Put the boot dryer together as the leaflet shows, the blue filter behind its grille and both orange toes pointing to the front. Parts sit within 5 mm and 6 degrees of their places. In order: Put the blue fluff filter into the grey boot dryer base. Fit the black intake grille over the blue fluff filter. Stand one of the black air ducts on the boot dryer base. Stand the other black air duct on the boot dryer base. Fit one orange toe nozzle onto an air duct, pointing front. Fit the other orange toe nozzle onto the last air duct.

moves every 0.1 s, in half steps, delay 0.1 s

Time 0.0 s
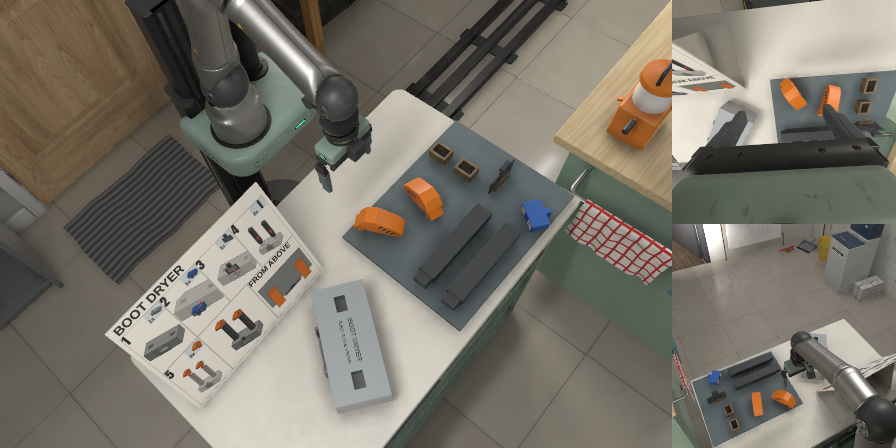C563 R480758413500600500568500573110e419674474

hold
R500494500
R500480500e500482500
R500464500e500464500
R500454500e500456500
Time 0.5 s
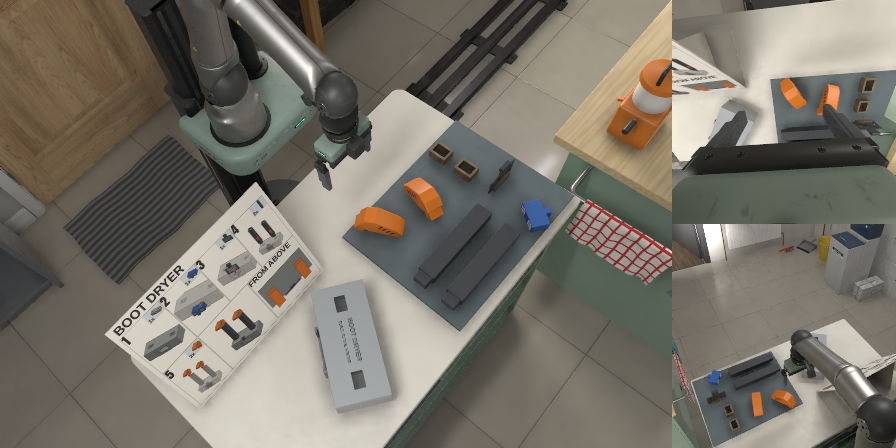C563 R480754413500600500568500573110e418670474

R500450500e499458502
R500456500e500460500
R500464500e501460498
R500476500e502460497
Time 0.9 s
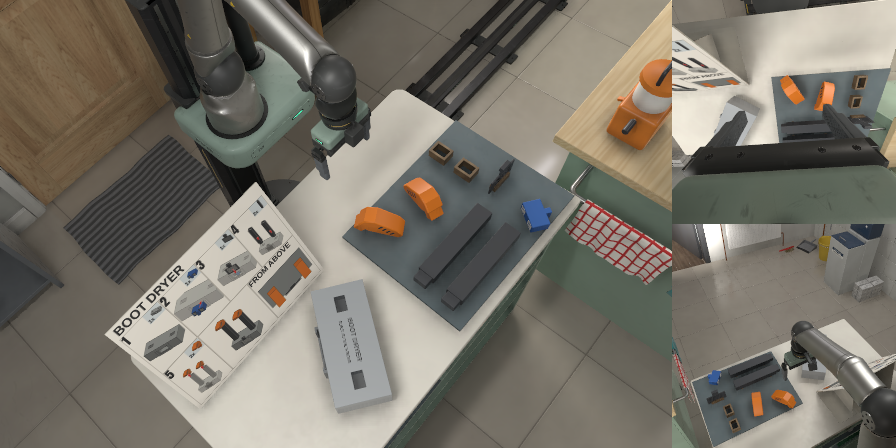C563 R480745413500600500568500573110e418663475

R500490500
hold
hold
hold
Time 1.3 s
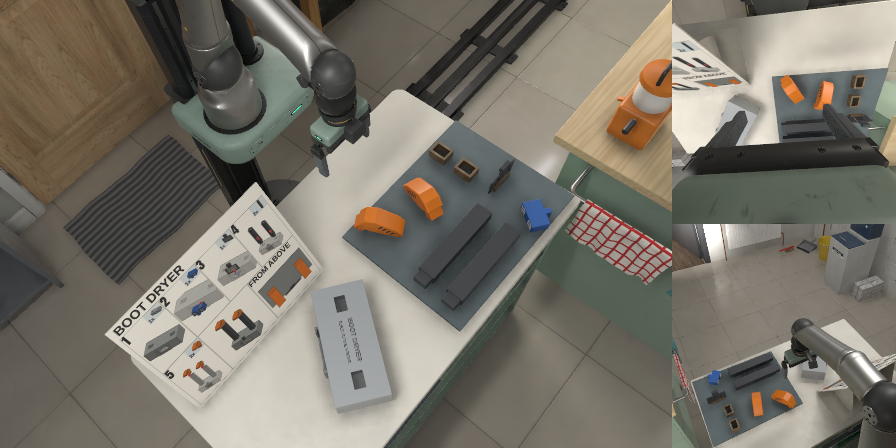C563 R480743413500600500568500573110e419658474

R500498500
R504500500500502500478
R517506499501510498500
R539514498502520497500
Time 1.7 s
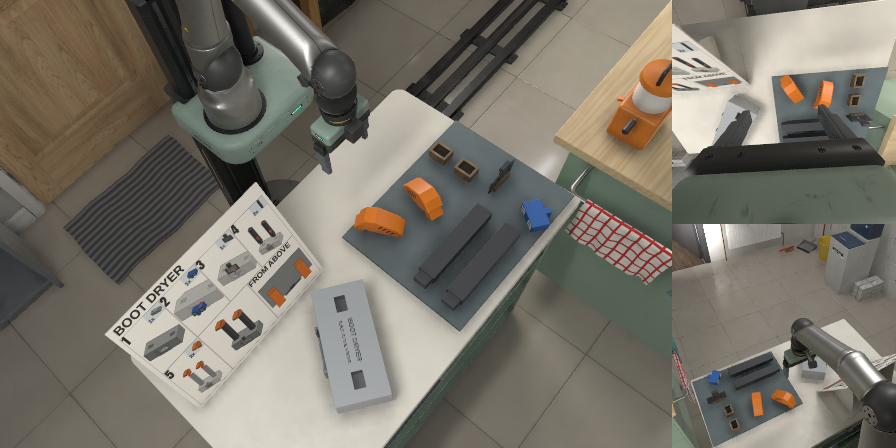C563 R482743413501600500570499571088e420658473

R565524498502532494500
R584534498503544492500
R598542498504550490500
R604548497506552490500
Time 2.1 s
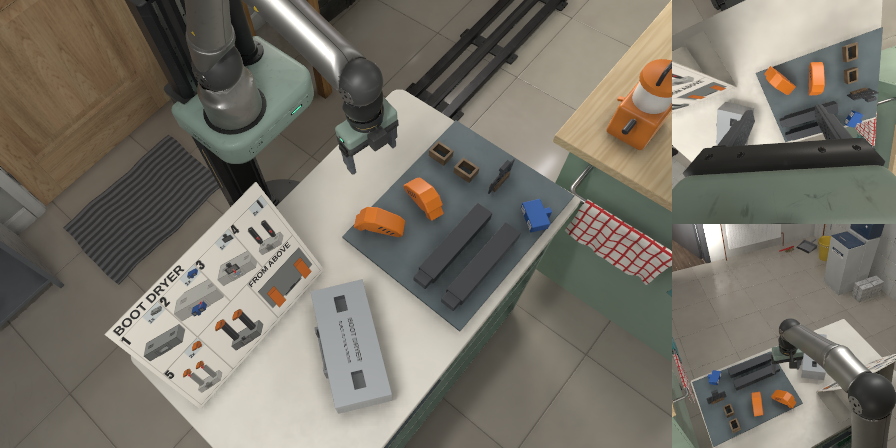C563 R496749412505600501586495551088e427660469

R603548499507554488500
R601548497507554488500
R600548499509554489500
R600550499511554490500
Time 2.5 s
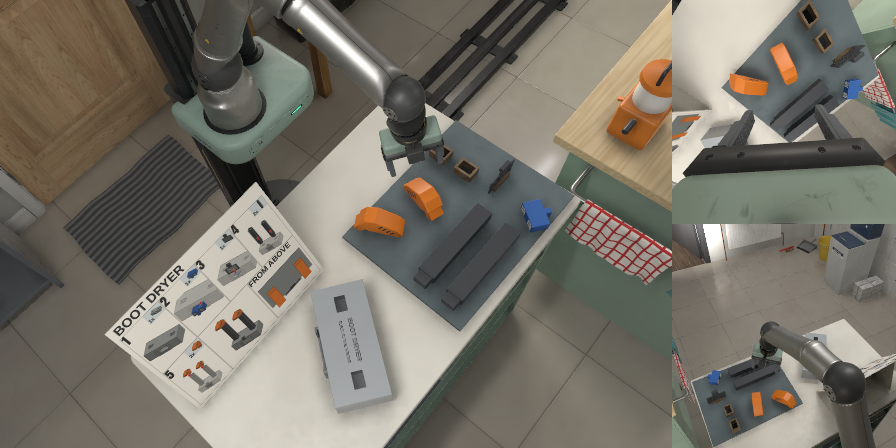C563 R521761412515599503599485506088e446669460

R598552498511554490500
R596552497511554490500
R596552497513552491500
R598554498515552491500
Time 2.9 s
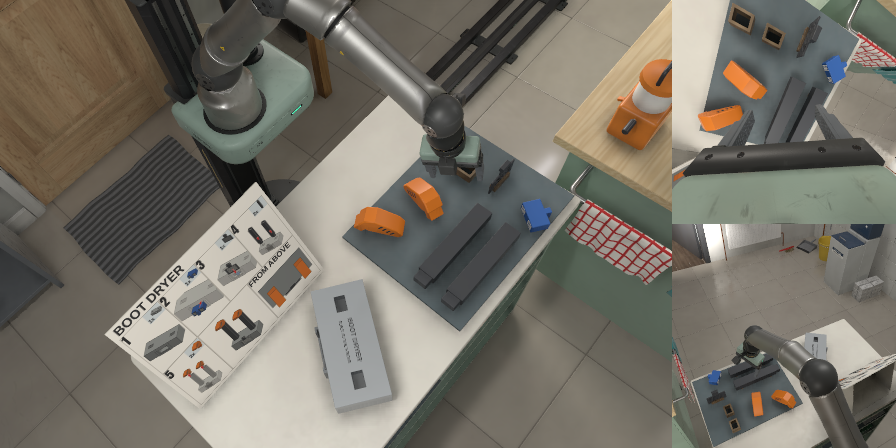C563 R540771412521598505593481470088e458677457

R599556496515552491500
R598556495515552491500
R598556495517552492500
R596556494519552493500
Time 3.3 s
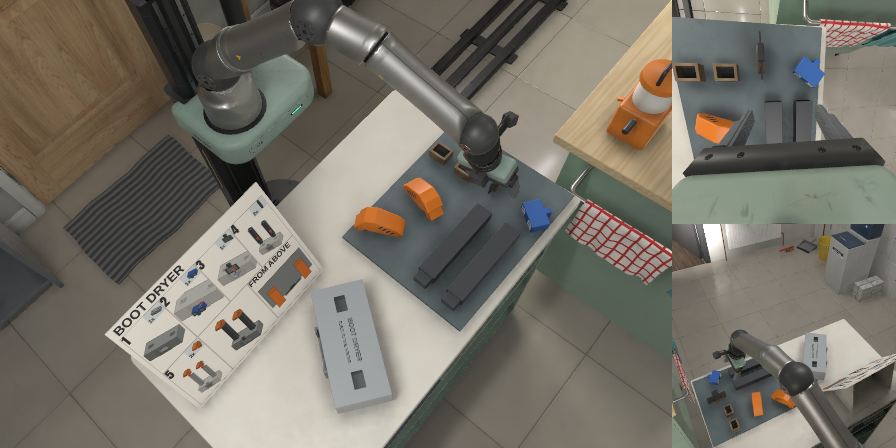C563 R564785411530595507569484430088e476696453

R593560495520552491500
R590564495520550491500
R583564496519548493500
R569560496519542493500
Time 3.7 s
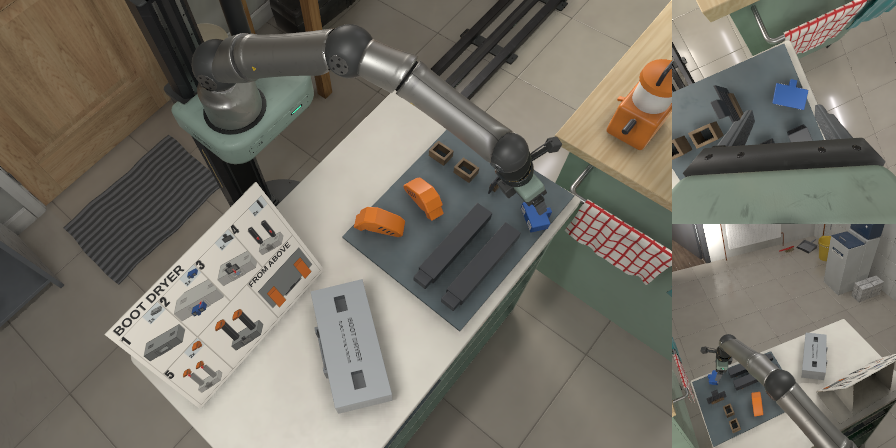C563 R582797411536593509541492409088e486712451

R547546497513530494500
R527530495508518495500
R513512499504508498500
R504502498
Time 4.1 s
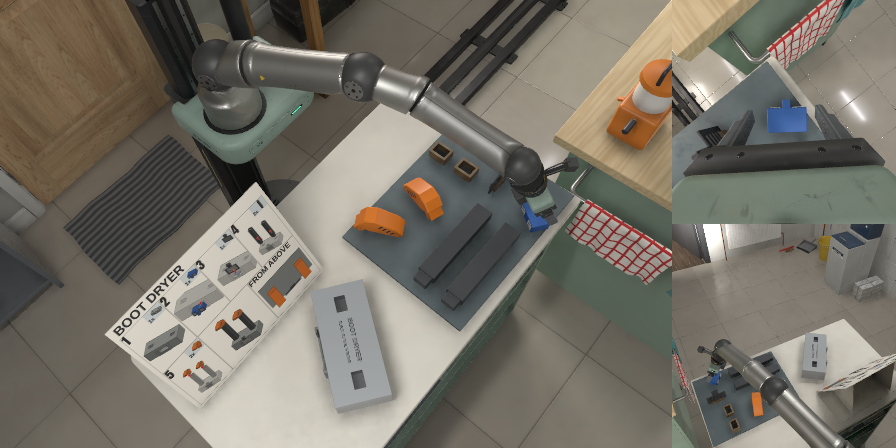C563 R591806411541591510522500402088e491730449

hold
hold
hold
R500508500498502499500
R500516500498504499500
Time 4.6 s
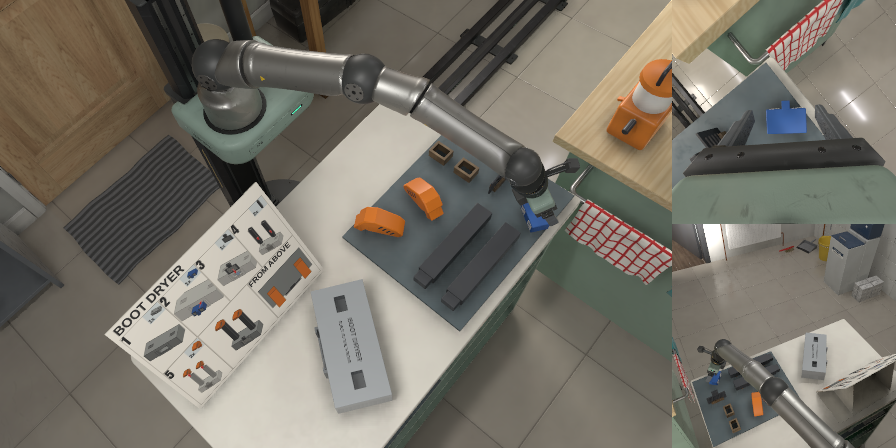C563 R591806410541591509522500402088e491730449

R501528498500504500500
R499538497500504500500
R499540497
R500534500500502500500
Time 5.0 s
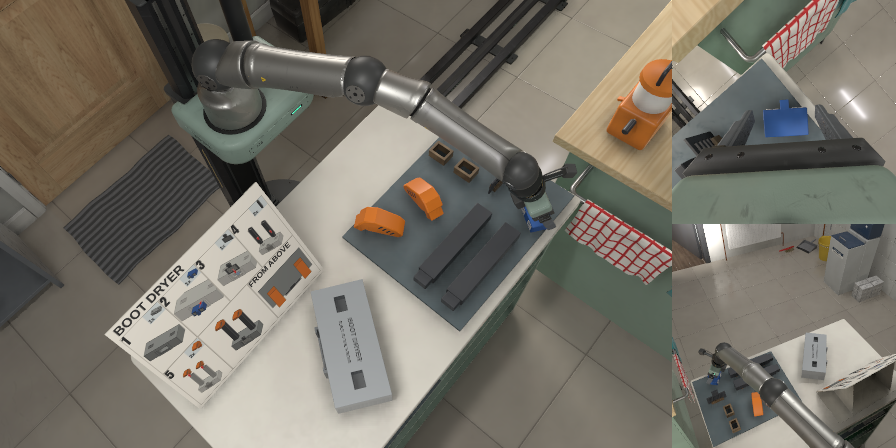C563 R591813410541591508519500402088e492733449

R500528500
R500518500
R500508500
hold
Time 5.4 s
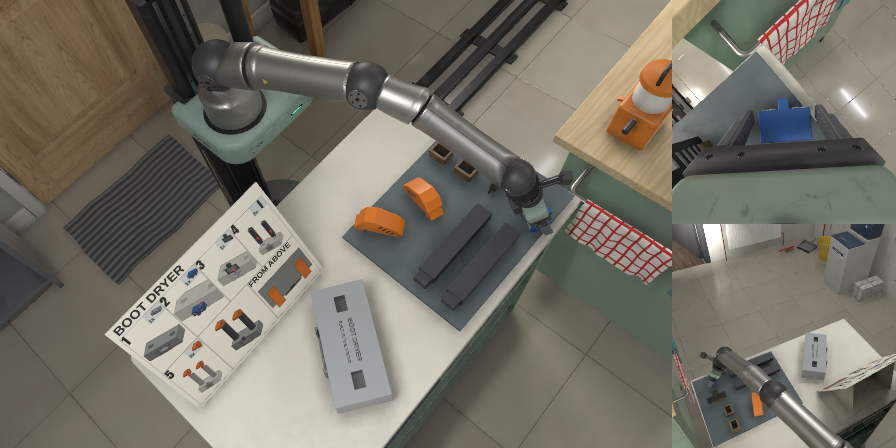C563 R591818410541591507518500402088e492736448

hold
R500500500500500500460
R500500500500500500460
R500500500500500500460
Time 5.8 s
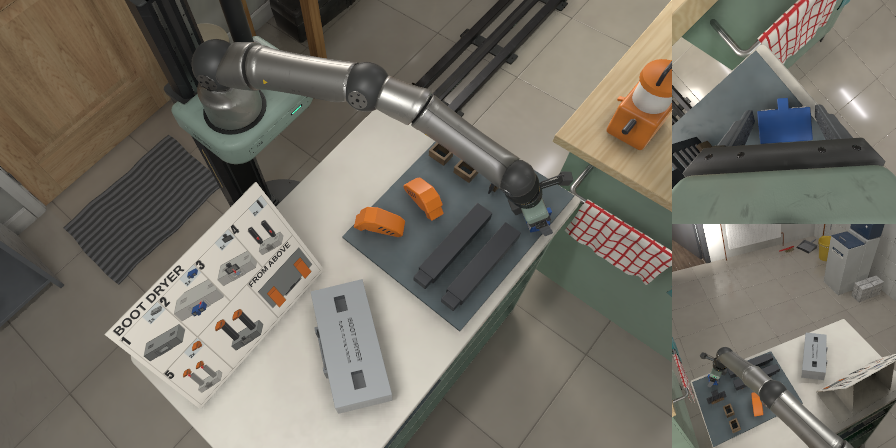C563 R591819410541591507518500402070e492736448

R500500500500500500490
R500500500500500500490
R500500500500500500490
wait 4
R497490501500498500500
R491476499499494502500
R475456494498484503500
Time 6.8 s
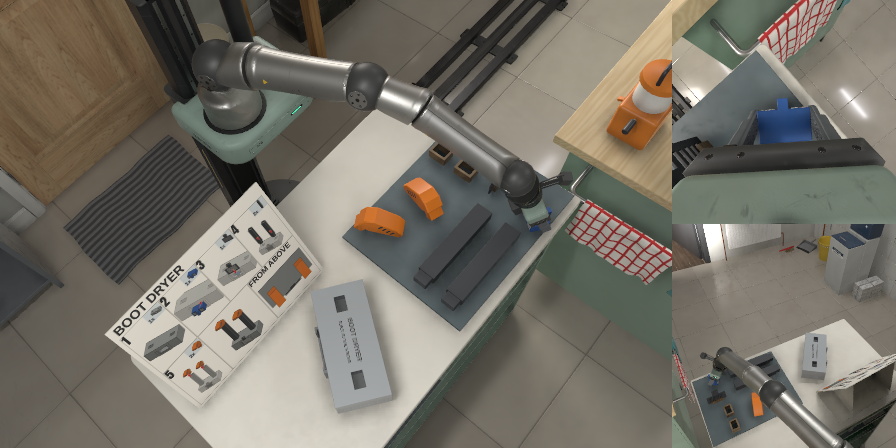C563 R591817410541591508519499402069e492734448

R459440490496474507500
R439438485495462508500
R422444481495454508500
R406456476495452508500
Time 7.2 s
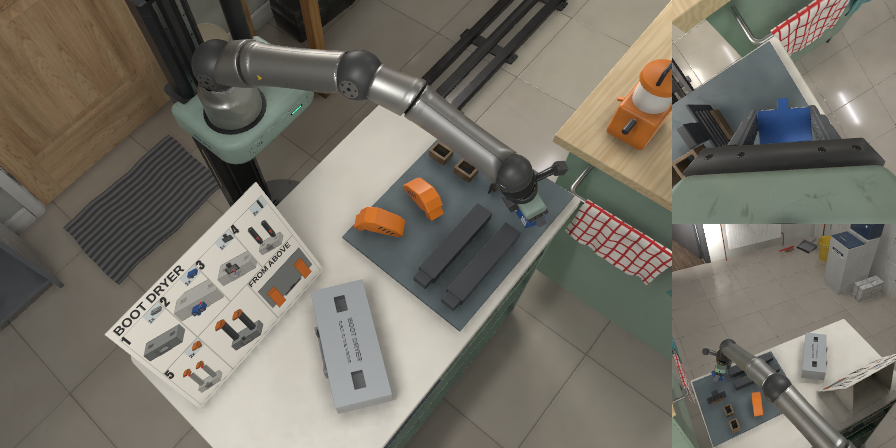C563 R580805407535593513541497409069e486720445

R399466476497452508500
R398478478500450507500
R398486478500450507500
R396490477501450506500
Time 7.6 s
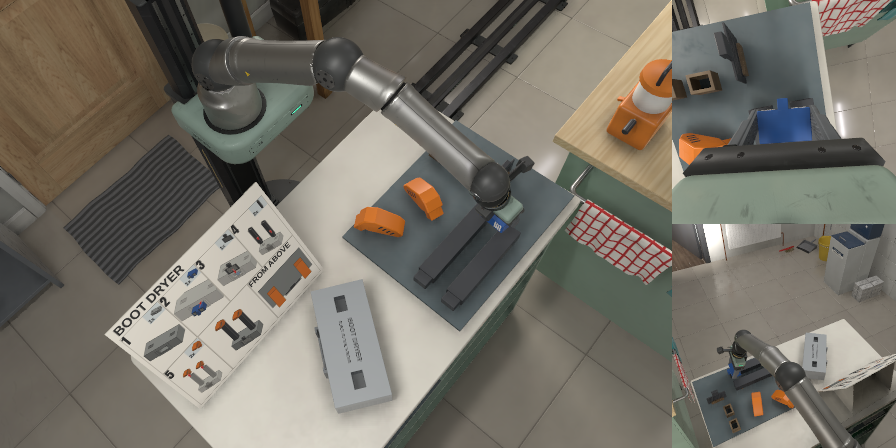C563 R558799402524595522572498430069e477707440

R395492476502450504500
R392498472502450504500
R393506475503450502500
R395516476506450502500
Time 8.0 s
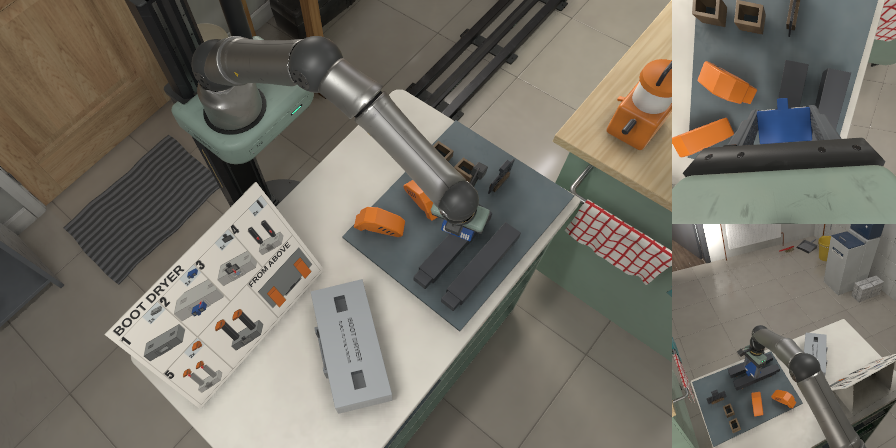C563 R535797396512595529592500462069e467701433

R397524475508452503500
R403536477509452501500e480512468
R411548479510452499500
R430558484510458499500
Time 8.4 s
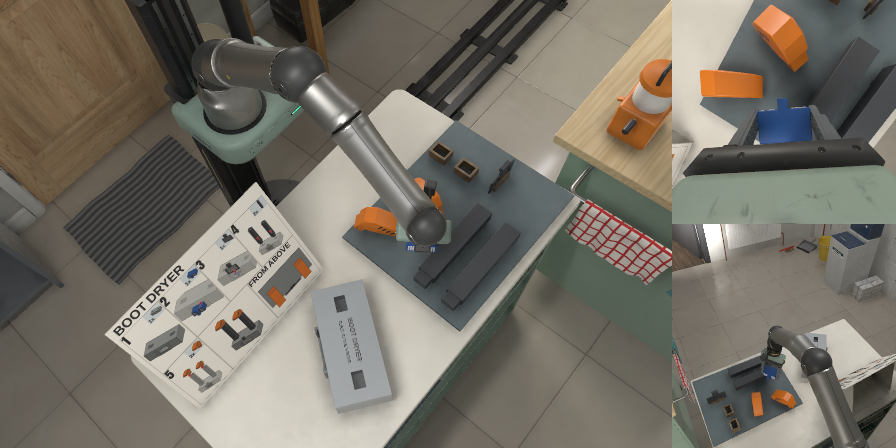C563 R514804391500593537600501498069e462703426

R447560486508466498500
R468554491506478499500
R483542497503488499500
R494526498
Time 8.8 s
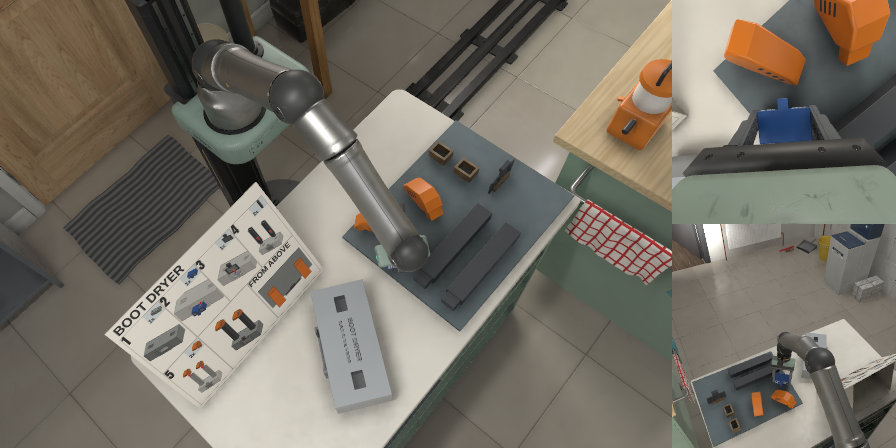C563 R503816389492591541598500520069e461710420

R498514499500500500516
hold
hold
hold
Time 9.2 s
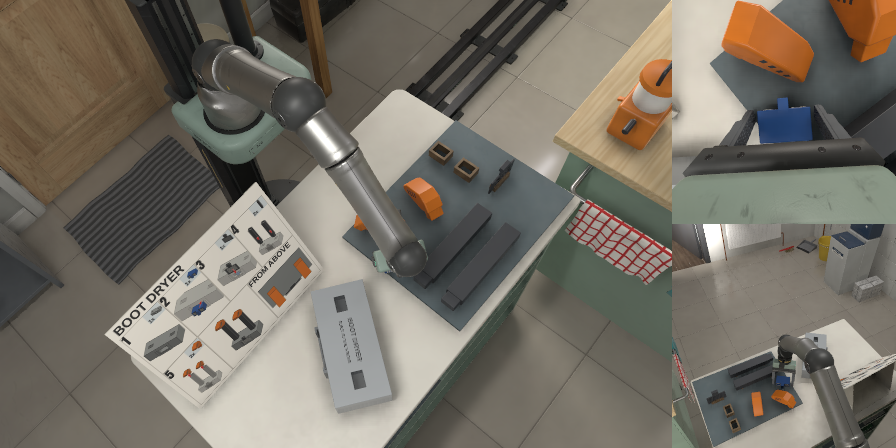C563 R503819388492591541598499521085e462711420

hold
hold
R500490500
R502476501
R502458501497500501500
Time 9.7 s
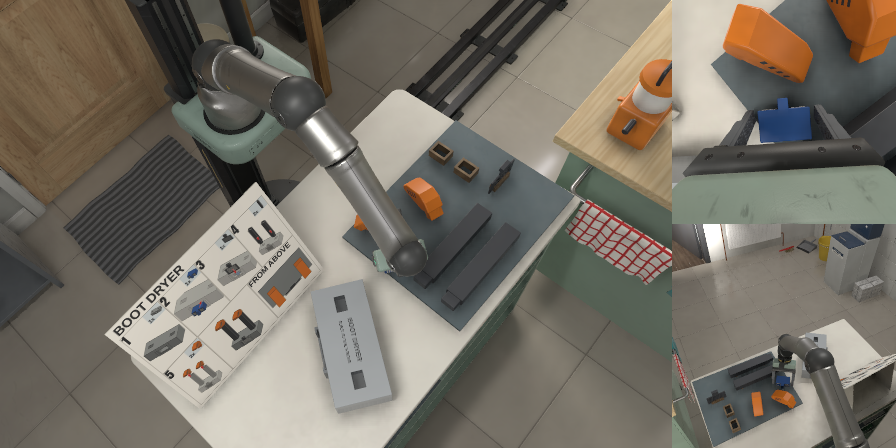C563 R503816389492591541598499521085e461709421

R501448503494500498460
R498454506486500496460
R497468508477500495460
R499486513471500494480
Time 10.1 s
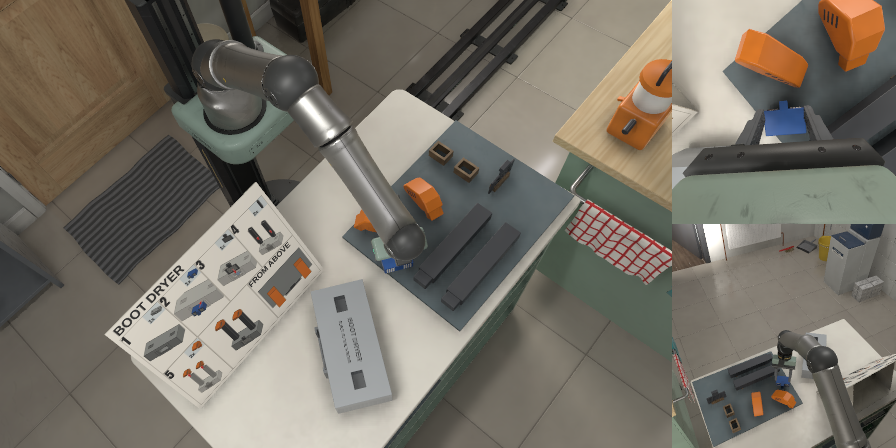C563 R503807390494595531598499521045e459698427

R498500515467500493500
R497508512465500495500
R497510508468500494500
R498508506475500494500
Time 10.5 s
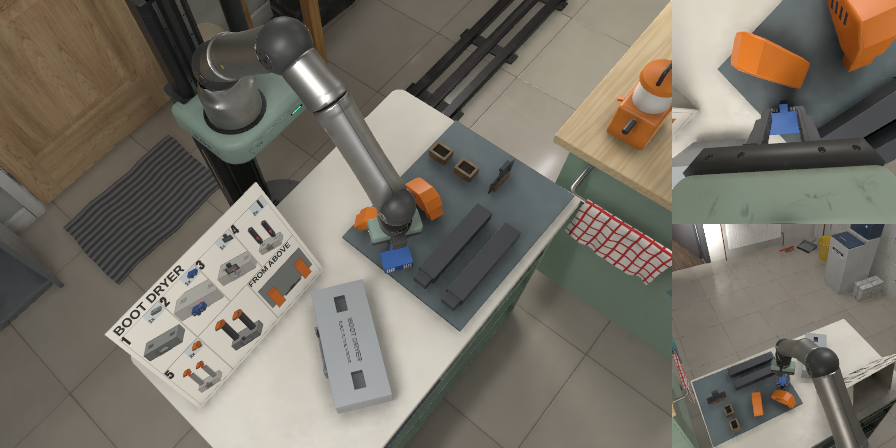C563 R503808392499600507598499521036e458688438

R500506504483500497500
hold
hold
hold
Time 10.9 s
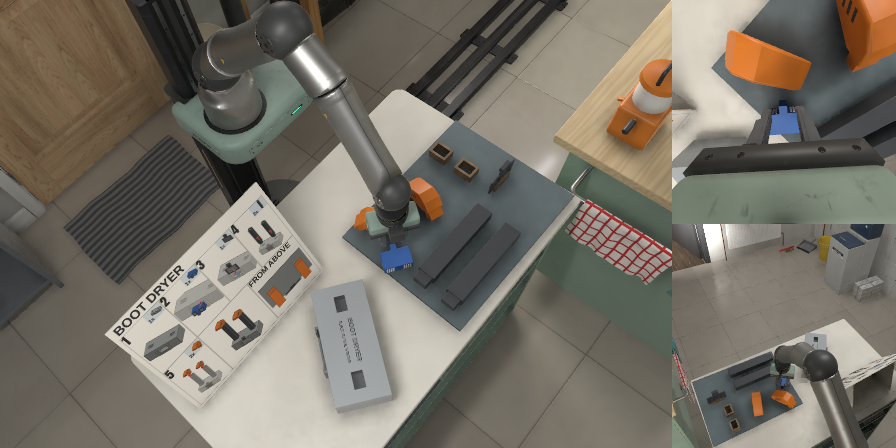C563 R502809393501600500598499521036e459686441

hold
R500500500
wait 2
R498512499500498500500
R498524499
R497540498500498500500
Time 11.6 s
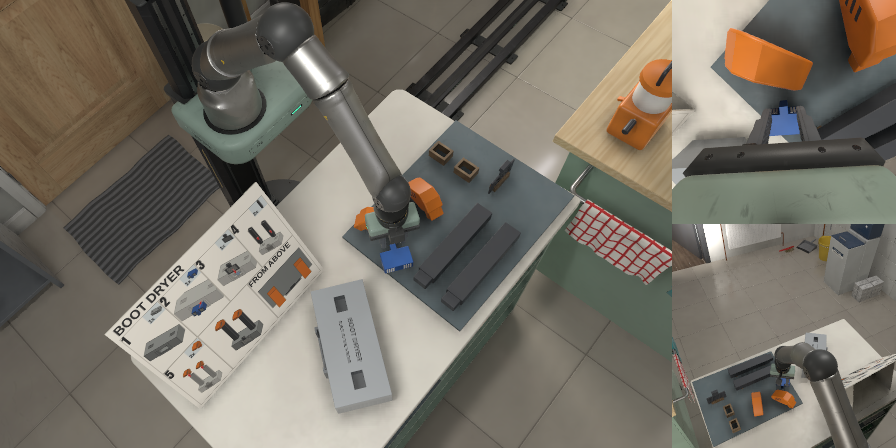C563 R502810393501600500598500522036e459687441

R497546498
R498540499499498502500
R500526500
R499512502500500500500
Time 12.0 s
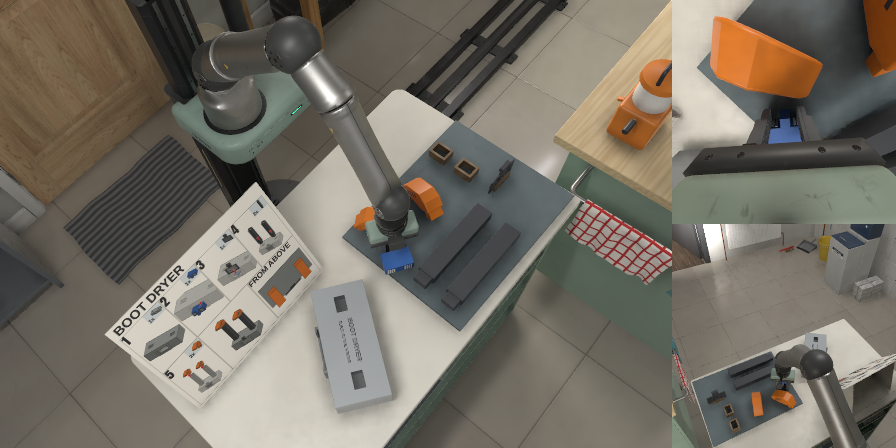C563 R502820393500600499597500523036e463692437

R500504500
hold
R500500500500500500464
hold
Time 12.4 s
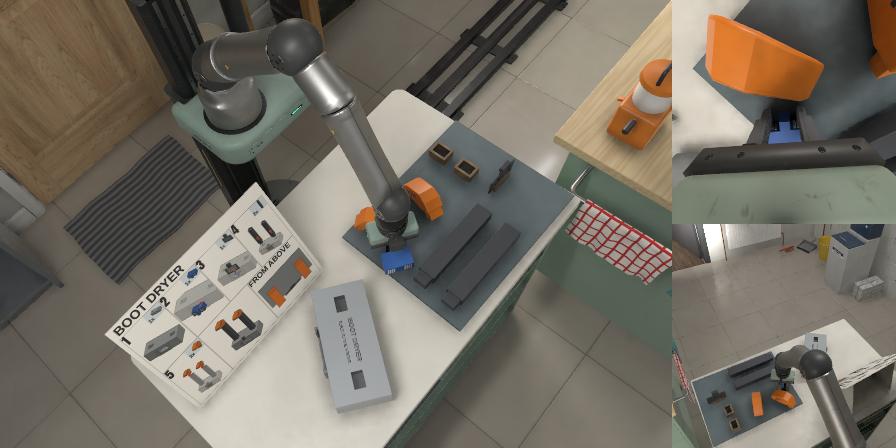C563 R502820393500600500597500523034e463693437

hold
hold
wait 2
R498488499500498500500
R493476500500496500500
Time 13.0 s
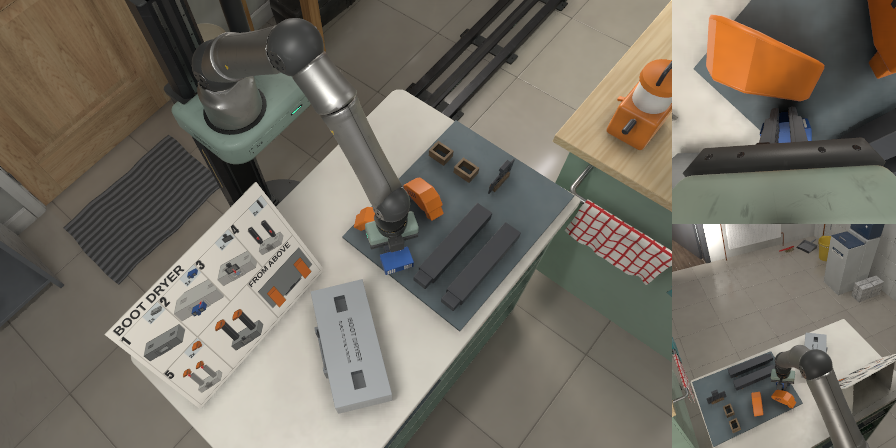C563 R502819392500600500597500524013e462692437

R478458501500484500500
R459446498500472500500
R439440492500458500500
R422440484500448500500
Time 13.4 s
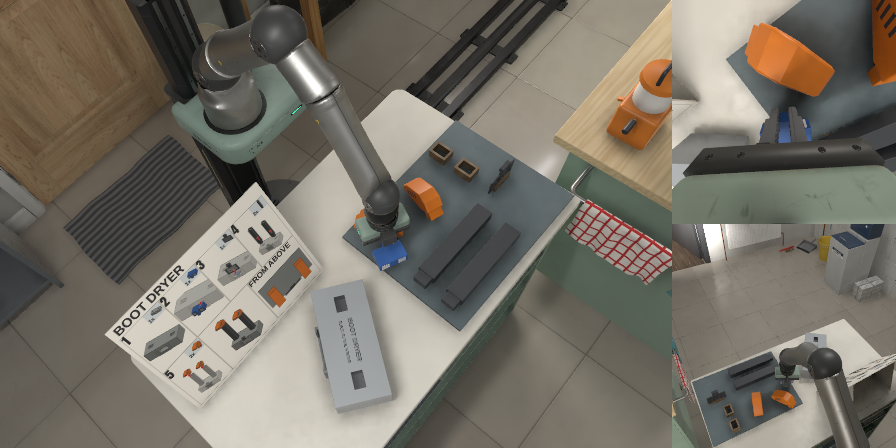C563 R495810392500600499592500539013e456686439

R417446474502444501500
R415454463502442501500
R417462452500442500500
R416466445500442500500
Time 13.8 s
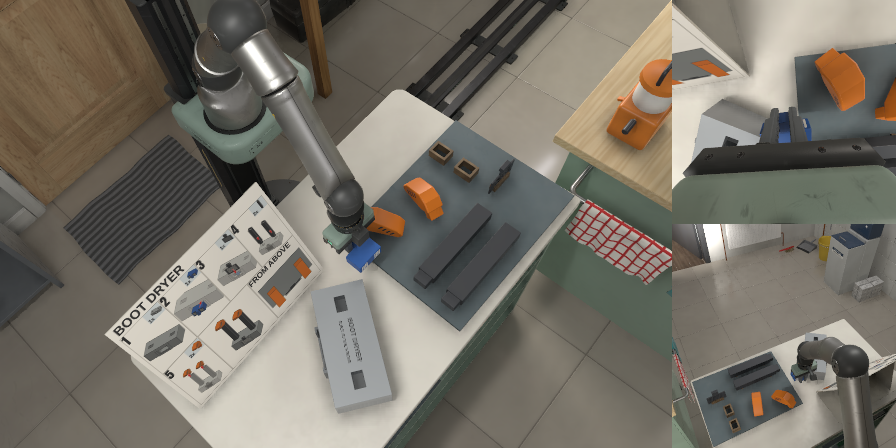C563 R477799385501600500567500574013e440677438

R420472440500442500500
R424478433500442500500
R427486428499440502500
R432494424500442500500
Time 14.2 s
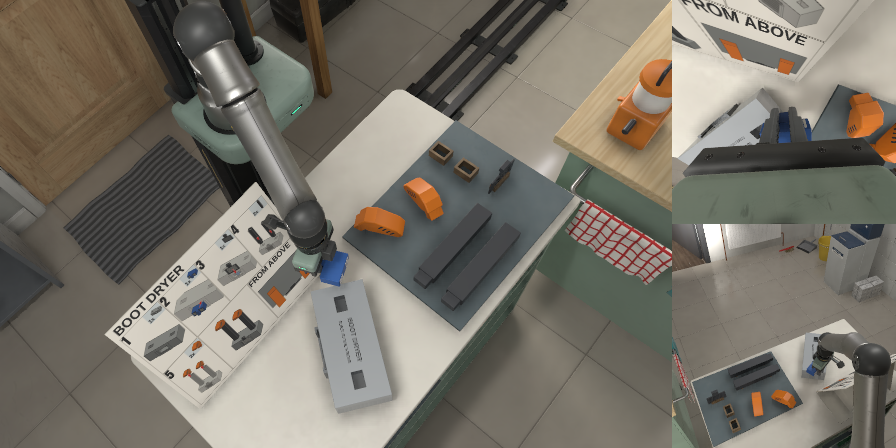C563 R458793370501600500523500597013e424676431

R435504419500446500500
R440512415500450500500
R451526412500462500500
R459540411497474501500
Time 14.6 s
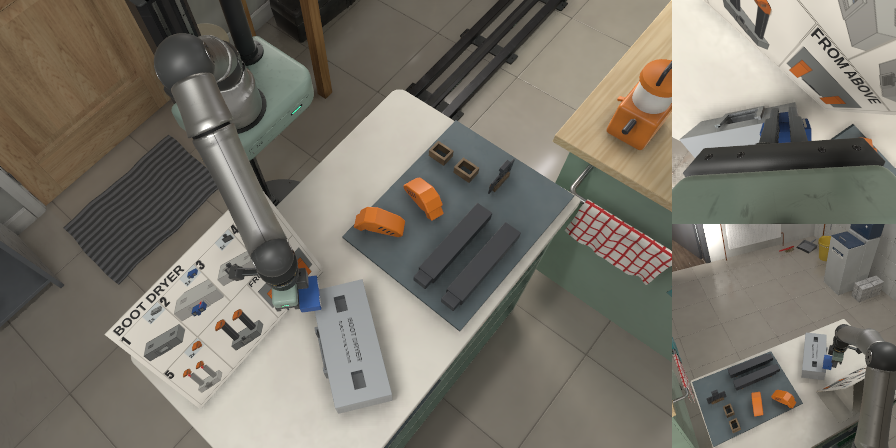C563 R446794354500600501489499599013e417682422

R471554415497486501500
R482562420
R497570430498498499500
R509570442
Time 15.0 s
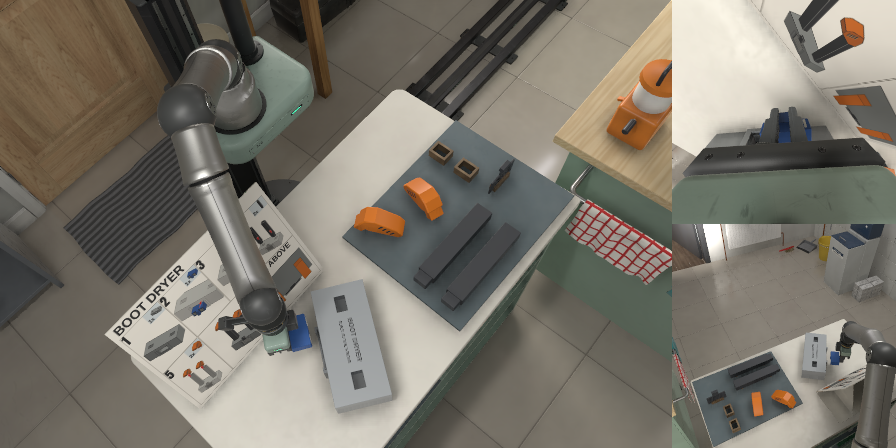C563 R440809334500600501479499598013e415701405

R512552463
R510530480
R508514491
R506508494
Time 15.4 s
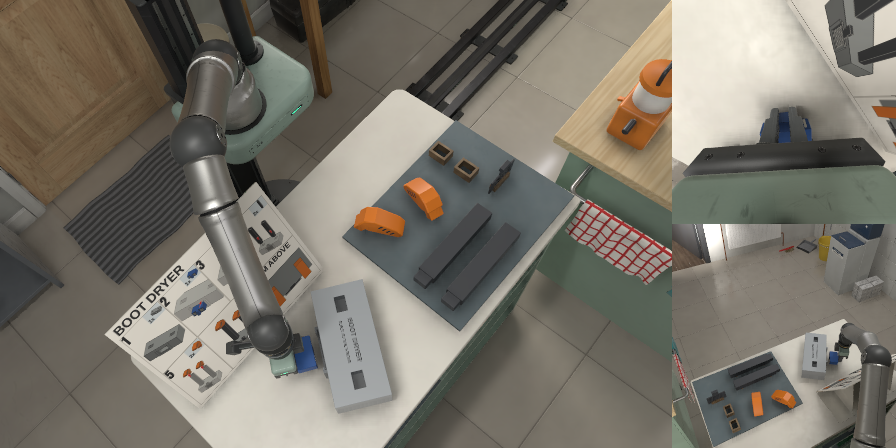C563 R442816328501600500479500598013e416710401

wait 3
R500500500
hold
hold
R506500502
R515500502
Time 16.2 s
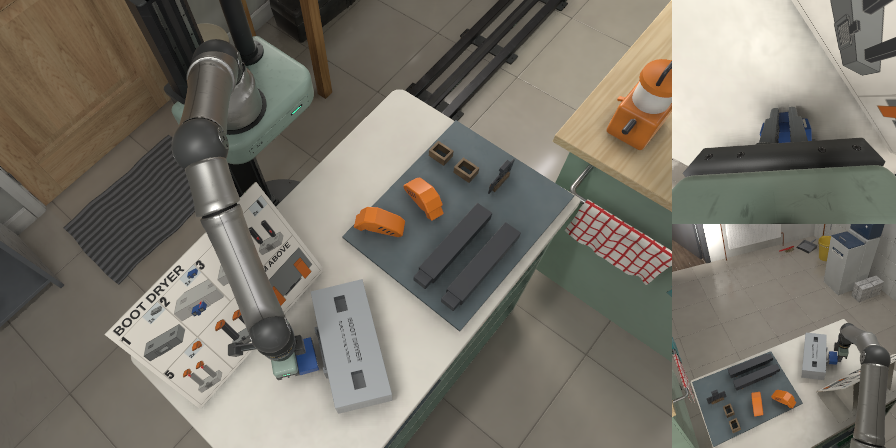C563 R443817327501600500479500598013e417711400

R525500506502502501500
R527498505
R523498505500500500500
R516500505
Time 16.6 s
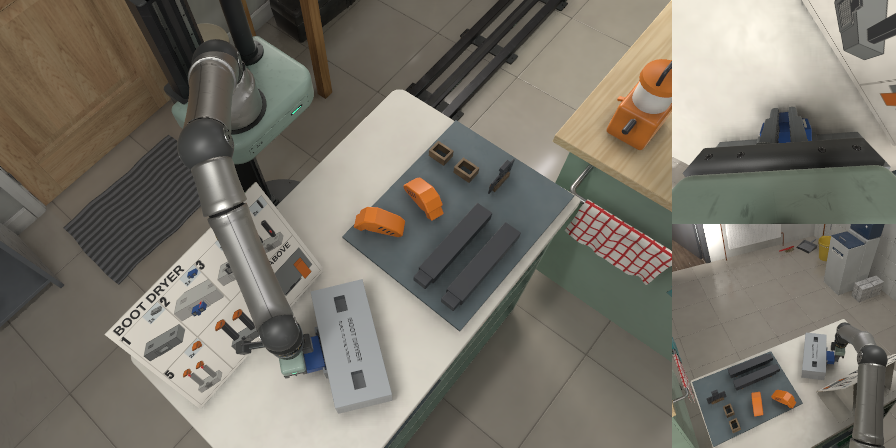C563 R448817329500600501480499598013e420711401

hold
hold
hold
R508500503
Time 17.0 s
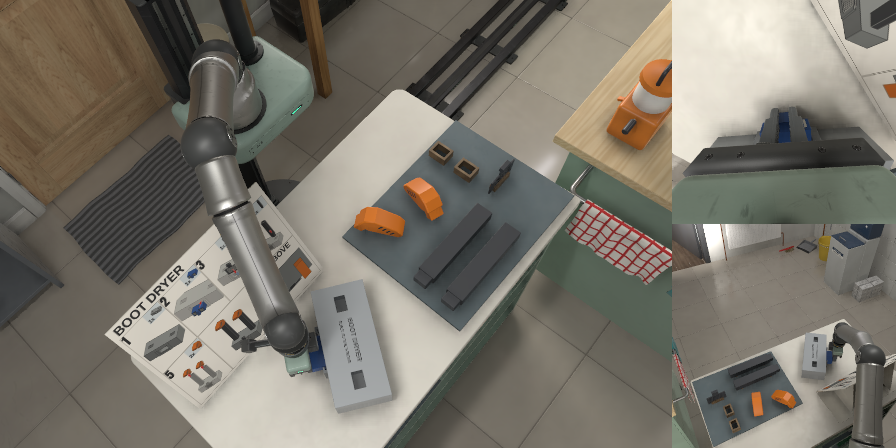C563 R449817329500600500480500598013e421711401

R517500503
R527500505
R535498505
R532498506
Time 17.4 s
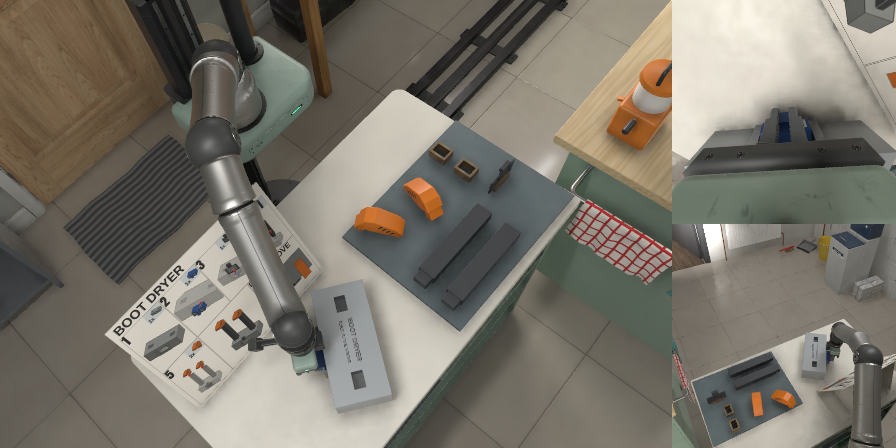C563 R454817330500600501480500598013e423712401

R523500505500500500514
R511500502500500500513
hold
R500500500
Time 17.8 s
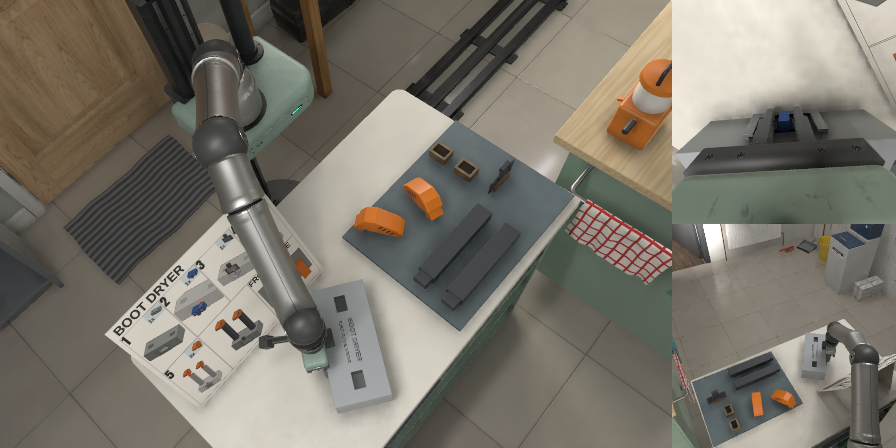C563 R458817331500600500480500598026e426712401

R500500500501500498500
R496500500503500492500
R491498499502500485500
R487498499503500476500
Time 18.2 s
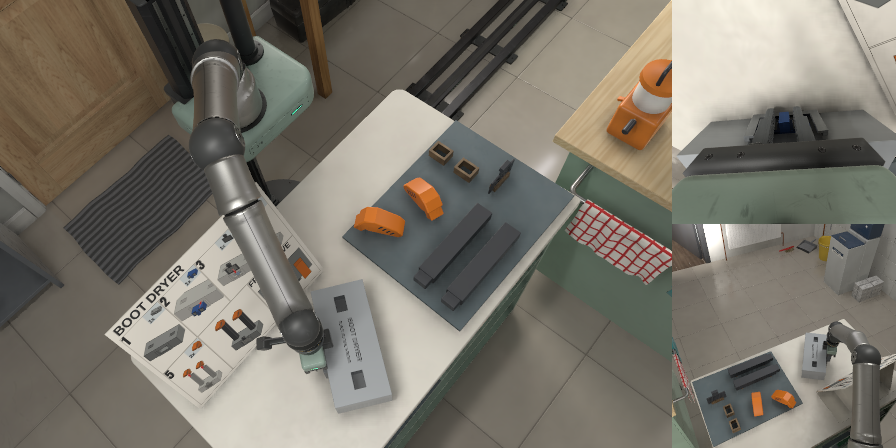C563 R457817330506600502480499598026e422712401

R485498498506500471500
R485498498507500474500
R489498498503500481500
R496498500502500489500
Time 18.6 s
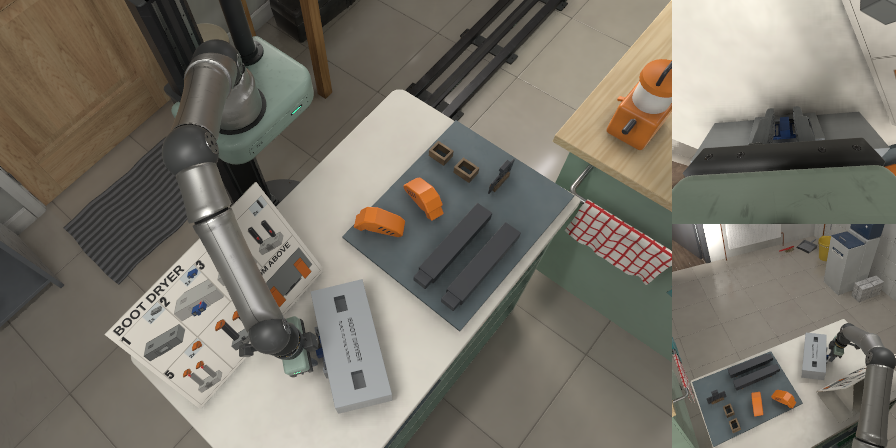C563 R454816330524597505480500598026e410713399

hold
hold
R500500500500500500474
hold
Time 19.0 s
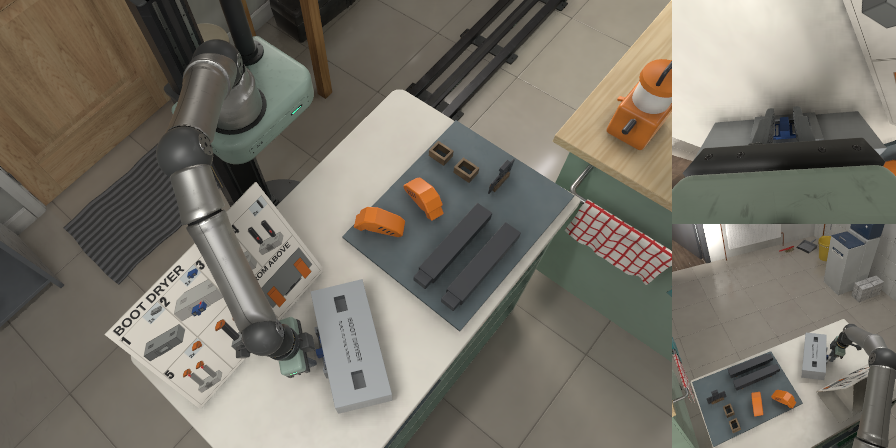C563 R454816330525597506480499598025e409714399

hold
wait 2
R504500500
R511498502
R521498504
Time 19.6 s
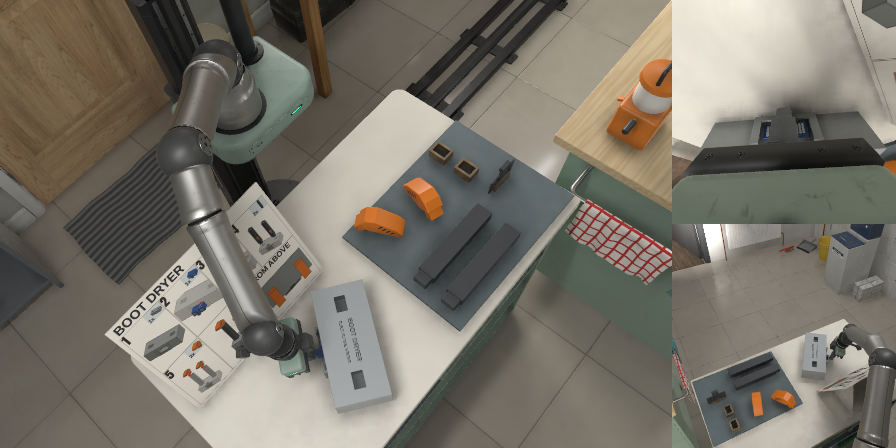C563 R454816330525597506480499598000e410714399

R526500504
R523500505
R514502504
R506500502
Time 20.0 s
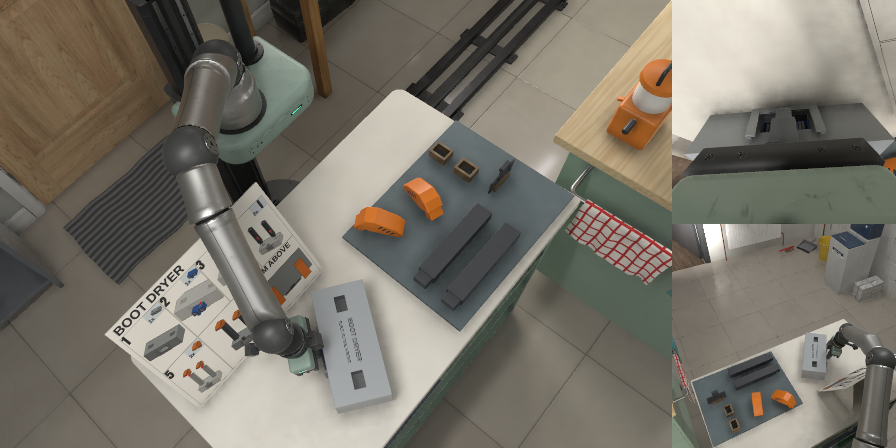C563 R459816331525597506480499598000e412714399

hold
hold
R491494499
R483486501500500500534
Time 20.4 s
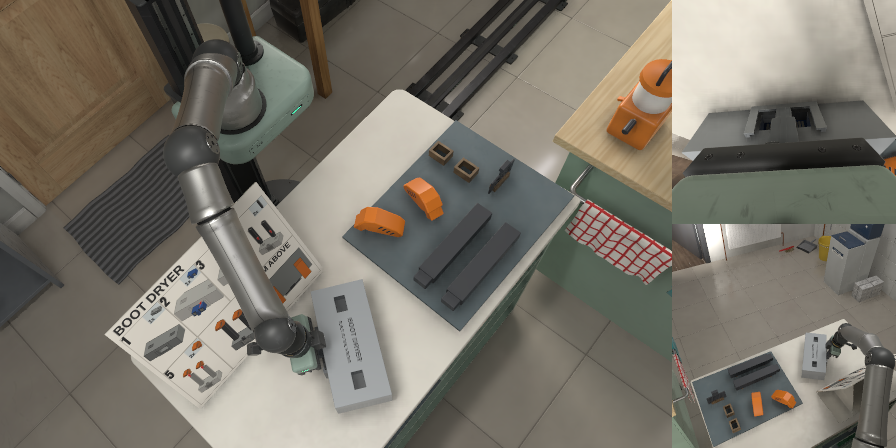C563 R459816331525597506480499598000e412713399

R476468508
R474452522499496502500
R488440542496492502500
R505438560496492502500
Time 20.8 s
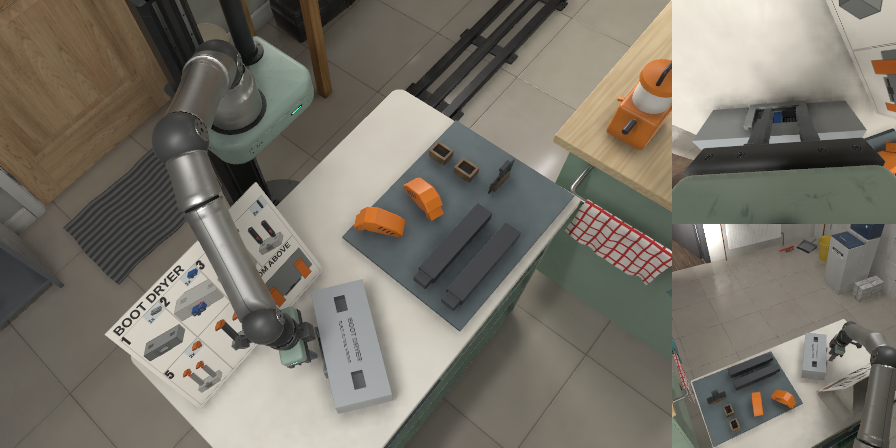C563 R454808334525597506478500597034e409707402

R522438570498490503500
R533442575500490504500
R544450577500490504500
R549456576497490505500
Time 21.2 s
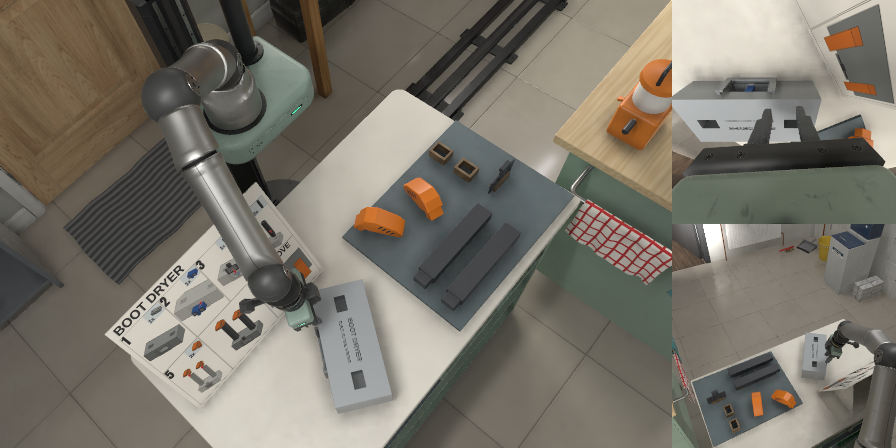C563 R461793352521598505470502595034e410688416

R555462575497490505500
R557466574498490503500
R562468574498490503500
R566470575500490504500
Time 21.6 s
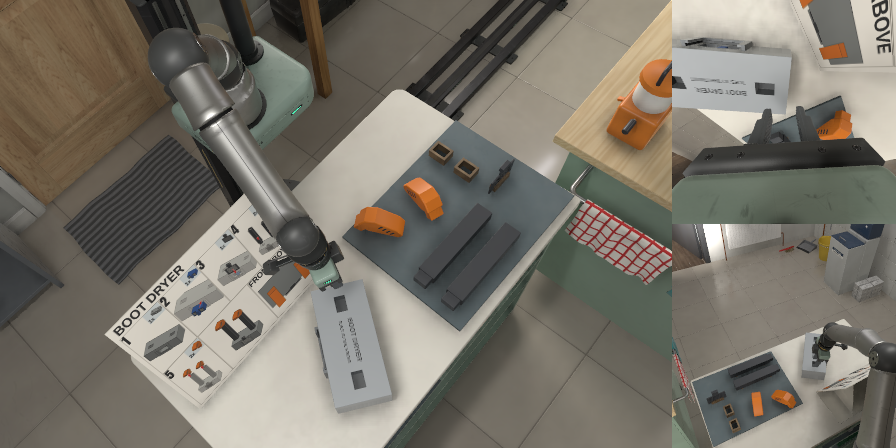C563 R474785369518598504463504593034e417678427

R569474574500490504500
R569480574498488503500
R570484573498488503500
R571486571498490503500
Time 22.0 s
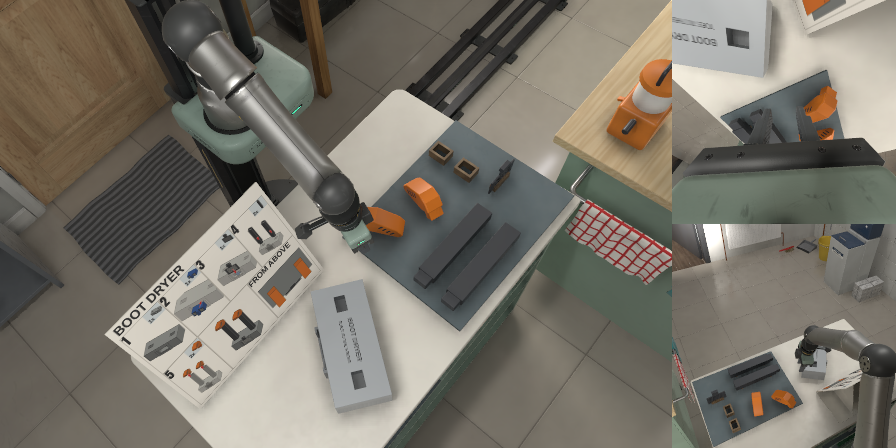C563 R489781385515599503455504589034e424674435

R572492569500490504500
R574494566498490503500
R575498564498490503500
R575498564498490503500
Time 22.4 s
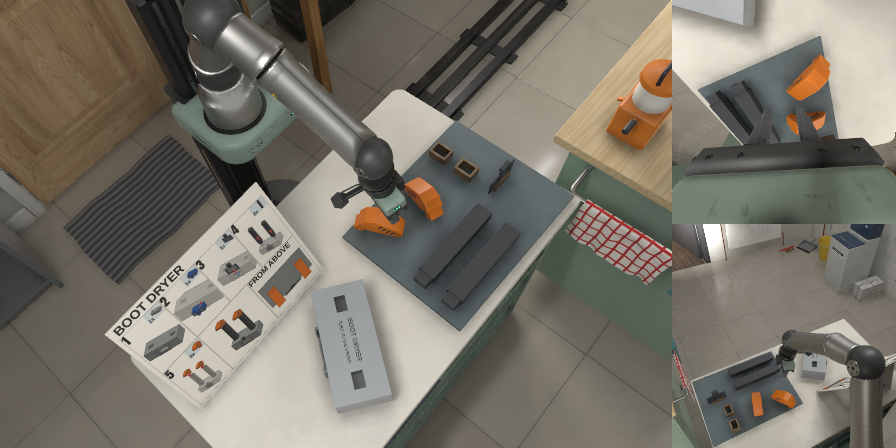C563 R505779400511599503448504585034e433673439

R580500565498490503500
R583502564500490504500
R584504562500490504500
R583506559498490503500
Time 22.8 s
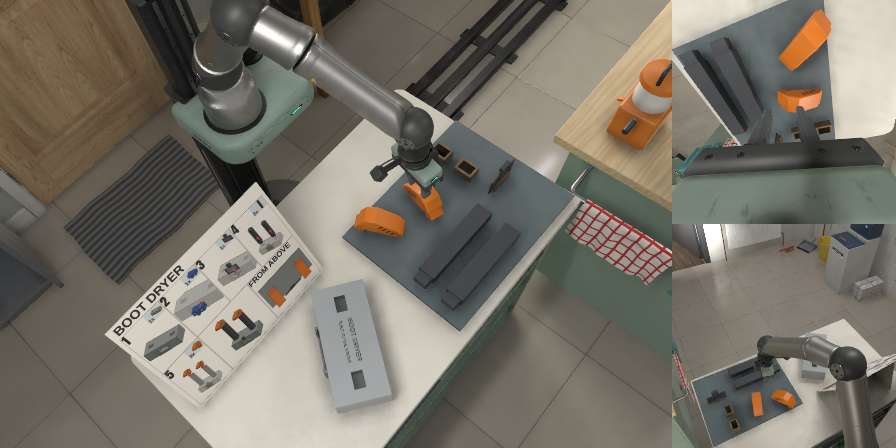C563 R523780415508600503442502581034e445677442

R587508557498490503500
R587512553498490503500
R589516549498490503500
R590516545500490504500
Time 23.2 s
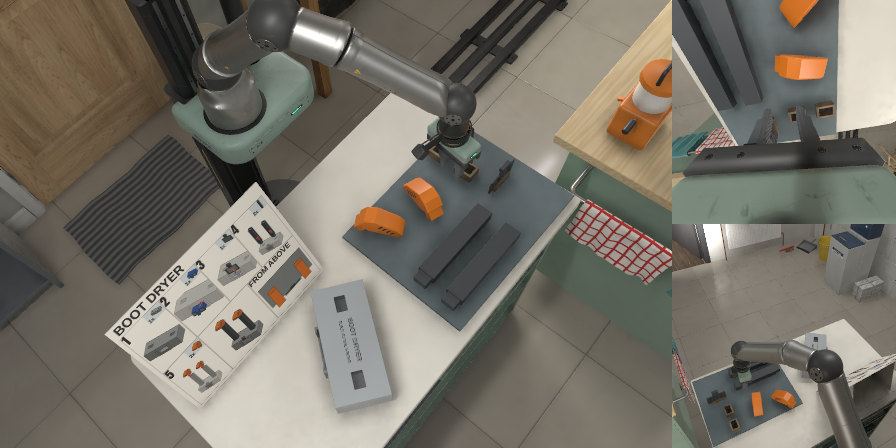C563 R542782427505600501436502576034e459685444

R592522542500490504500
R592530534498490503500
R586534526499490502500
R576536517499490502500
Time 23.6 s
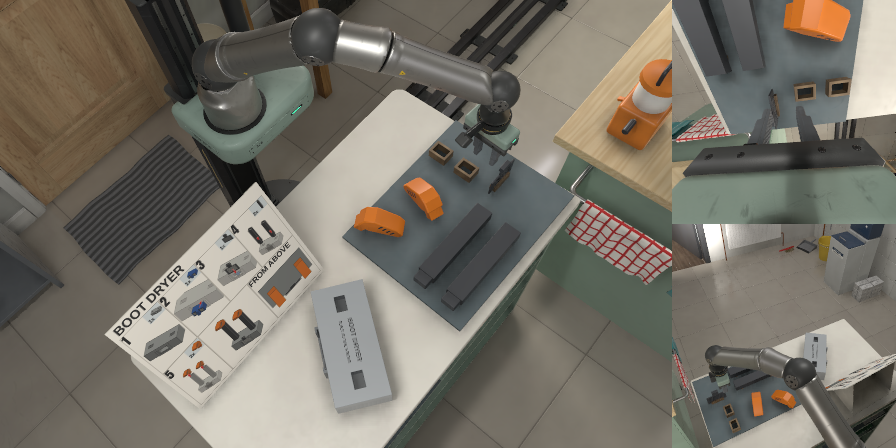C563 R562788435501600501430500571034e476701447

R556528509499492502500
R534518502
R515508498
hold
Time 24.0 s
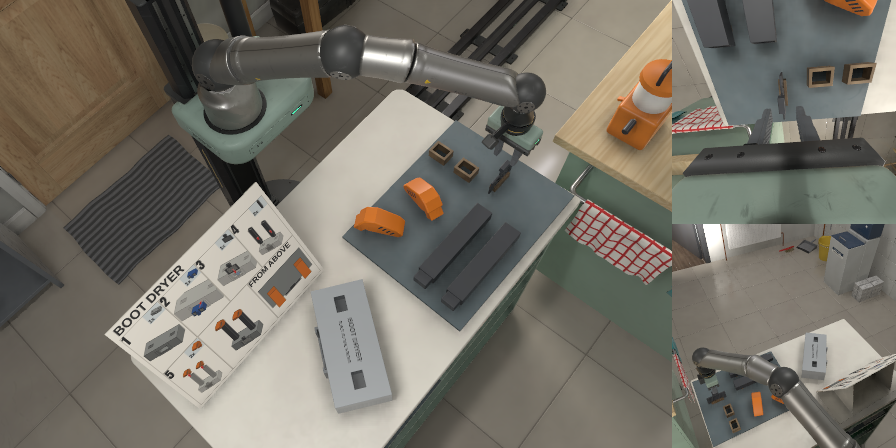C563 R570792436500600501427499569034e483710449

hold
hold
hold
hold
R500510500500504500500
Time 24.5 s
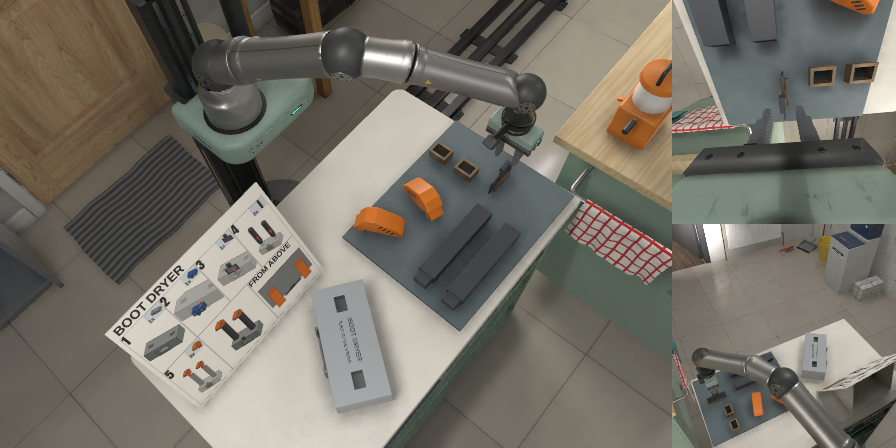C563 R571792436500600501427500569034e484711449

R501524498500508500500
R503538499499508502500
R503544499500506500500
R502536501500504500500
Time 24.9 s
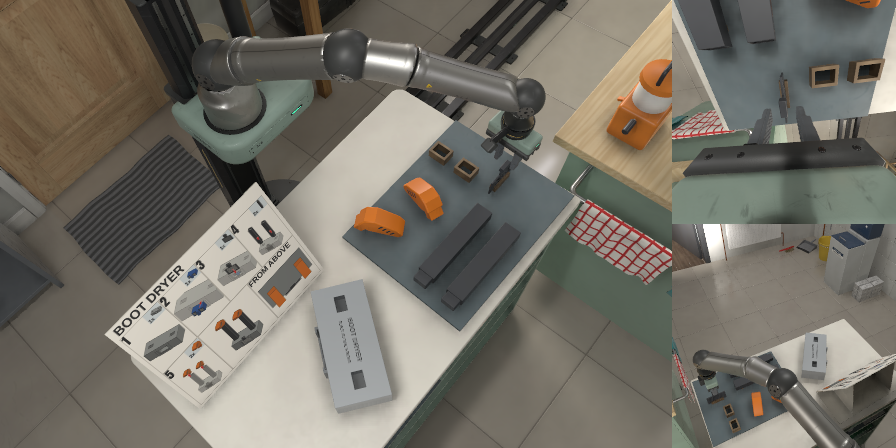C563 R571799436500600500431499572034e486715449

R498522499
hold
R500504500
R500500500
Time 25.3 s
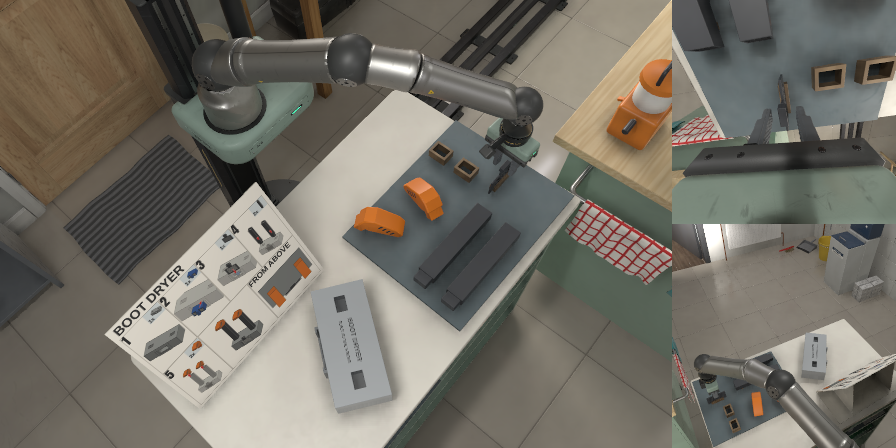C563 R571803436500600500432499573034e486716449

R500500500500500500466
hold
hold
hold
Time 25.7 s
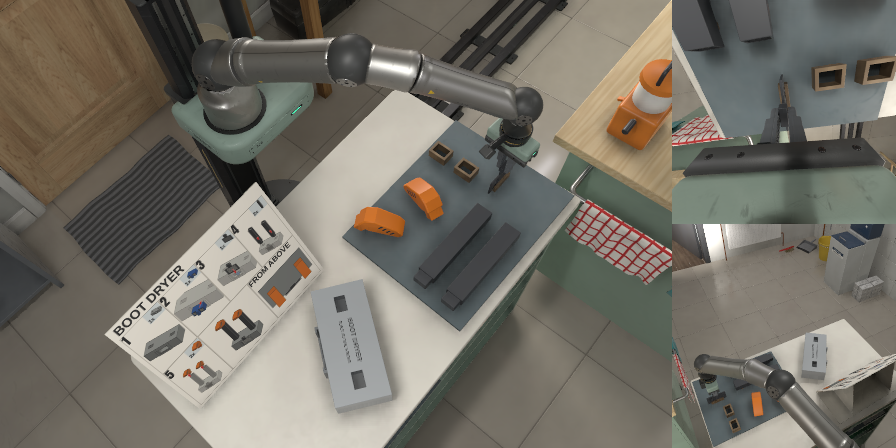C563 R571803436500600500431499573012e486716449

hold
hold
R499488497
R496474495498500499500
R485454486498496499500
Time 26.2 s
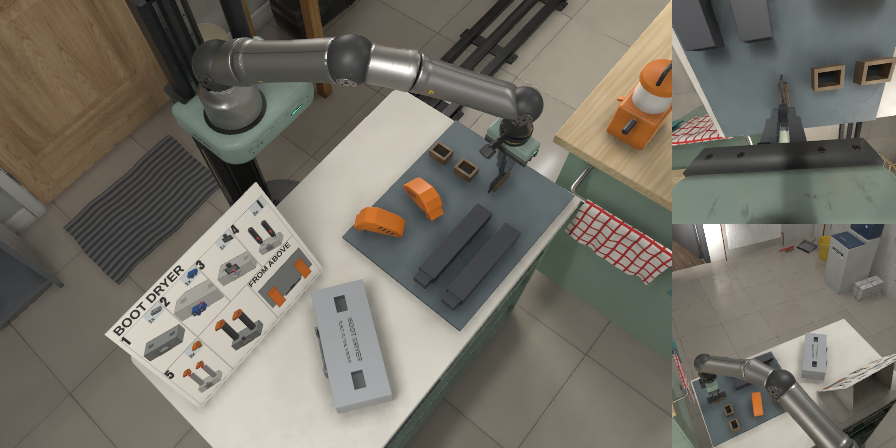C563 R571801435499600501431499572011e486715448

R473442476500490500500
R455442462500482500500
R441448451500476500500
R433456441502472501500e441452458
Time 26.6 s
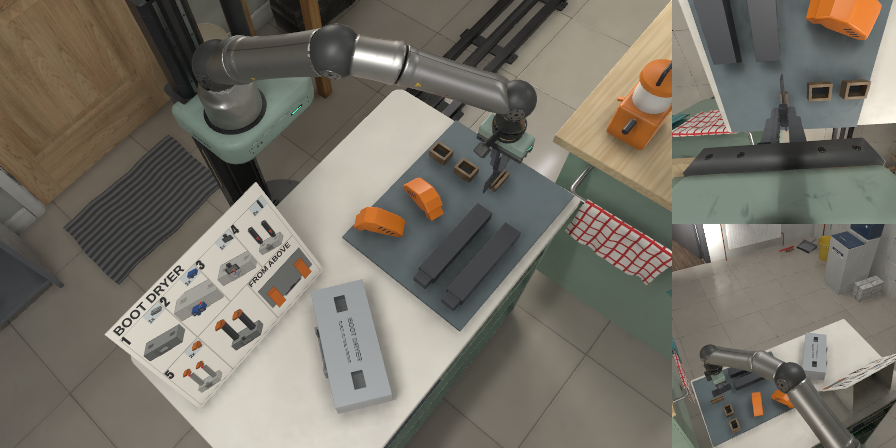C563 R561788427500600500422500563011e476703444

R432464436502472501500
R431472433500472500500
R428478434500472500500
R427482433500472500500
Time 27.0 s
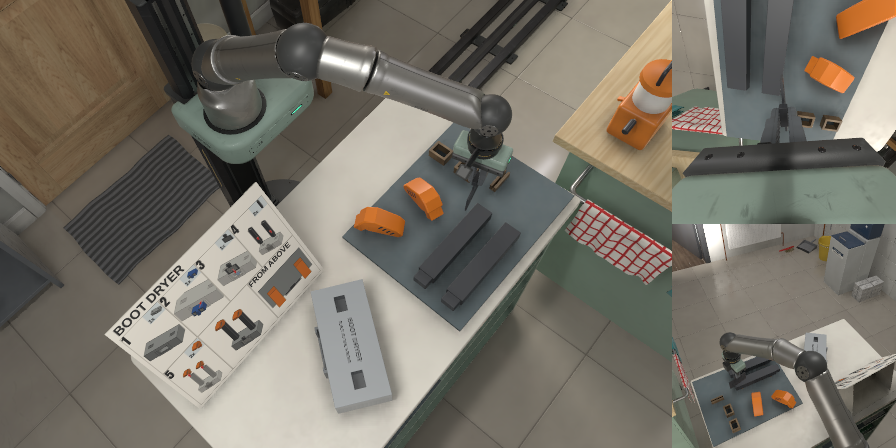C563 R548782415500600500412500547011e466696437

R426484430500474500500
R427486428500474500500
R424490426501472503500
R424492426501472503500
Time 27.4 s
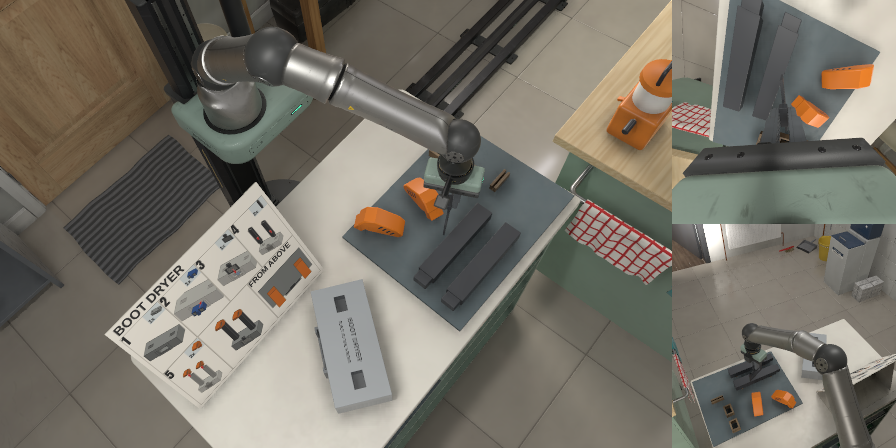C563 R529778397500600500403500525011e450689429

R424492429500474500500
R424496429500474500500
R423498430500472500500
R425500431500472500500
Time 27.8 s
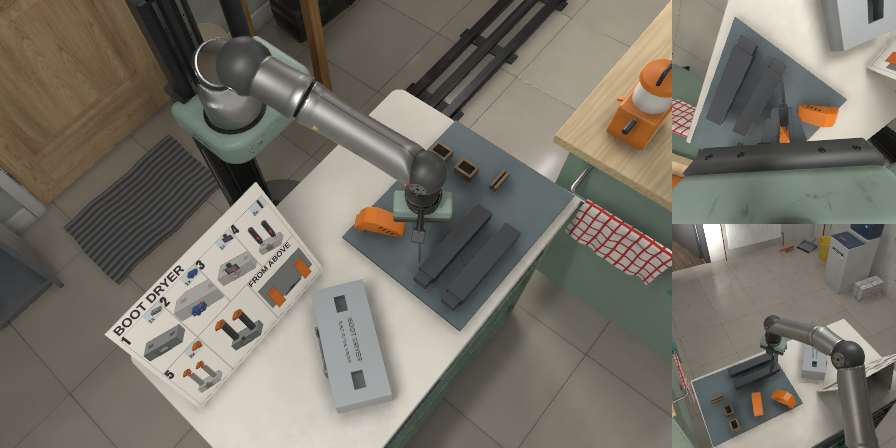C563 R514778383500600500400500507011e442688424

R423498430500474500500
R423500430500476500500
R423500430500476500500
R424502429500482500500
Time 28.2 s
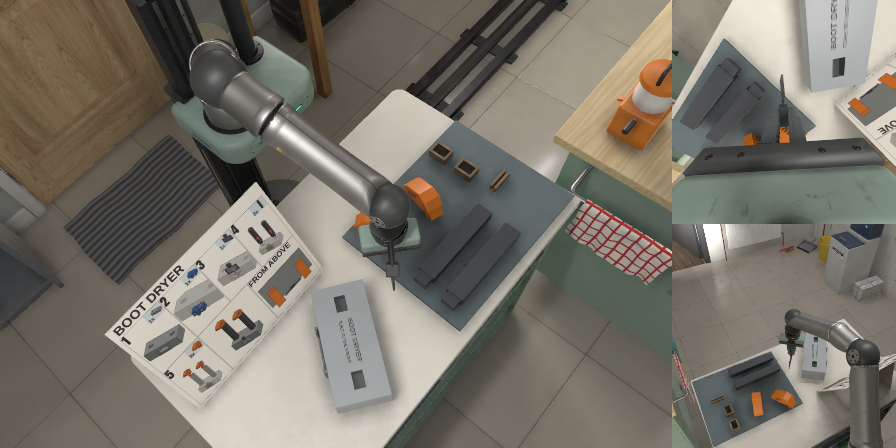C563 R495777365500600500401500484011e428689418

R426504430500490500500
R425506431e459520474
R425506431
R427510432
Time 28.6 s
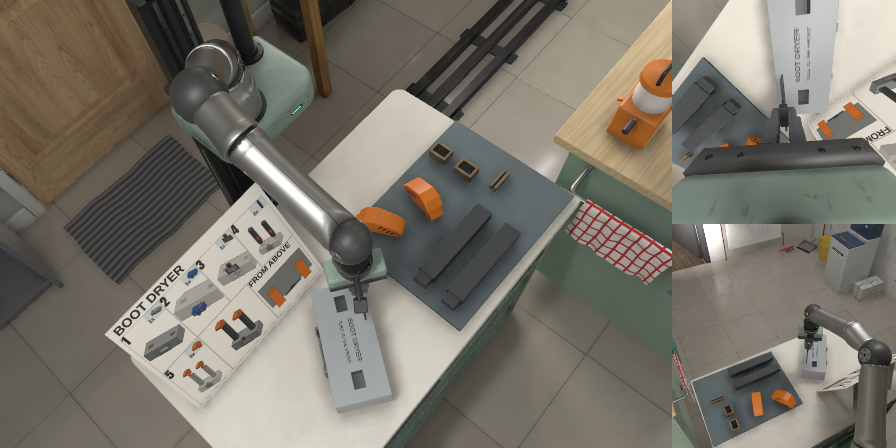C563 R479778350500600501402500480011e419693412

R428514434
R432522436
R437526442
R456522458
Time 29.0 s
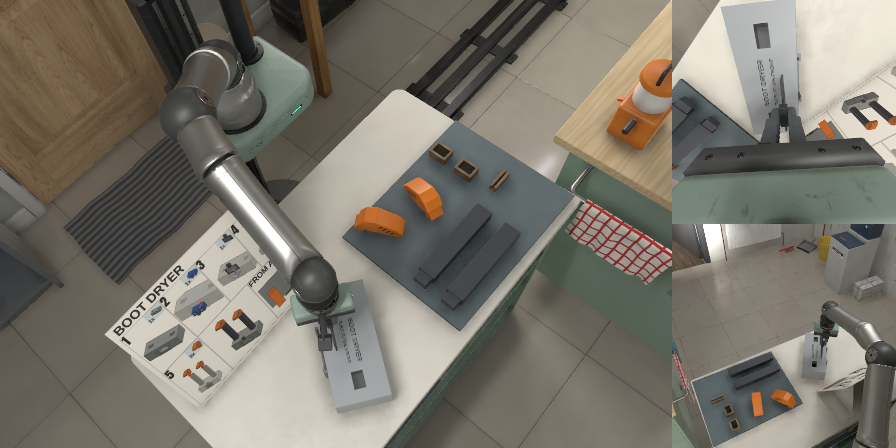C563 R464783336500600501402500480011e414700406

R473514476
R487508487
R493504493
R498500496
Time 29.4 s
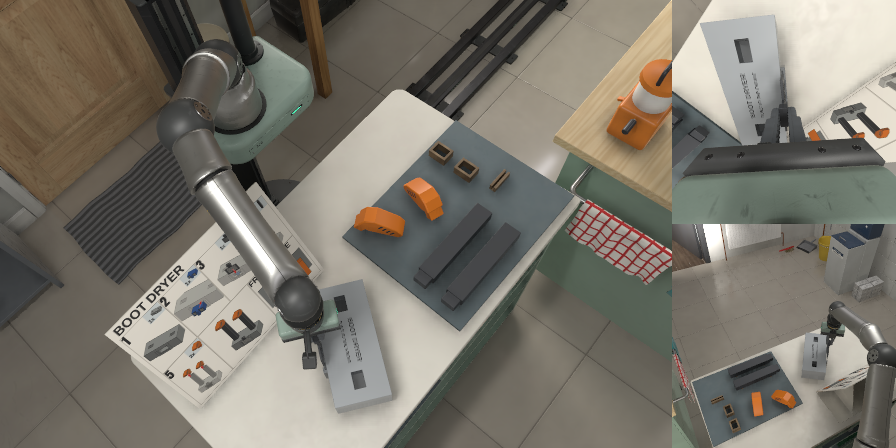C563 R460785332500600501402500480011e412702405

hold
R500500500
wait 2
R502506501
R502512501
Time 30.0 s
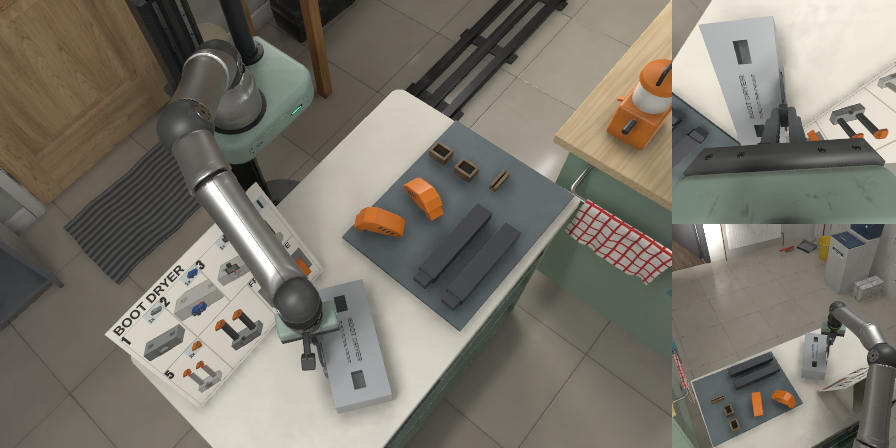C563 R459785332500600500402500480011e412702405

R503518499
R506522499
R504524500
R502522501
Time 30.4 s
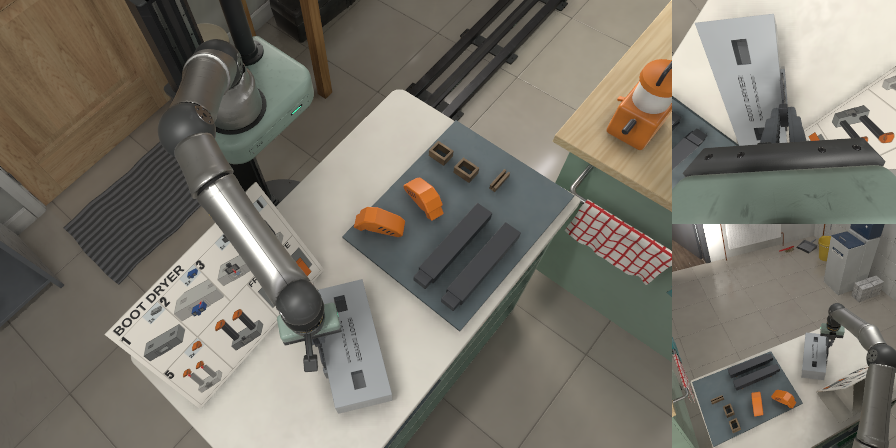C563 R460789332500600501402500480011e413704403

R502516501
R502512501
hold
hold
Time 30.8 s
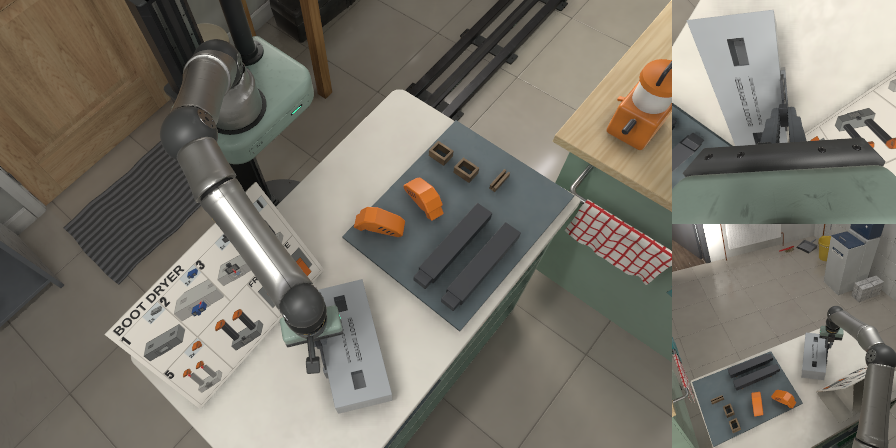C563 R460793332500600500402500480011e413705403

hold
R500506500
R499516502
R497530501
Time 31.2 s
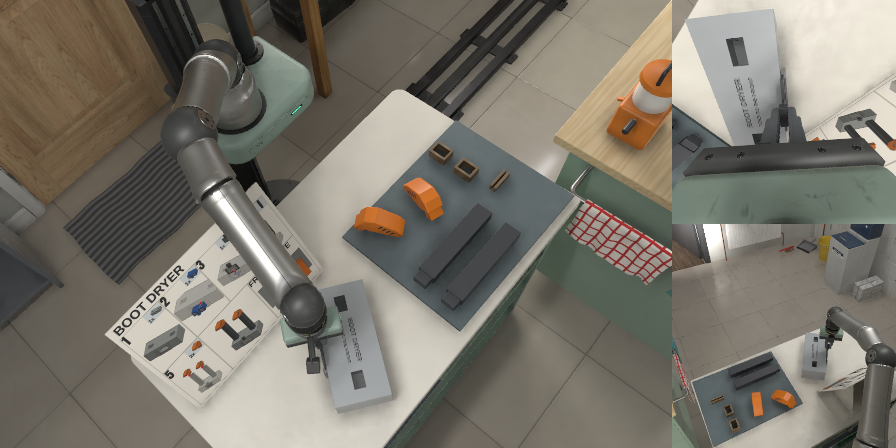C563 R460794332500600500402500480011e413706403

R497540501
R497540501500500500500
R499532502
R500520500
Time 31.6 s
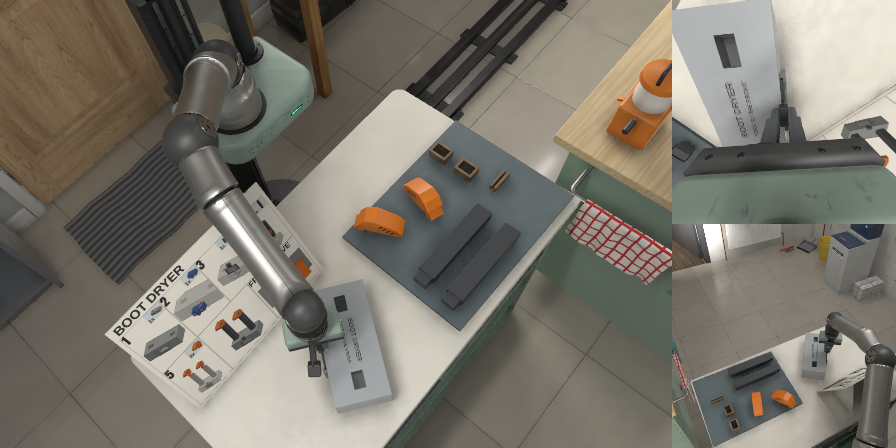C563 R460802332500600500402500480011e413709401

R500512500502500501521
R500508500
hold
hold
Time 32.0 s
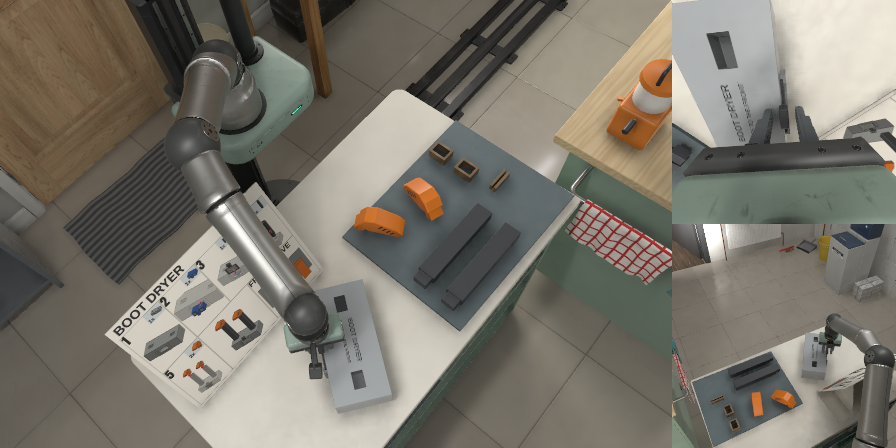C563 R460804332500600500402500480032e414710400

hold
hold
R500490500
R503478502500500500534
R514466511496504502500
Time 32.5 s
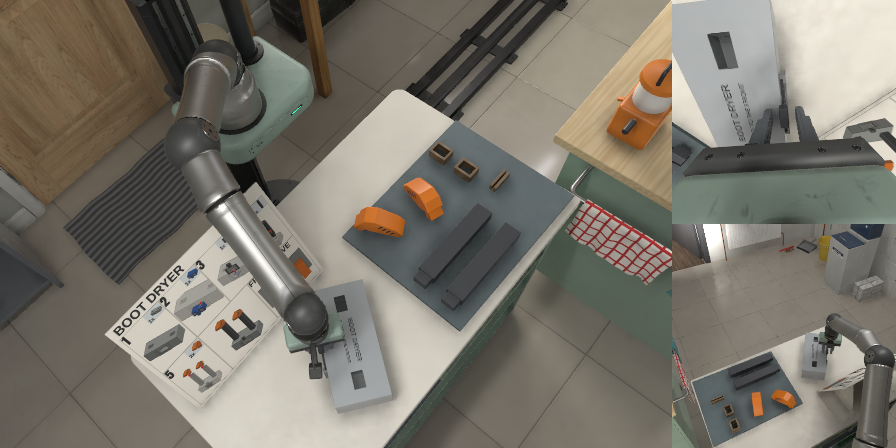C563 R460802332500600500402500480032e414709401

R528462523495510504500
R549464535491518506500
R563474547489522510500
R572482555486524510500
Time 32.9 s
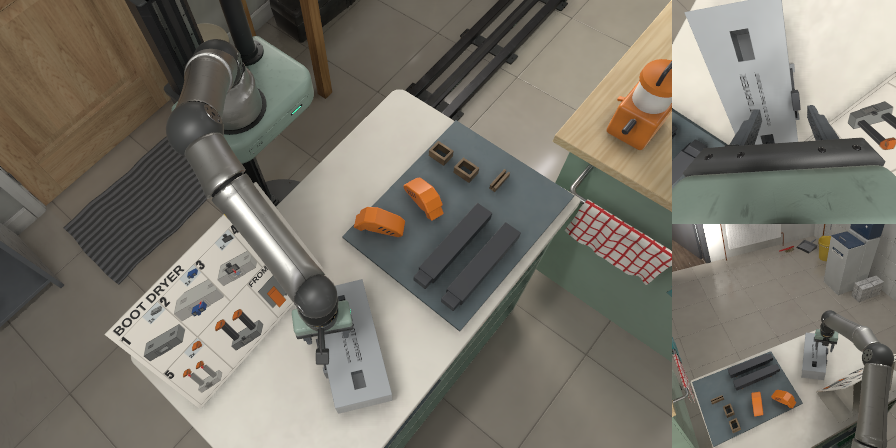C563 R468795338496600495401496490066e421700407

R574488559486526510500
R573492560486526508500
R572496558486526508500e560484533
R572500555485526509500
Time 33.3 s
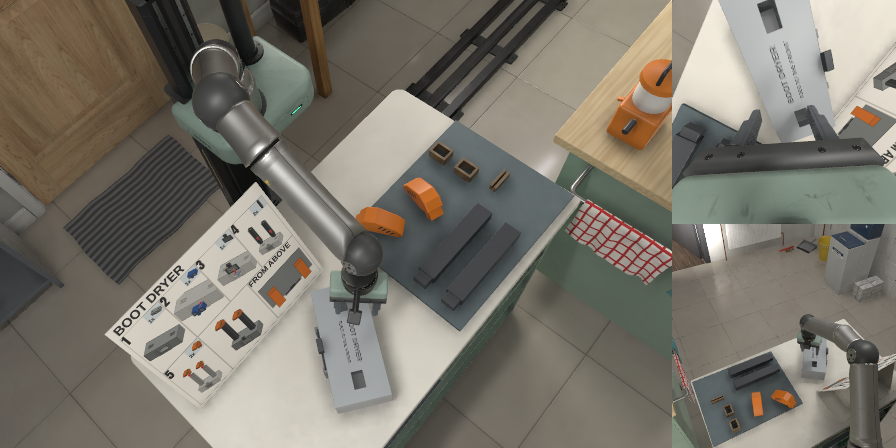C563 R484792351487598486401489510066e435694415

R573506553483524508500
R576506555484524507500
R574504556482524505500
R574508556482524505500
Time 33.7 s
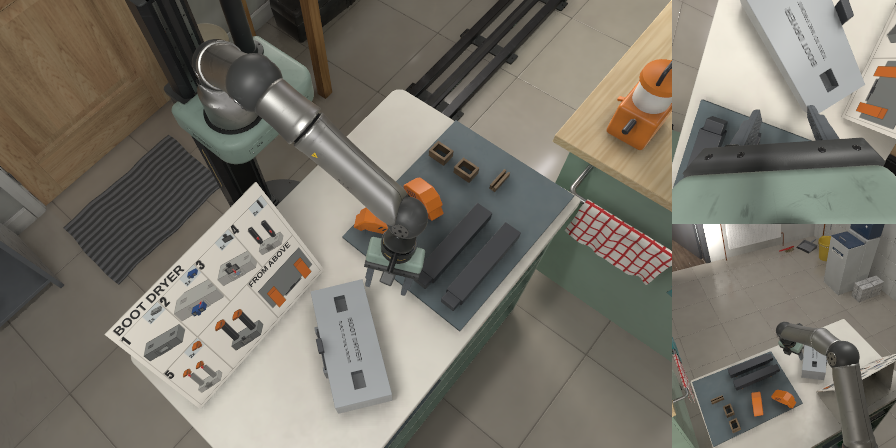C563 R501793363479595477406486531066e450695423

R572510558482524505500
R573512560481524504500
R572512562479524503500
R571518559480524502500
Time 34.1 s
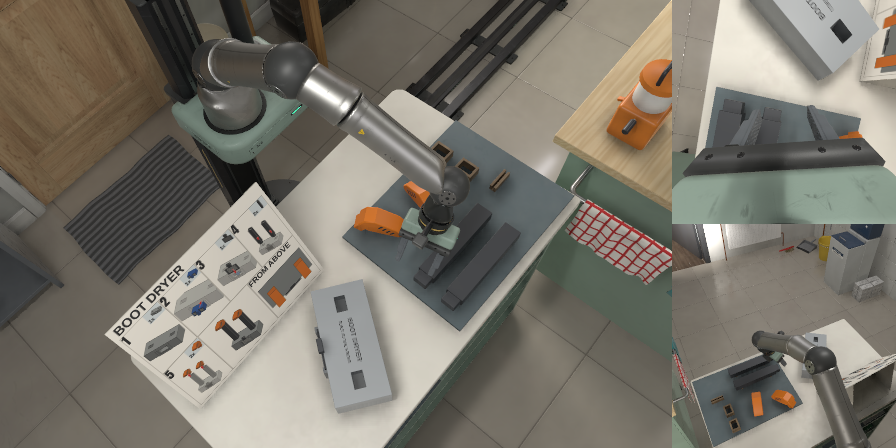C563 R515795374471591470413488547066e462698430

R569524555480522502500
R563532549482520503500
R557536545482518503500
R541530533486514500500
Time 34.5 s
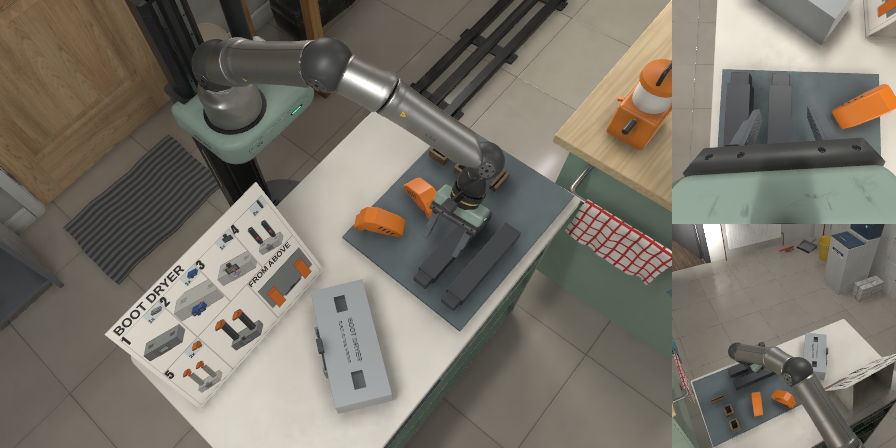C563 R530800387464585462422495563066e477708439

R525518520491508499500
R509508508
hold
R500500500500500500500
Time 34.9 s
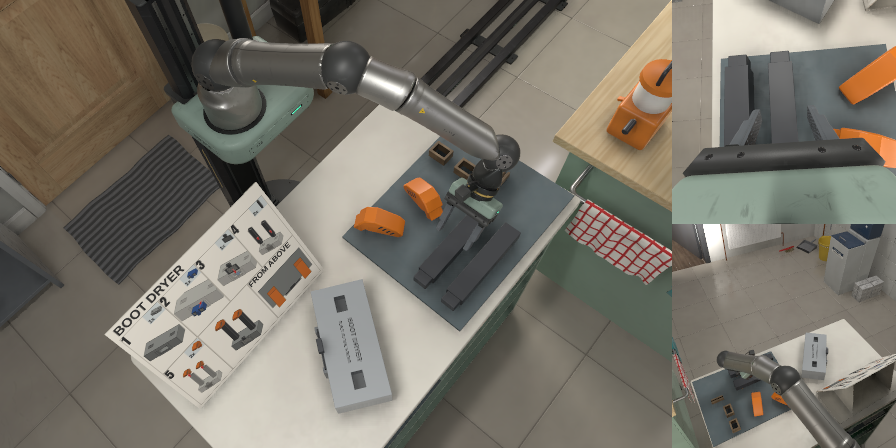C563 R536805392461582458427500568066e484715444

hold
hold
R501506498
R500514496
R500526496
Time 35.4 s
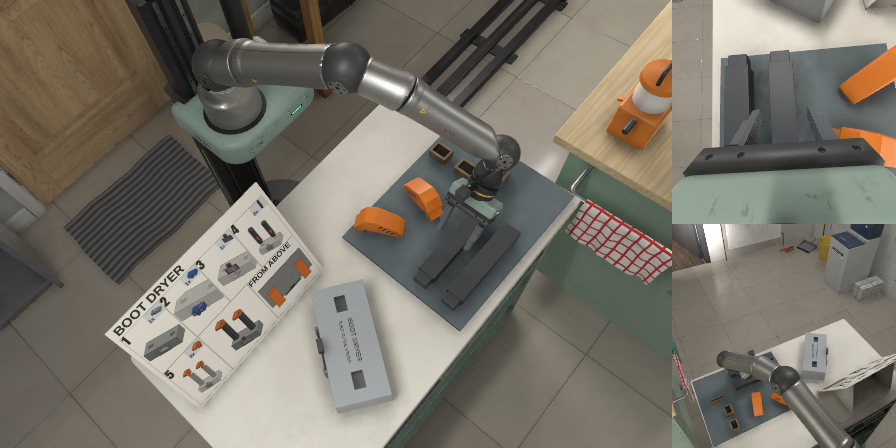C563 R537806391461582458427500568066e484717443

R499536497
R500540500
R499540502
R500530500500500500500
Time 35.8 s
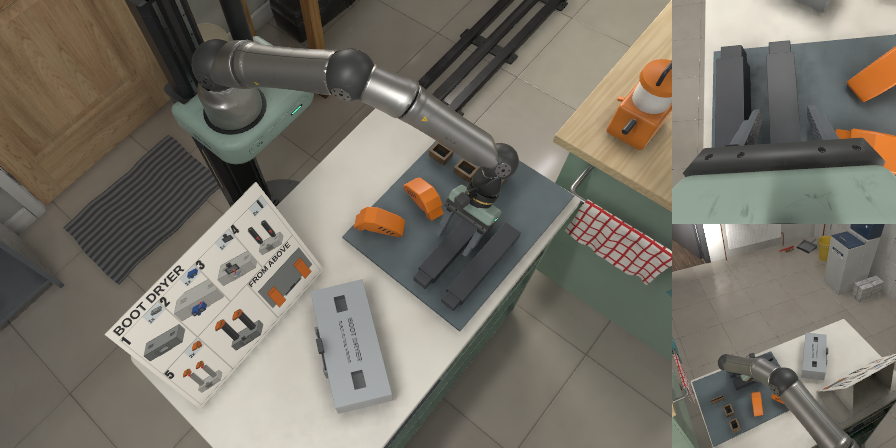C563 R536814391461582459427500568066e486722443

R500518500
R502508501
hold
R500500500
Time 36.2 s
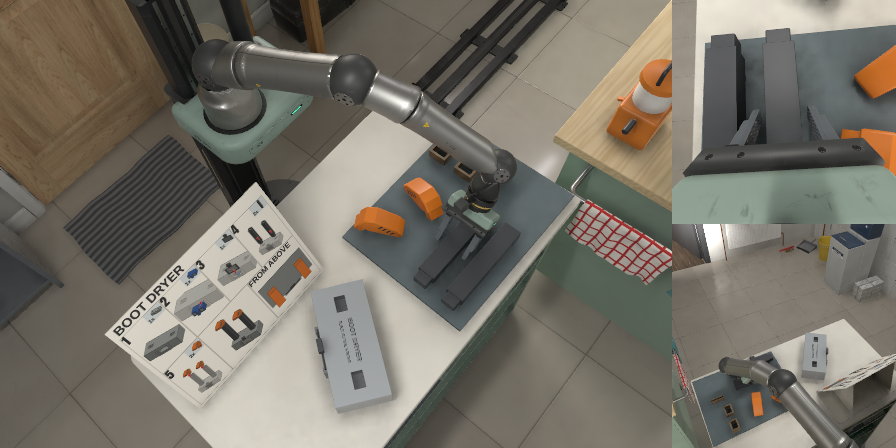C563 R536817391461582459427500568066e486723443

R500500500500500500460
R500500500500500500460
R500500500500500500460
R500500500500500500490
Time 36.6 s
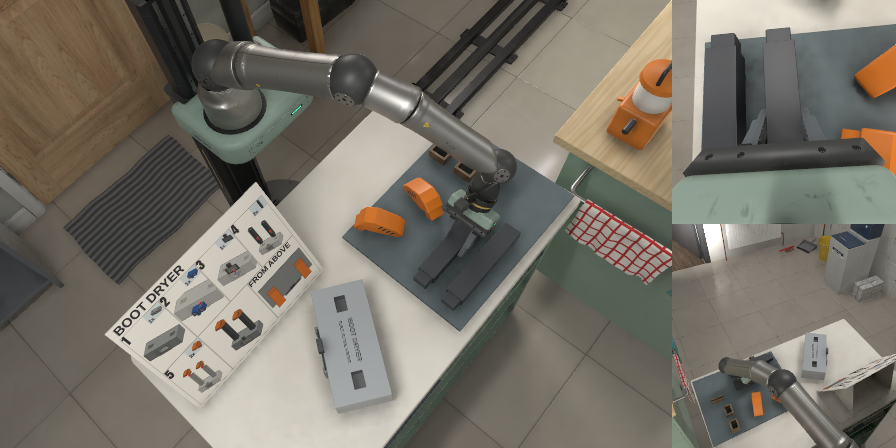C563 R536817391460582459427499569044e486723443

R500500500500500500490
R500500500500500500490
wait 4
R500490500
R500482500
R500478500
R500480500
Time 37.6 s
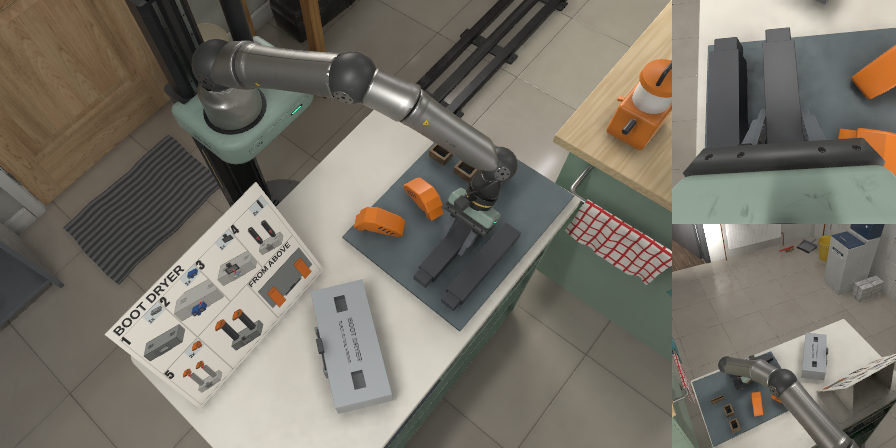C563 R536814391461582459427500568044e486721443

R500488500
hold
hold
R500498500 B500499500
B500490500
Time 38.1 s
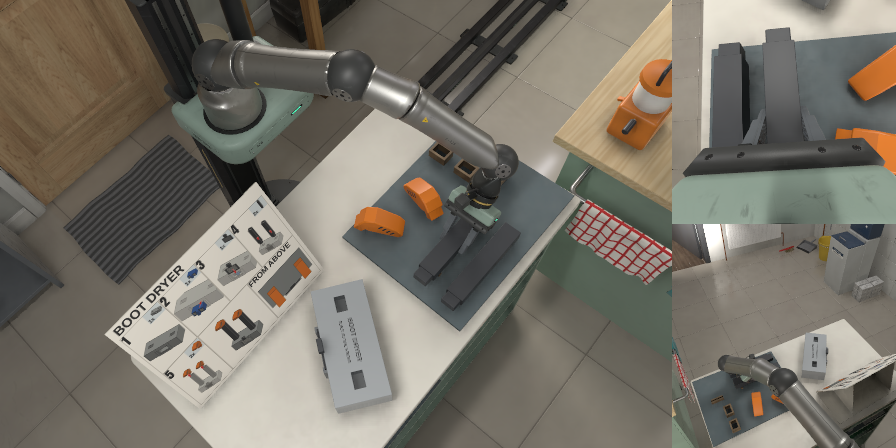C563 R536813391460582459427499569044e485721443

B500476500
B500465500
B500465500
B500474500
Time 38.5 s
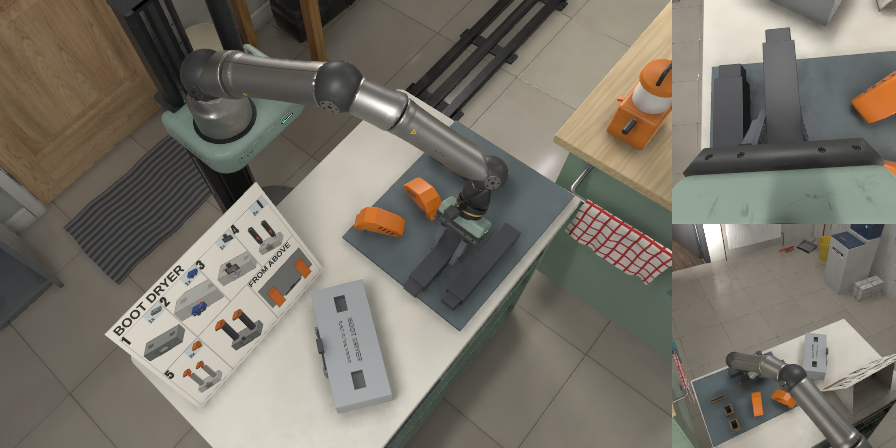C563 R529813383460582459427499569044e479720437

hold
hold
hold
hold
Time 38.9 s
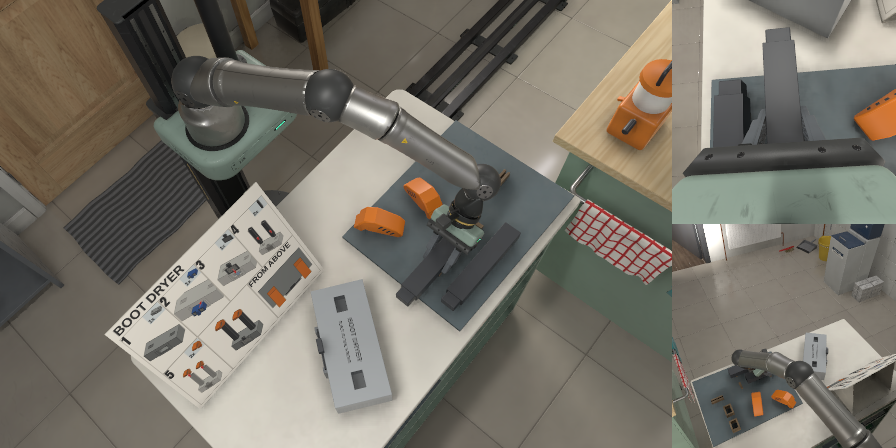C563 R526813380460582459427499568044e475720432

hold
hold
hold
R498486496502502494500
R494472491502502485500
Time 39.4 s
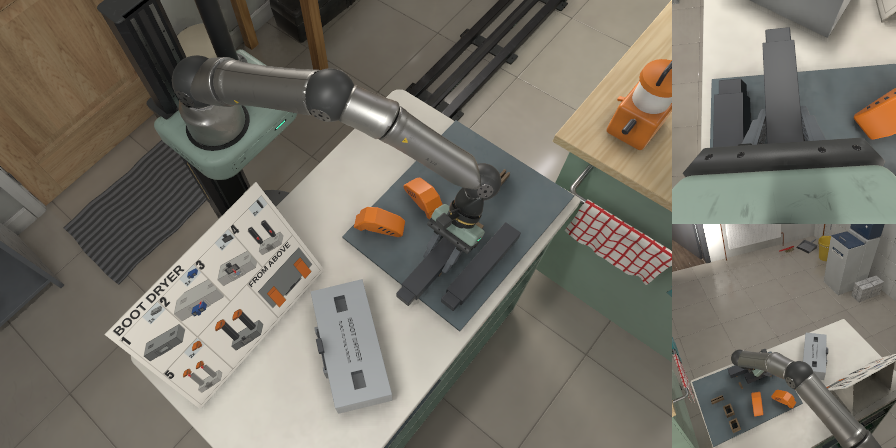C563 R526813380461582459427500569044e474719432

R488448481504504474500
R485432474507508467500
R479422463509510459500
R471422456512510455500
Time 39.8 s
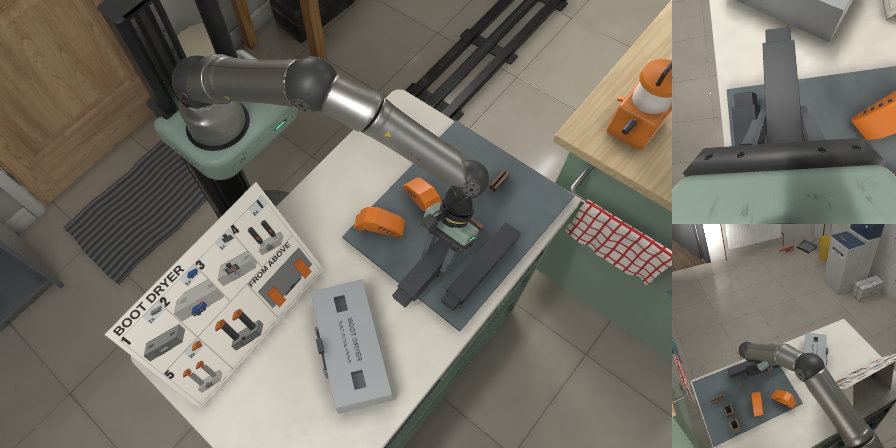C563 R523800375478590464432512572044e461701427

R467424448513510456500
R464430444515510457500
R461436438518510457500
R457442433519512458500
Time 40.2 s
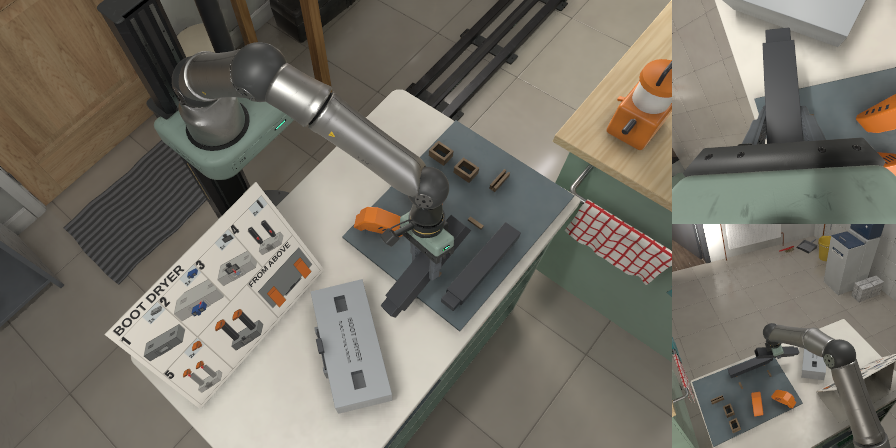C563 R516784363507596474444525579044e439687420

R455448429519512458500
R453452425521510459500
R451460424523510460500
R451468424526510459500
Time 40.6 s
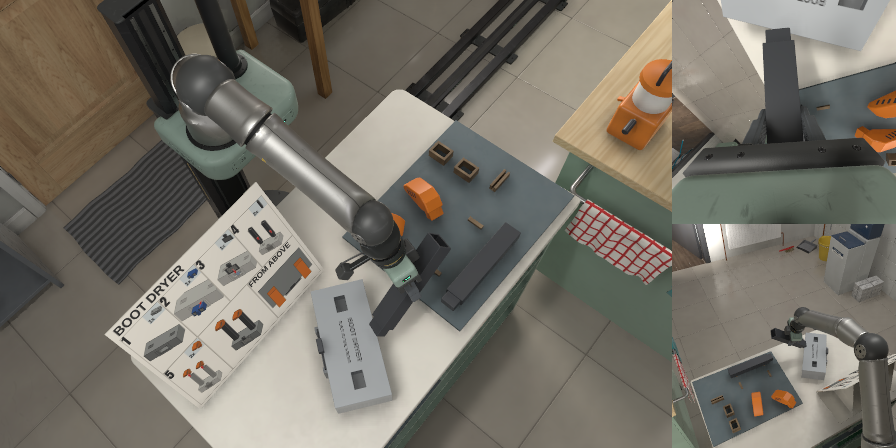C563 R507774350532594485458528586044e423686412

R448472425527508460500
R444476424527508460500
R445486423529508462500
R446498424530506464500
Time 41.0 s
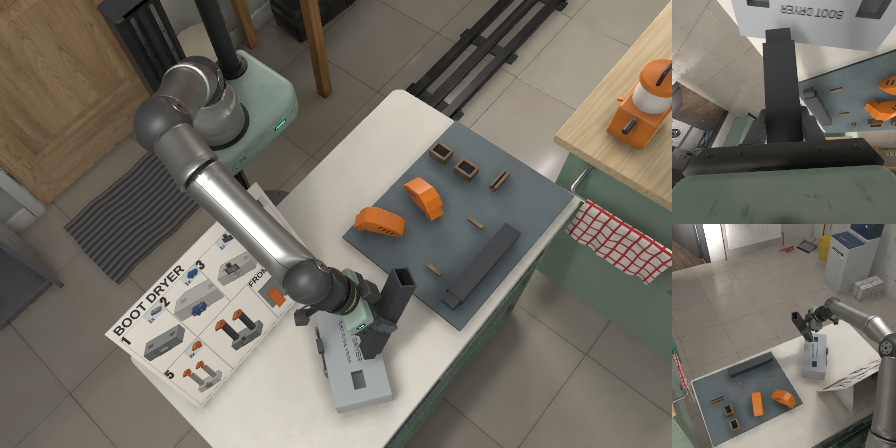C563 R494766331560580502473519595044e400699395

R452514430529504466500
R460524439526504469500
R473522460520504480500
R487516480512502489500
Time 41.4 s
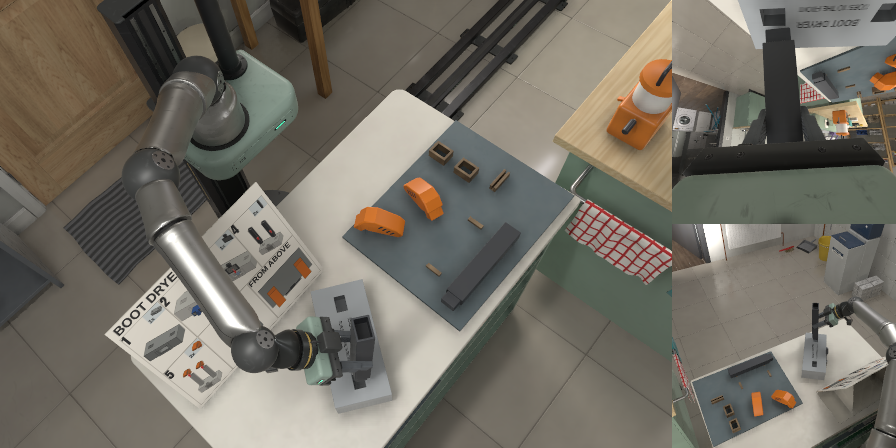C563 R484769316578561514479504598044e394719385

R495508492506500494500
R496506495502500497500
R499502497501500498500
R500500500
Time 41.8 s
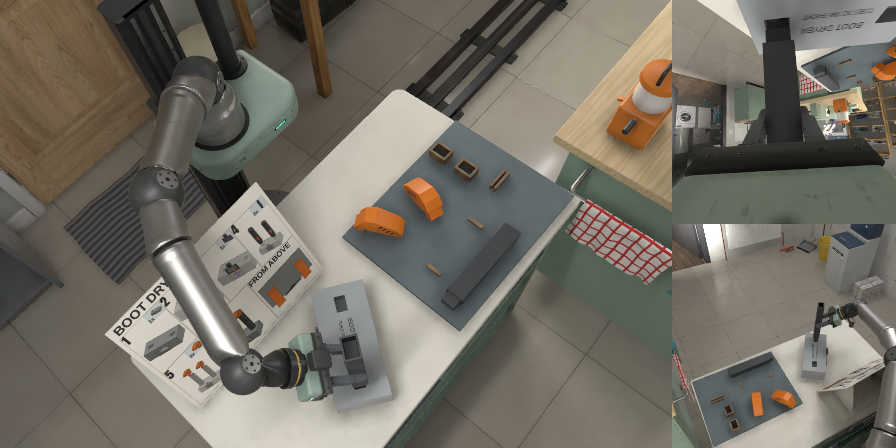C563 R483771314580557516480500598044e394723384

hold
hold
hold
R500502500
R498506499
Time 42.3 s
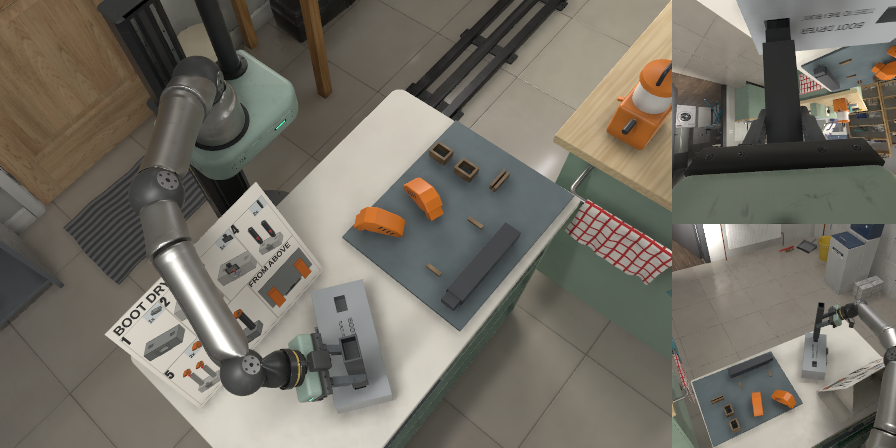C563 R483771314580557516480500598044e394723384

R496510500
R496510500
R497510501
R500512500
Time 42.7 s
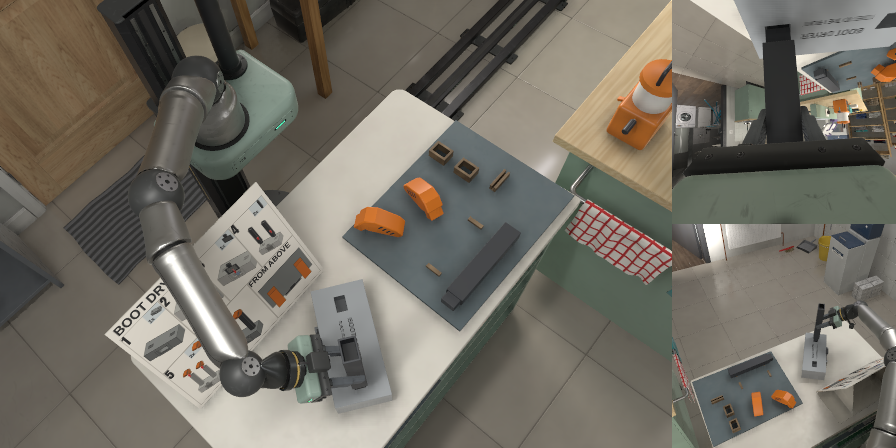C563 R483774314580557516480500598044e394724383

R500512500
R500510500
R499510502
R499510502
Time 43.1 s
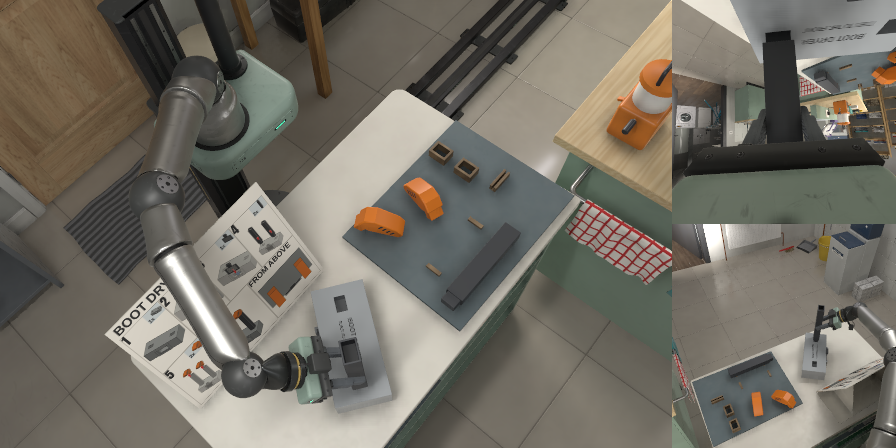C563 R483776314580557516480500598044e393725383

R500510500
R500510500
R500510500
R500510500
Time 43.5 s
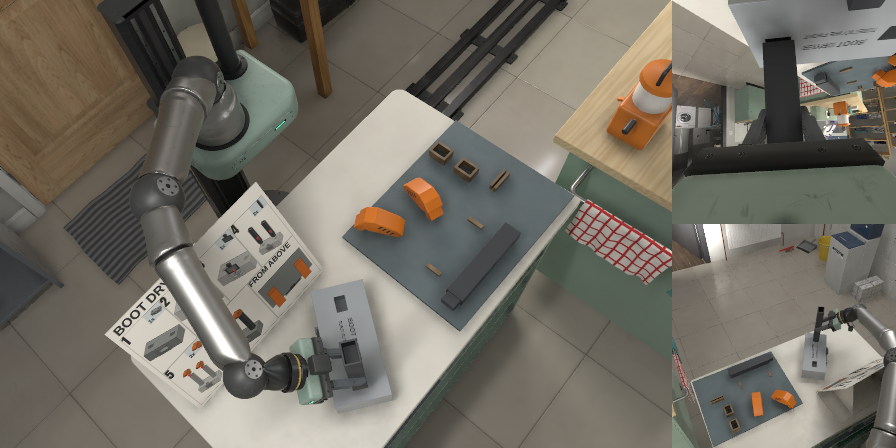C563 R483778314580557516480500598044e393726383

R500510500
R500510500
R500506500
hold
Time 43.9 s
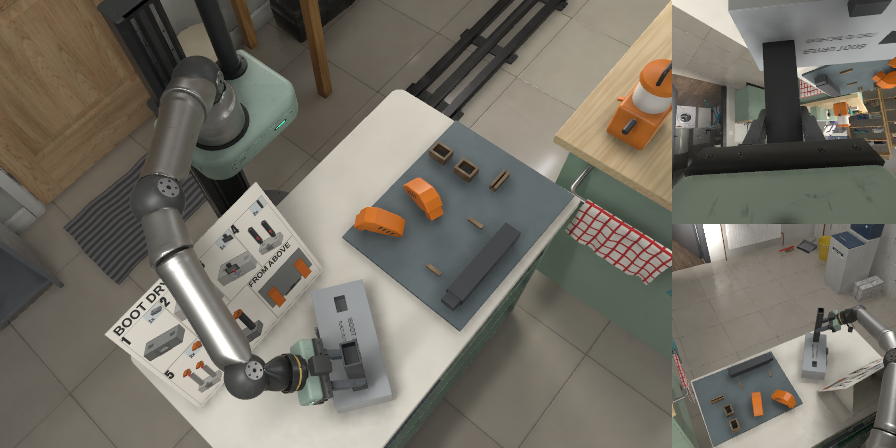C563 R483780314580557516480500598044e393727382

hold
R500500500
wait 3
R500500500500500500522
hold
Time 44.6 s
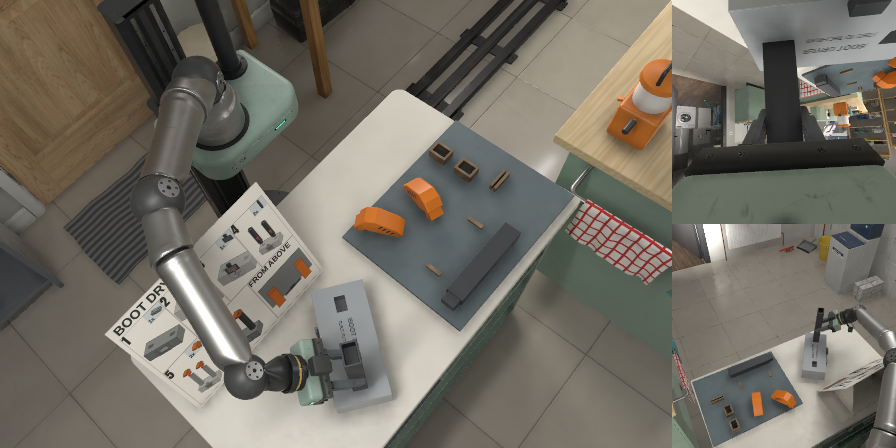C563 R483780314580557516480500598045e393727382

hold
hold
R497500498
R488496497
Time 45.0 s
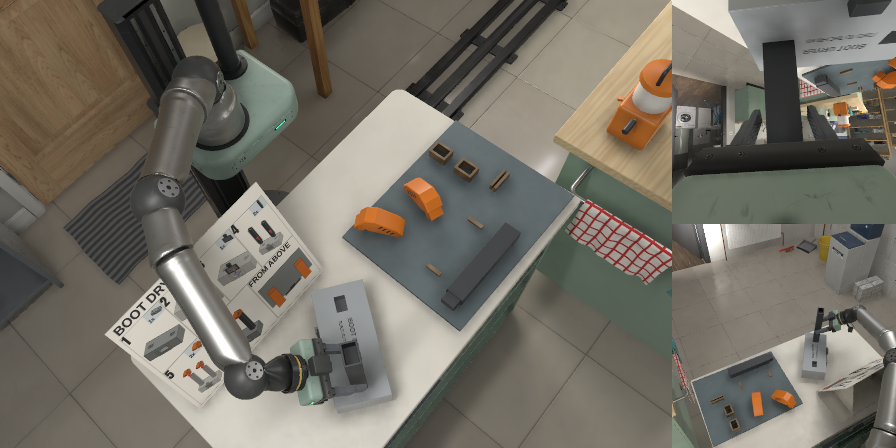C563 R483780314580557516480500598066e393727382

R477488495
R462472493
R454454490
R460436492
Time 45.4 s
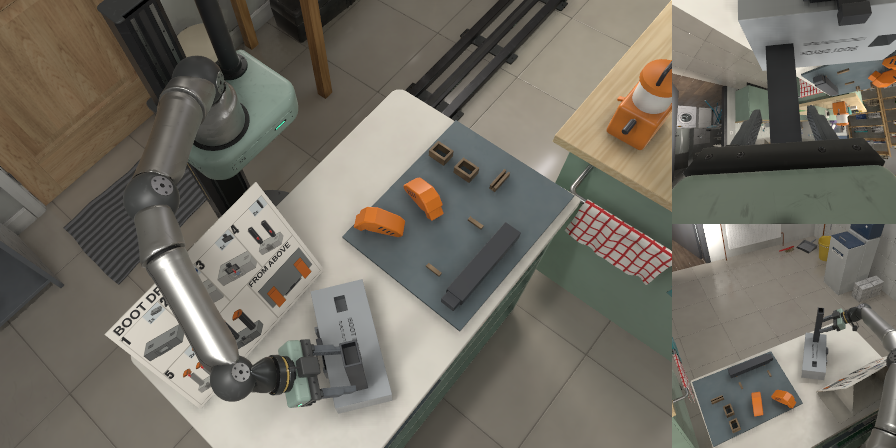C563 R475774312580557516480500598066e390724383

R475424494
R489414498
R497406501
R502400504
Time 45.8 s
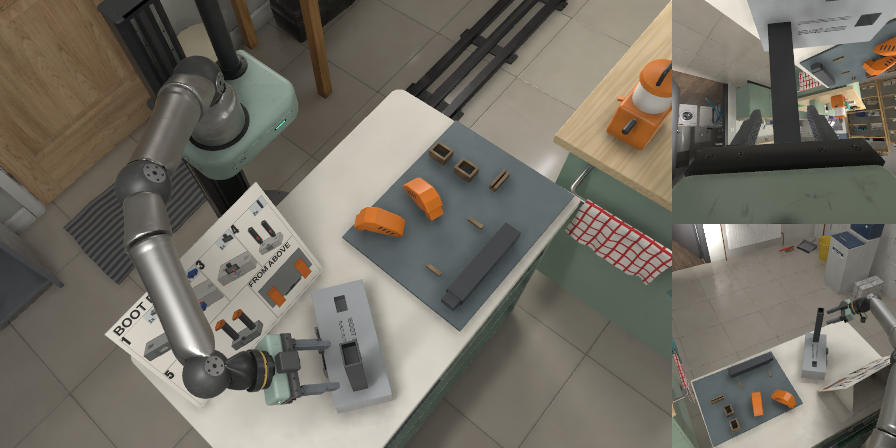C563 R471755312580557516480500598066e390717386

R502400504
R503406502
R503420499
R503444499
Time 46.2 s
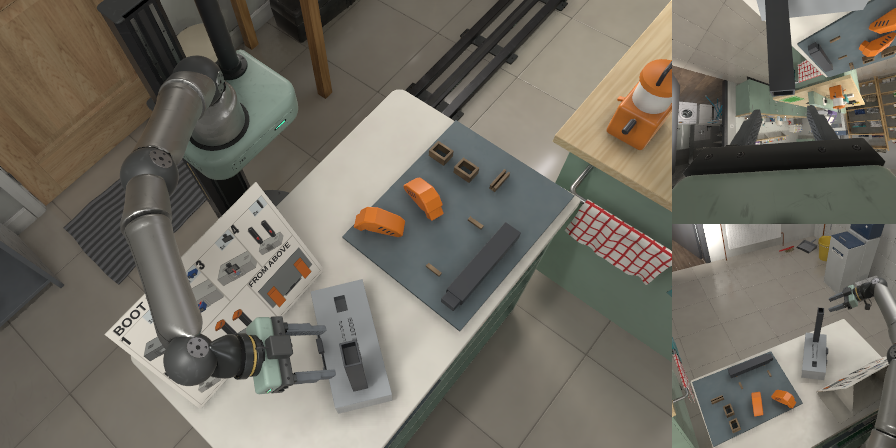C563 R472734312580557516480500598066e396712388

R501466498
hold
R500498500
hold
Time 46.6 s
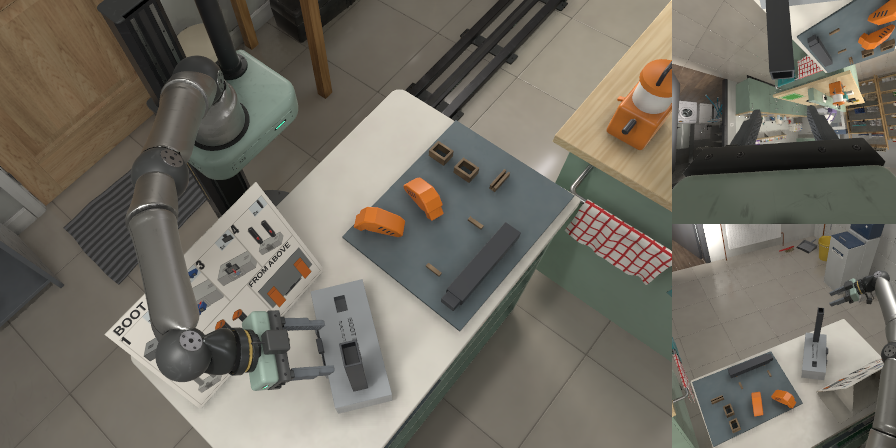C563 R472730312580557516480500598066e399713388

hold
B500502500
B500511500
R502500501 B500524500
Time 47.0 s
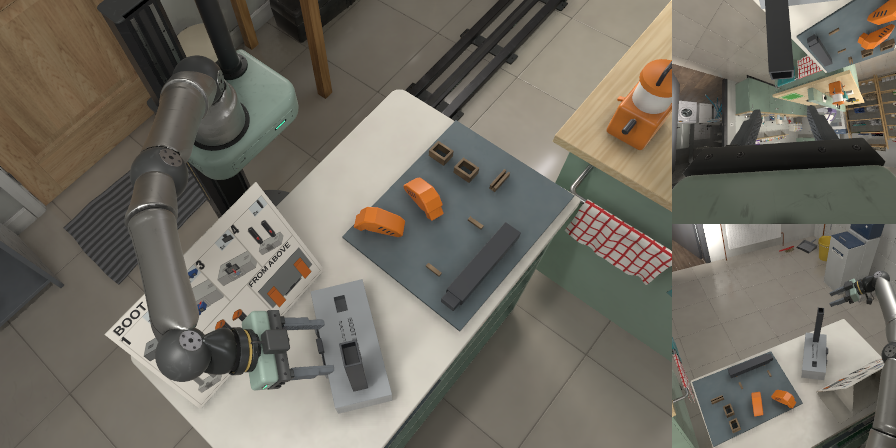C563 R473730313580557517480500598066e400713389

B500537500
B500548500
B500556500
B500560500
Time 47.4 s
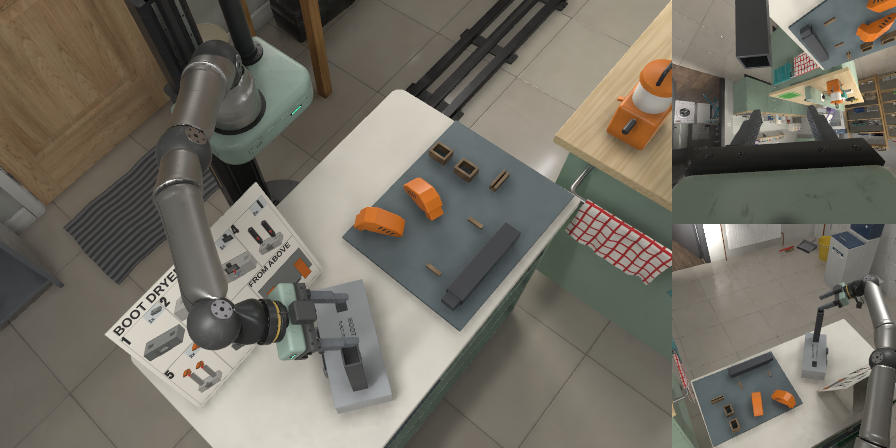C563 R487730328580557517480500598066e413713403

B500559500
B500555500
B500549500
B500539500
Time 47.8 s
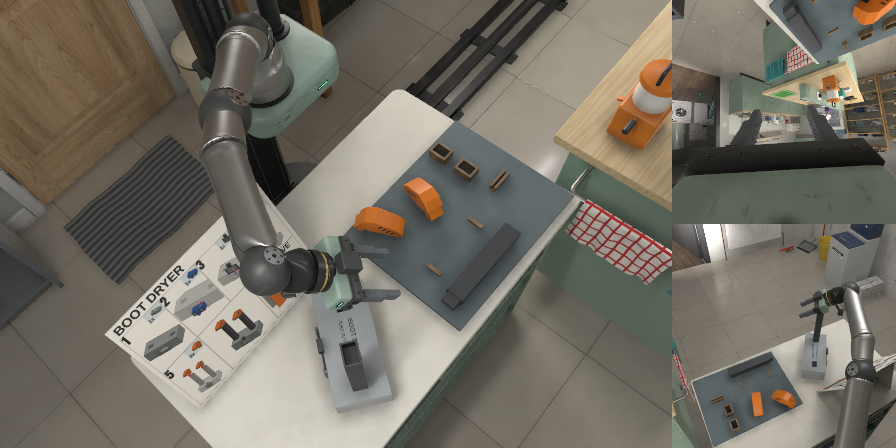C563 R504730346580557516480500598066e430713422

B500526500
B500512500
hold
hold
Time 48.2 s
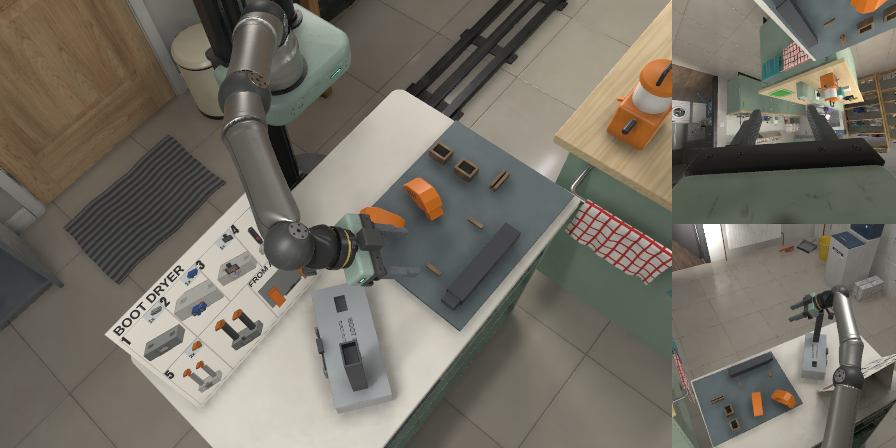C563 R508730351580557516480500598066e435713427

hold
hold
hold
hold
R508510505495500504500
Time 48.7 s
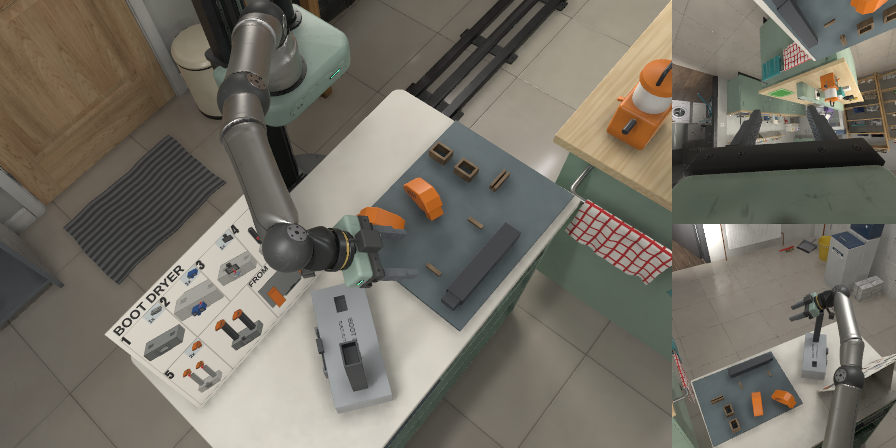C563 R508730351580557516480500598066e435713427

R520524510488498511500
R533540519479496522500
R546558524474496531500
R550568529470496536500
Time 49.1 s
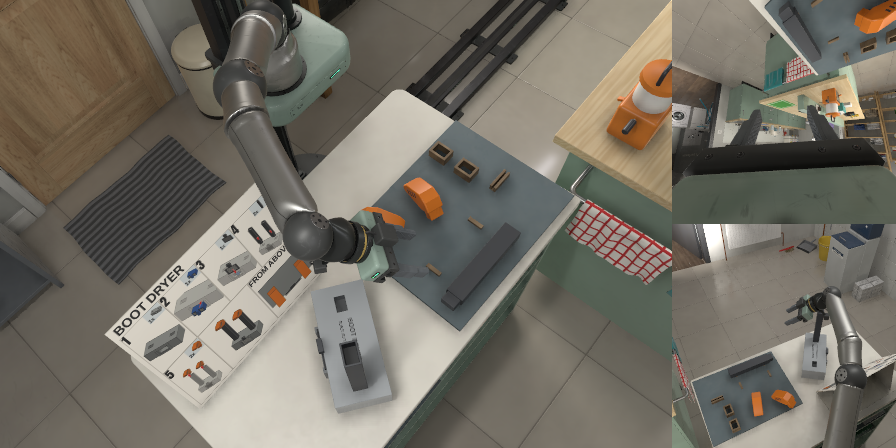C563 R514737354573568511477509597066e434707430

R550574529468494539500
R552578530467492541500
R553578529468490544500
R551576528469490545500
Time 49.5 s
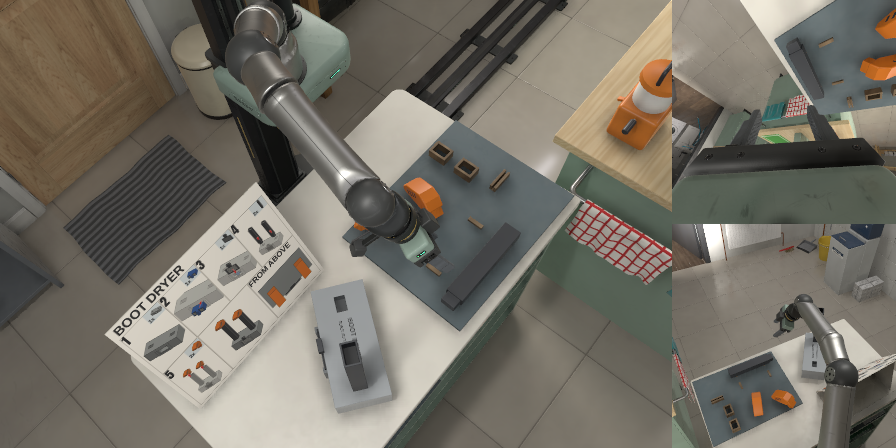C563 R527756362546589493465525590066e446695438

R550578529474490545500
R547576530476490546500
R548578528477488547500
R548580528479488548500
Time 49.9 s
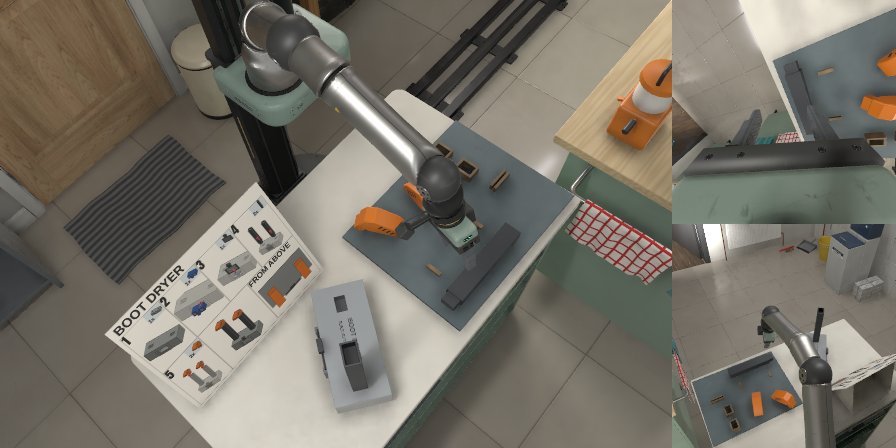C563 R537774368515596478448526581066e467697444

R547582530482488548500
R544580532483490549500
R538578529485490550500
R533576526486490548500
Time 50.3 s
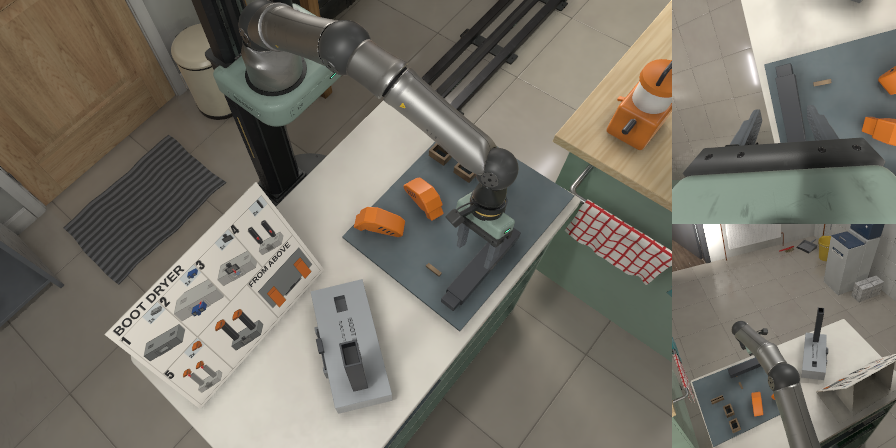C563 R547791375482592466433514573066e489711449

R528572523488492545500
R520554517493494533500
R512534510496496521500
R503514502
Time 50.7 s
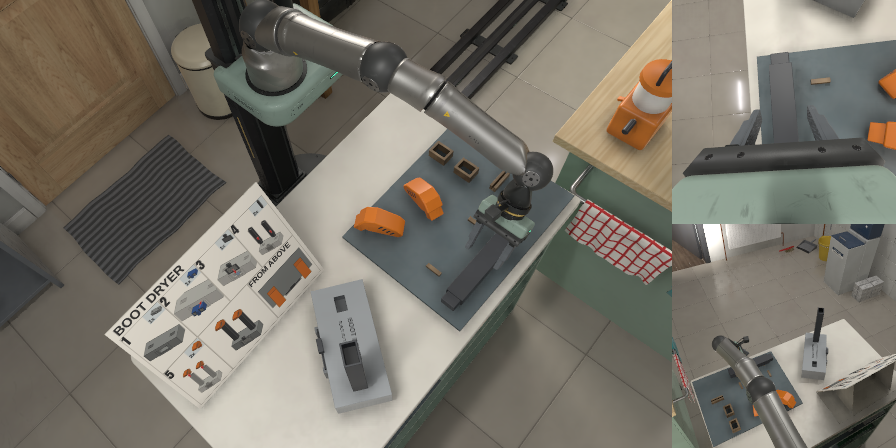C563 R551803378462583459428501569066e503731454

R502506501
R500500500500500500500
hold
hold
R498508496
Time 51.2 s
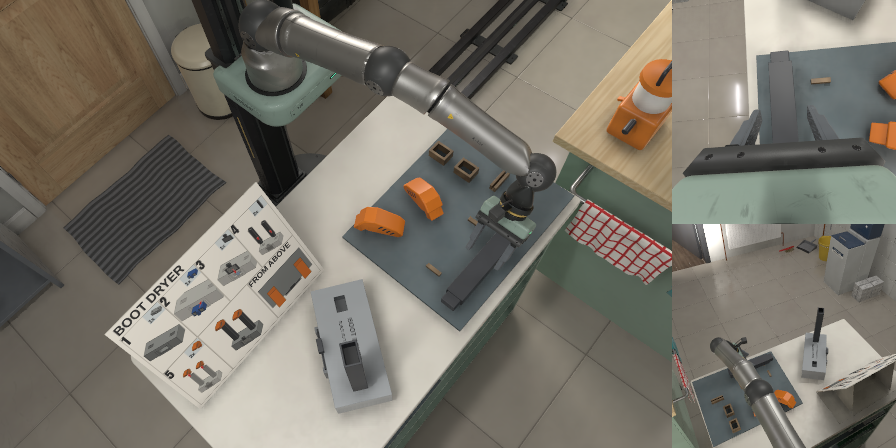C563 R551804378461582459427500569066e504732454

R498518492
R499532490
R500542493499502502500
R500546496
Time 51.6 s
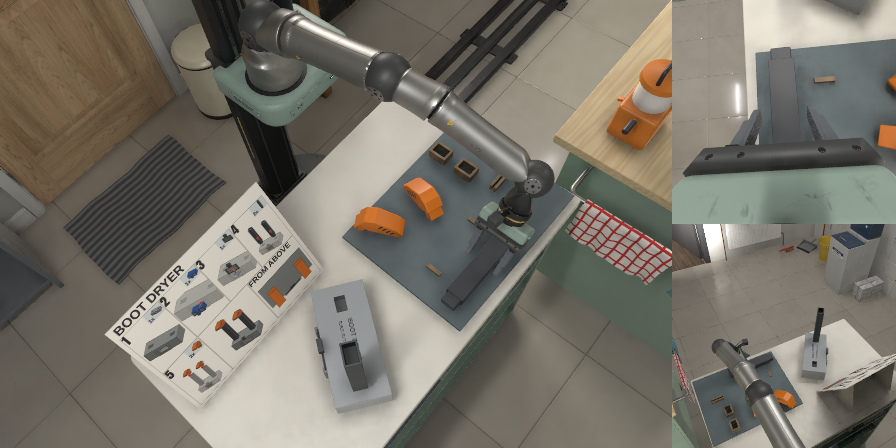C563 R551810377460582459428500569066e504738453

R500544500500500500500
R500532500
R498522499
hold
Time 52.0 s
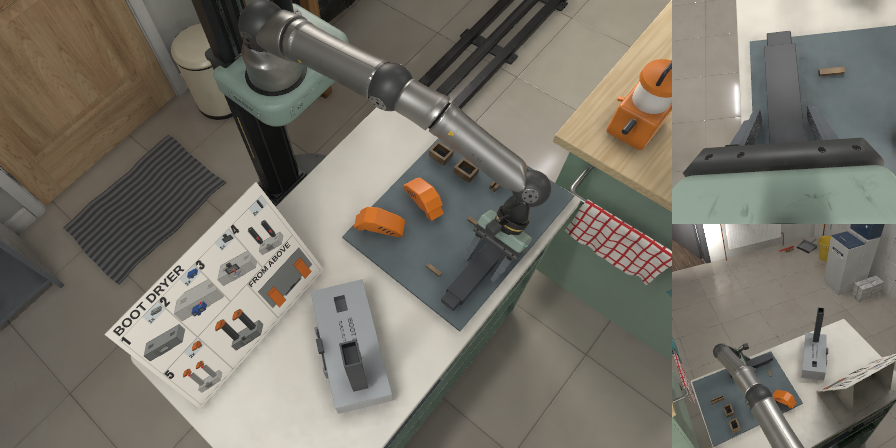C563 R551818377460582459428500569066e505744453

hold
R500500500
R500500500500500500460
R500500500500500500460
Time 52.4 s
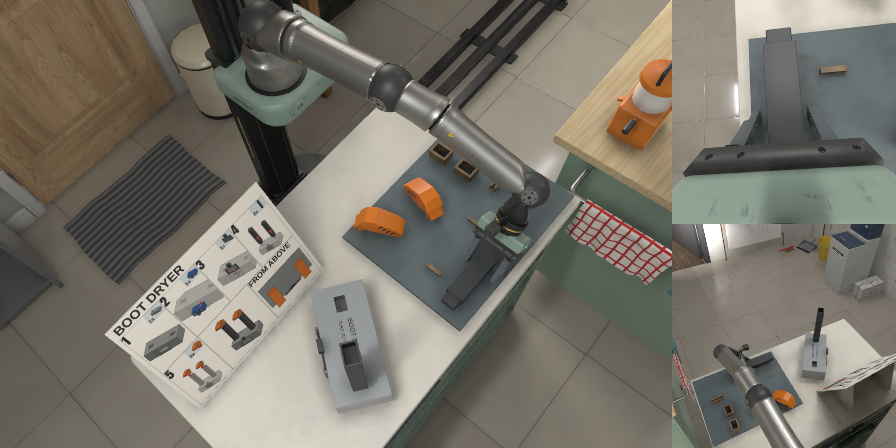C563 R551818376460582459428500569055e505744453

R500500500500500500460
R501500498500500500490
R500500500500500500490
R500500500500500500490
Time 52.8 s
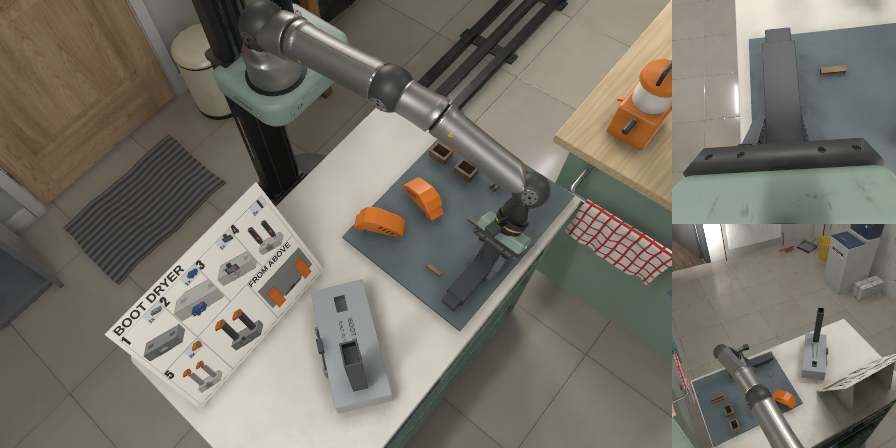C563 R551818376460582459428500569044e505744453

hold
hold
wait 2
R500492500
R501482498
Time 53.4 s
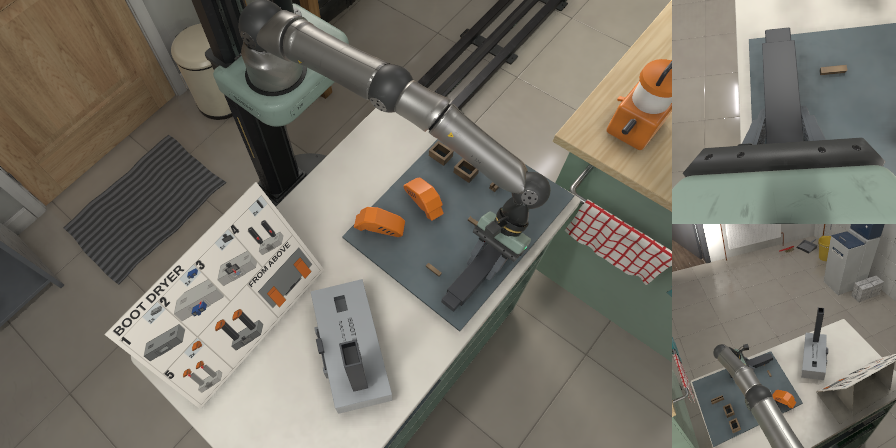C563 R551818376460582459428500569044e505744453

R501476498
R500478500
R499488502
hold
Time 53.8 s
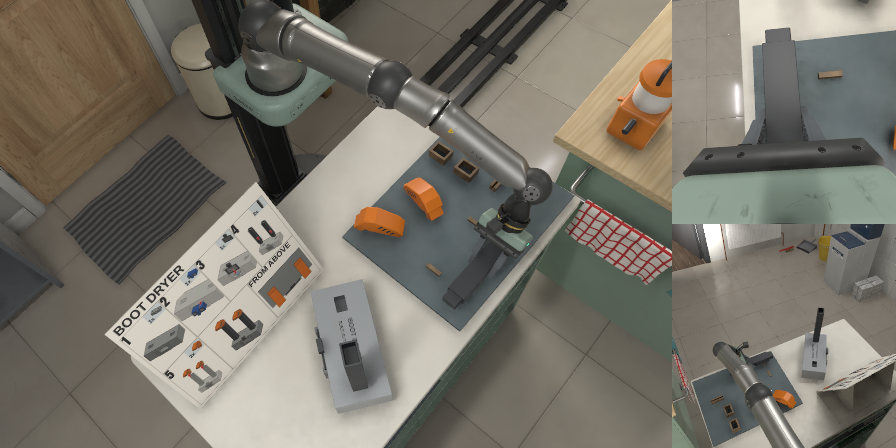C563 R551813376460582459428500569044e505741453

hold
hold
B500495500
B500484500
B500469500
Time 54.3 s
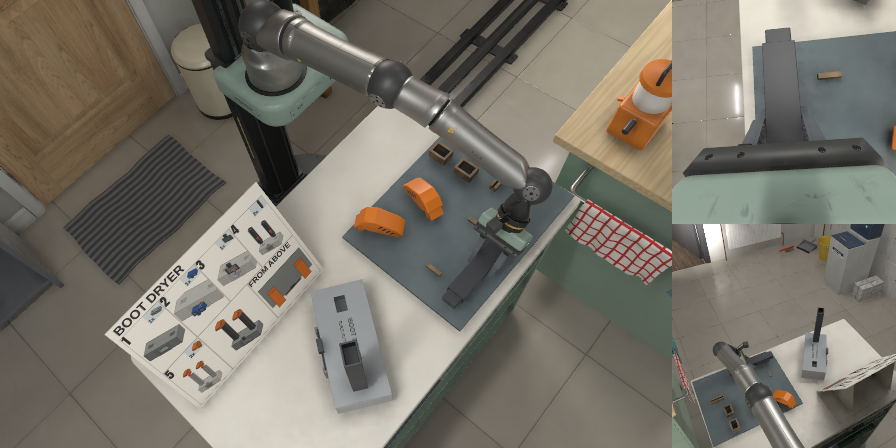C563 R550813375460582459428500569044e503741451

B500456500
B500448500
B500447500
B500451500
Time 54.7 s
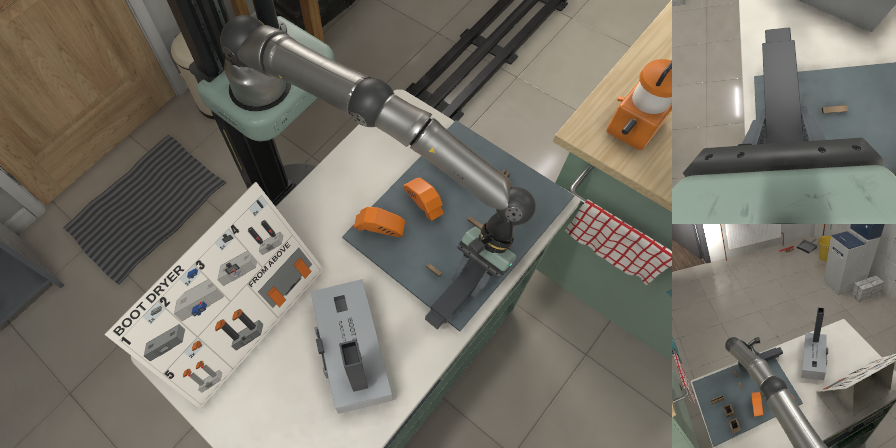C563 R537813361460582459428500569044e488741435

B500462500
B500477500
hold
hold
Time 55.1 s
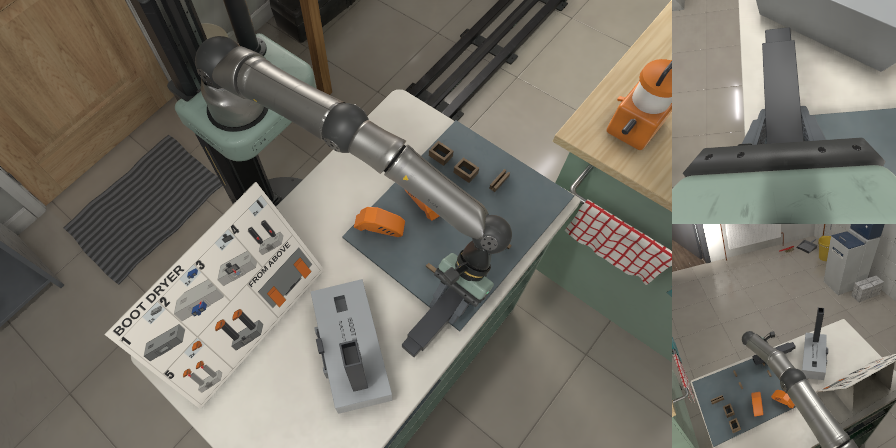C563 R526814350460582459428500569044e480741427

hold
hold
hold
hold
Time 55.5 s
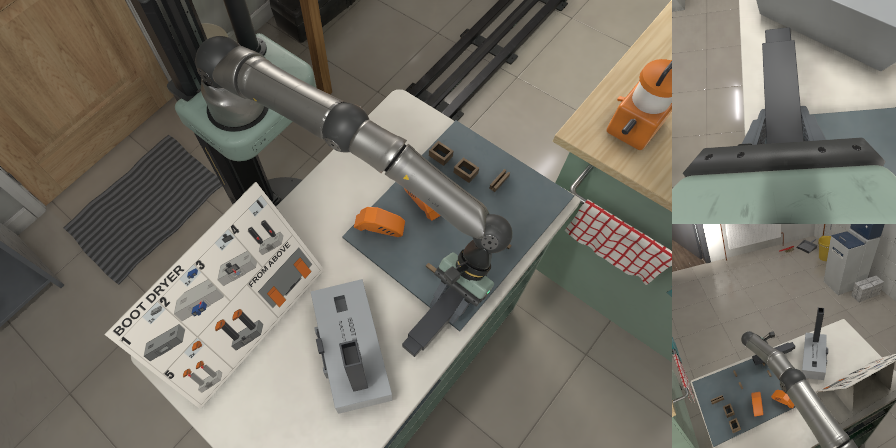C563 R527813351460582459428500569044e481741427

R497488501502502494500
R494474501502502485500
R487452501505504473500
R483436504508508460500
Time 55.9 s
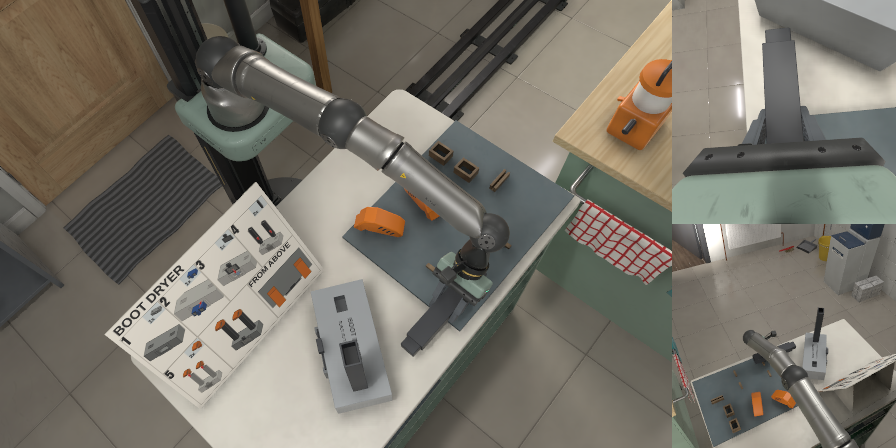C563 R526810351466585460429505570044e476728425

R475422506511510453500
R467418507515510450500
R459418505517512451500
R451422502519512451500
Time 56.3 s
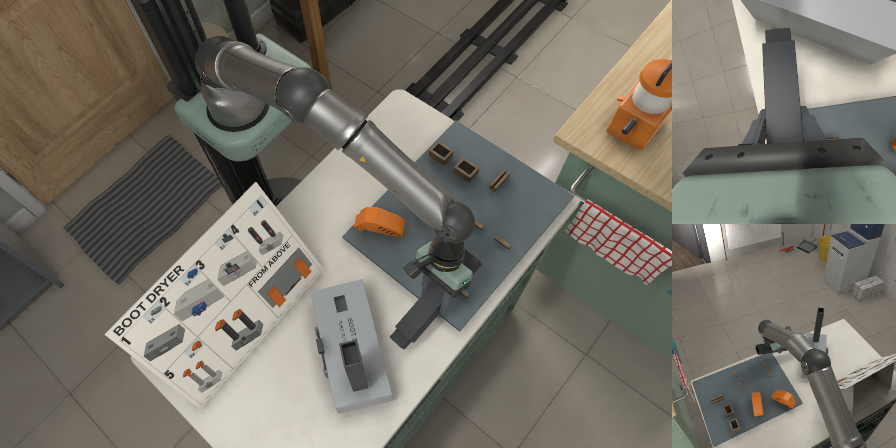C563 R520793352496595470439522577044e455700423

R445428505521512452500
R437432505523512453500
R435440506527512453500
R430448506529510454500
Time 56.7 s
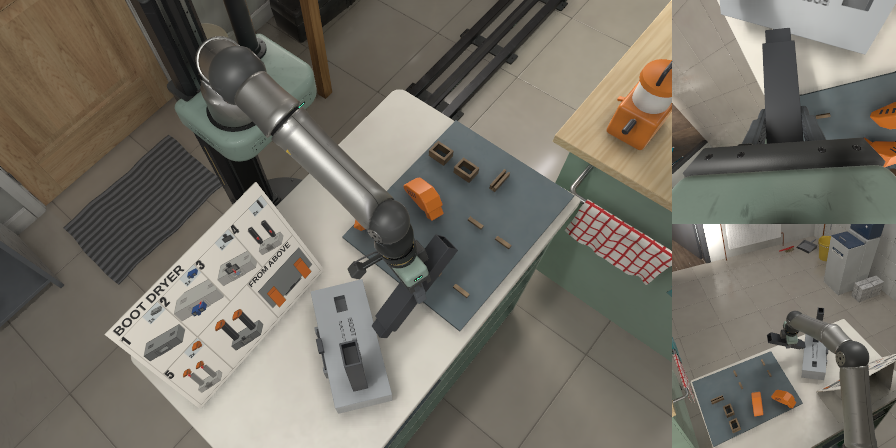C563 R508777353528595484456528586044e428687421

R424454504529510454500
R420460506531510455500
R418474507532508456500
R420488506534506458500
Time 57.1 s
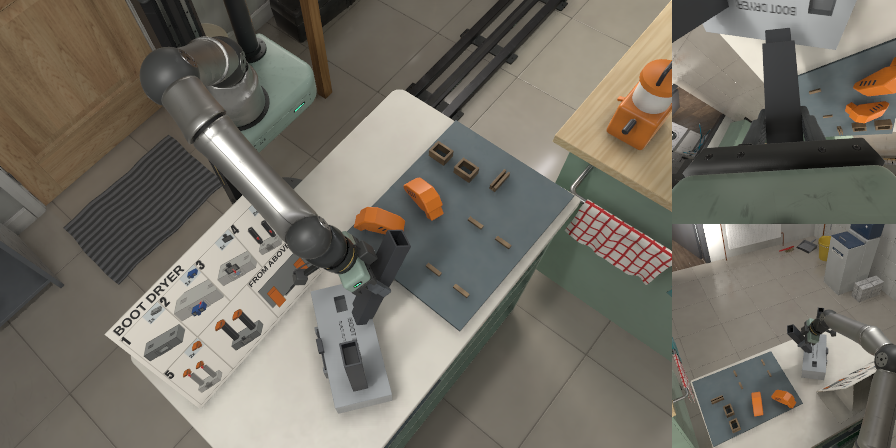C563 R491768354557582500472520594044e400687418

R427504506535504460500
R439518507531504465500
R460520503520502475500
R477514502512500484500
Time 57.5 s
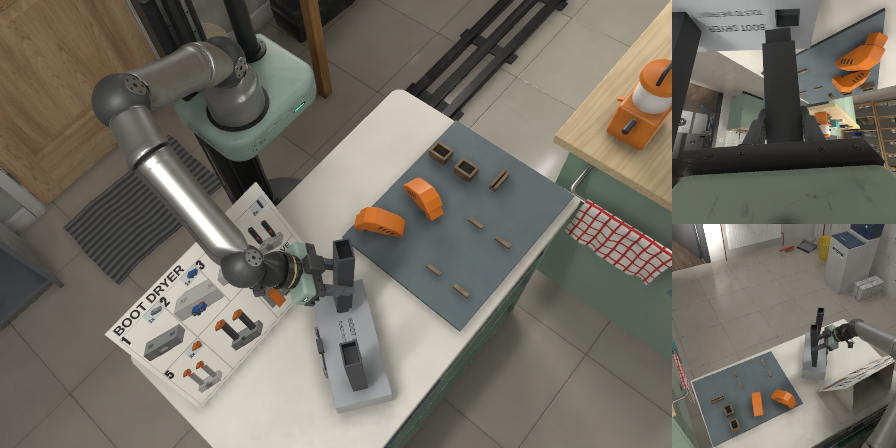C563 R476769356577562514479504598044e380699414

R489508502507500493500
R494506501505500496500
hold
hold
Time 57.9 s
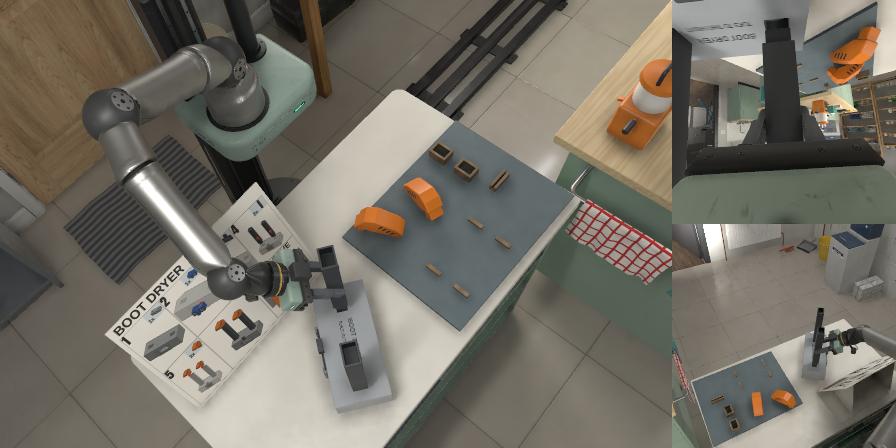C563 R474771356580557517479500598044e378701413

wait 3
R500502500
R500508500
R500512500499502502500
R501512498
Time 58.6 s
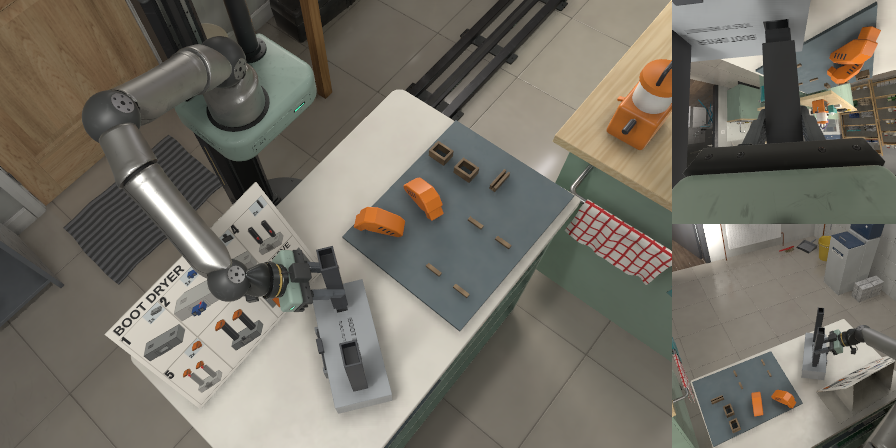C563 R474772356580557517479500598044e377702413

R501510498
R500510500
R499510502
R498510499
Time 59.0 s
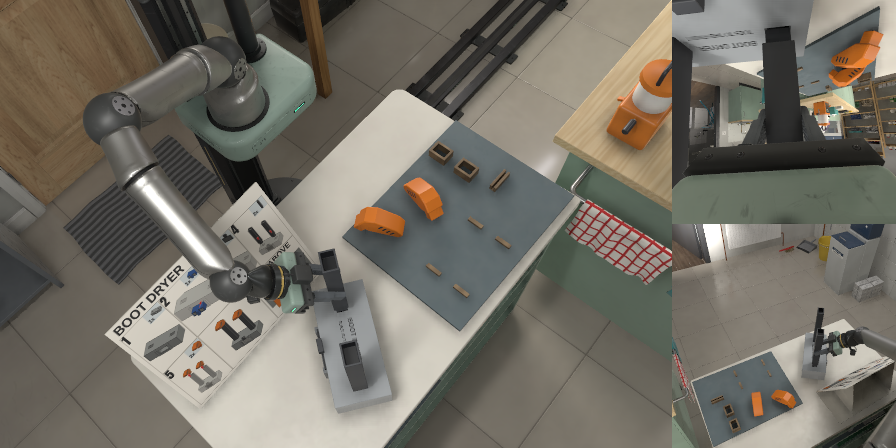C563 R474775356580557516480500598044e377703412

R498512499
R498512499
R500510500
R498510499
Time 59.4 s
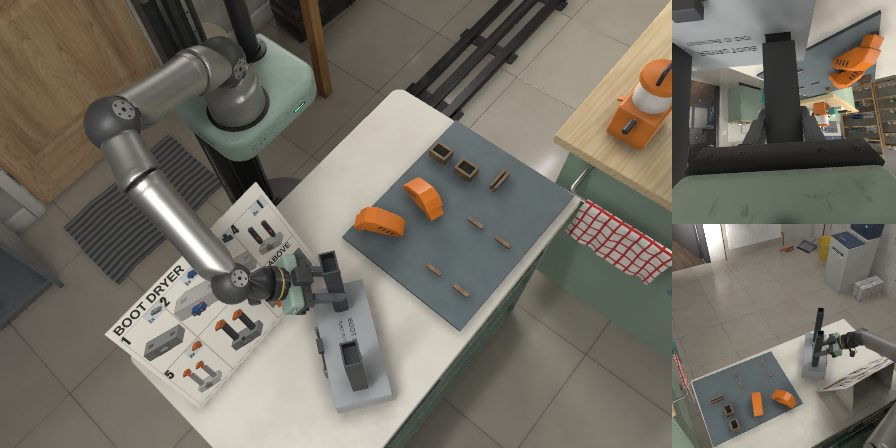C563 R474777356581557516480500598044e377705411

R498510499
R498510499
R499510502
R499510502
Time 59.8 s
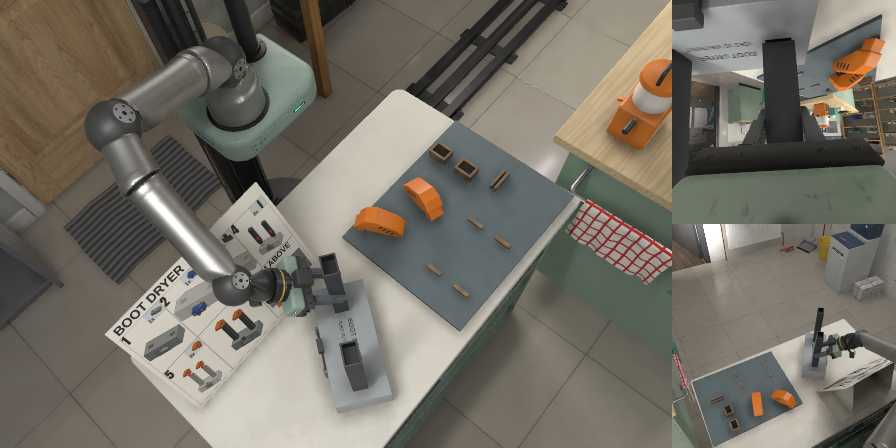C563 R474779356581557516480500598044e377706410

R497510501
hold
hold
R500500500500500500500
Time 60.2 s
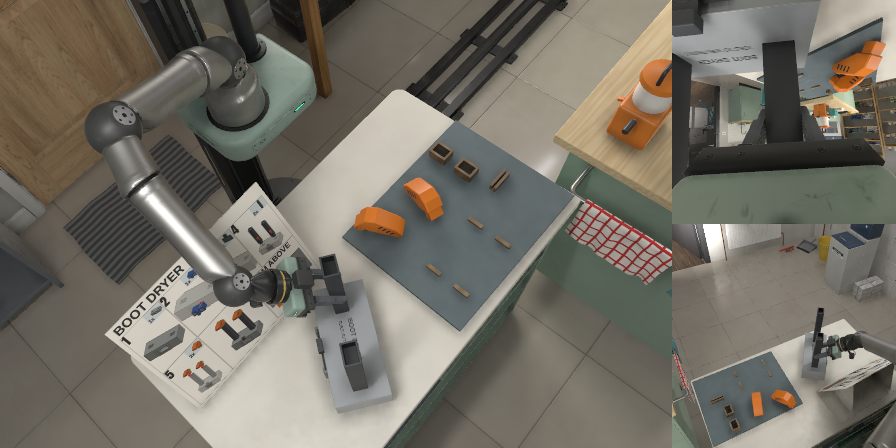C563 R474780356581557516480500598044e377707410

hold
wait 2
R500500500500500500522
hold
hold
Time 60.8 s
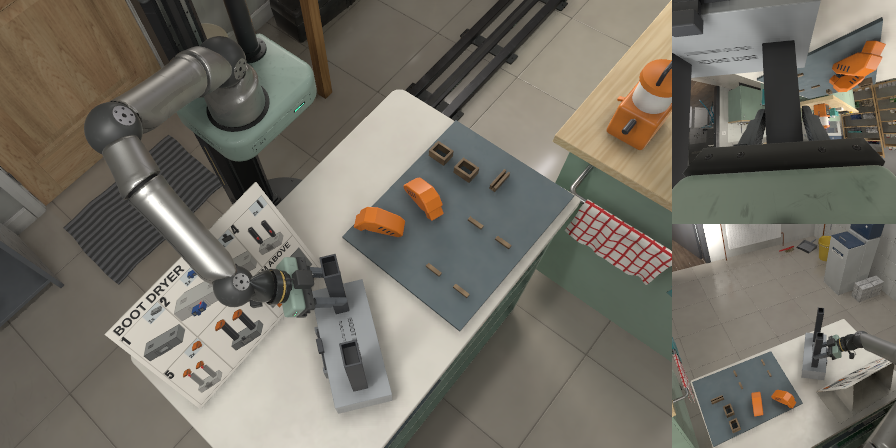C563 R474780356581557516480500598066e377707410

hold
hold
hold
R492498497
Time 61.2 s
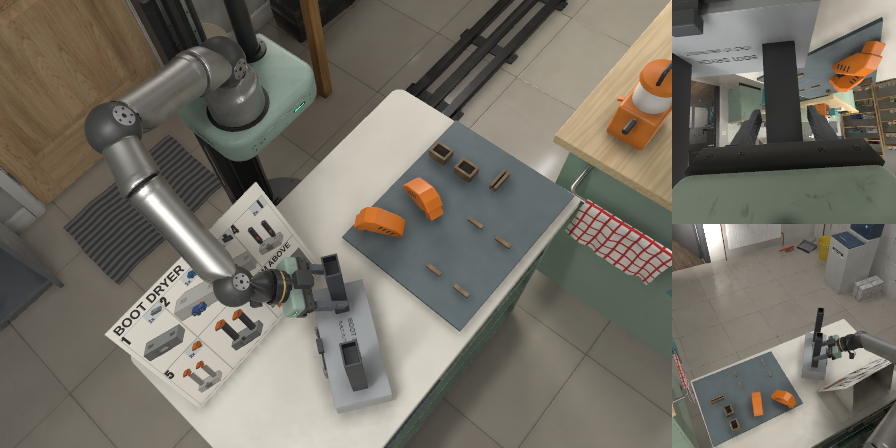C563 R474780356581557516480500598066e377707410

R481492497499500502500
R464480496
R453468496501500503505
R447462505502502508500
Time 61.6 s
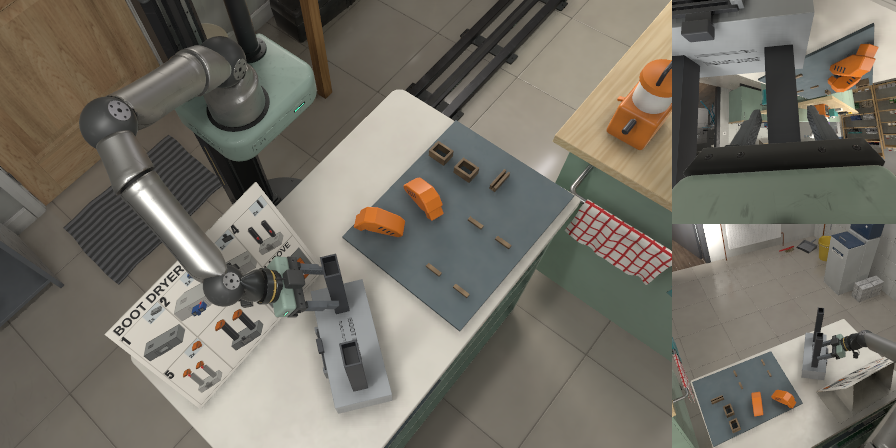C563 R469777355580558516480501598066e375705412

R452464520502504515500
R462472538503506525497
R471480550504508531500
R480490558503510533500
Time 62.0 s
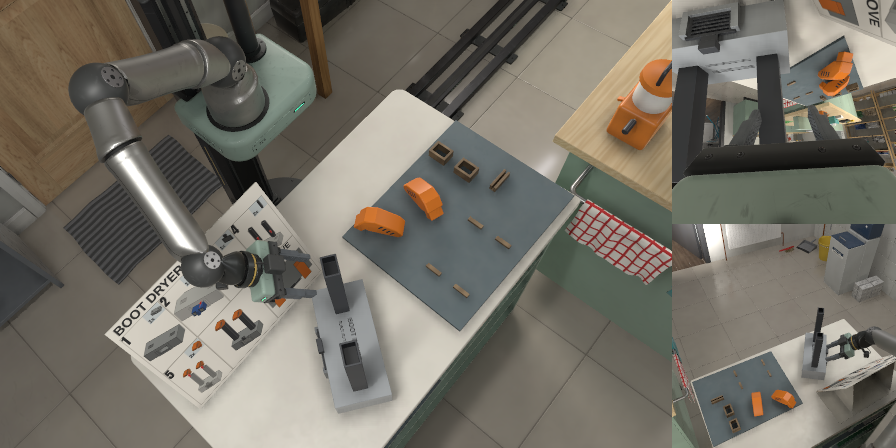C563 R458770362570571514485495599068e376688424

R487500562501510532500
R499508566501510532500
R506512565503510533500
R513516565500510533500
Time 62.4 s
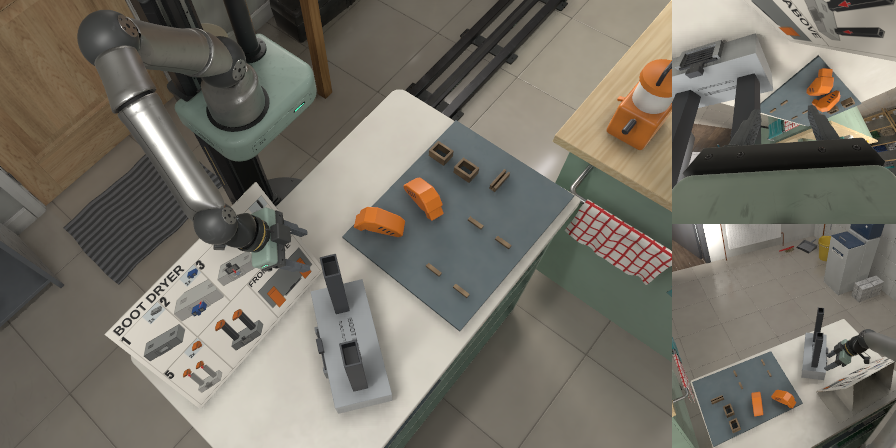C563 R457771377551585510495492600068e388674437

R518520561500512533500
R522524559499512532500
R524528555499512532500
R528528553499514532500
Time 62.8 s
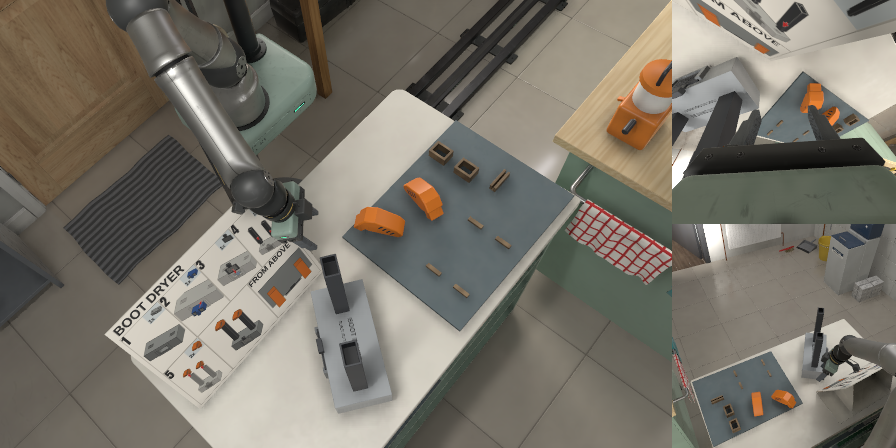C563 R462777390530595505507493600068e403666446

R530528550497514531500
R532528546496512533500
R536530544495512530500
R544536542496512526500
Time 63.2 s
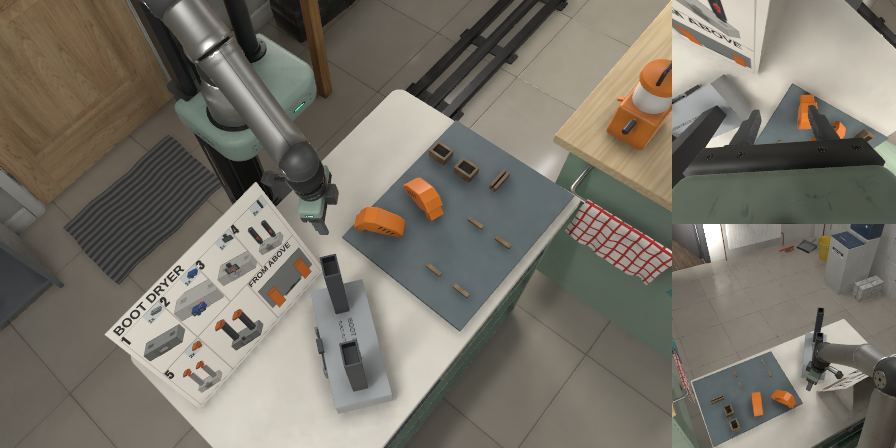C563 R468782399509600500516498599068e413665449

R550542541497510519500
R559546537497506512500
R567550533
R570550520
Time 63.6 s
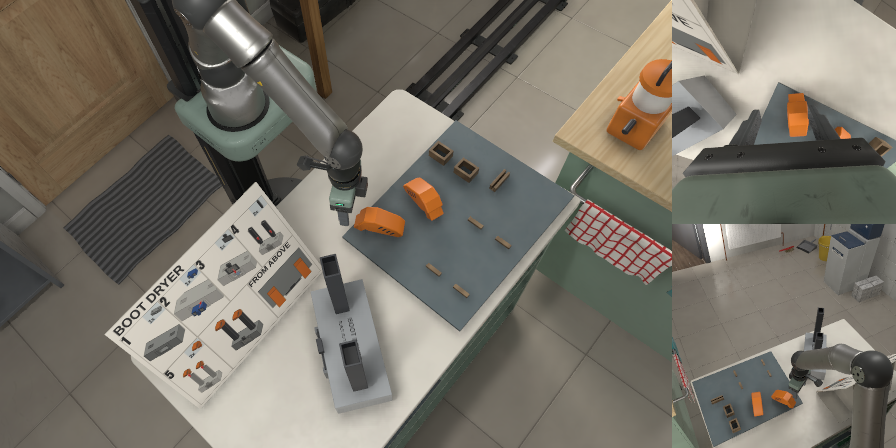C563 R482793408496600498522503597068e430670444

R566548508
R551536501500500500500
R533520500
R514508500
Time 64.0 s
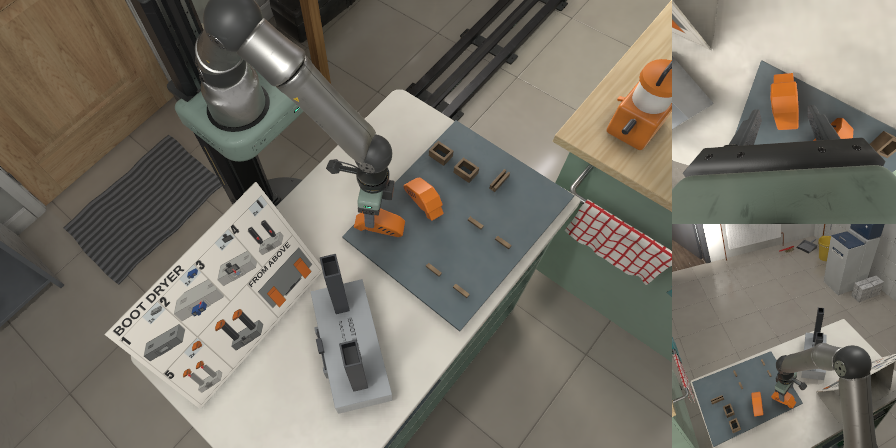C563 R493801410496600498522503597068e440677438

hold
hold
R500500500
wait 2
R500508500503500499500
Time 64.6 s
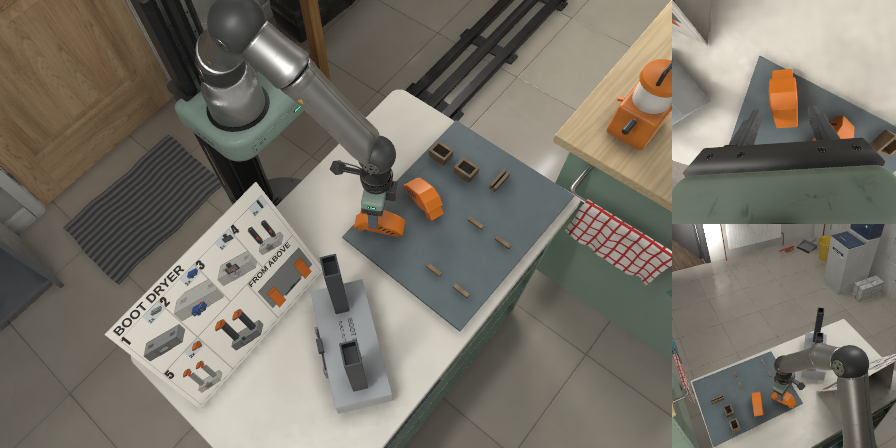C563 R494802409496600498522503597068e440677438

R500520500505500496500
R500536500505498496500
R500546500502498497500
R500550500
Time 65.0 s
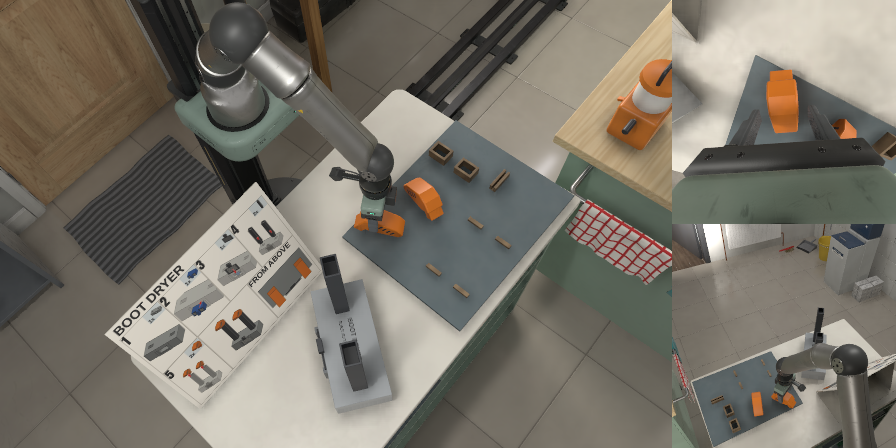C563 R494809409499600501521500598068e441681434

R502548501
R502538501
R500524500
hold
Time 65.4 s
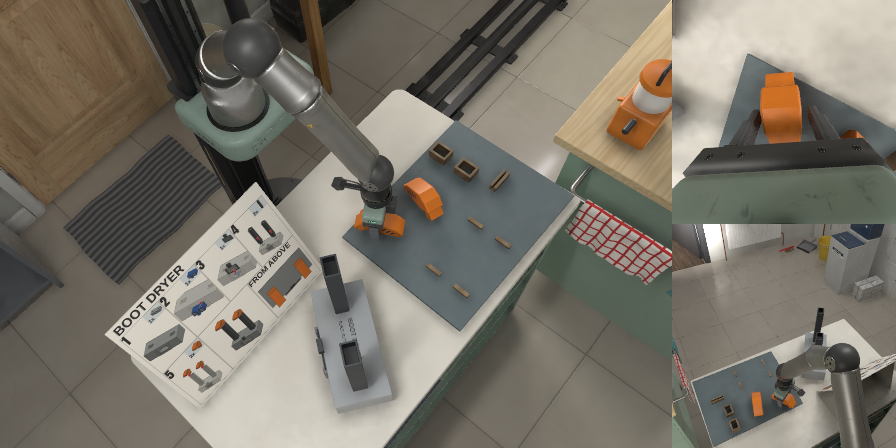C563 R494817410499600501521500598068e445685431

R500502500
R500500500500500500460
R500500500500500500460
R500500500500500500460
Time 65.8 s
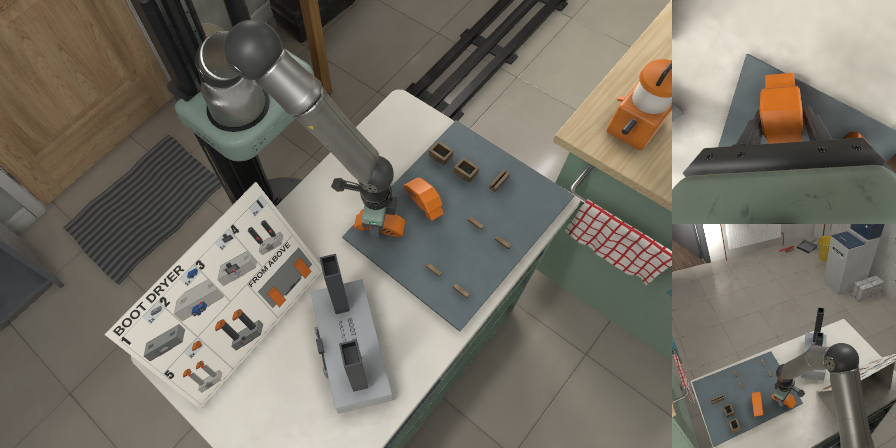C563 R494817410499600501521500598043e445685431

R500500500500500500490
R500500500500500500490
R500500500500500500490
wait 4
R497488501500502500500
R493474500499508502500e482486505
R481456497500520504500e477472518
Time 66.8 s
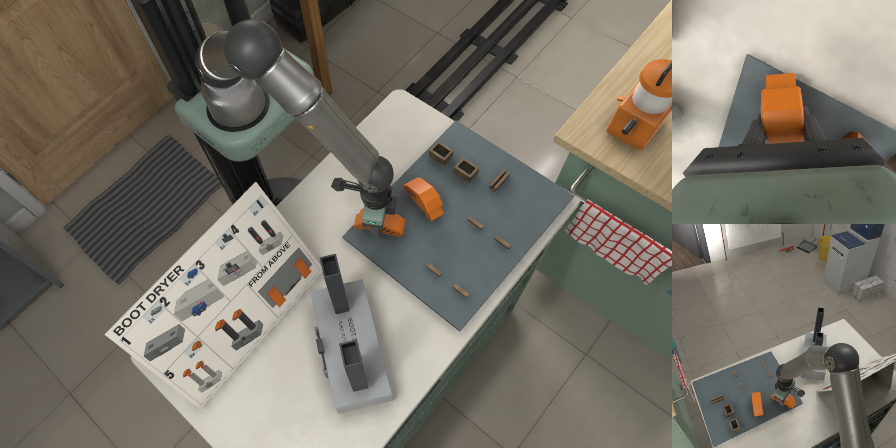C563 R494816410499600500523500597044e444684432

R470442495497534508500e478462536
R461432494495548511500
R458428492494556513500
R456426487491558514500
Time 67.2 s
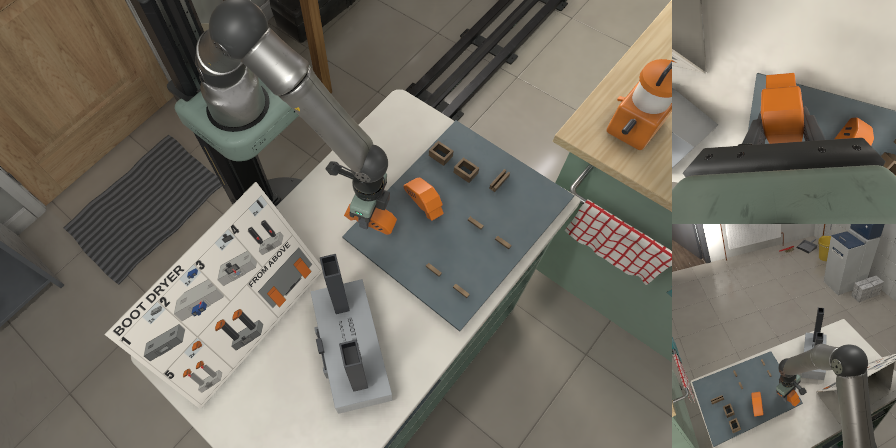C563 R486802408492600499550505586044e439675441

R457426482490558512500
R460426477489558514500
R460428473487556513500
R463430469485556512500
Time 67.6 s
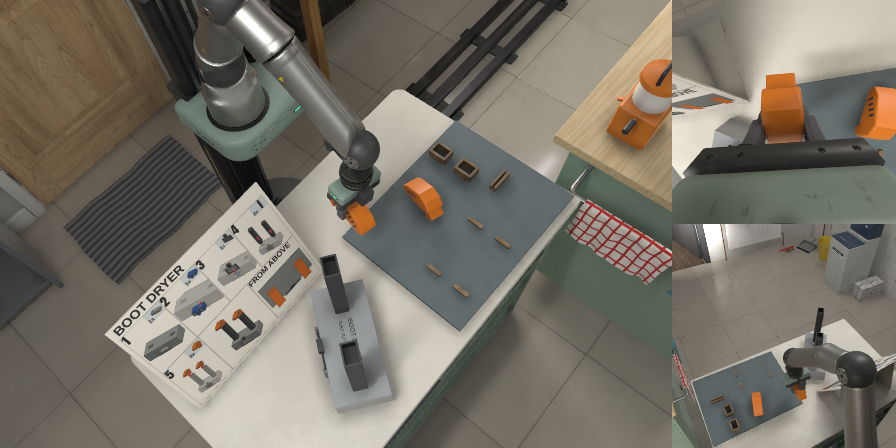C563 R477786404482598496582517555044e435668451

R462430467484556511500
R465432461481556512500
R467432463481556512500
R468430461479556511500
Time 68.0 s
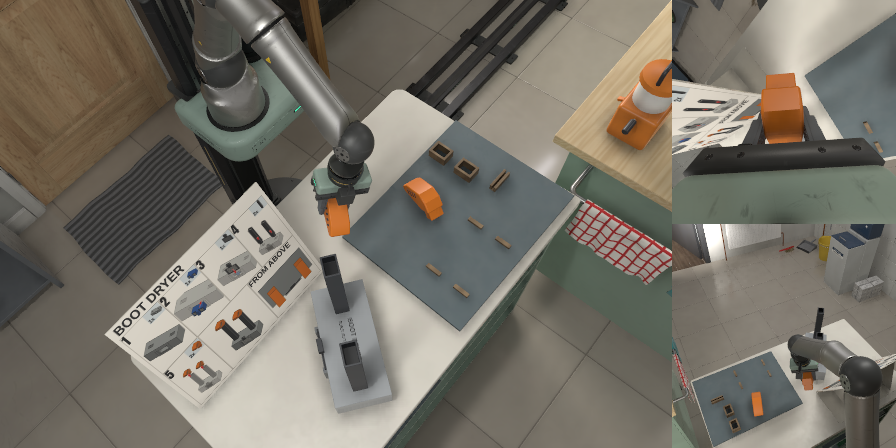C563 R469771396472596494595529513044e433666456

R470430457477554509500
R472432454476554511500
R474434451476554511500
R478436448473552509500
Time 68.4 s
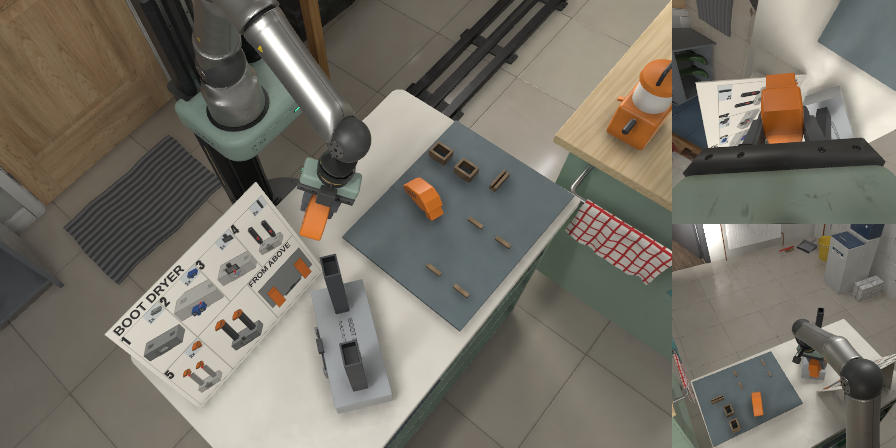C563 R462755386461592492588534468044e433666456

R479438447470552510500
R485440441470552510500
R492448434469550509500
R496458427467550507500
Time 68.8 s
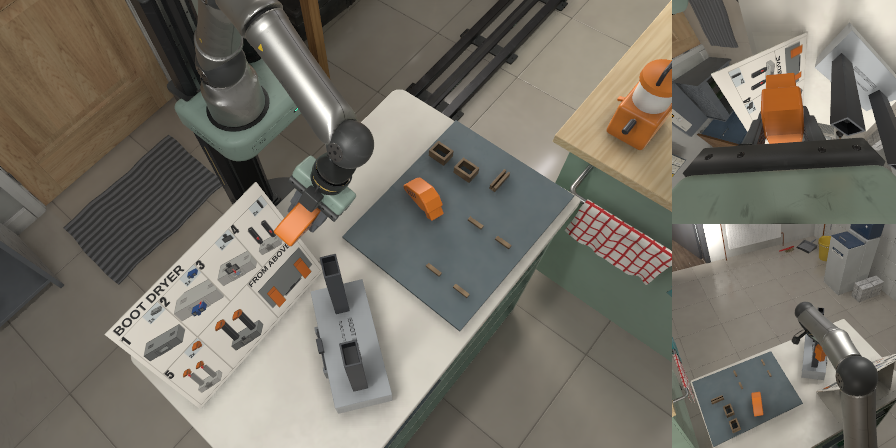C563 R458741374452587490565528429044e438669452

R504470427467548507500
R518488431467546507500
R527502439467540507500
R521508459475528506500
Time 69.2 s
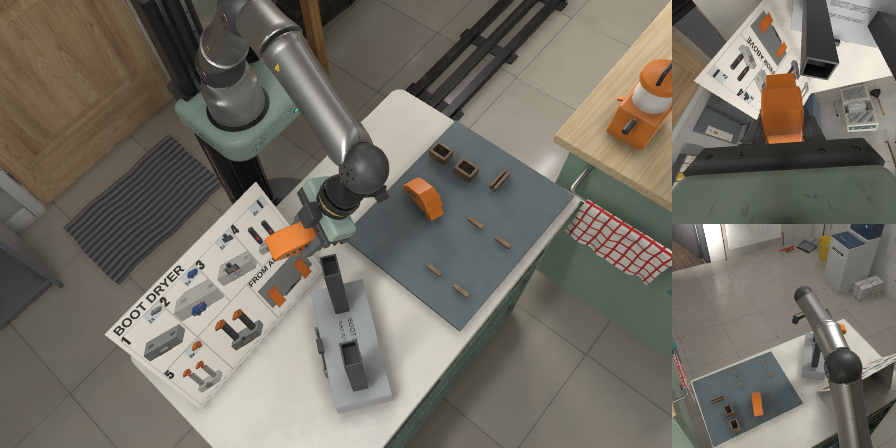C563 R460736358443581488533509406044e449679441

R512508477486516503500
R506504490493508500500
R506504494497504501500
hold
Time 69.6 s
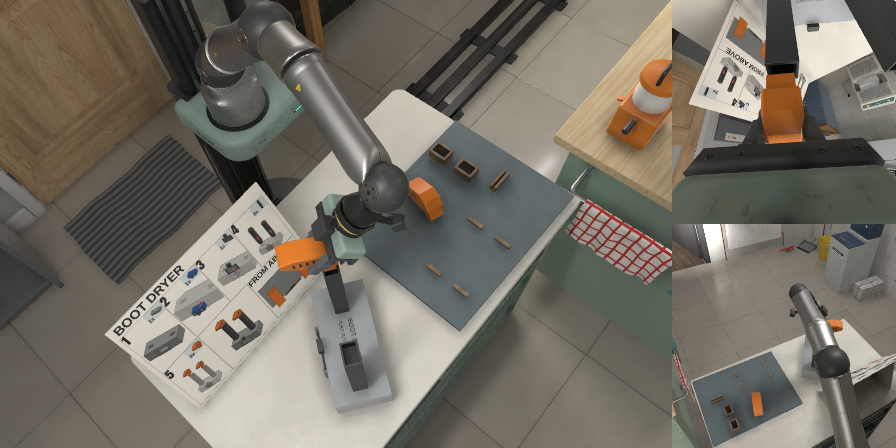C563 R463737354440579487521500402044e452683438

hold
hold
hold
hold
R500504500e493498496
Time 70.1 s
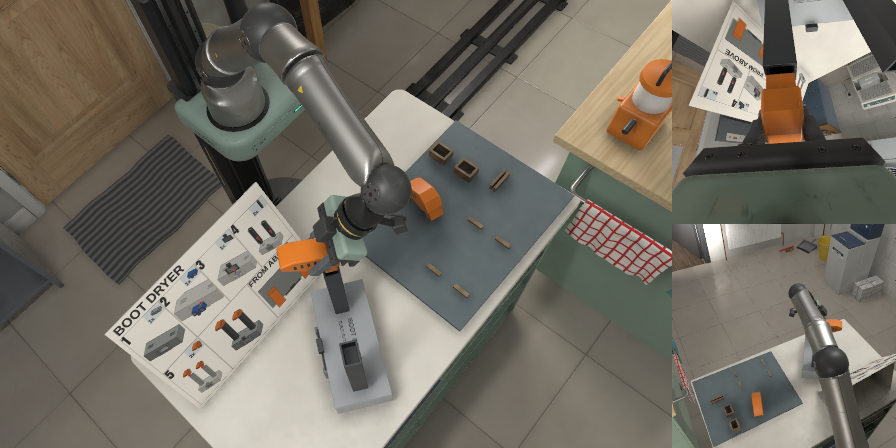C563 R463737353440579487521500402044e452684438

R500508500498502499500
R498510499
R500510500
R499510502
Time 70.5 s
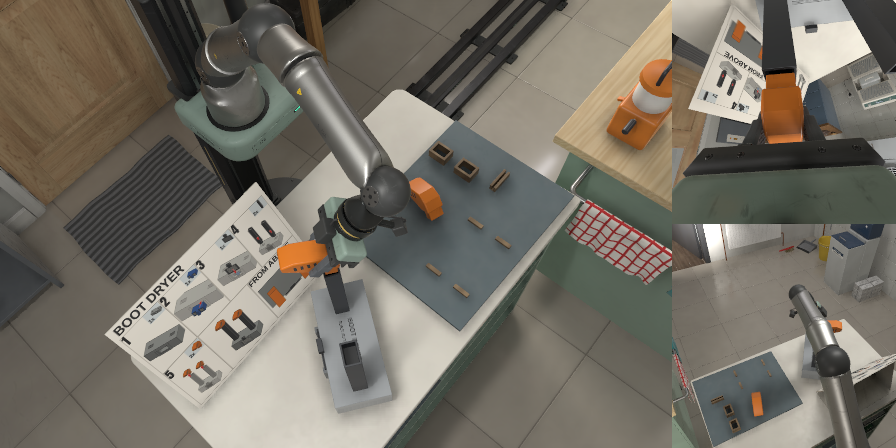C563 R463739353440579487520499402044e451683438

R499510502
R500510500
R500512500
R500512500
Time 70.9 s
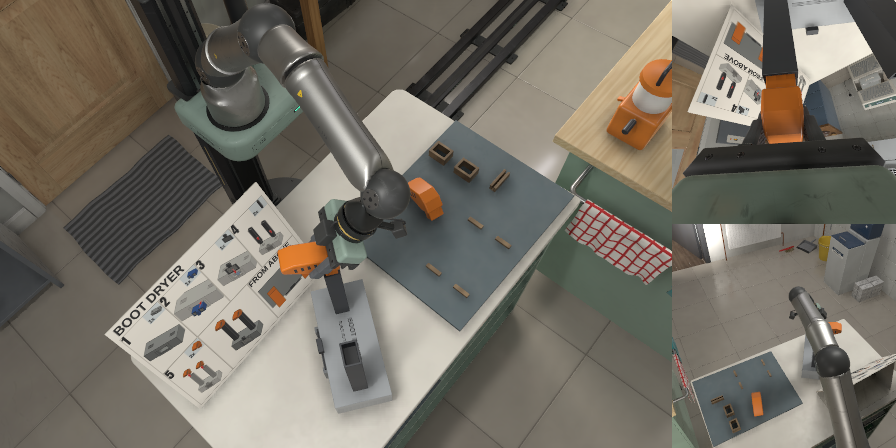C563 R463742353440579487520499402044e452683438

R500510500
R500510500
R500512500
R499512502
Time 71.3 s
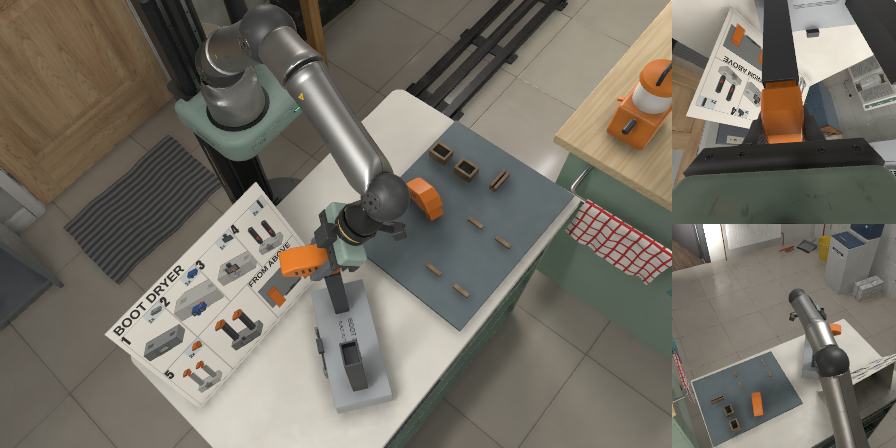C563 R463744353440579487520499402044e452684437

R500510500
R500510500
R500510500
hold
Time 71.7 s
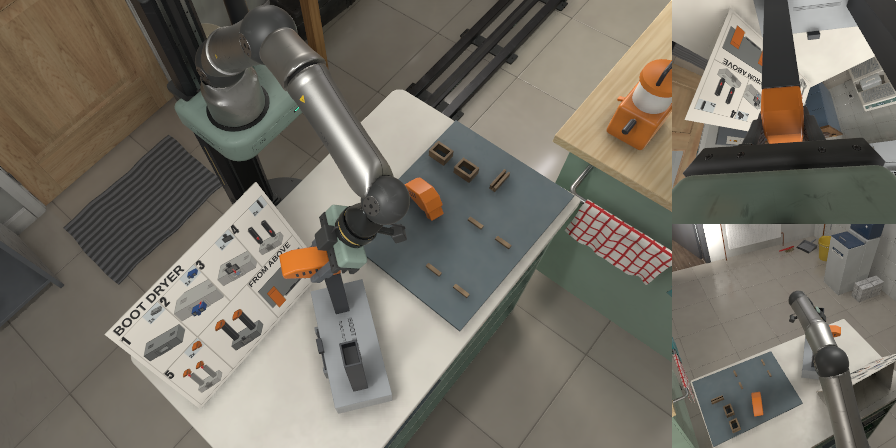C563 R463746354440579487520499402044e452684437

R501508498
hold
hold
R501500498
hold
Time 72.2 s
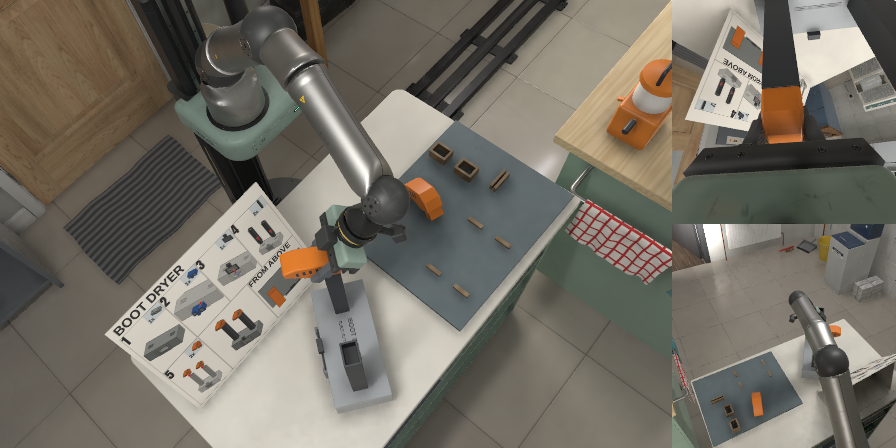C563 R463746354440579487520500402044e452684437

hold
hold
R500500500500500500522
hold
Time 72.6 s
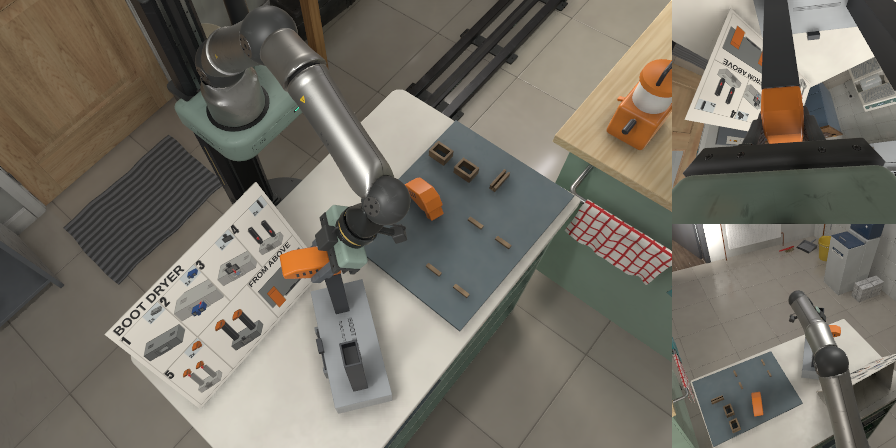C563 R463746353440579487520499402054e452684437

hold
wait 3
R506496502
R516488505
R528472508501496498500
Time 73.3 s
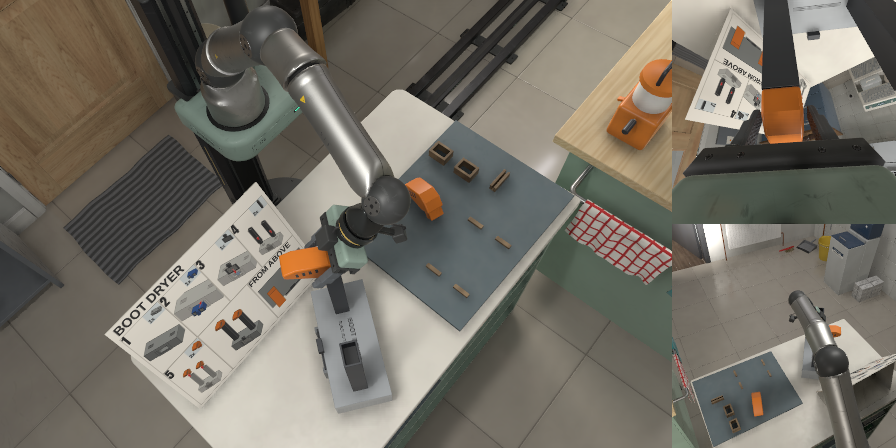C563 R464745354440579487520499402066e453684437

R537460512503492499505
R538468519509480501500
R536484525514464500500
R533500530517452499500
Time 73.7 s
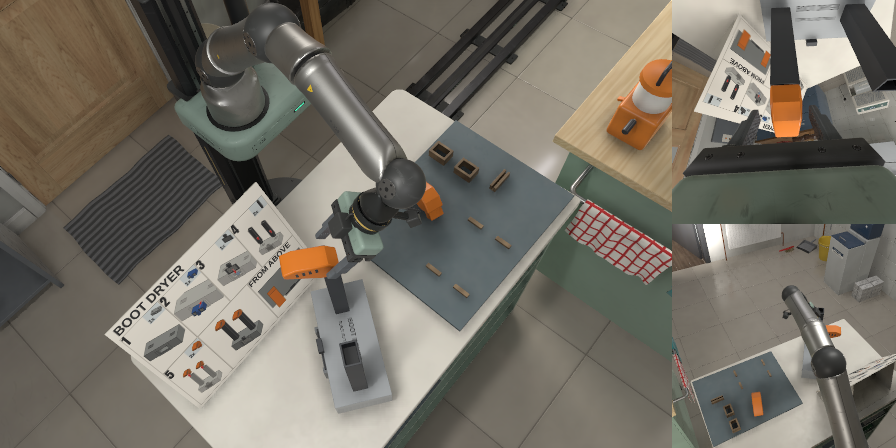C563 R472739357442580484532504405071e453682441

R530512535519446500500
R529522537521442501500
R527522536519440503500
R525520535518442505503
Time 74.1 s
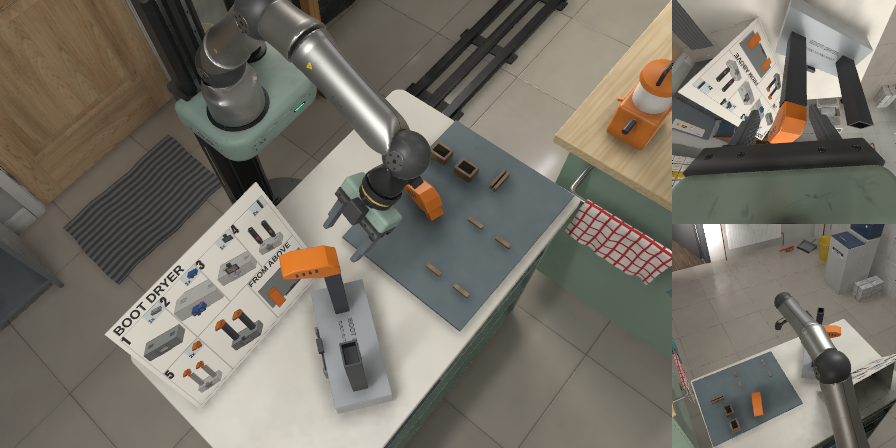C563 R478742364451583473568517428071e449675448

R526522533517442506500
R525524532515442507500
R522524533514440509494
R522524533511440512500
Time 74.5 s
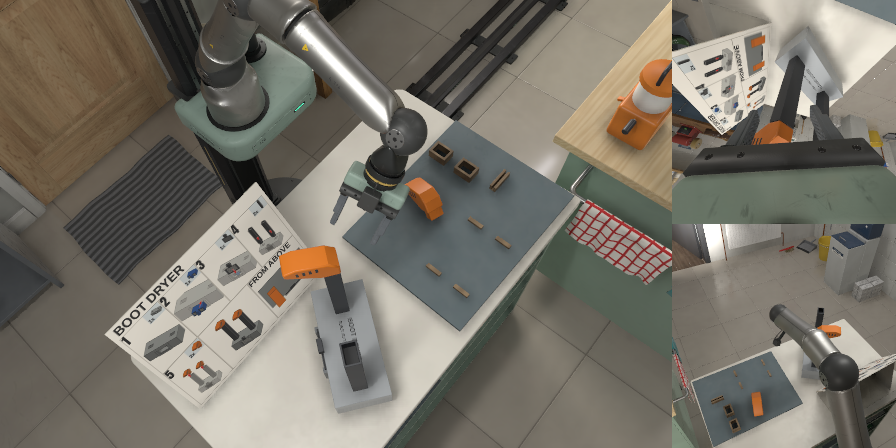C563 R484747372461584463590528468074e444670454

R526524533509442513500
R526526533509442513500
R522526533508442514500
R522526533507442516500
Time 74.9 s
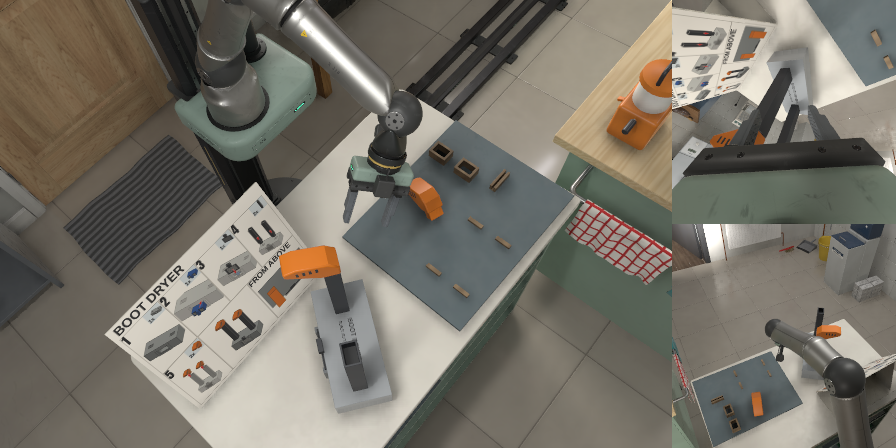C563 R490753379472584453592538513068e441667459

R524526534504442517500
R524526534502442520500
R524526534501442522500
R524526534499442521500e489494510
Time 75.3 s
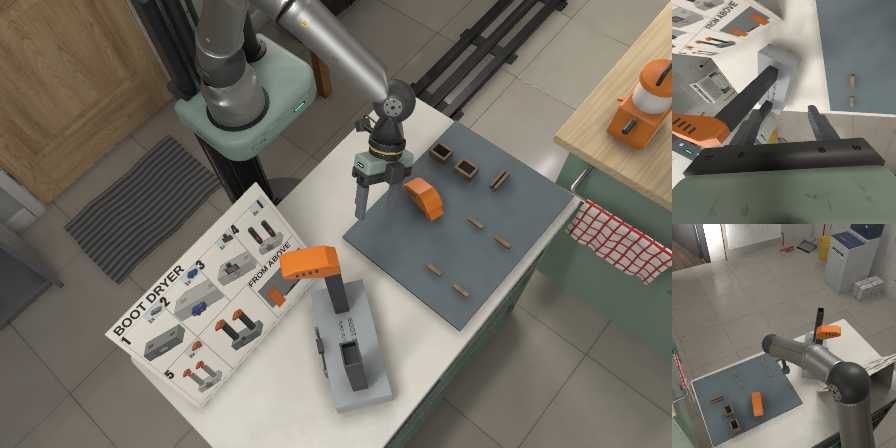C563 R495758387483581445570550551068e439665463

R519526533496442521500e490494508
R520526532495444523500
R523526531494444525500
R523528531491446525500
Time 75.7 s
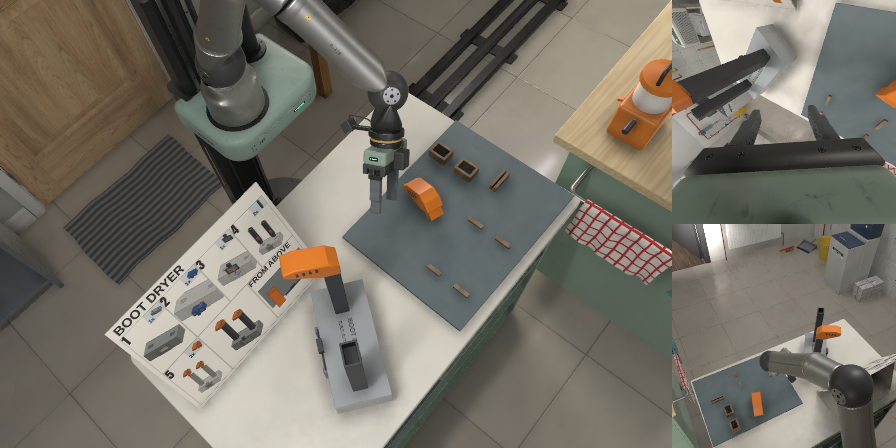C563 R500764394495578437533561573068e438664465

R522528533490446527500
R522530533487446528500
R521530530486448529500
R522528533484450530500
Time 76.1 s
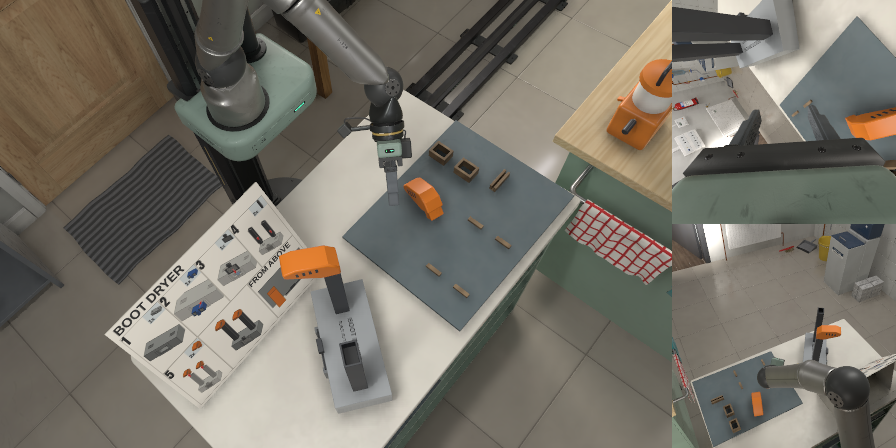C563 R505771401507572431488569571068e441665466

R521528534484450530500
R521528534481450530500
R523528531480450532500
R525528532478452531500
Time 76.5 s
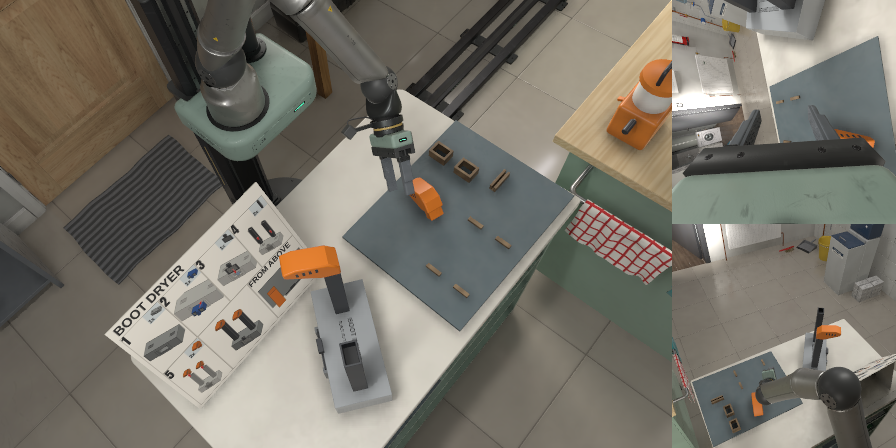C563 R509777409518565426447570548068e447667467

R521528530475454532500
R521530530474456533500
R521532530474456533500
R520532529471458534500
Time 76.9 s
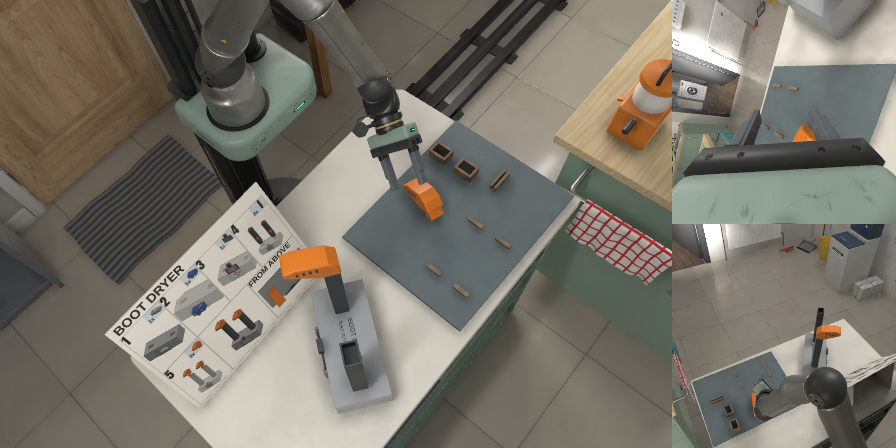C563 R514784416530557423419558512068e455671467

R518532528470460533500
R517534530467460534500
R514534530467462534500
R515534526467466534500
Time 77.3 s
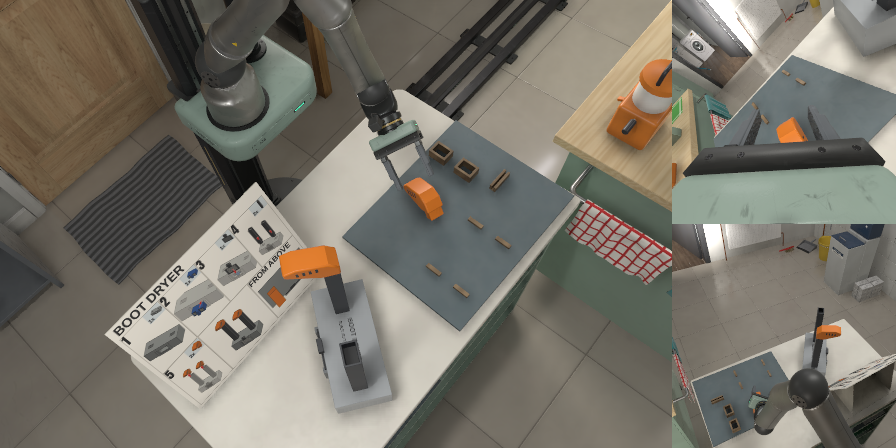C563 R517790421539548422410537478068e463677468

R513534520467470529500
R509526515474476522500
R505516508484486514500
R502506504493494507500
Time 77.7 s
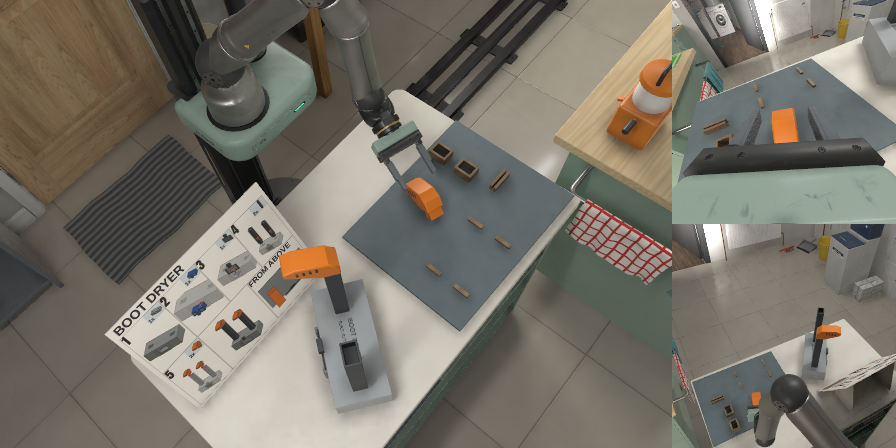C563 R520798426548539422413507451068e475686471

hold
hold
hold
hold
R503512495499502502500
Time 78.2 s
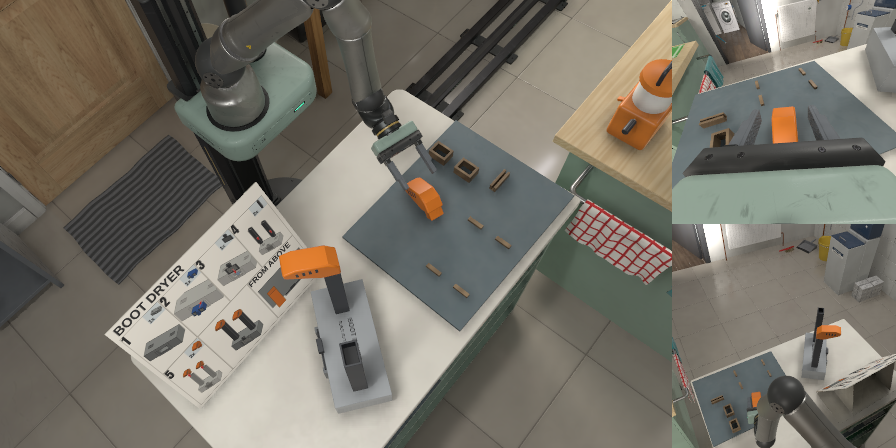C563 R520798427548539422414504449068e475686471

R509524489496502502500
R514538481495502504500
R516550479495502504500
R516554479
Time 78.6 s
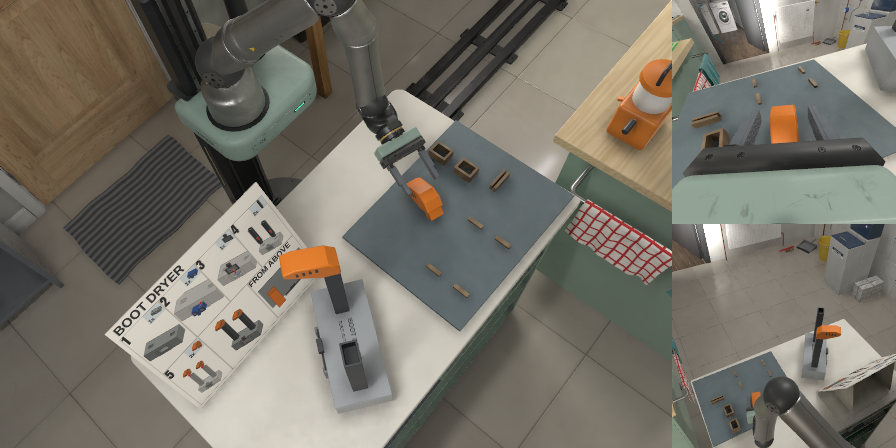C563 R522803424547538420413502450068e480691470

R514548481
R511534483
R507522488
R503510495
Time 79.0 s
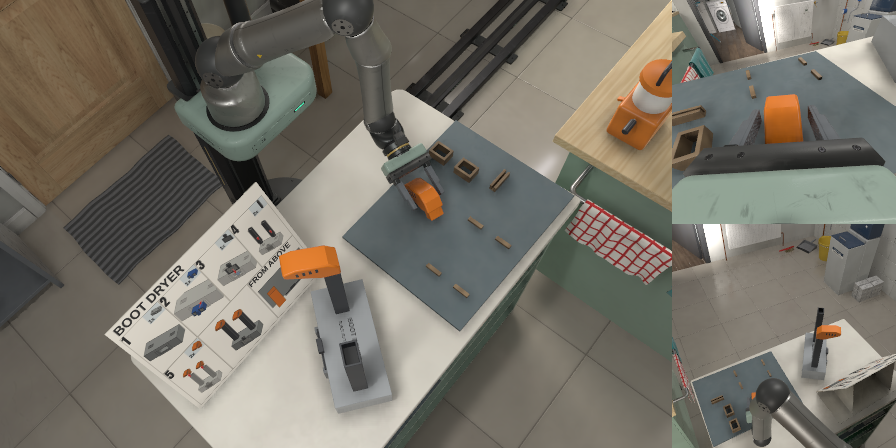C563 R526814420546537419413500451068e487702466

R501504498
hold
R500500500500502500460
R500500500500502500460
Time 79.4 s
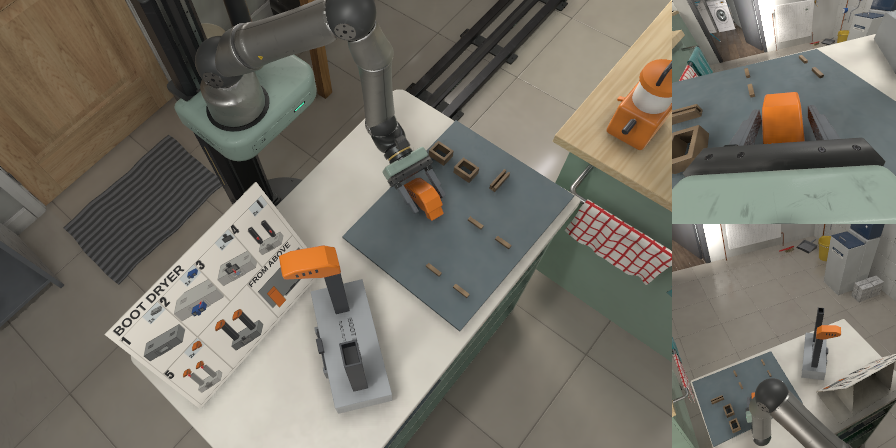C563 R526815419545537419413500451063e487703466

R501500503500500500460
R500500500500500500490
R500500500500500500490
R500500500500500500490
hold
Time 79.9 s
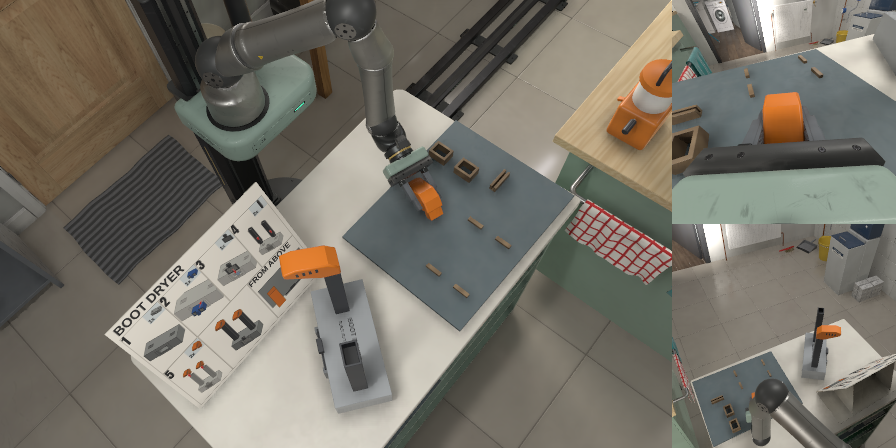C563 R526815419545537419413500451044e487703466

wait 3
R500492500
R500482500
R500466500
R500456500
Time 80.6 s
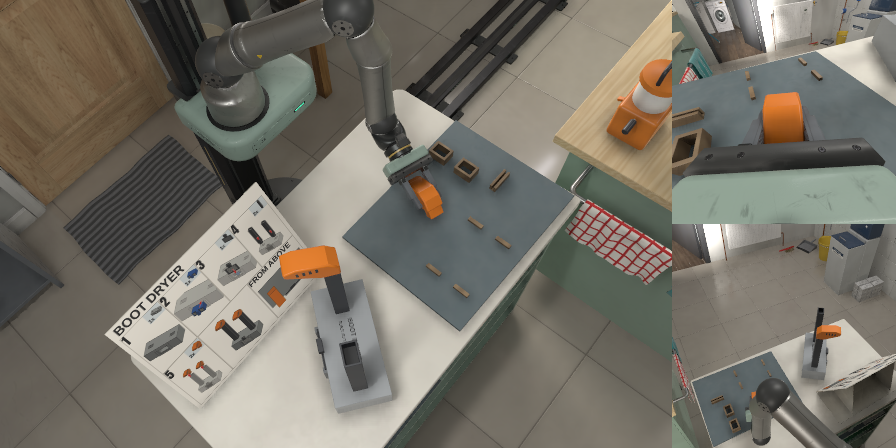C563 R526811419545537419413500451044e485699467

R500460500
R500474500
R500486500
hold
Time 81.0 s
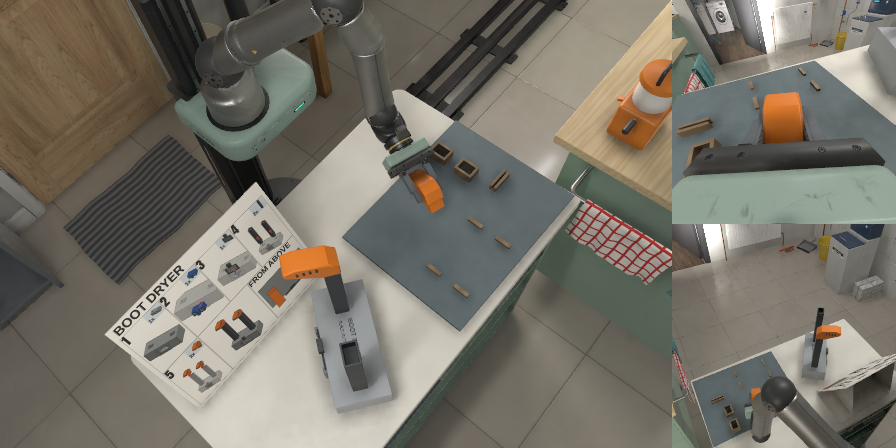C563 R526804419545537419413500451044e481694468

hold
hold
B500496500
B500485500
B500469500
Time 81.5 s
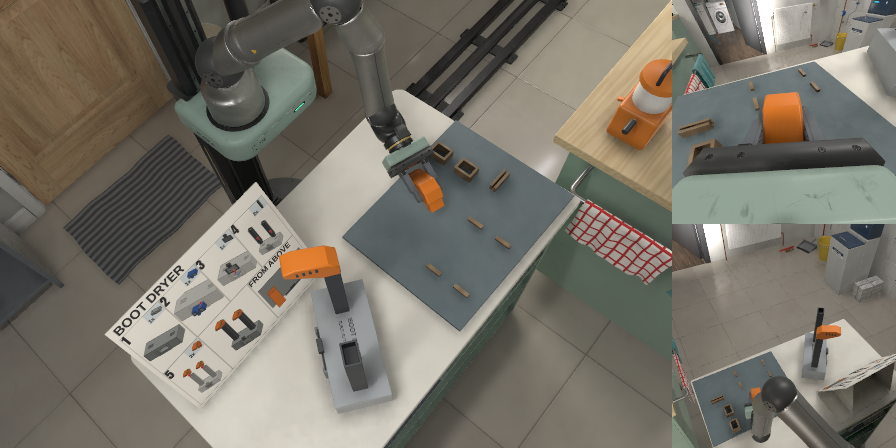C563 R525804419545537419413500451044e479694466

B500455500
B500448500
B500447499
B500451499
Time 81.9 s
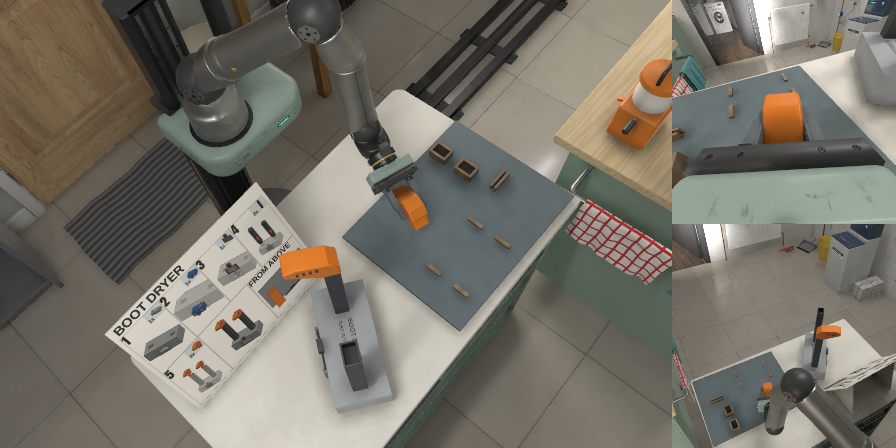C563 R511804404545537419413500451044e465694450

R500500500 B500461500
B500475500
hold
hold
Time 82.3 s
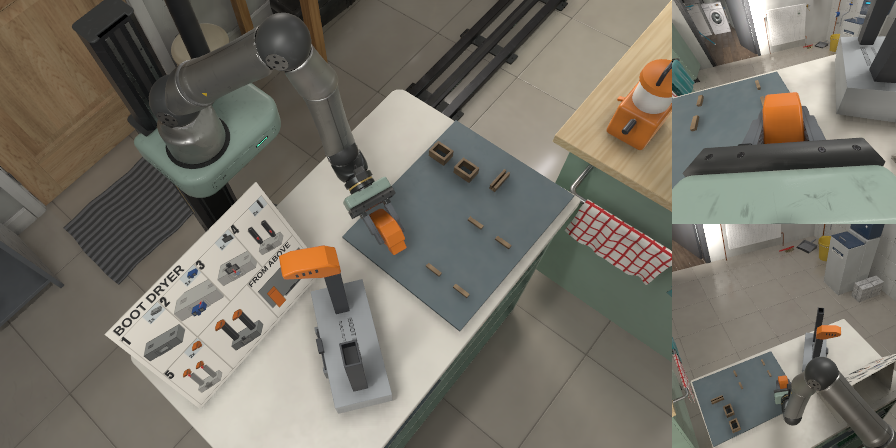C563 R501804392545537419413501451044e456693441

hold
hold
hold
hold
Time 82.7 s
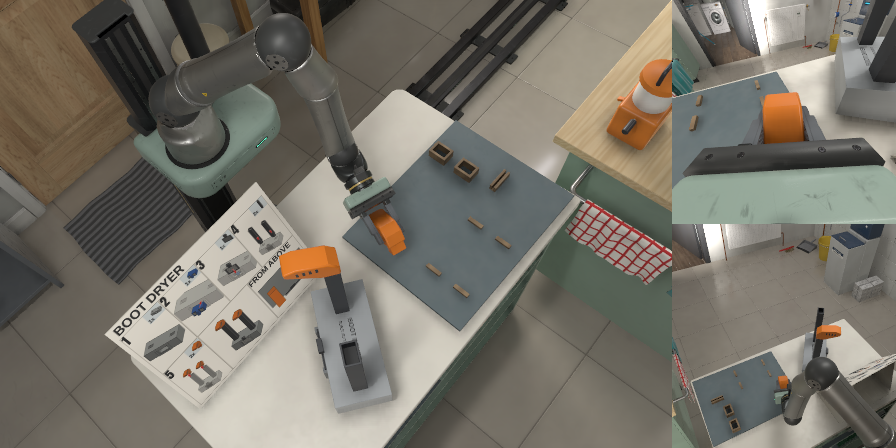C563 R502804393545537419413500452044e457694442

R505488496501498503500
R511474490503494507500
R517452480507488511500
R522434469509484515500
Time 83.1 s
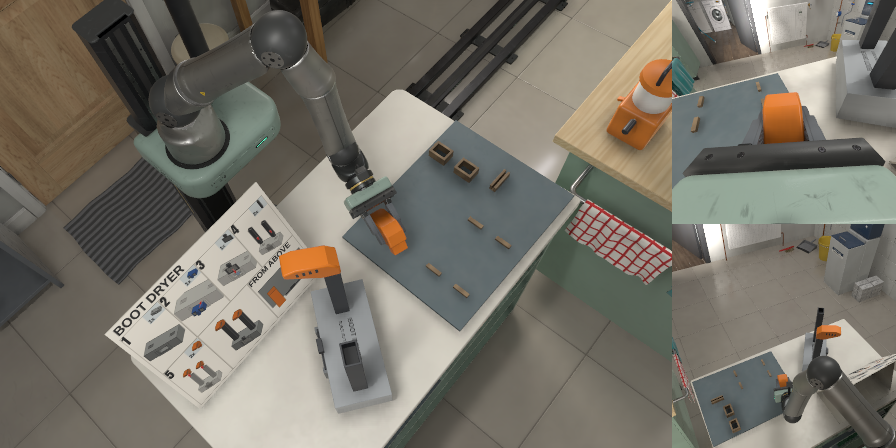C563 R503800391546540421414498449044e451687441

R524424458510482518500
R523420453509480520500
R517418450509478520500
R510418450510478518500
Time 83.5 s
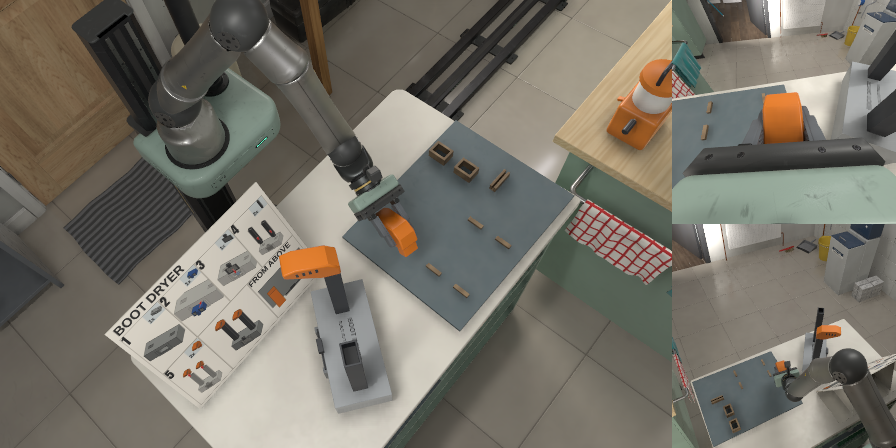C563 R508784382550552431423490437044e434674441

R507420448510476518500
R505424444508476517500
R499426441508476517500
R497428441509476515500
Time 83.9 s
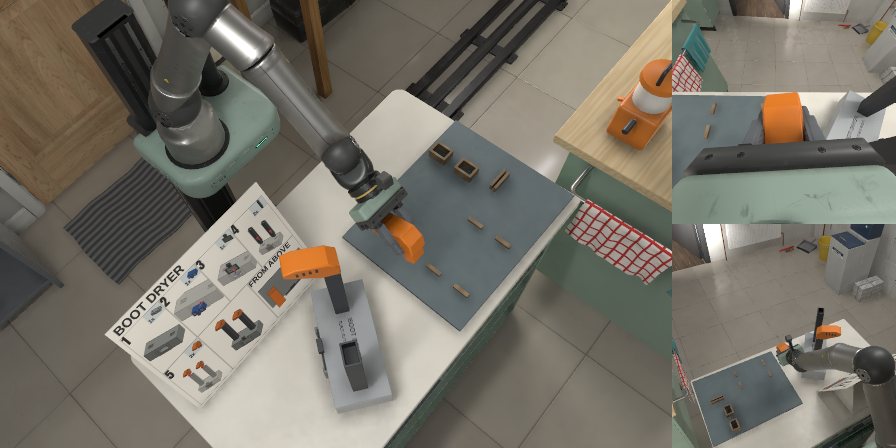C563 R509768371553562442435486425044e425668441

R493428439509476515500
R489430434508476514500
R488434433509474513500
R483436430509474513500
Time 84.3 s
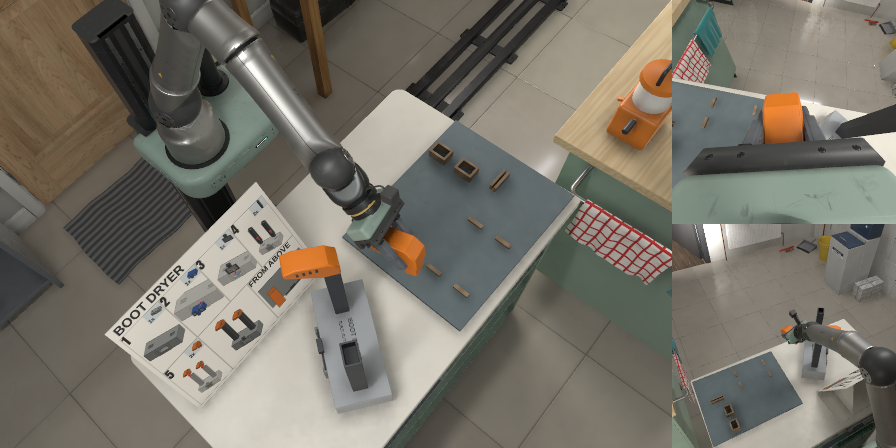C563 R508750356555573459455484412044e422667440

R480438431509474513500
R477442431509474513500
R471446430508474510500
R463450427509472508500
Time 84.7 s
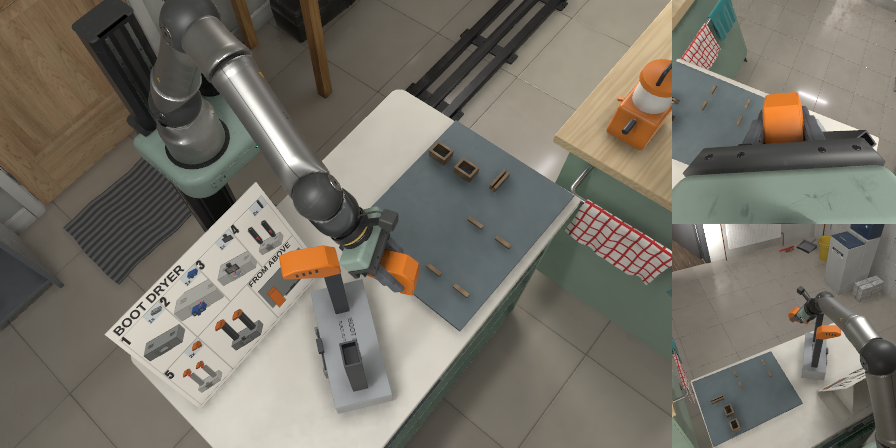C563 R504738342554579473472486405044e423670431

R457458426509472508500
R451472424509472508500
R442490431508472505500
R435508438508472505500
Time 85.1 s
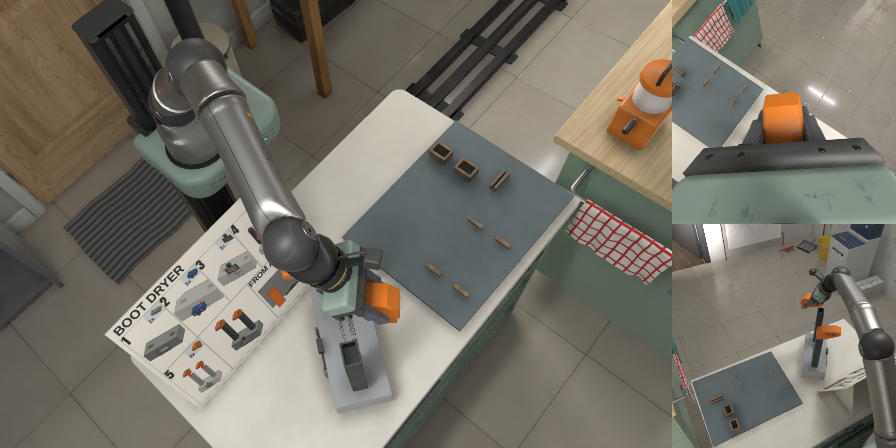C563 R493729324552585492497492400044e423683408

R435526452508472505500
R443542467510474504500
R461536480506482501500
R479524492502490501500
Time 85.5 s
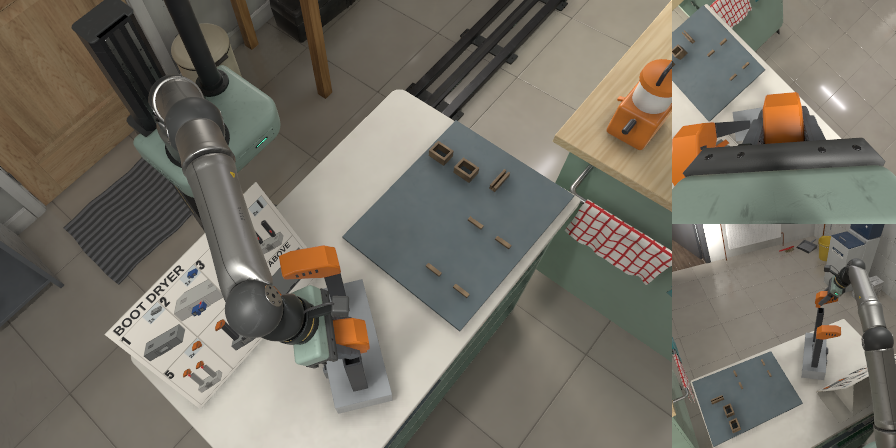C563 R479735314550587507517499401044e419695394

R491512499501496503500
R494506499502498501500
hold
R500502500
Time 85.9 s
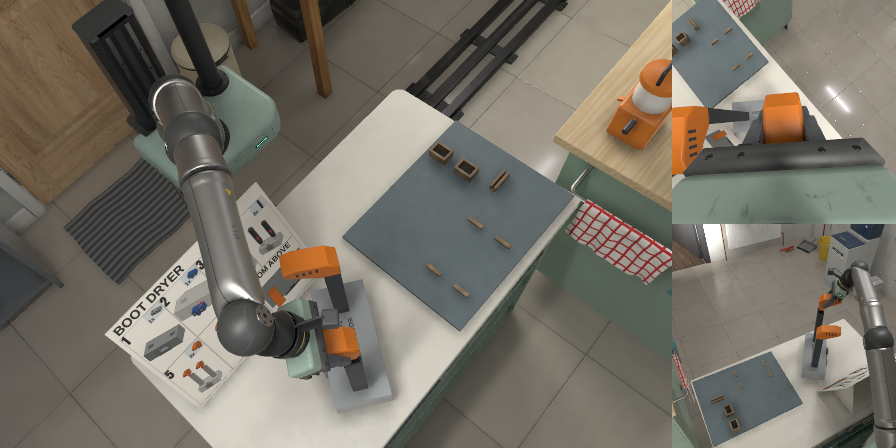C563 R477738313549587510520500402044e419697392

hold
hold
hold
R502502501
R503506499
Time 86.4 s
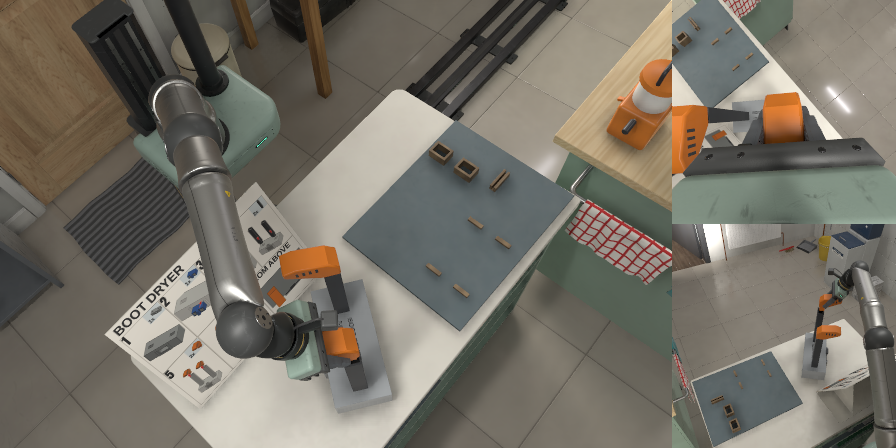C563 R477738313549587510520500402044e419696392

R504510500
R504510500
R503510499
R501510498
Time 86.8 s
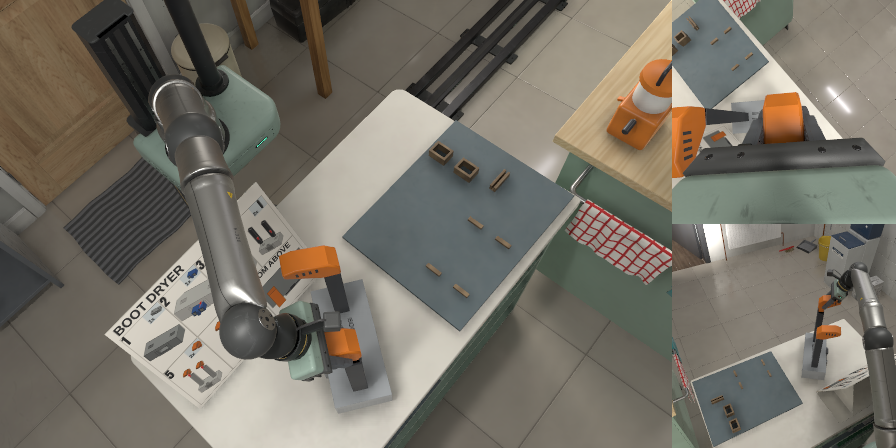C563 R478740313549587510520500402044e420697392

R501510498
R500510500
R500512500
R500510500
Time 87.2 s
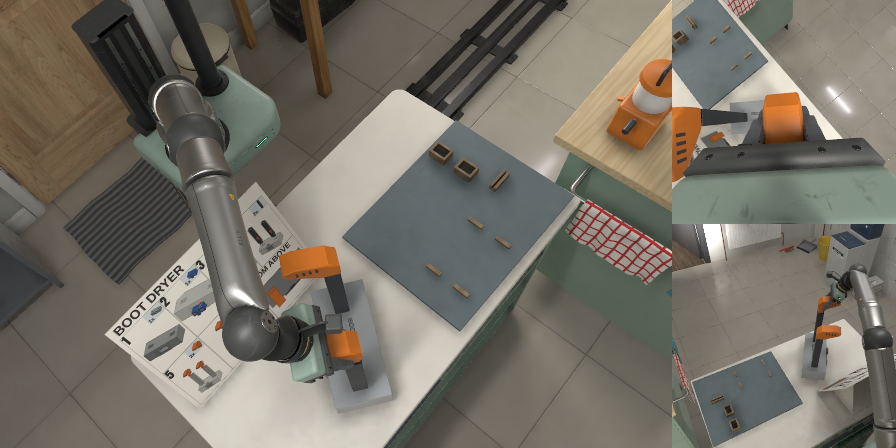C563 R478742313549587510520500402044e420697392

R500510500e494496501
R500510500e494496501
R500510500e499498502
R502510501e501498503
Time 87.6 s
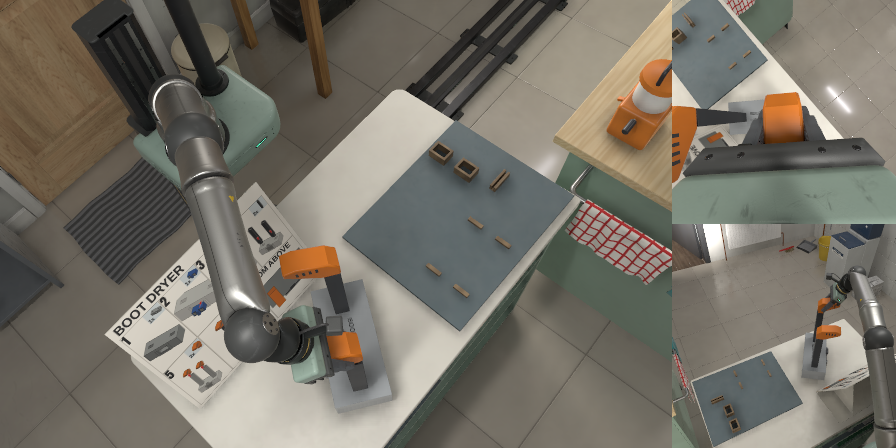C563 R478745313549587510520500402044e419696392

R500510500e499500502
R500510500
R500512500
hold
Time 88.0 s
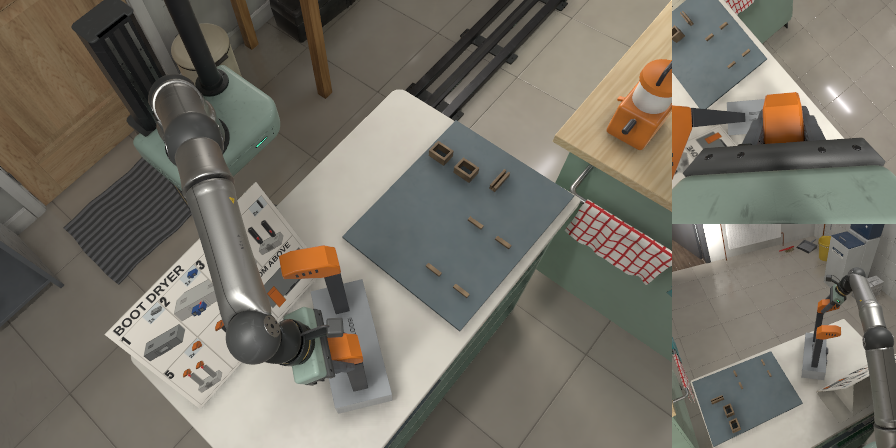C563 R478747313549587510520500402044e419696393

R500502500
hold
hold
R500502500499500502522
hold
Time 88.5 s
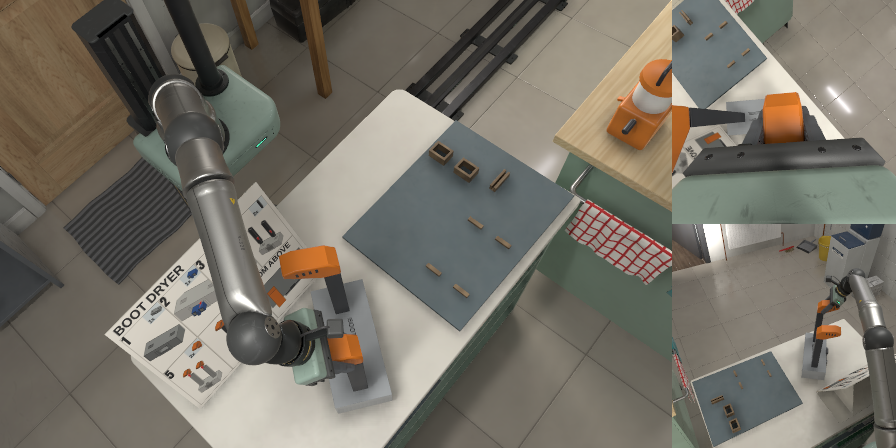C563 R478748313548587510520500402063e420696393

R502500501500500500500
R500500500
R497496498
R492488497
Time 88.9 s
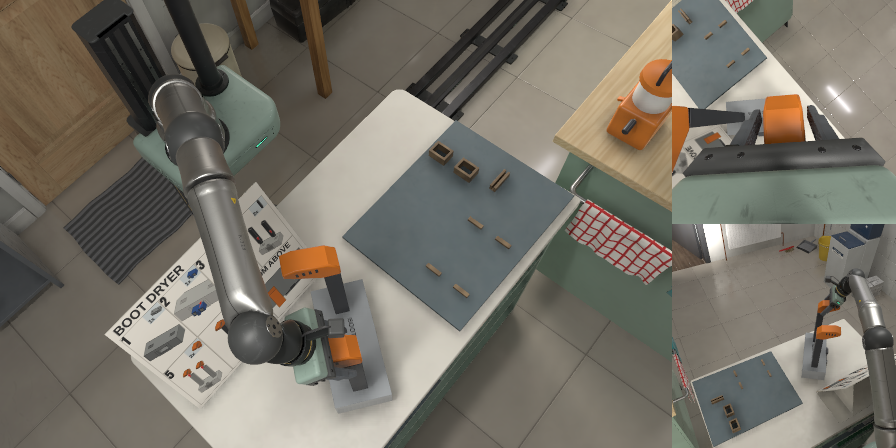C563 R478748313548587510520500402066e420696393

R483472497
R473452497
R462438500500500500540
R454428506500500500540
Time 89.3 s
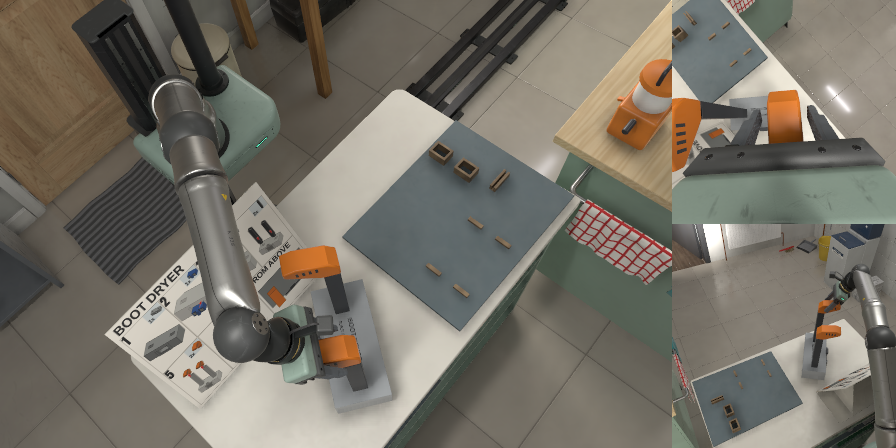C563 R473738313549587510520500402073e416694393

R452426512500500500537
R452426517
R454436516
R466454512
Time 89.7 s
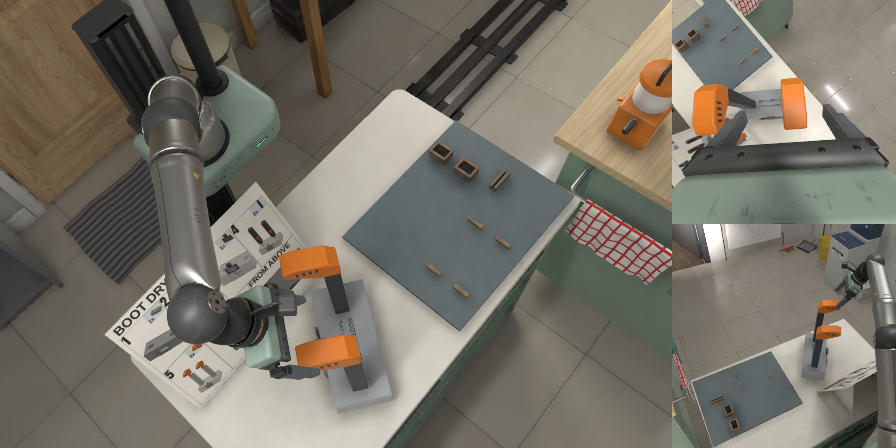C563 R462722316549587509520499402110e411688396

R480472506
R492490502
R497498501
hold
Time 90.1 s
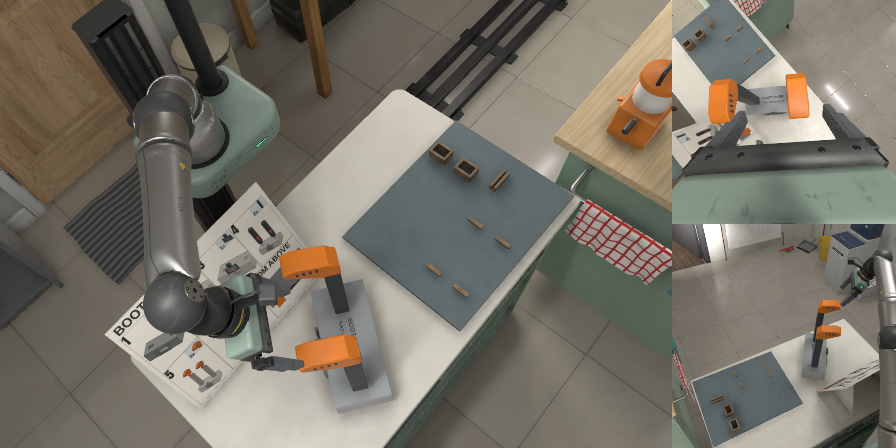C563 R459719317549587509520500402110e410687397

hold
hold
hold
hold
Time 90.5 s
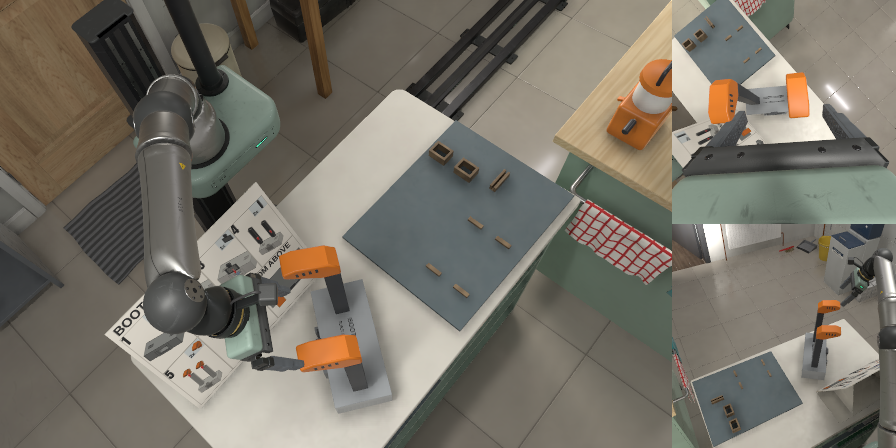C563 R459719317549587510520500402110e410687397

hold
hold
hold
hold
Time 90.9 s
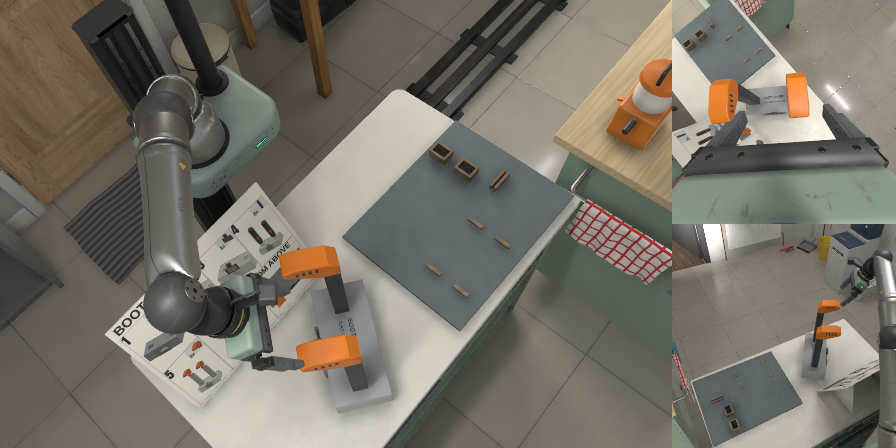C563 R459719317549587510520500402110e410687397

hold
hold
hold
hold
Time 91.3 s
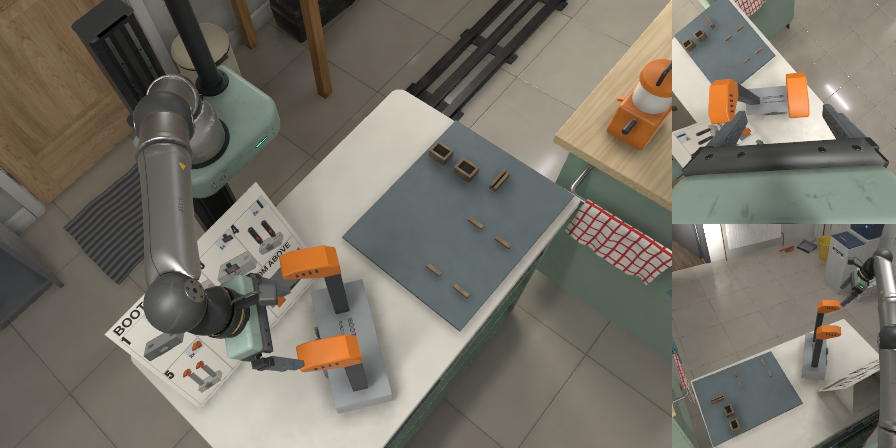C563 R459719317549587510520500402110e410687397

done
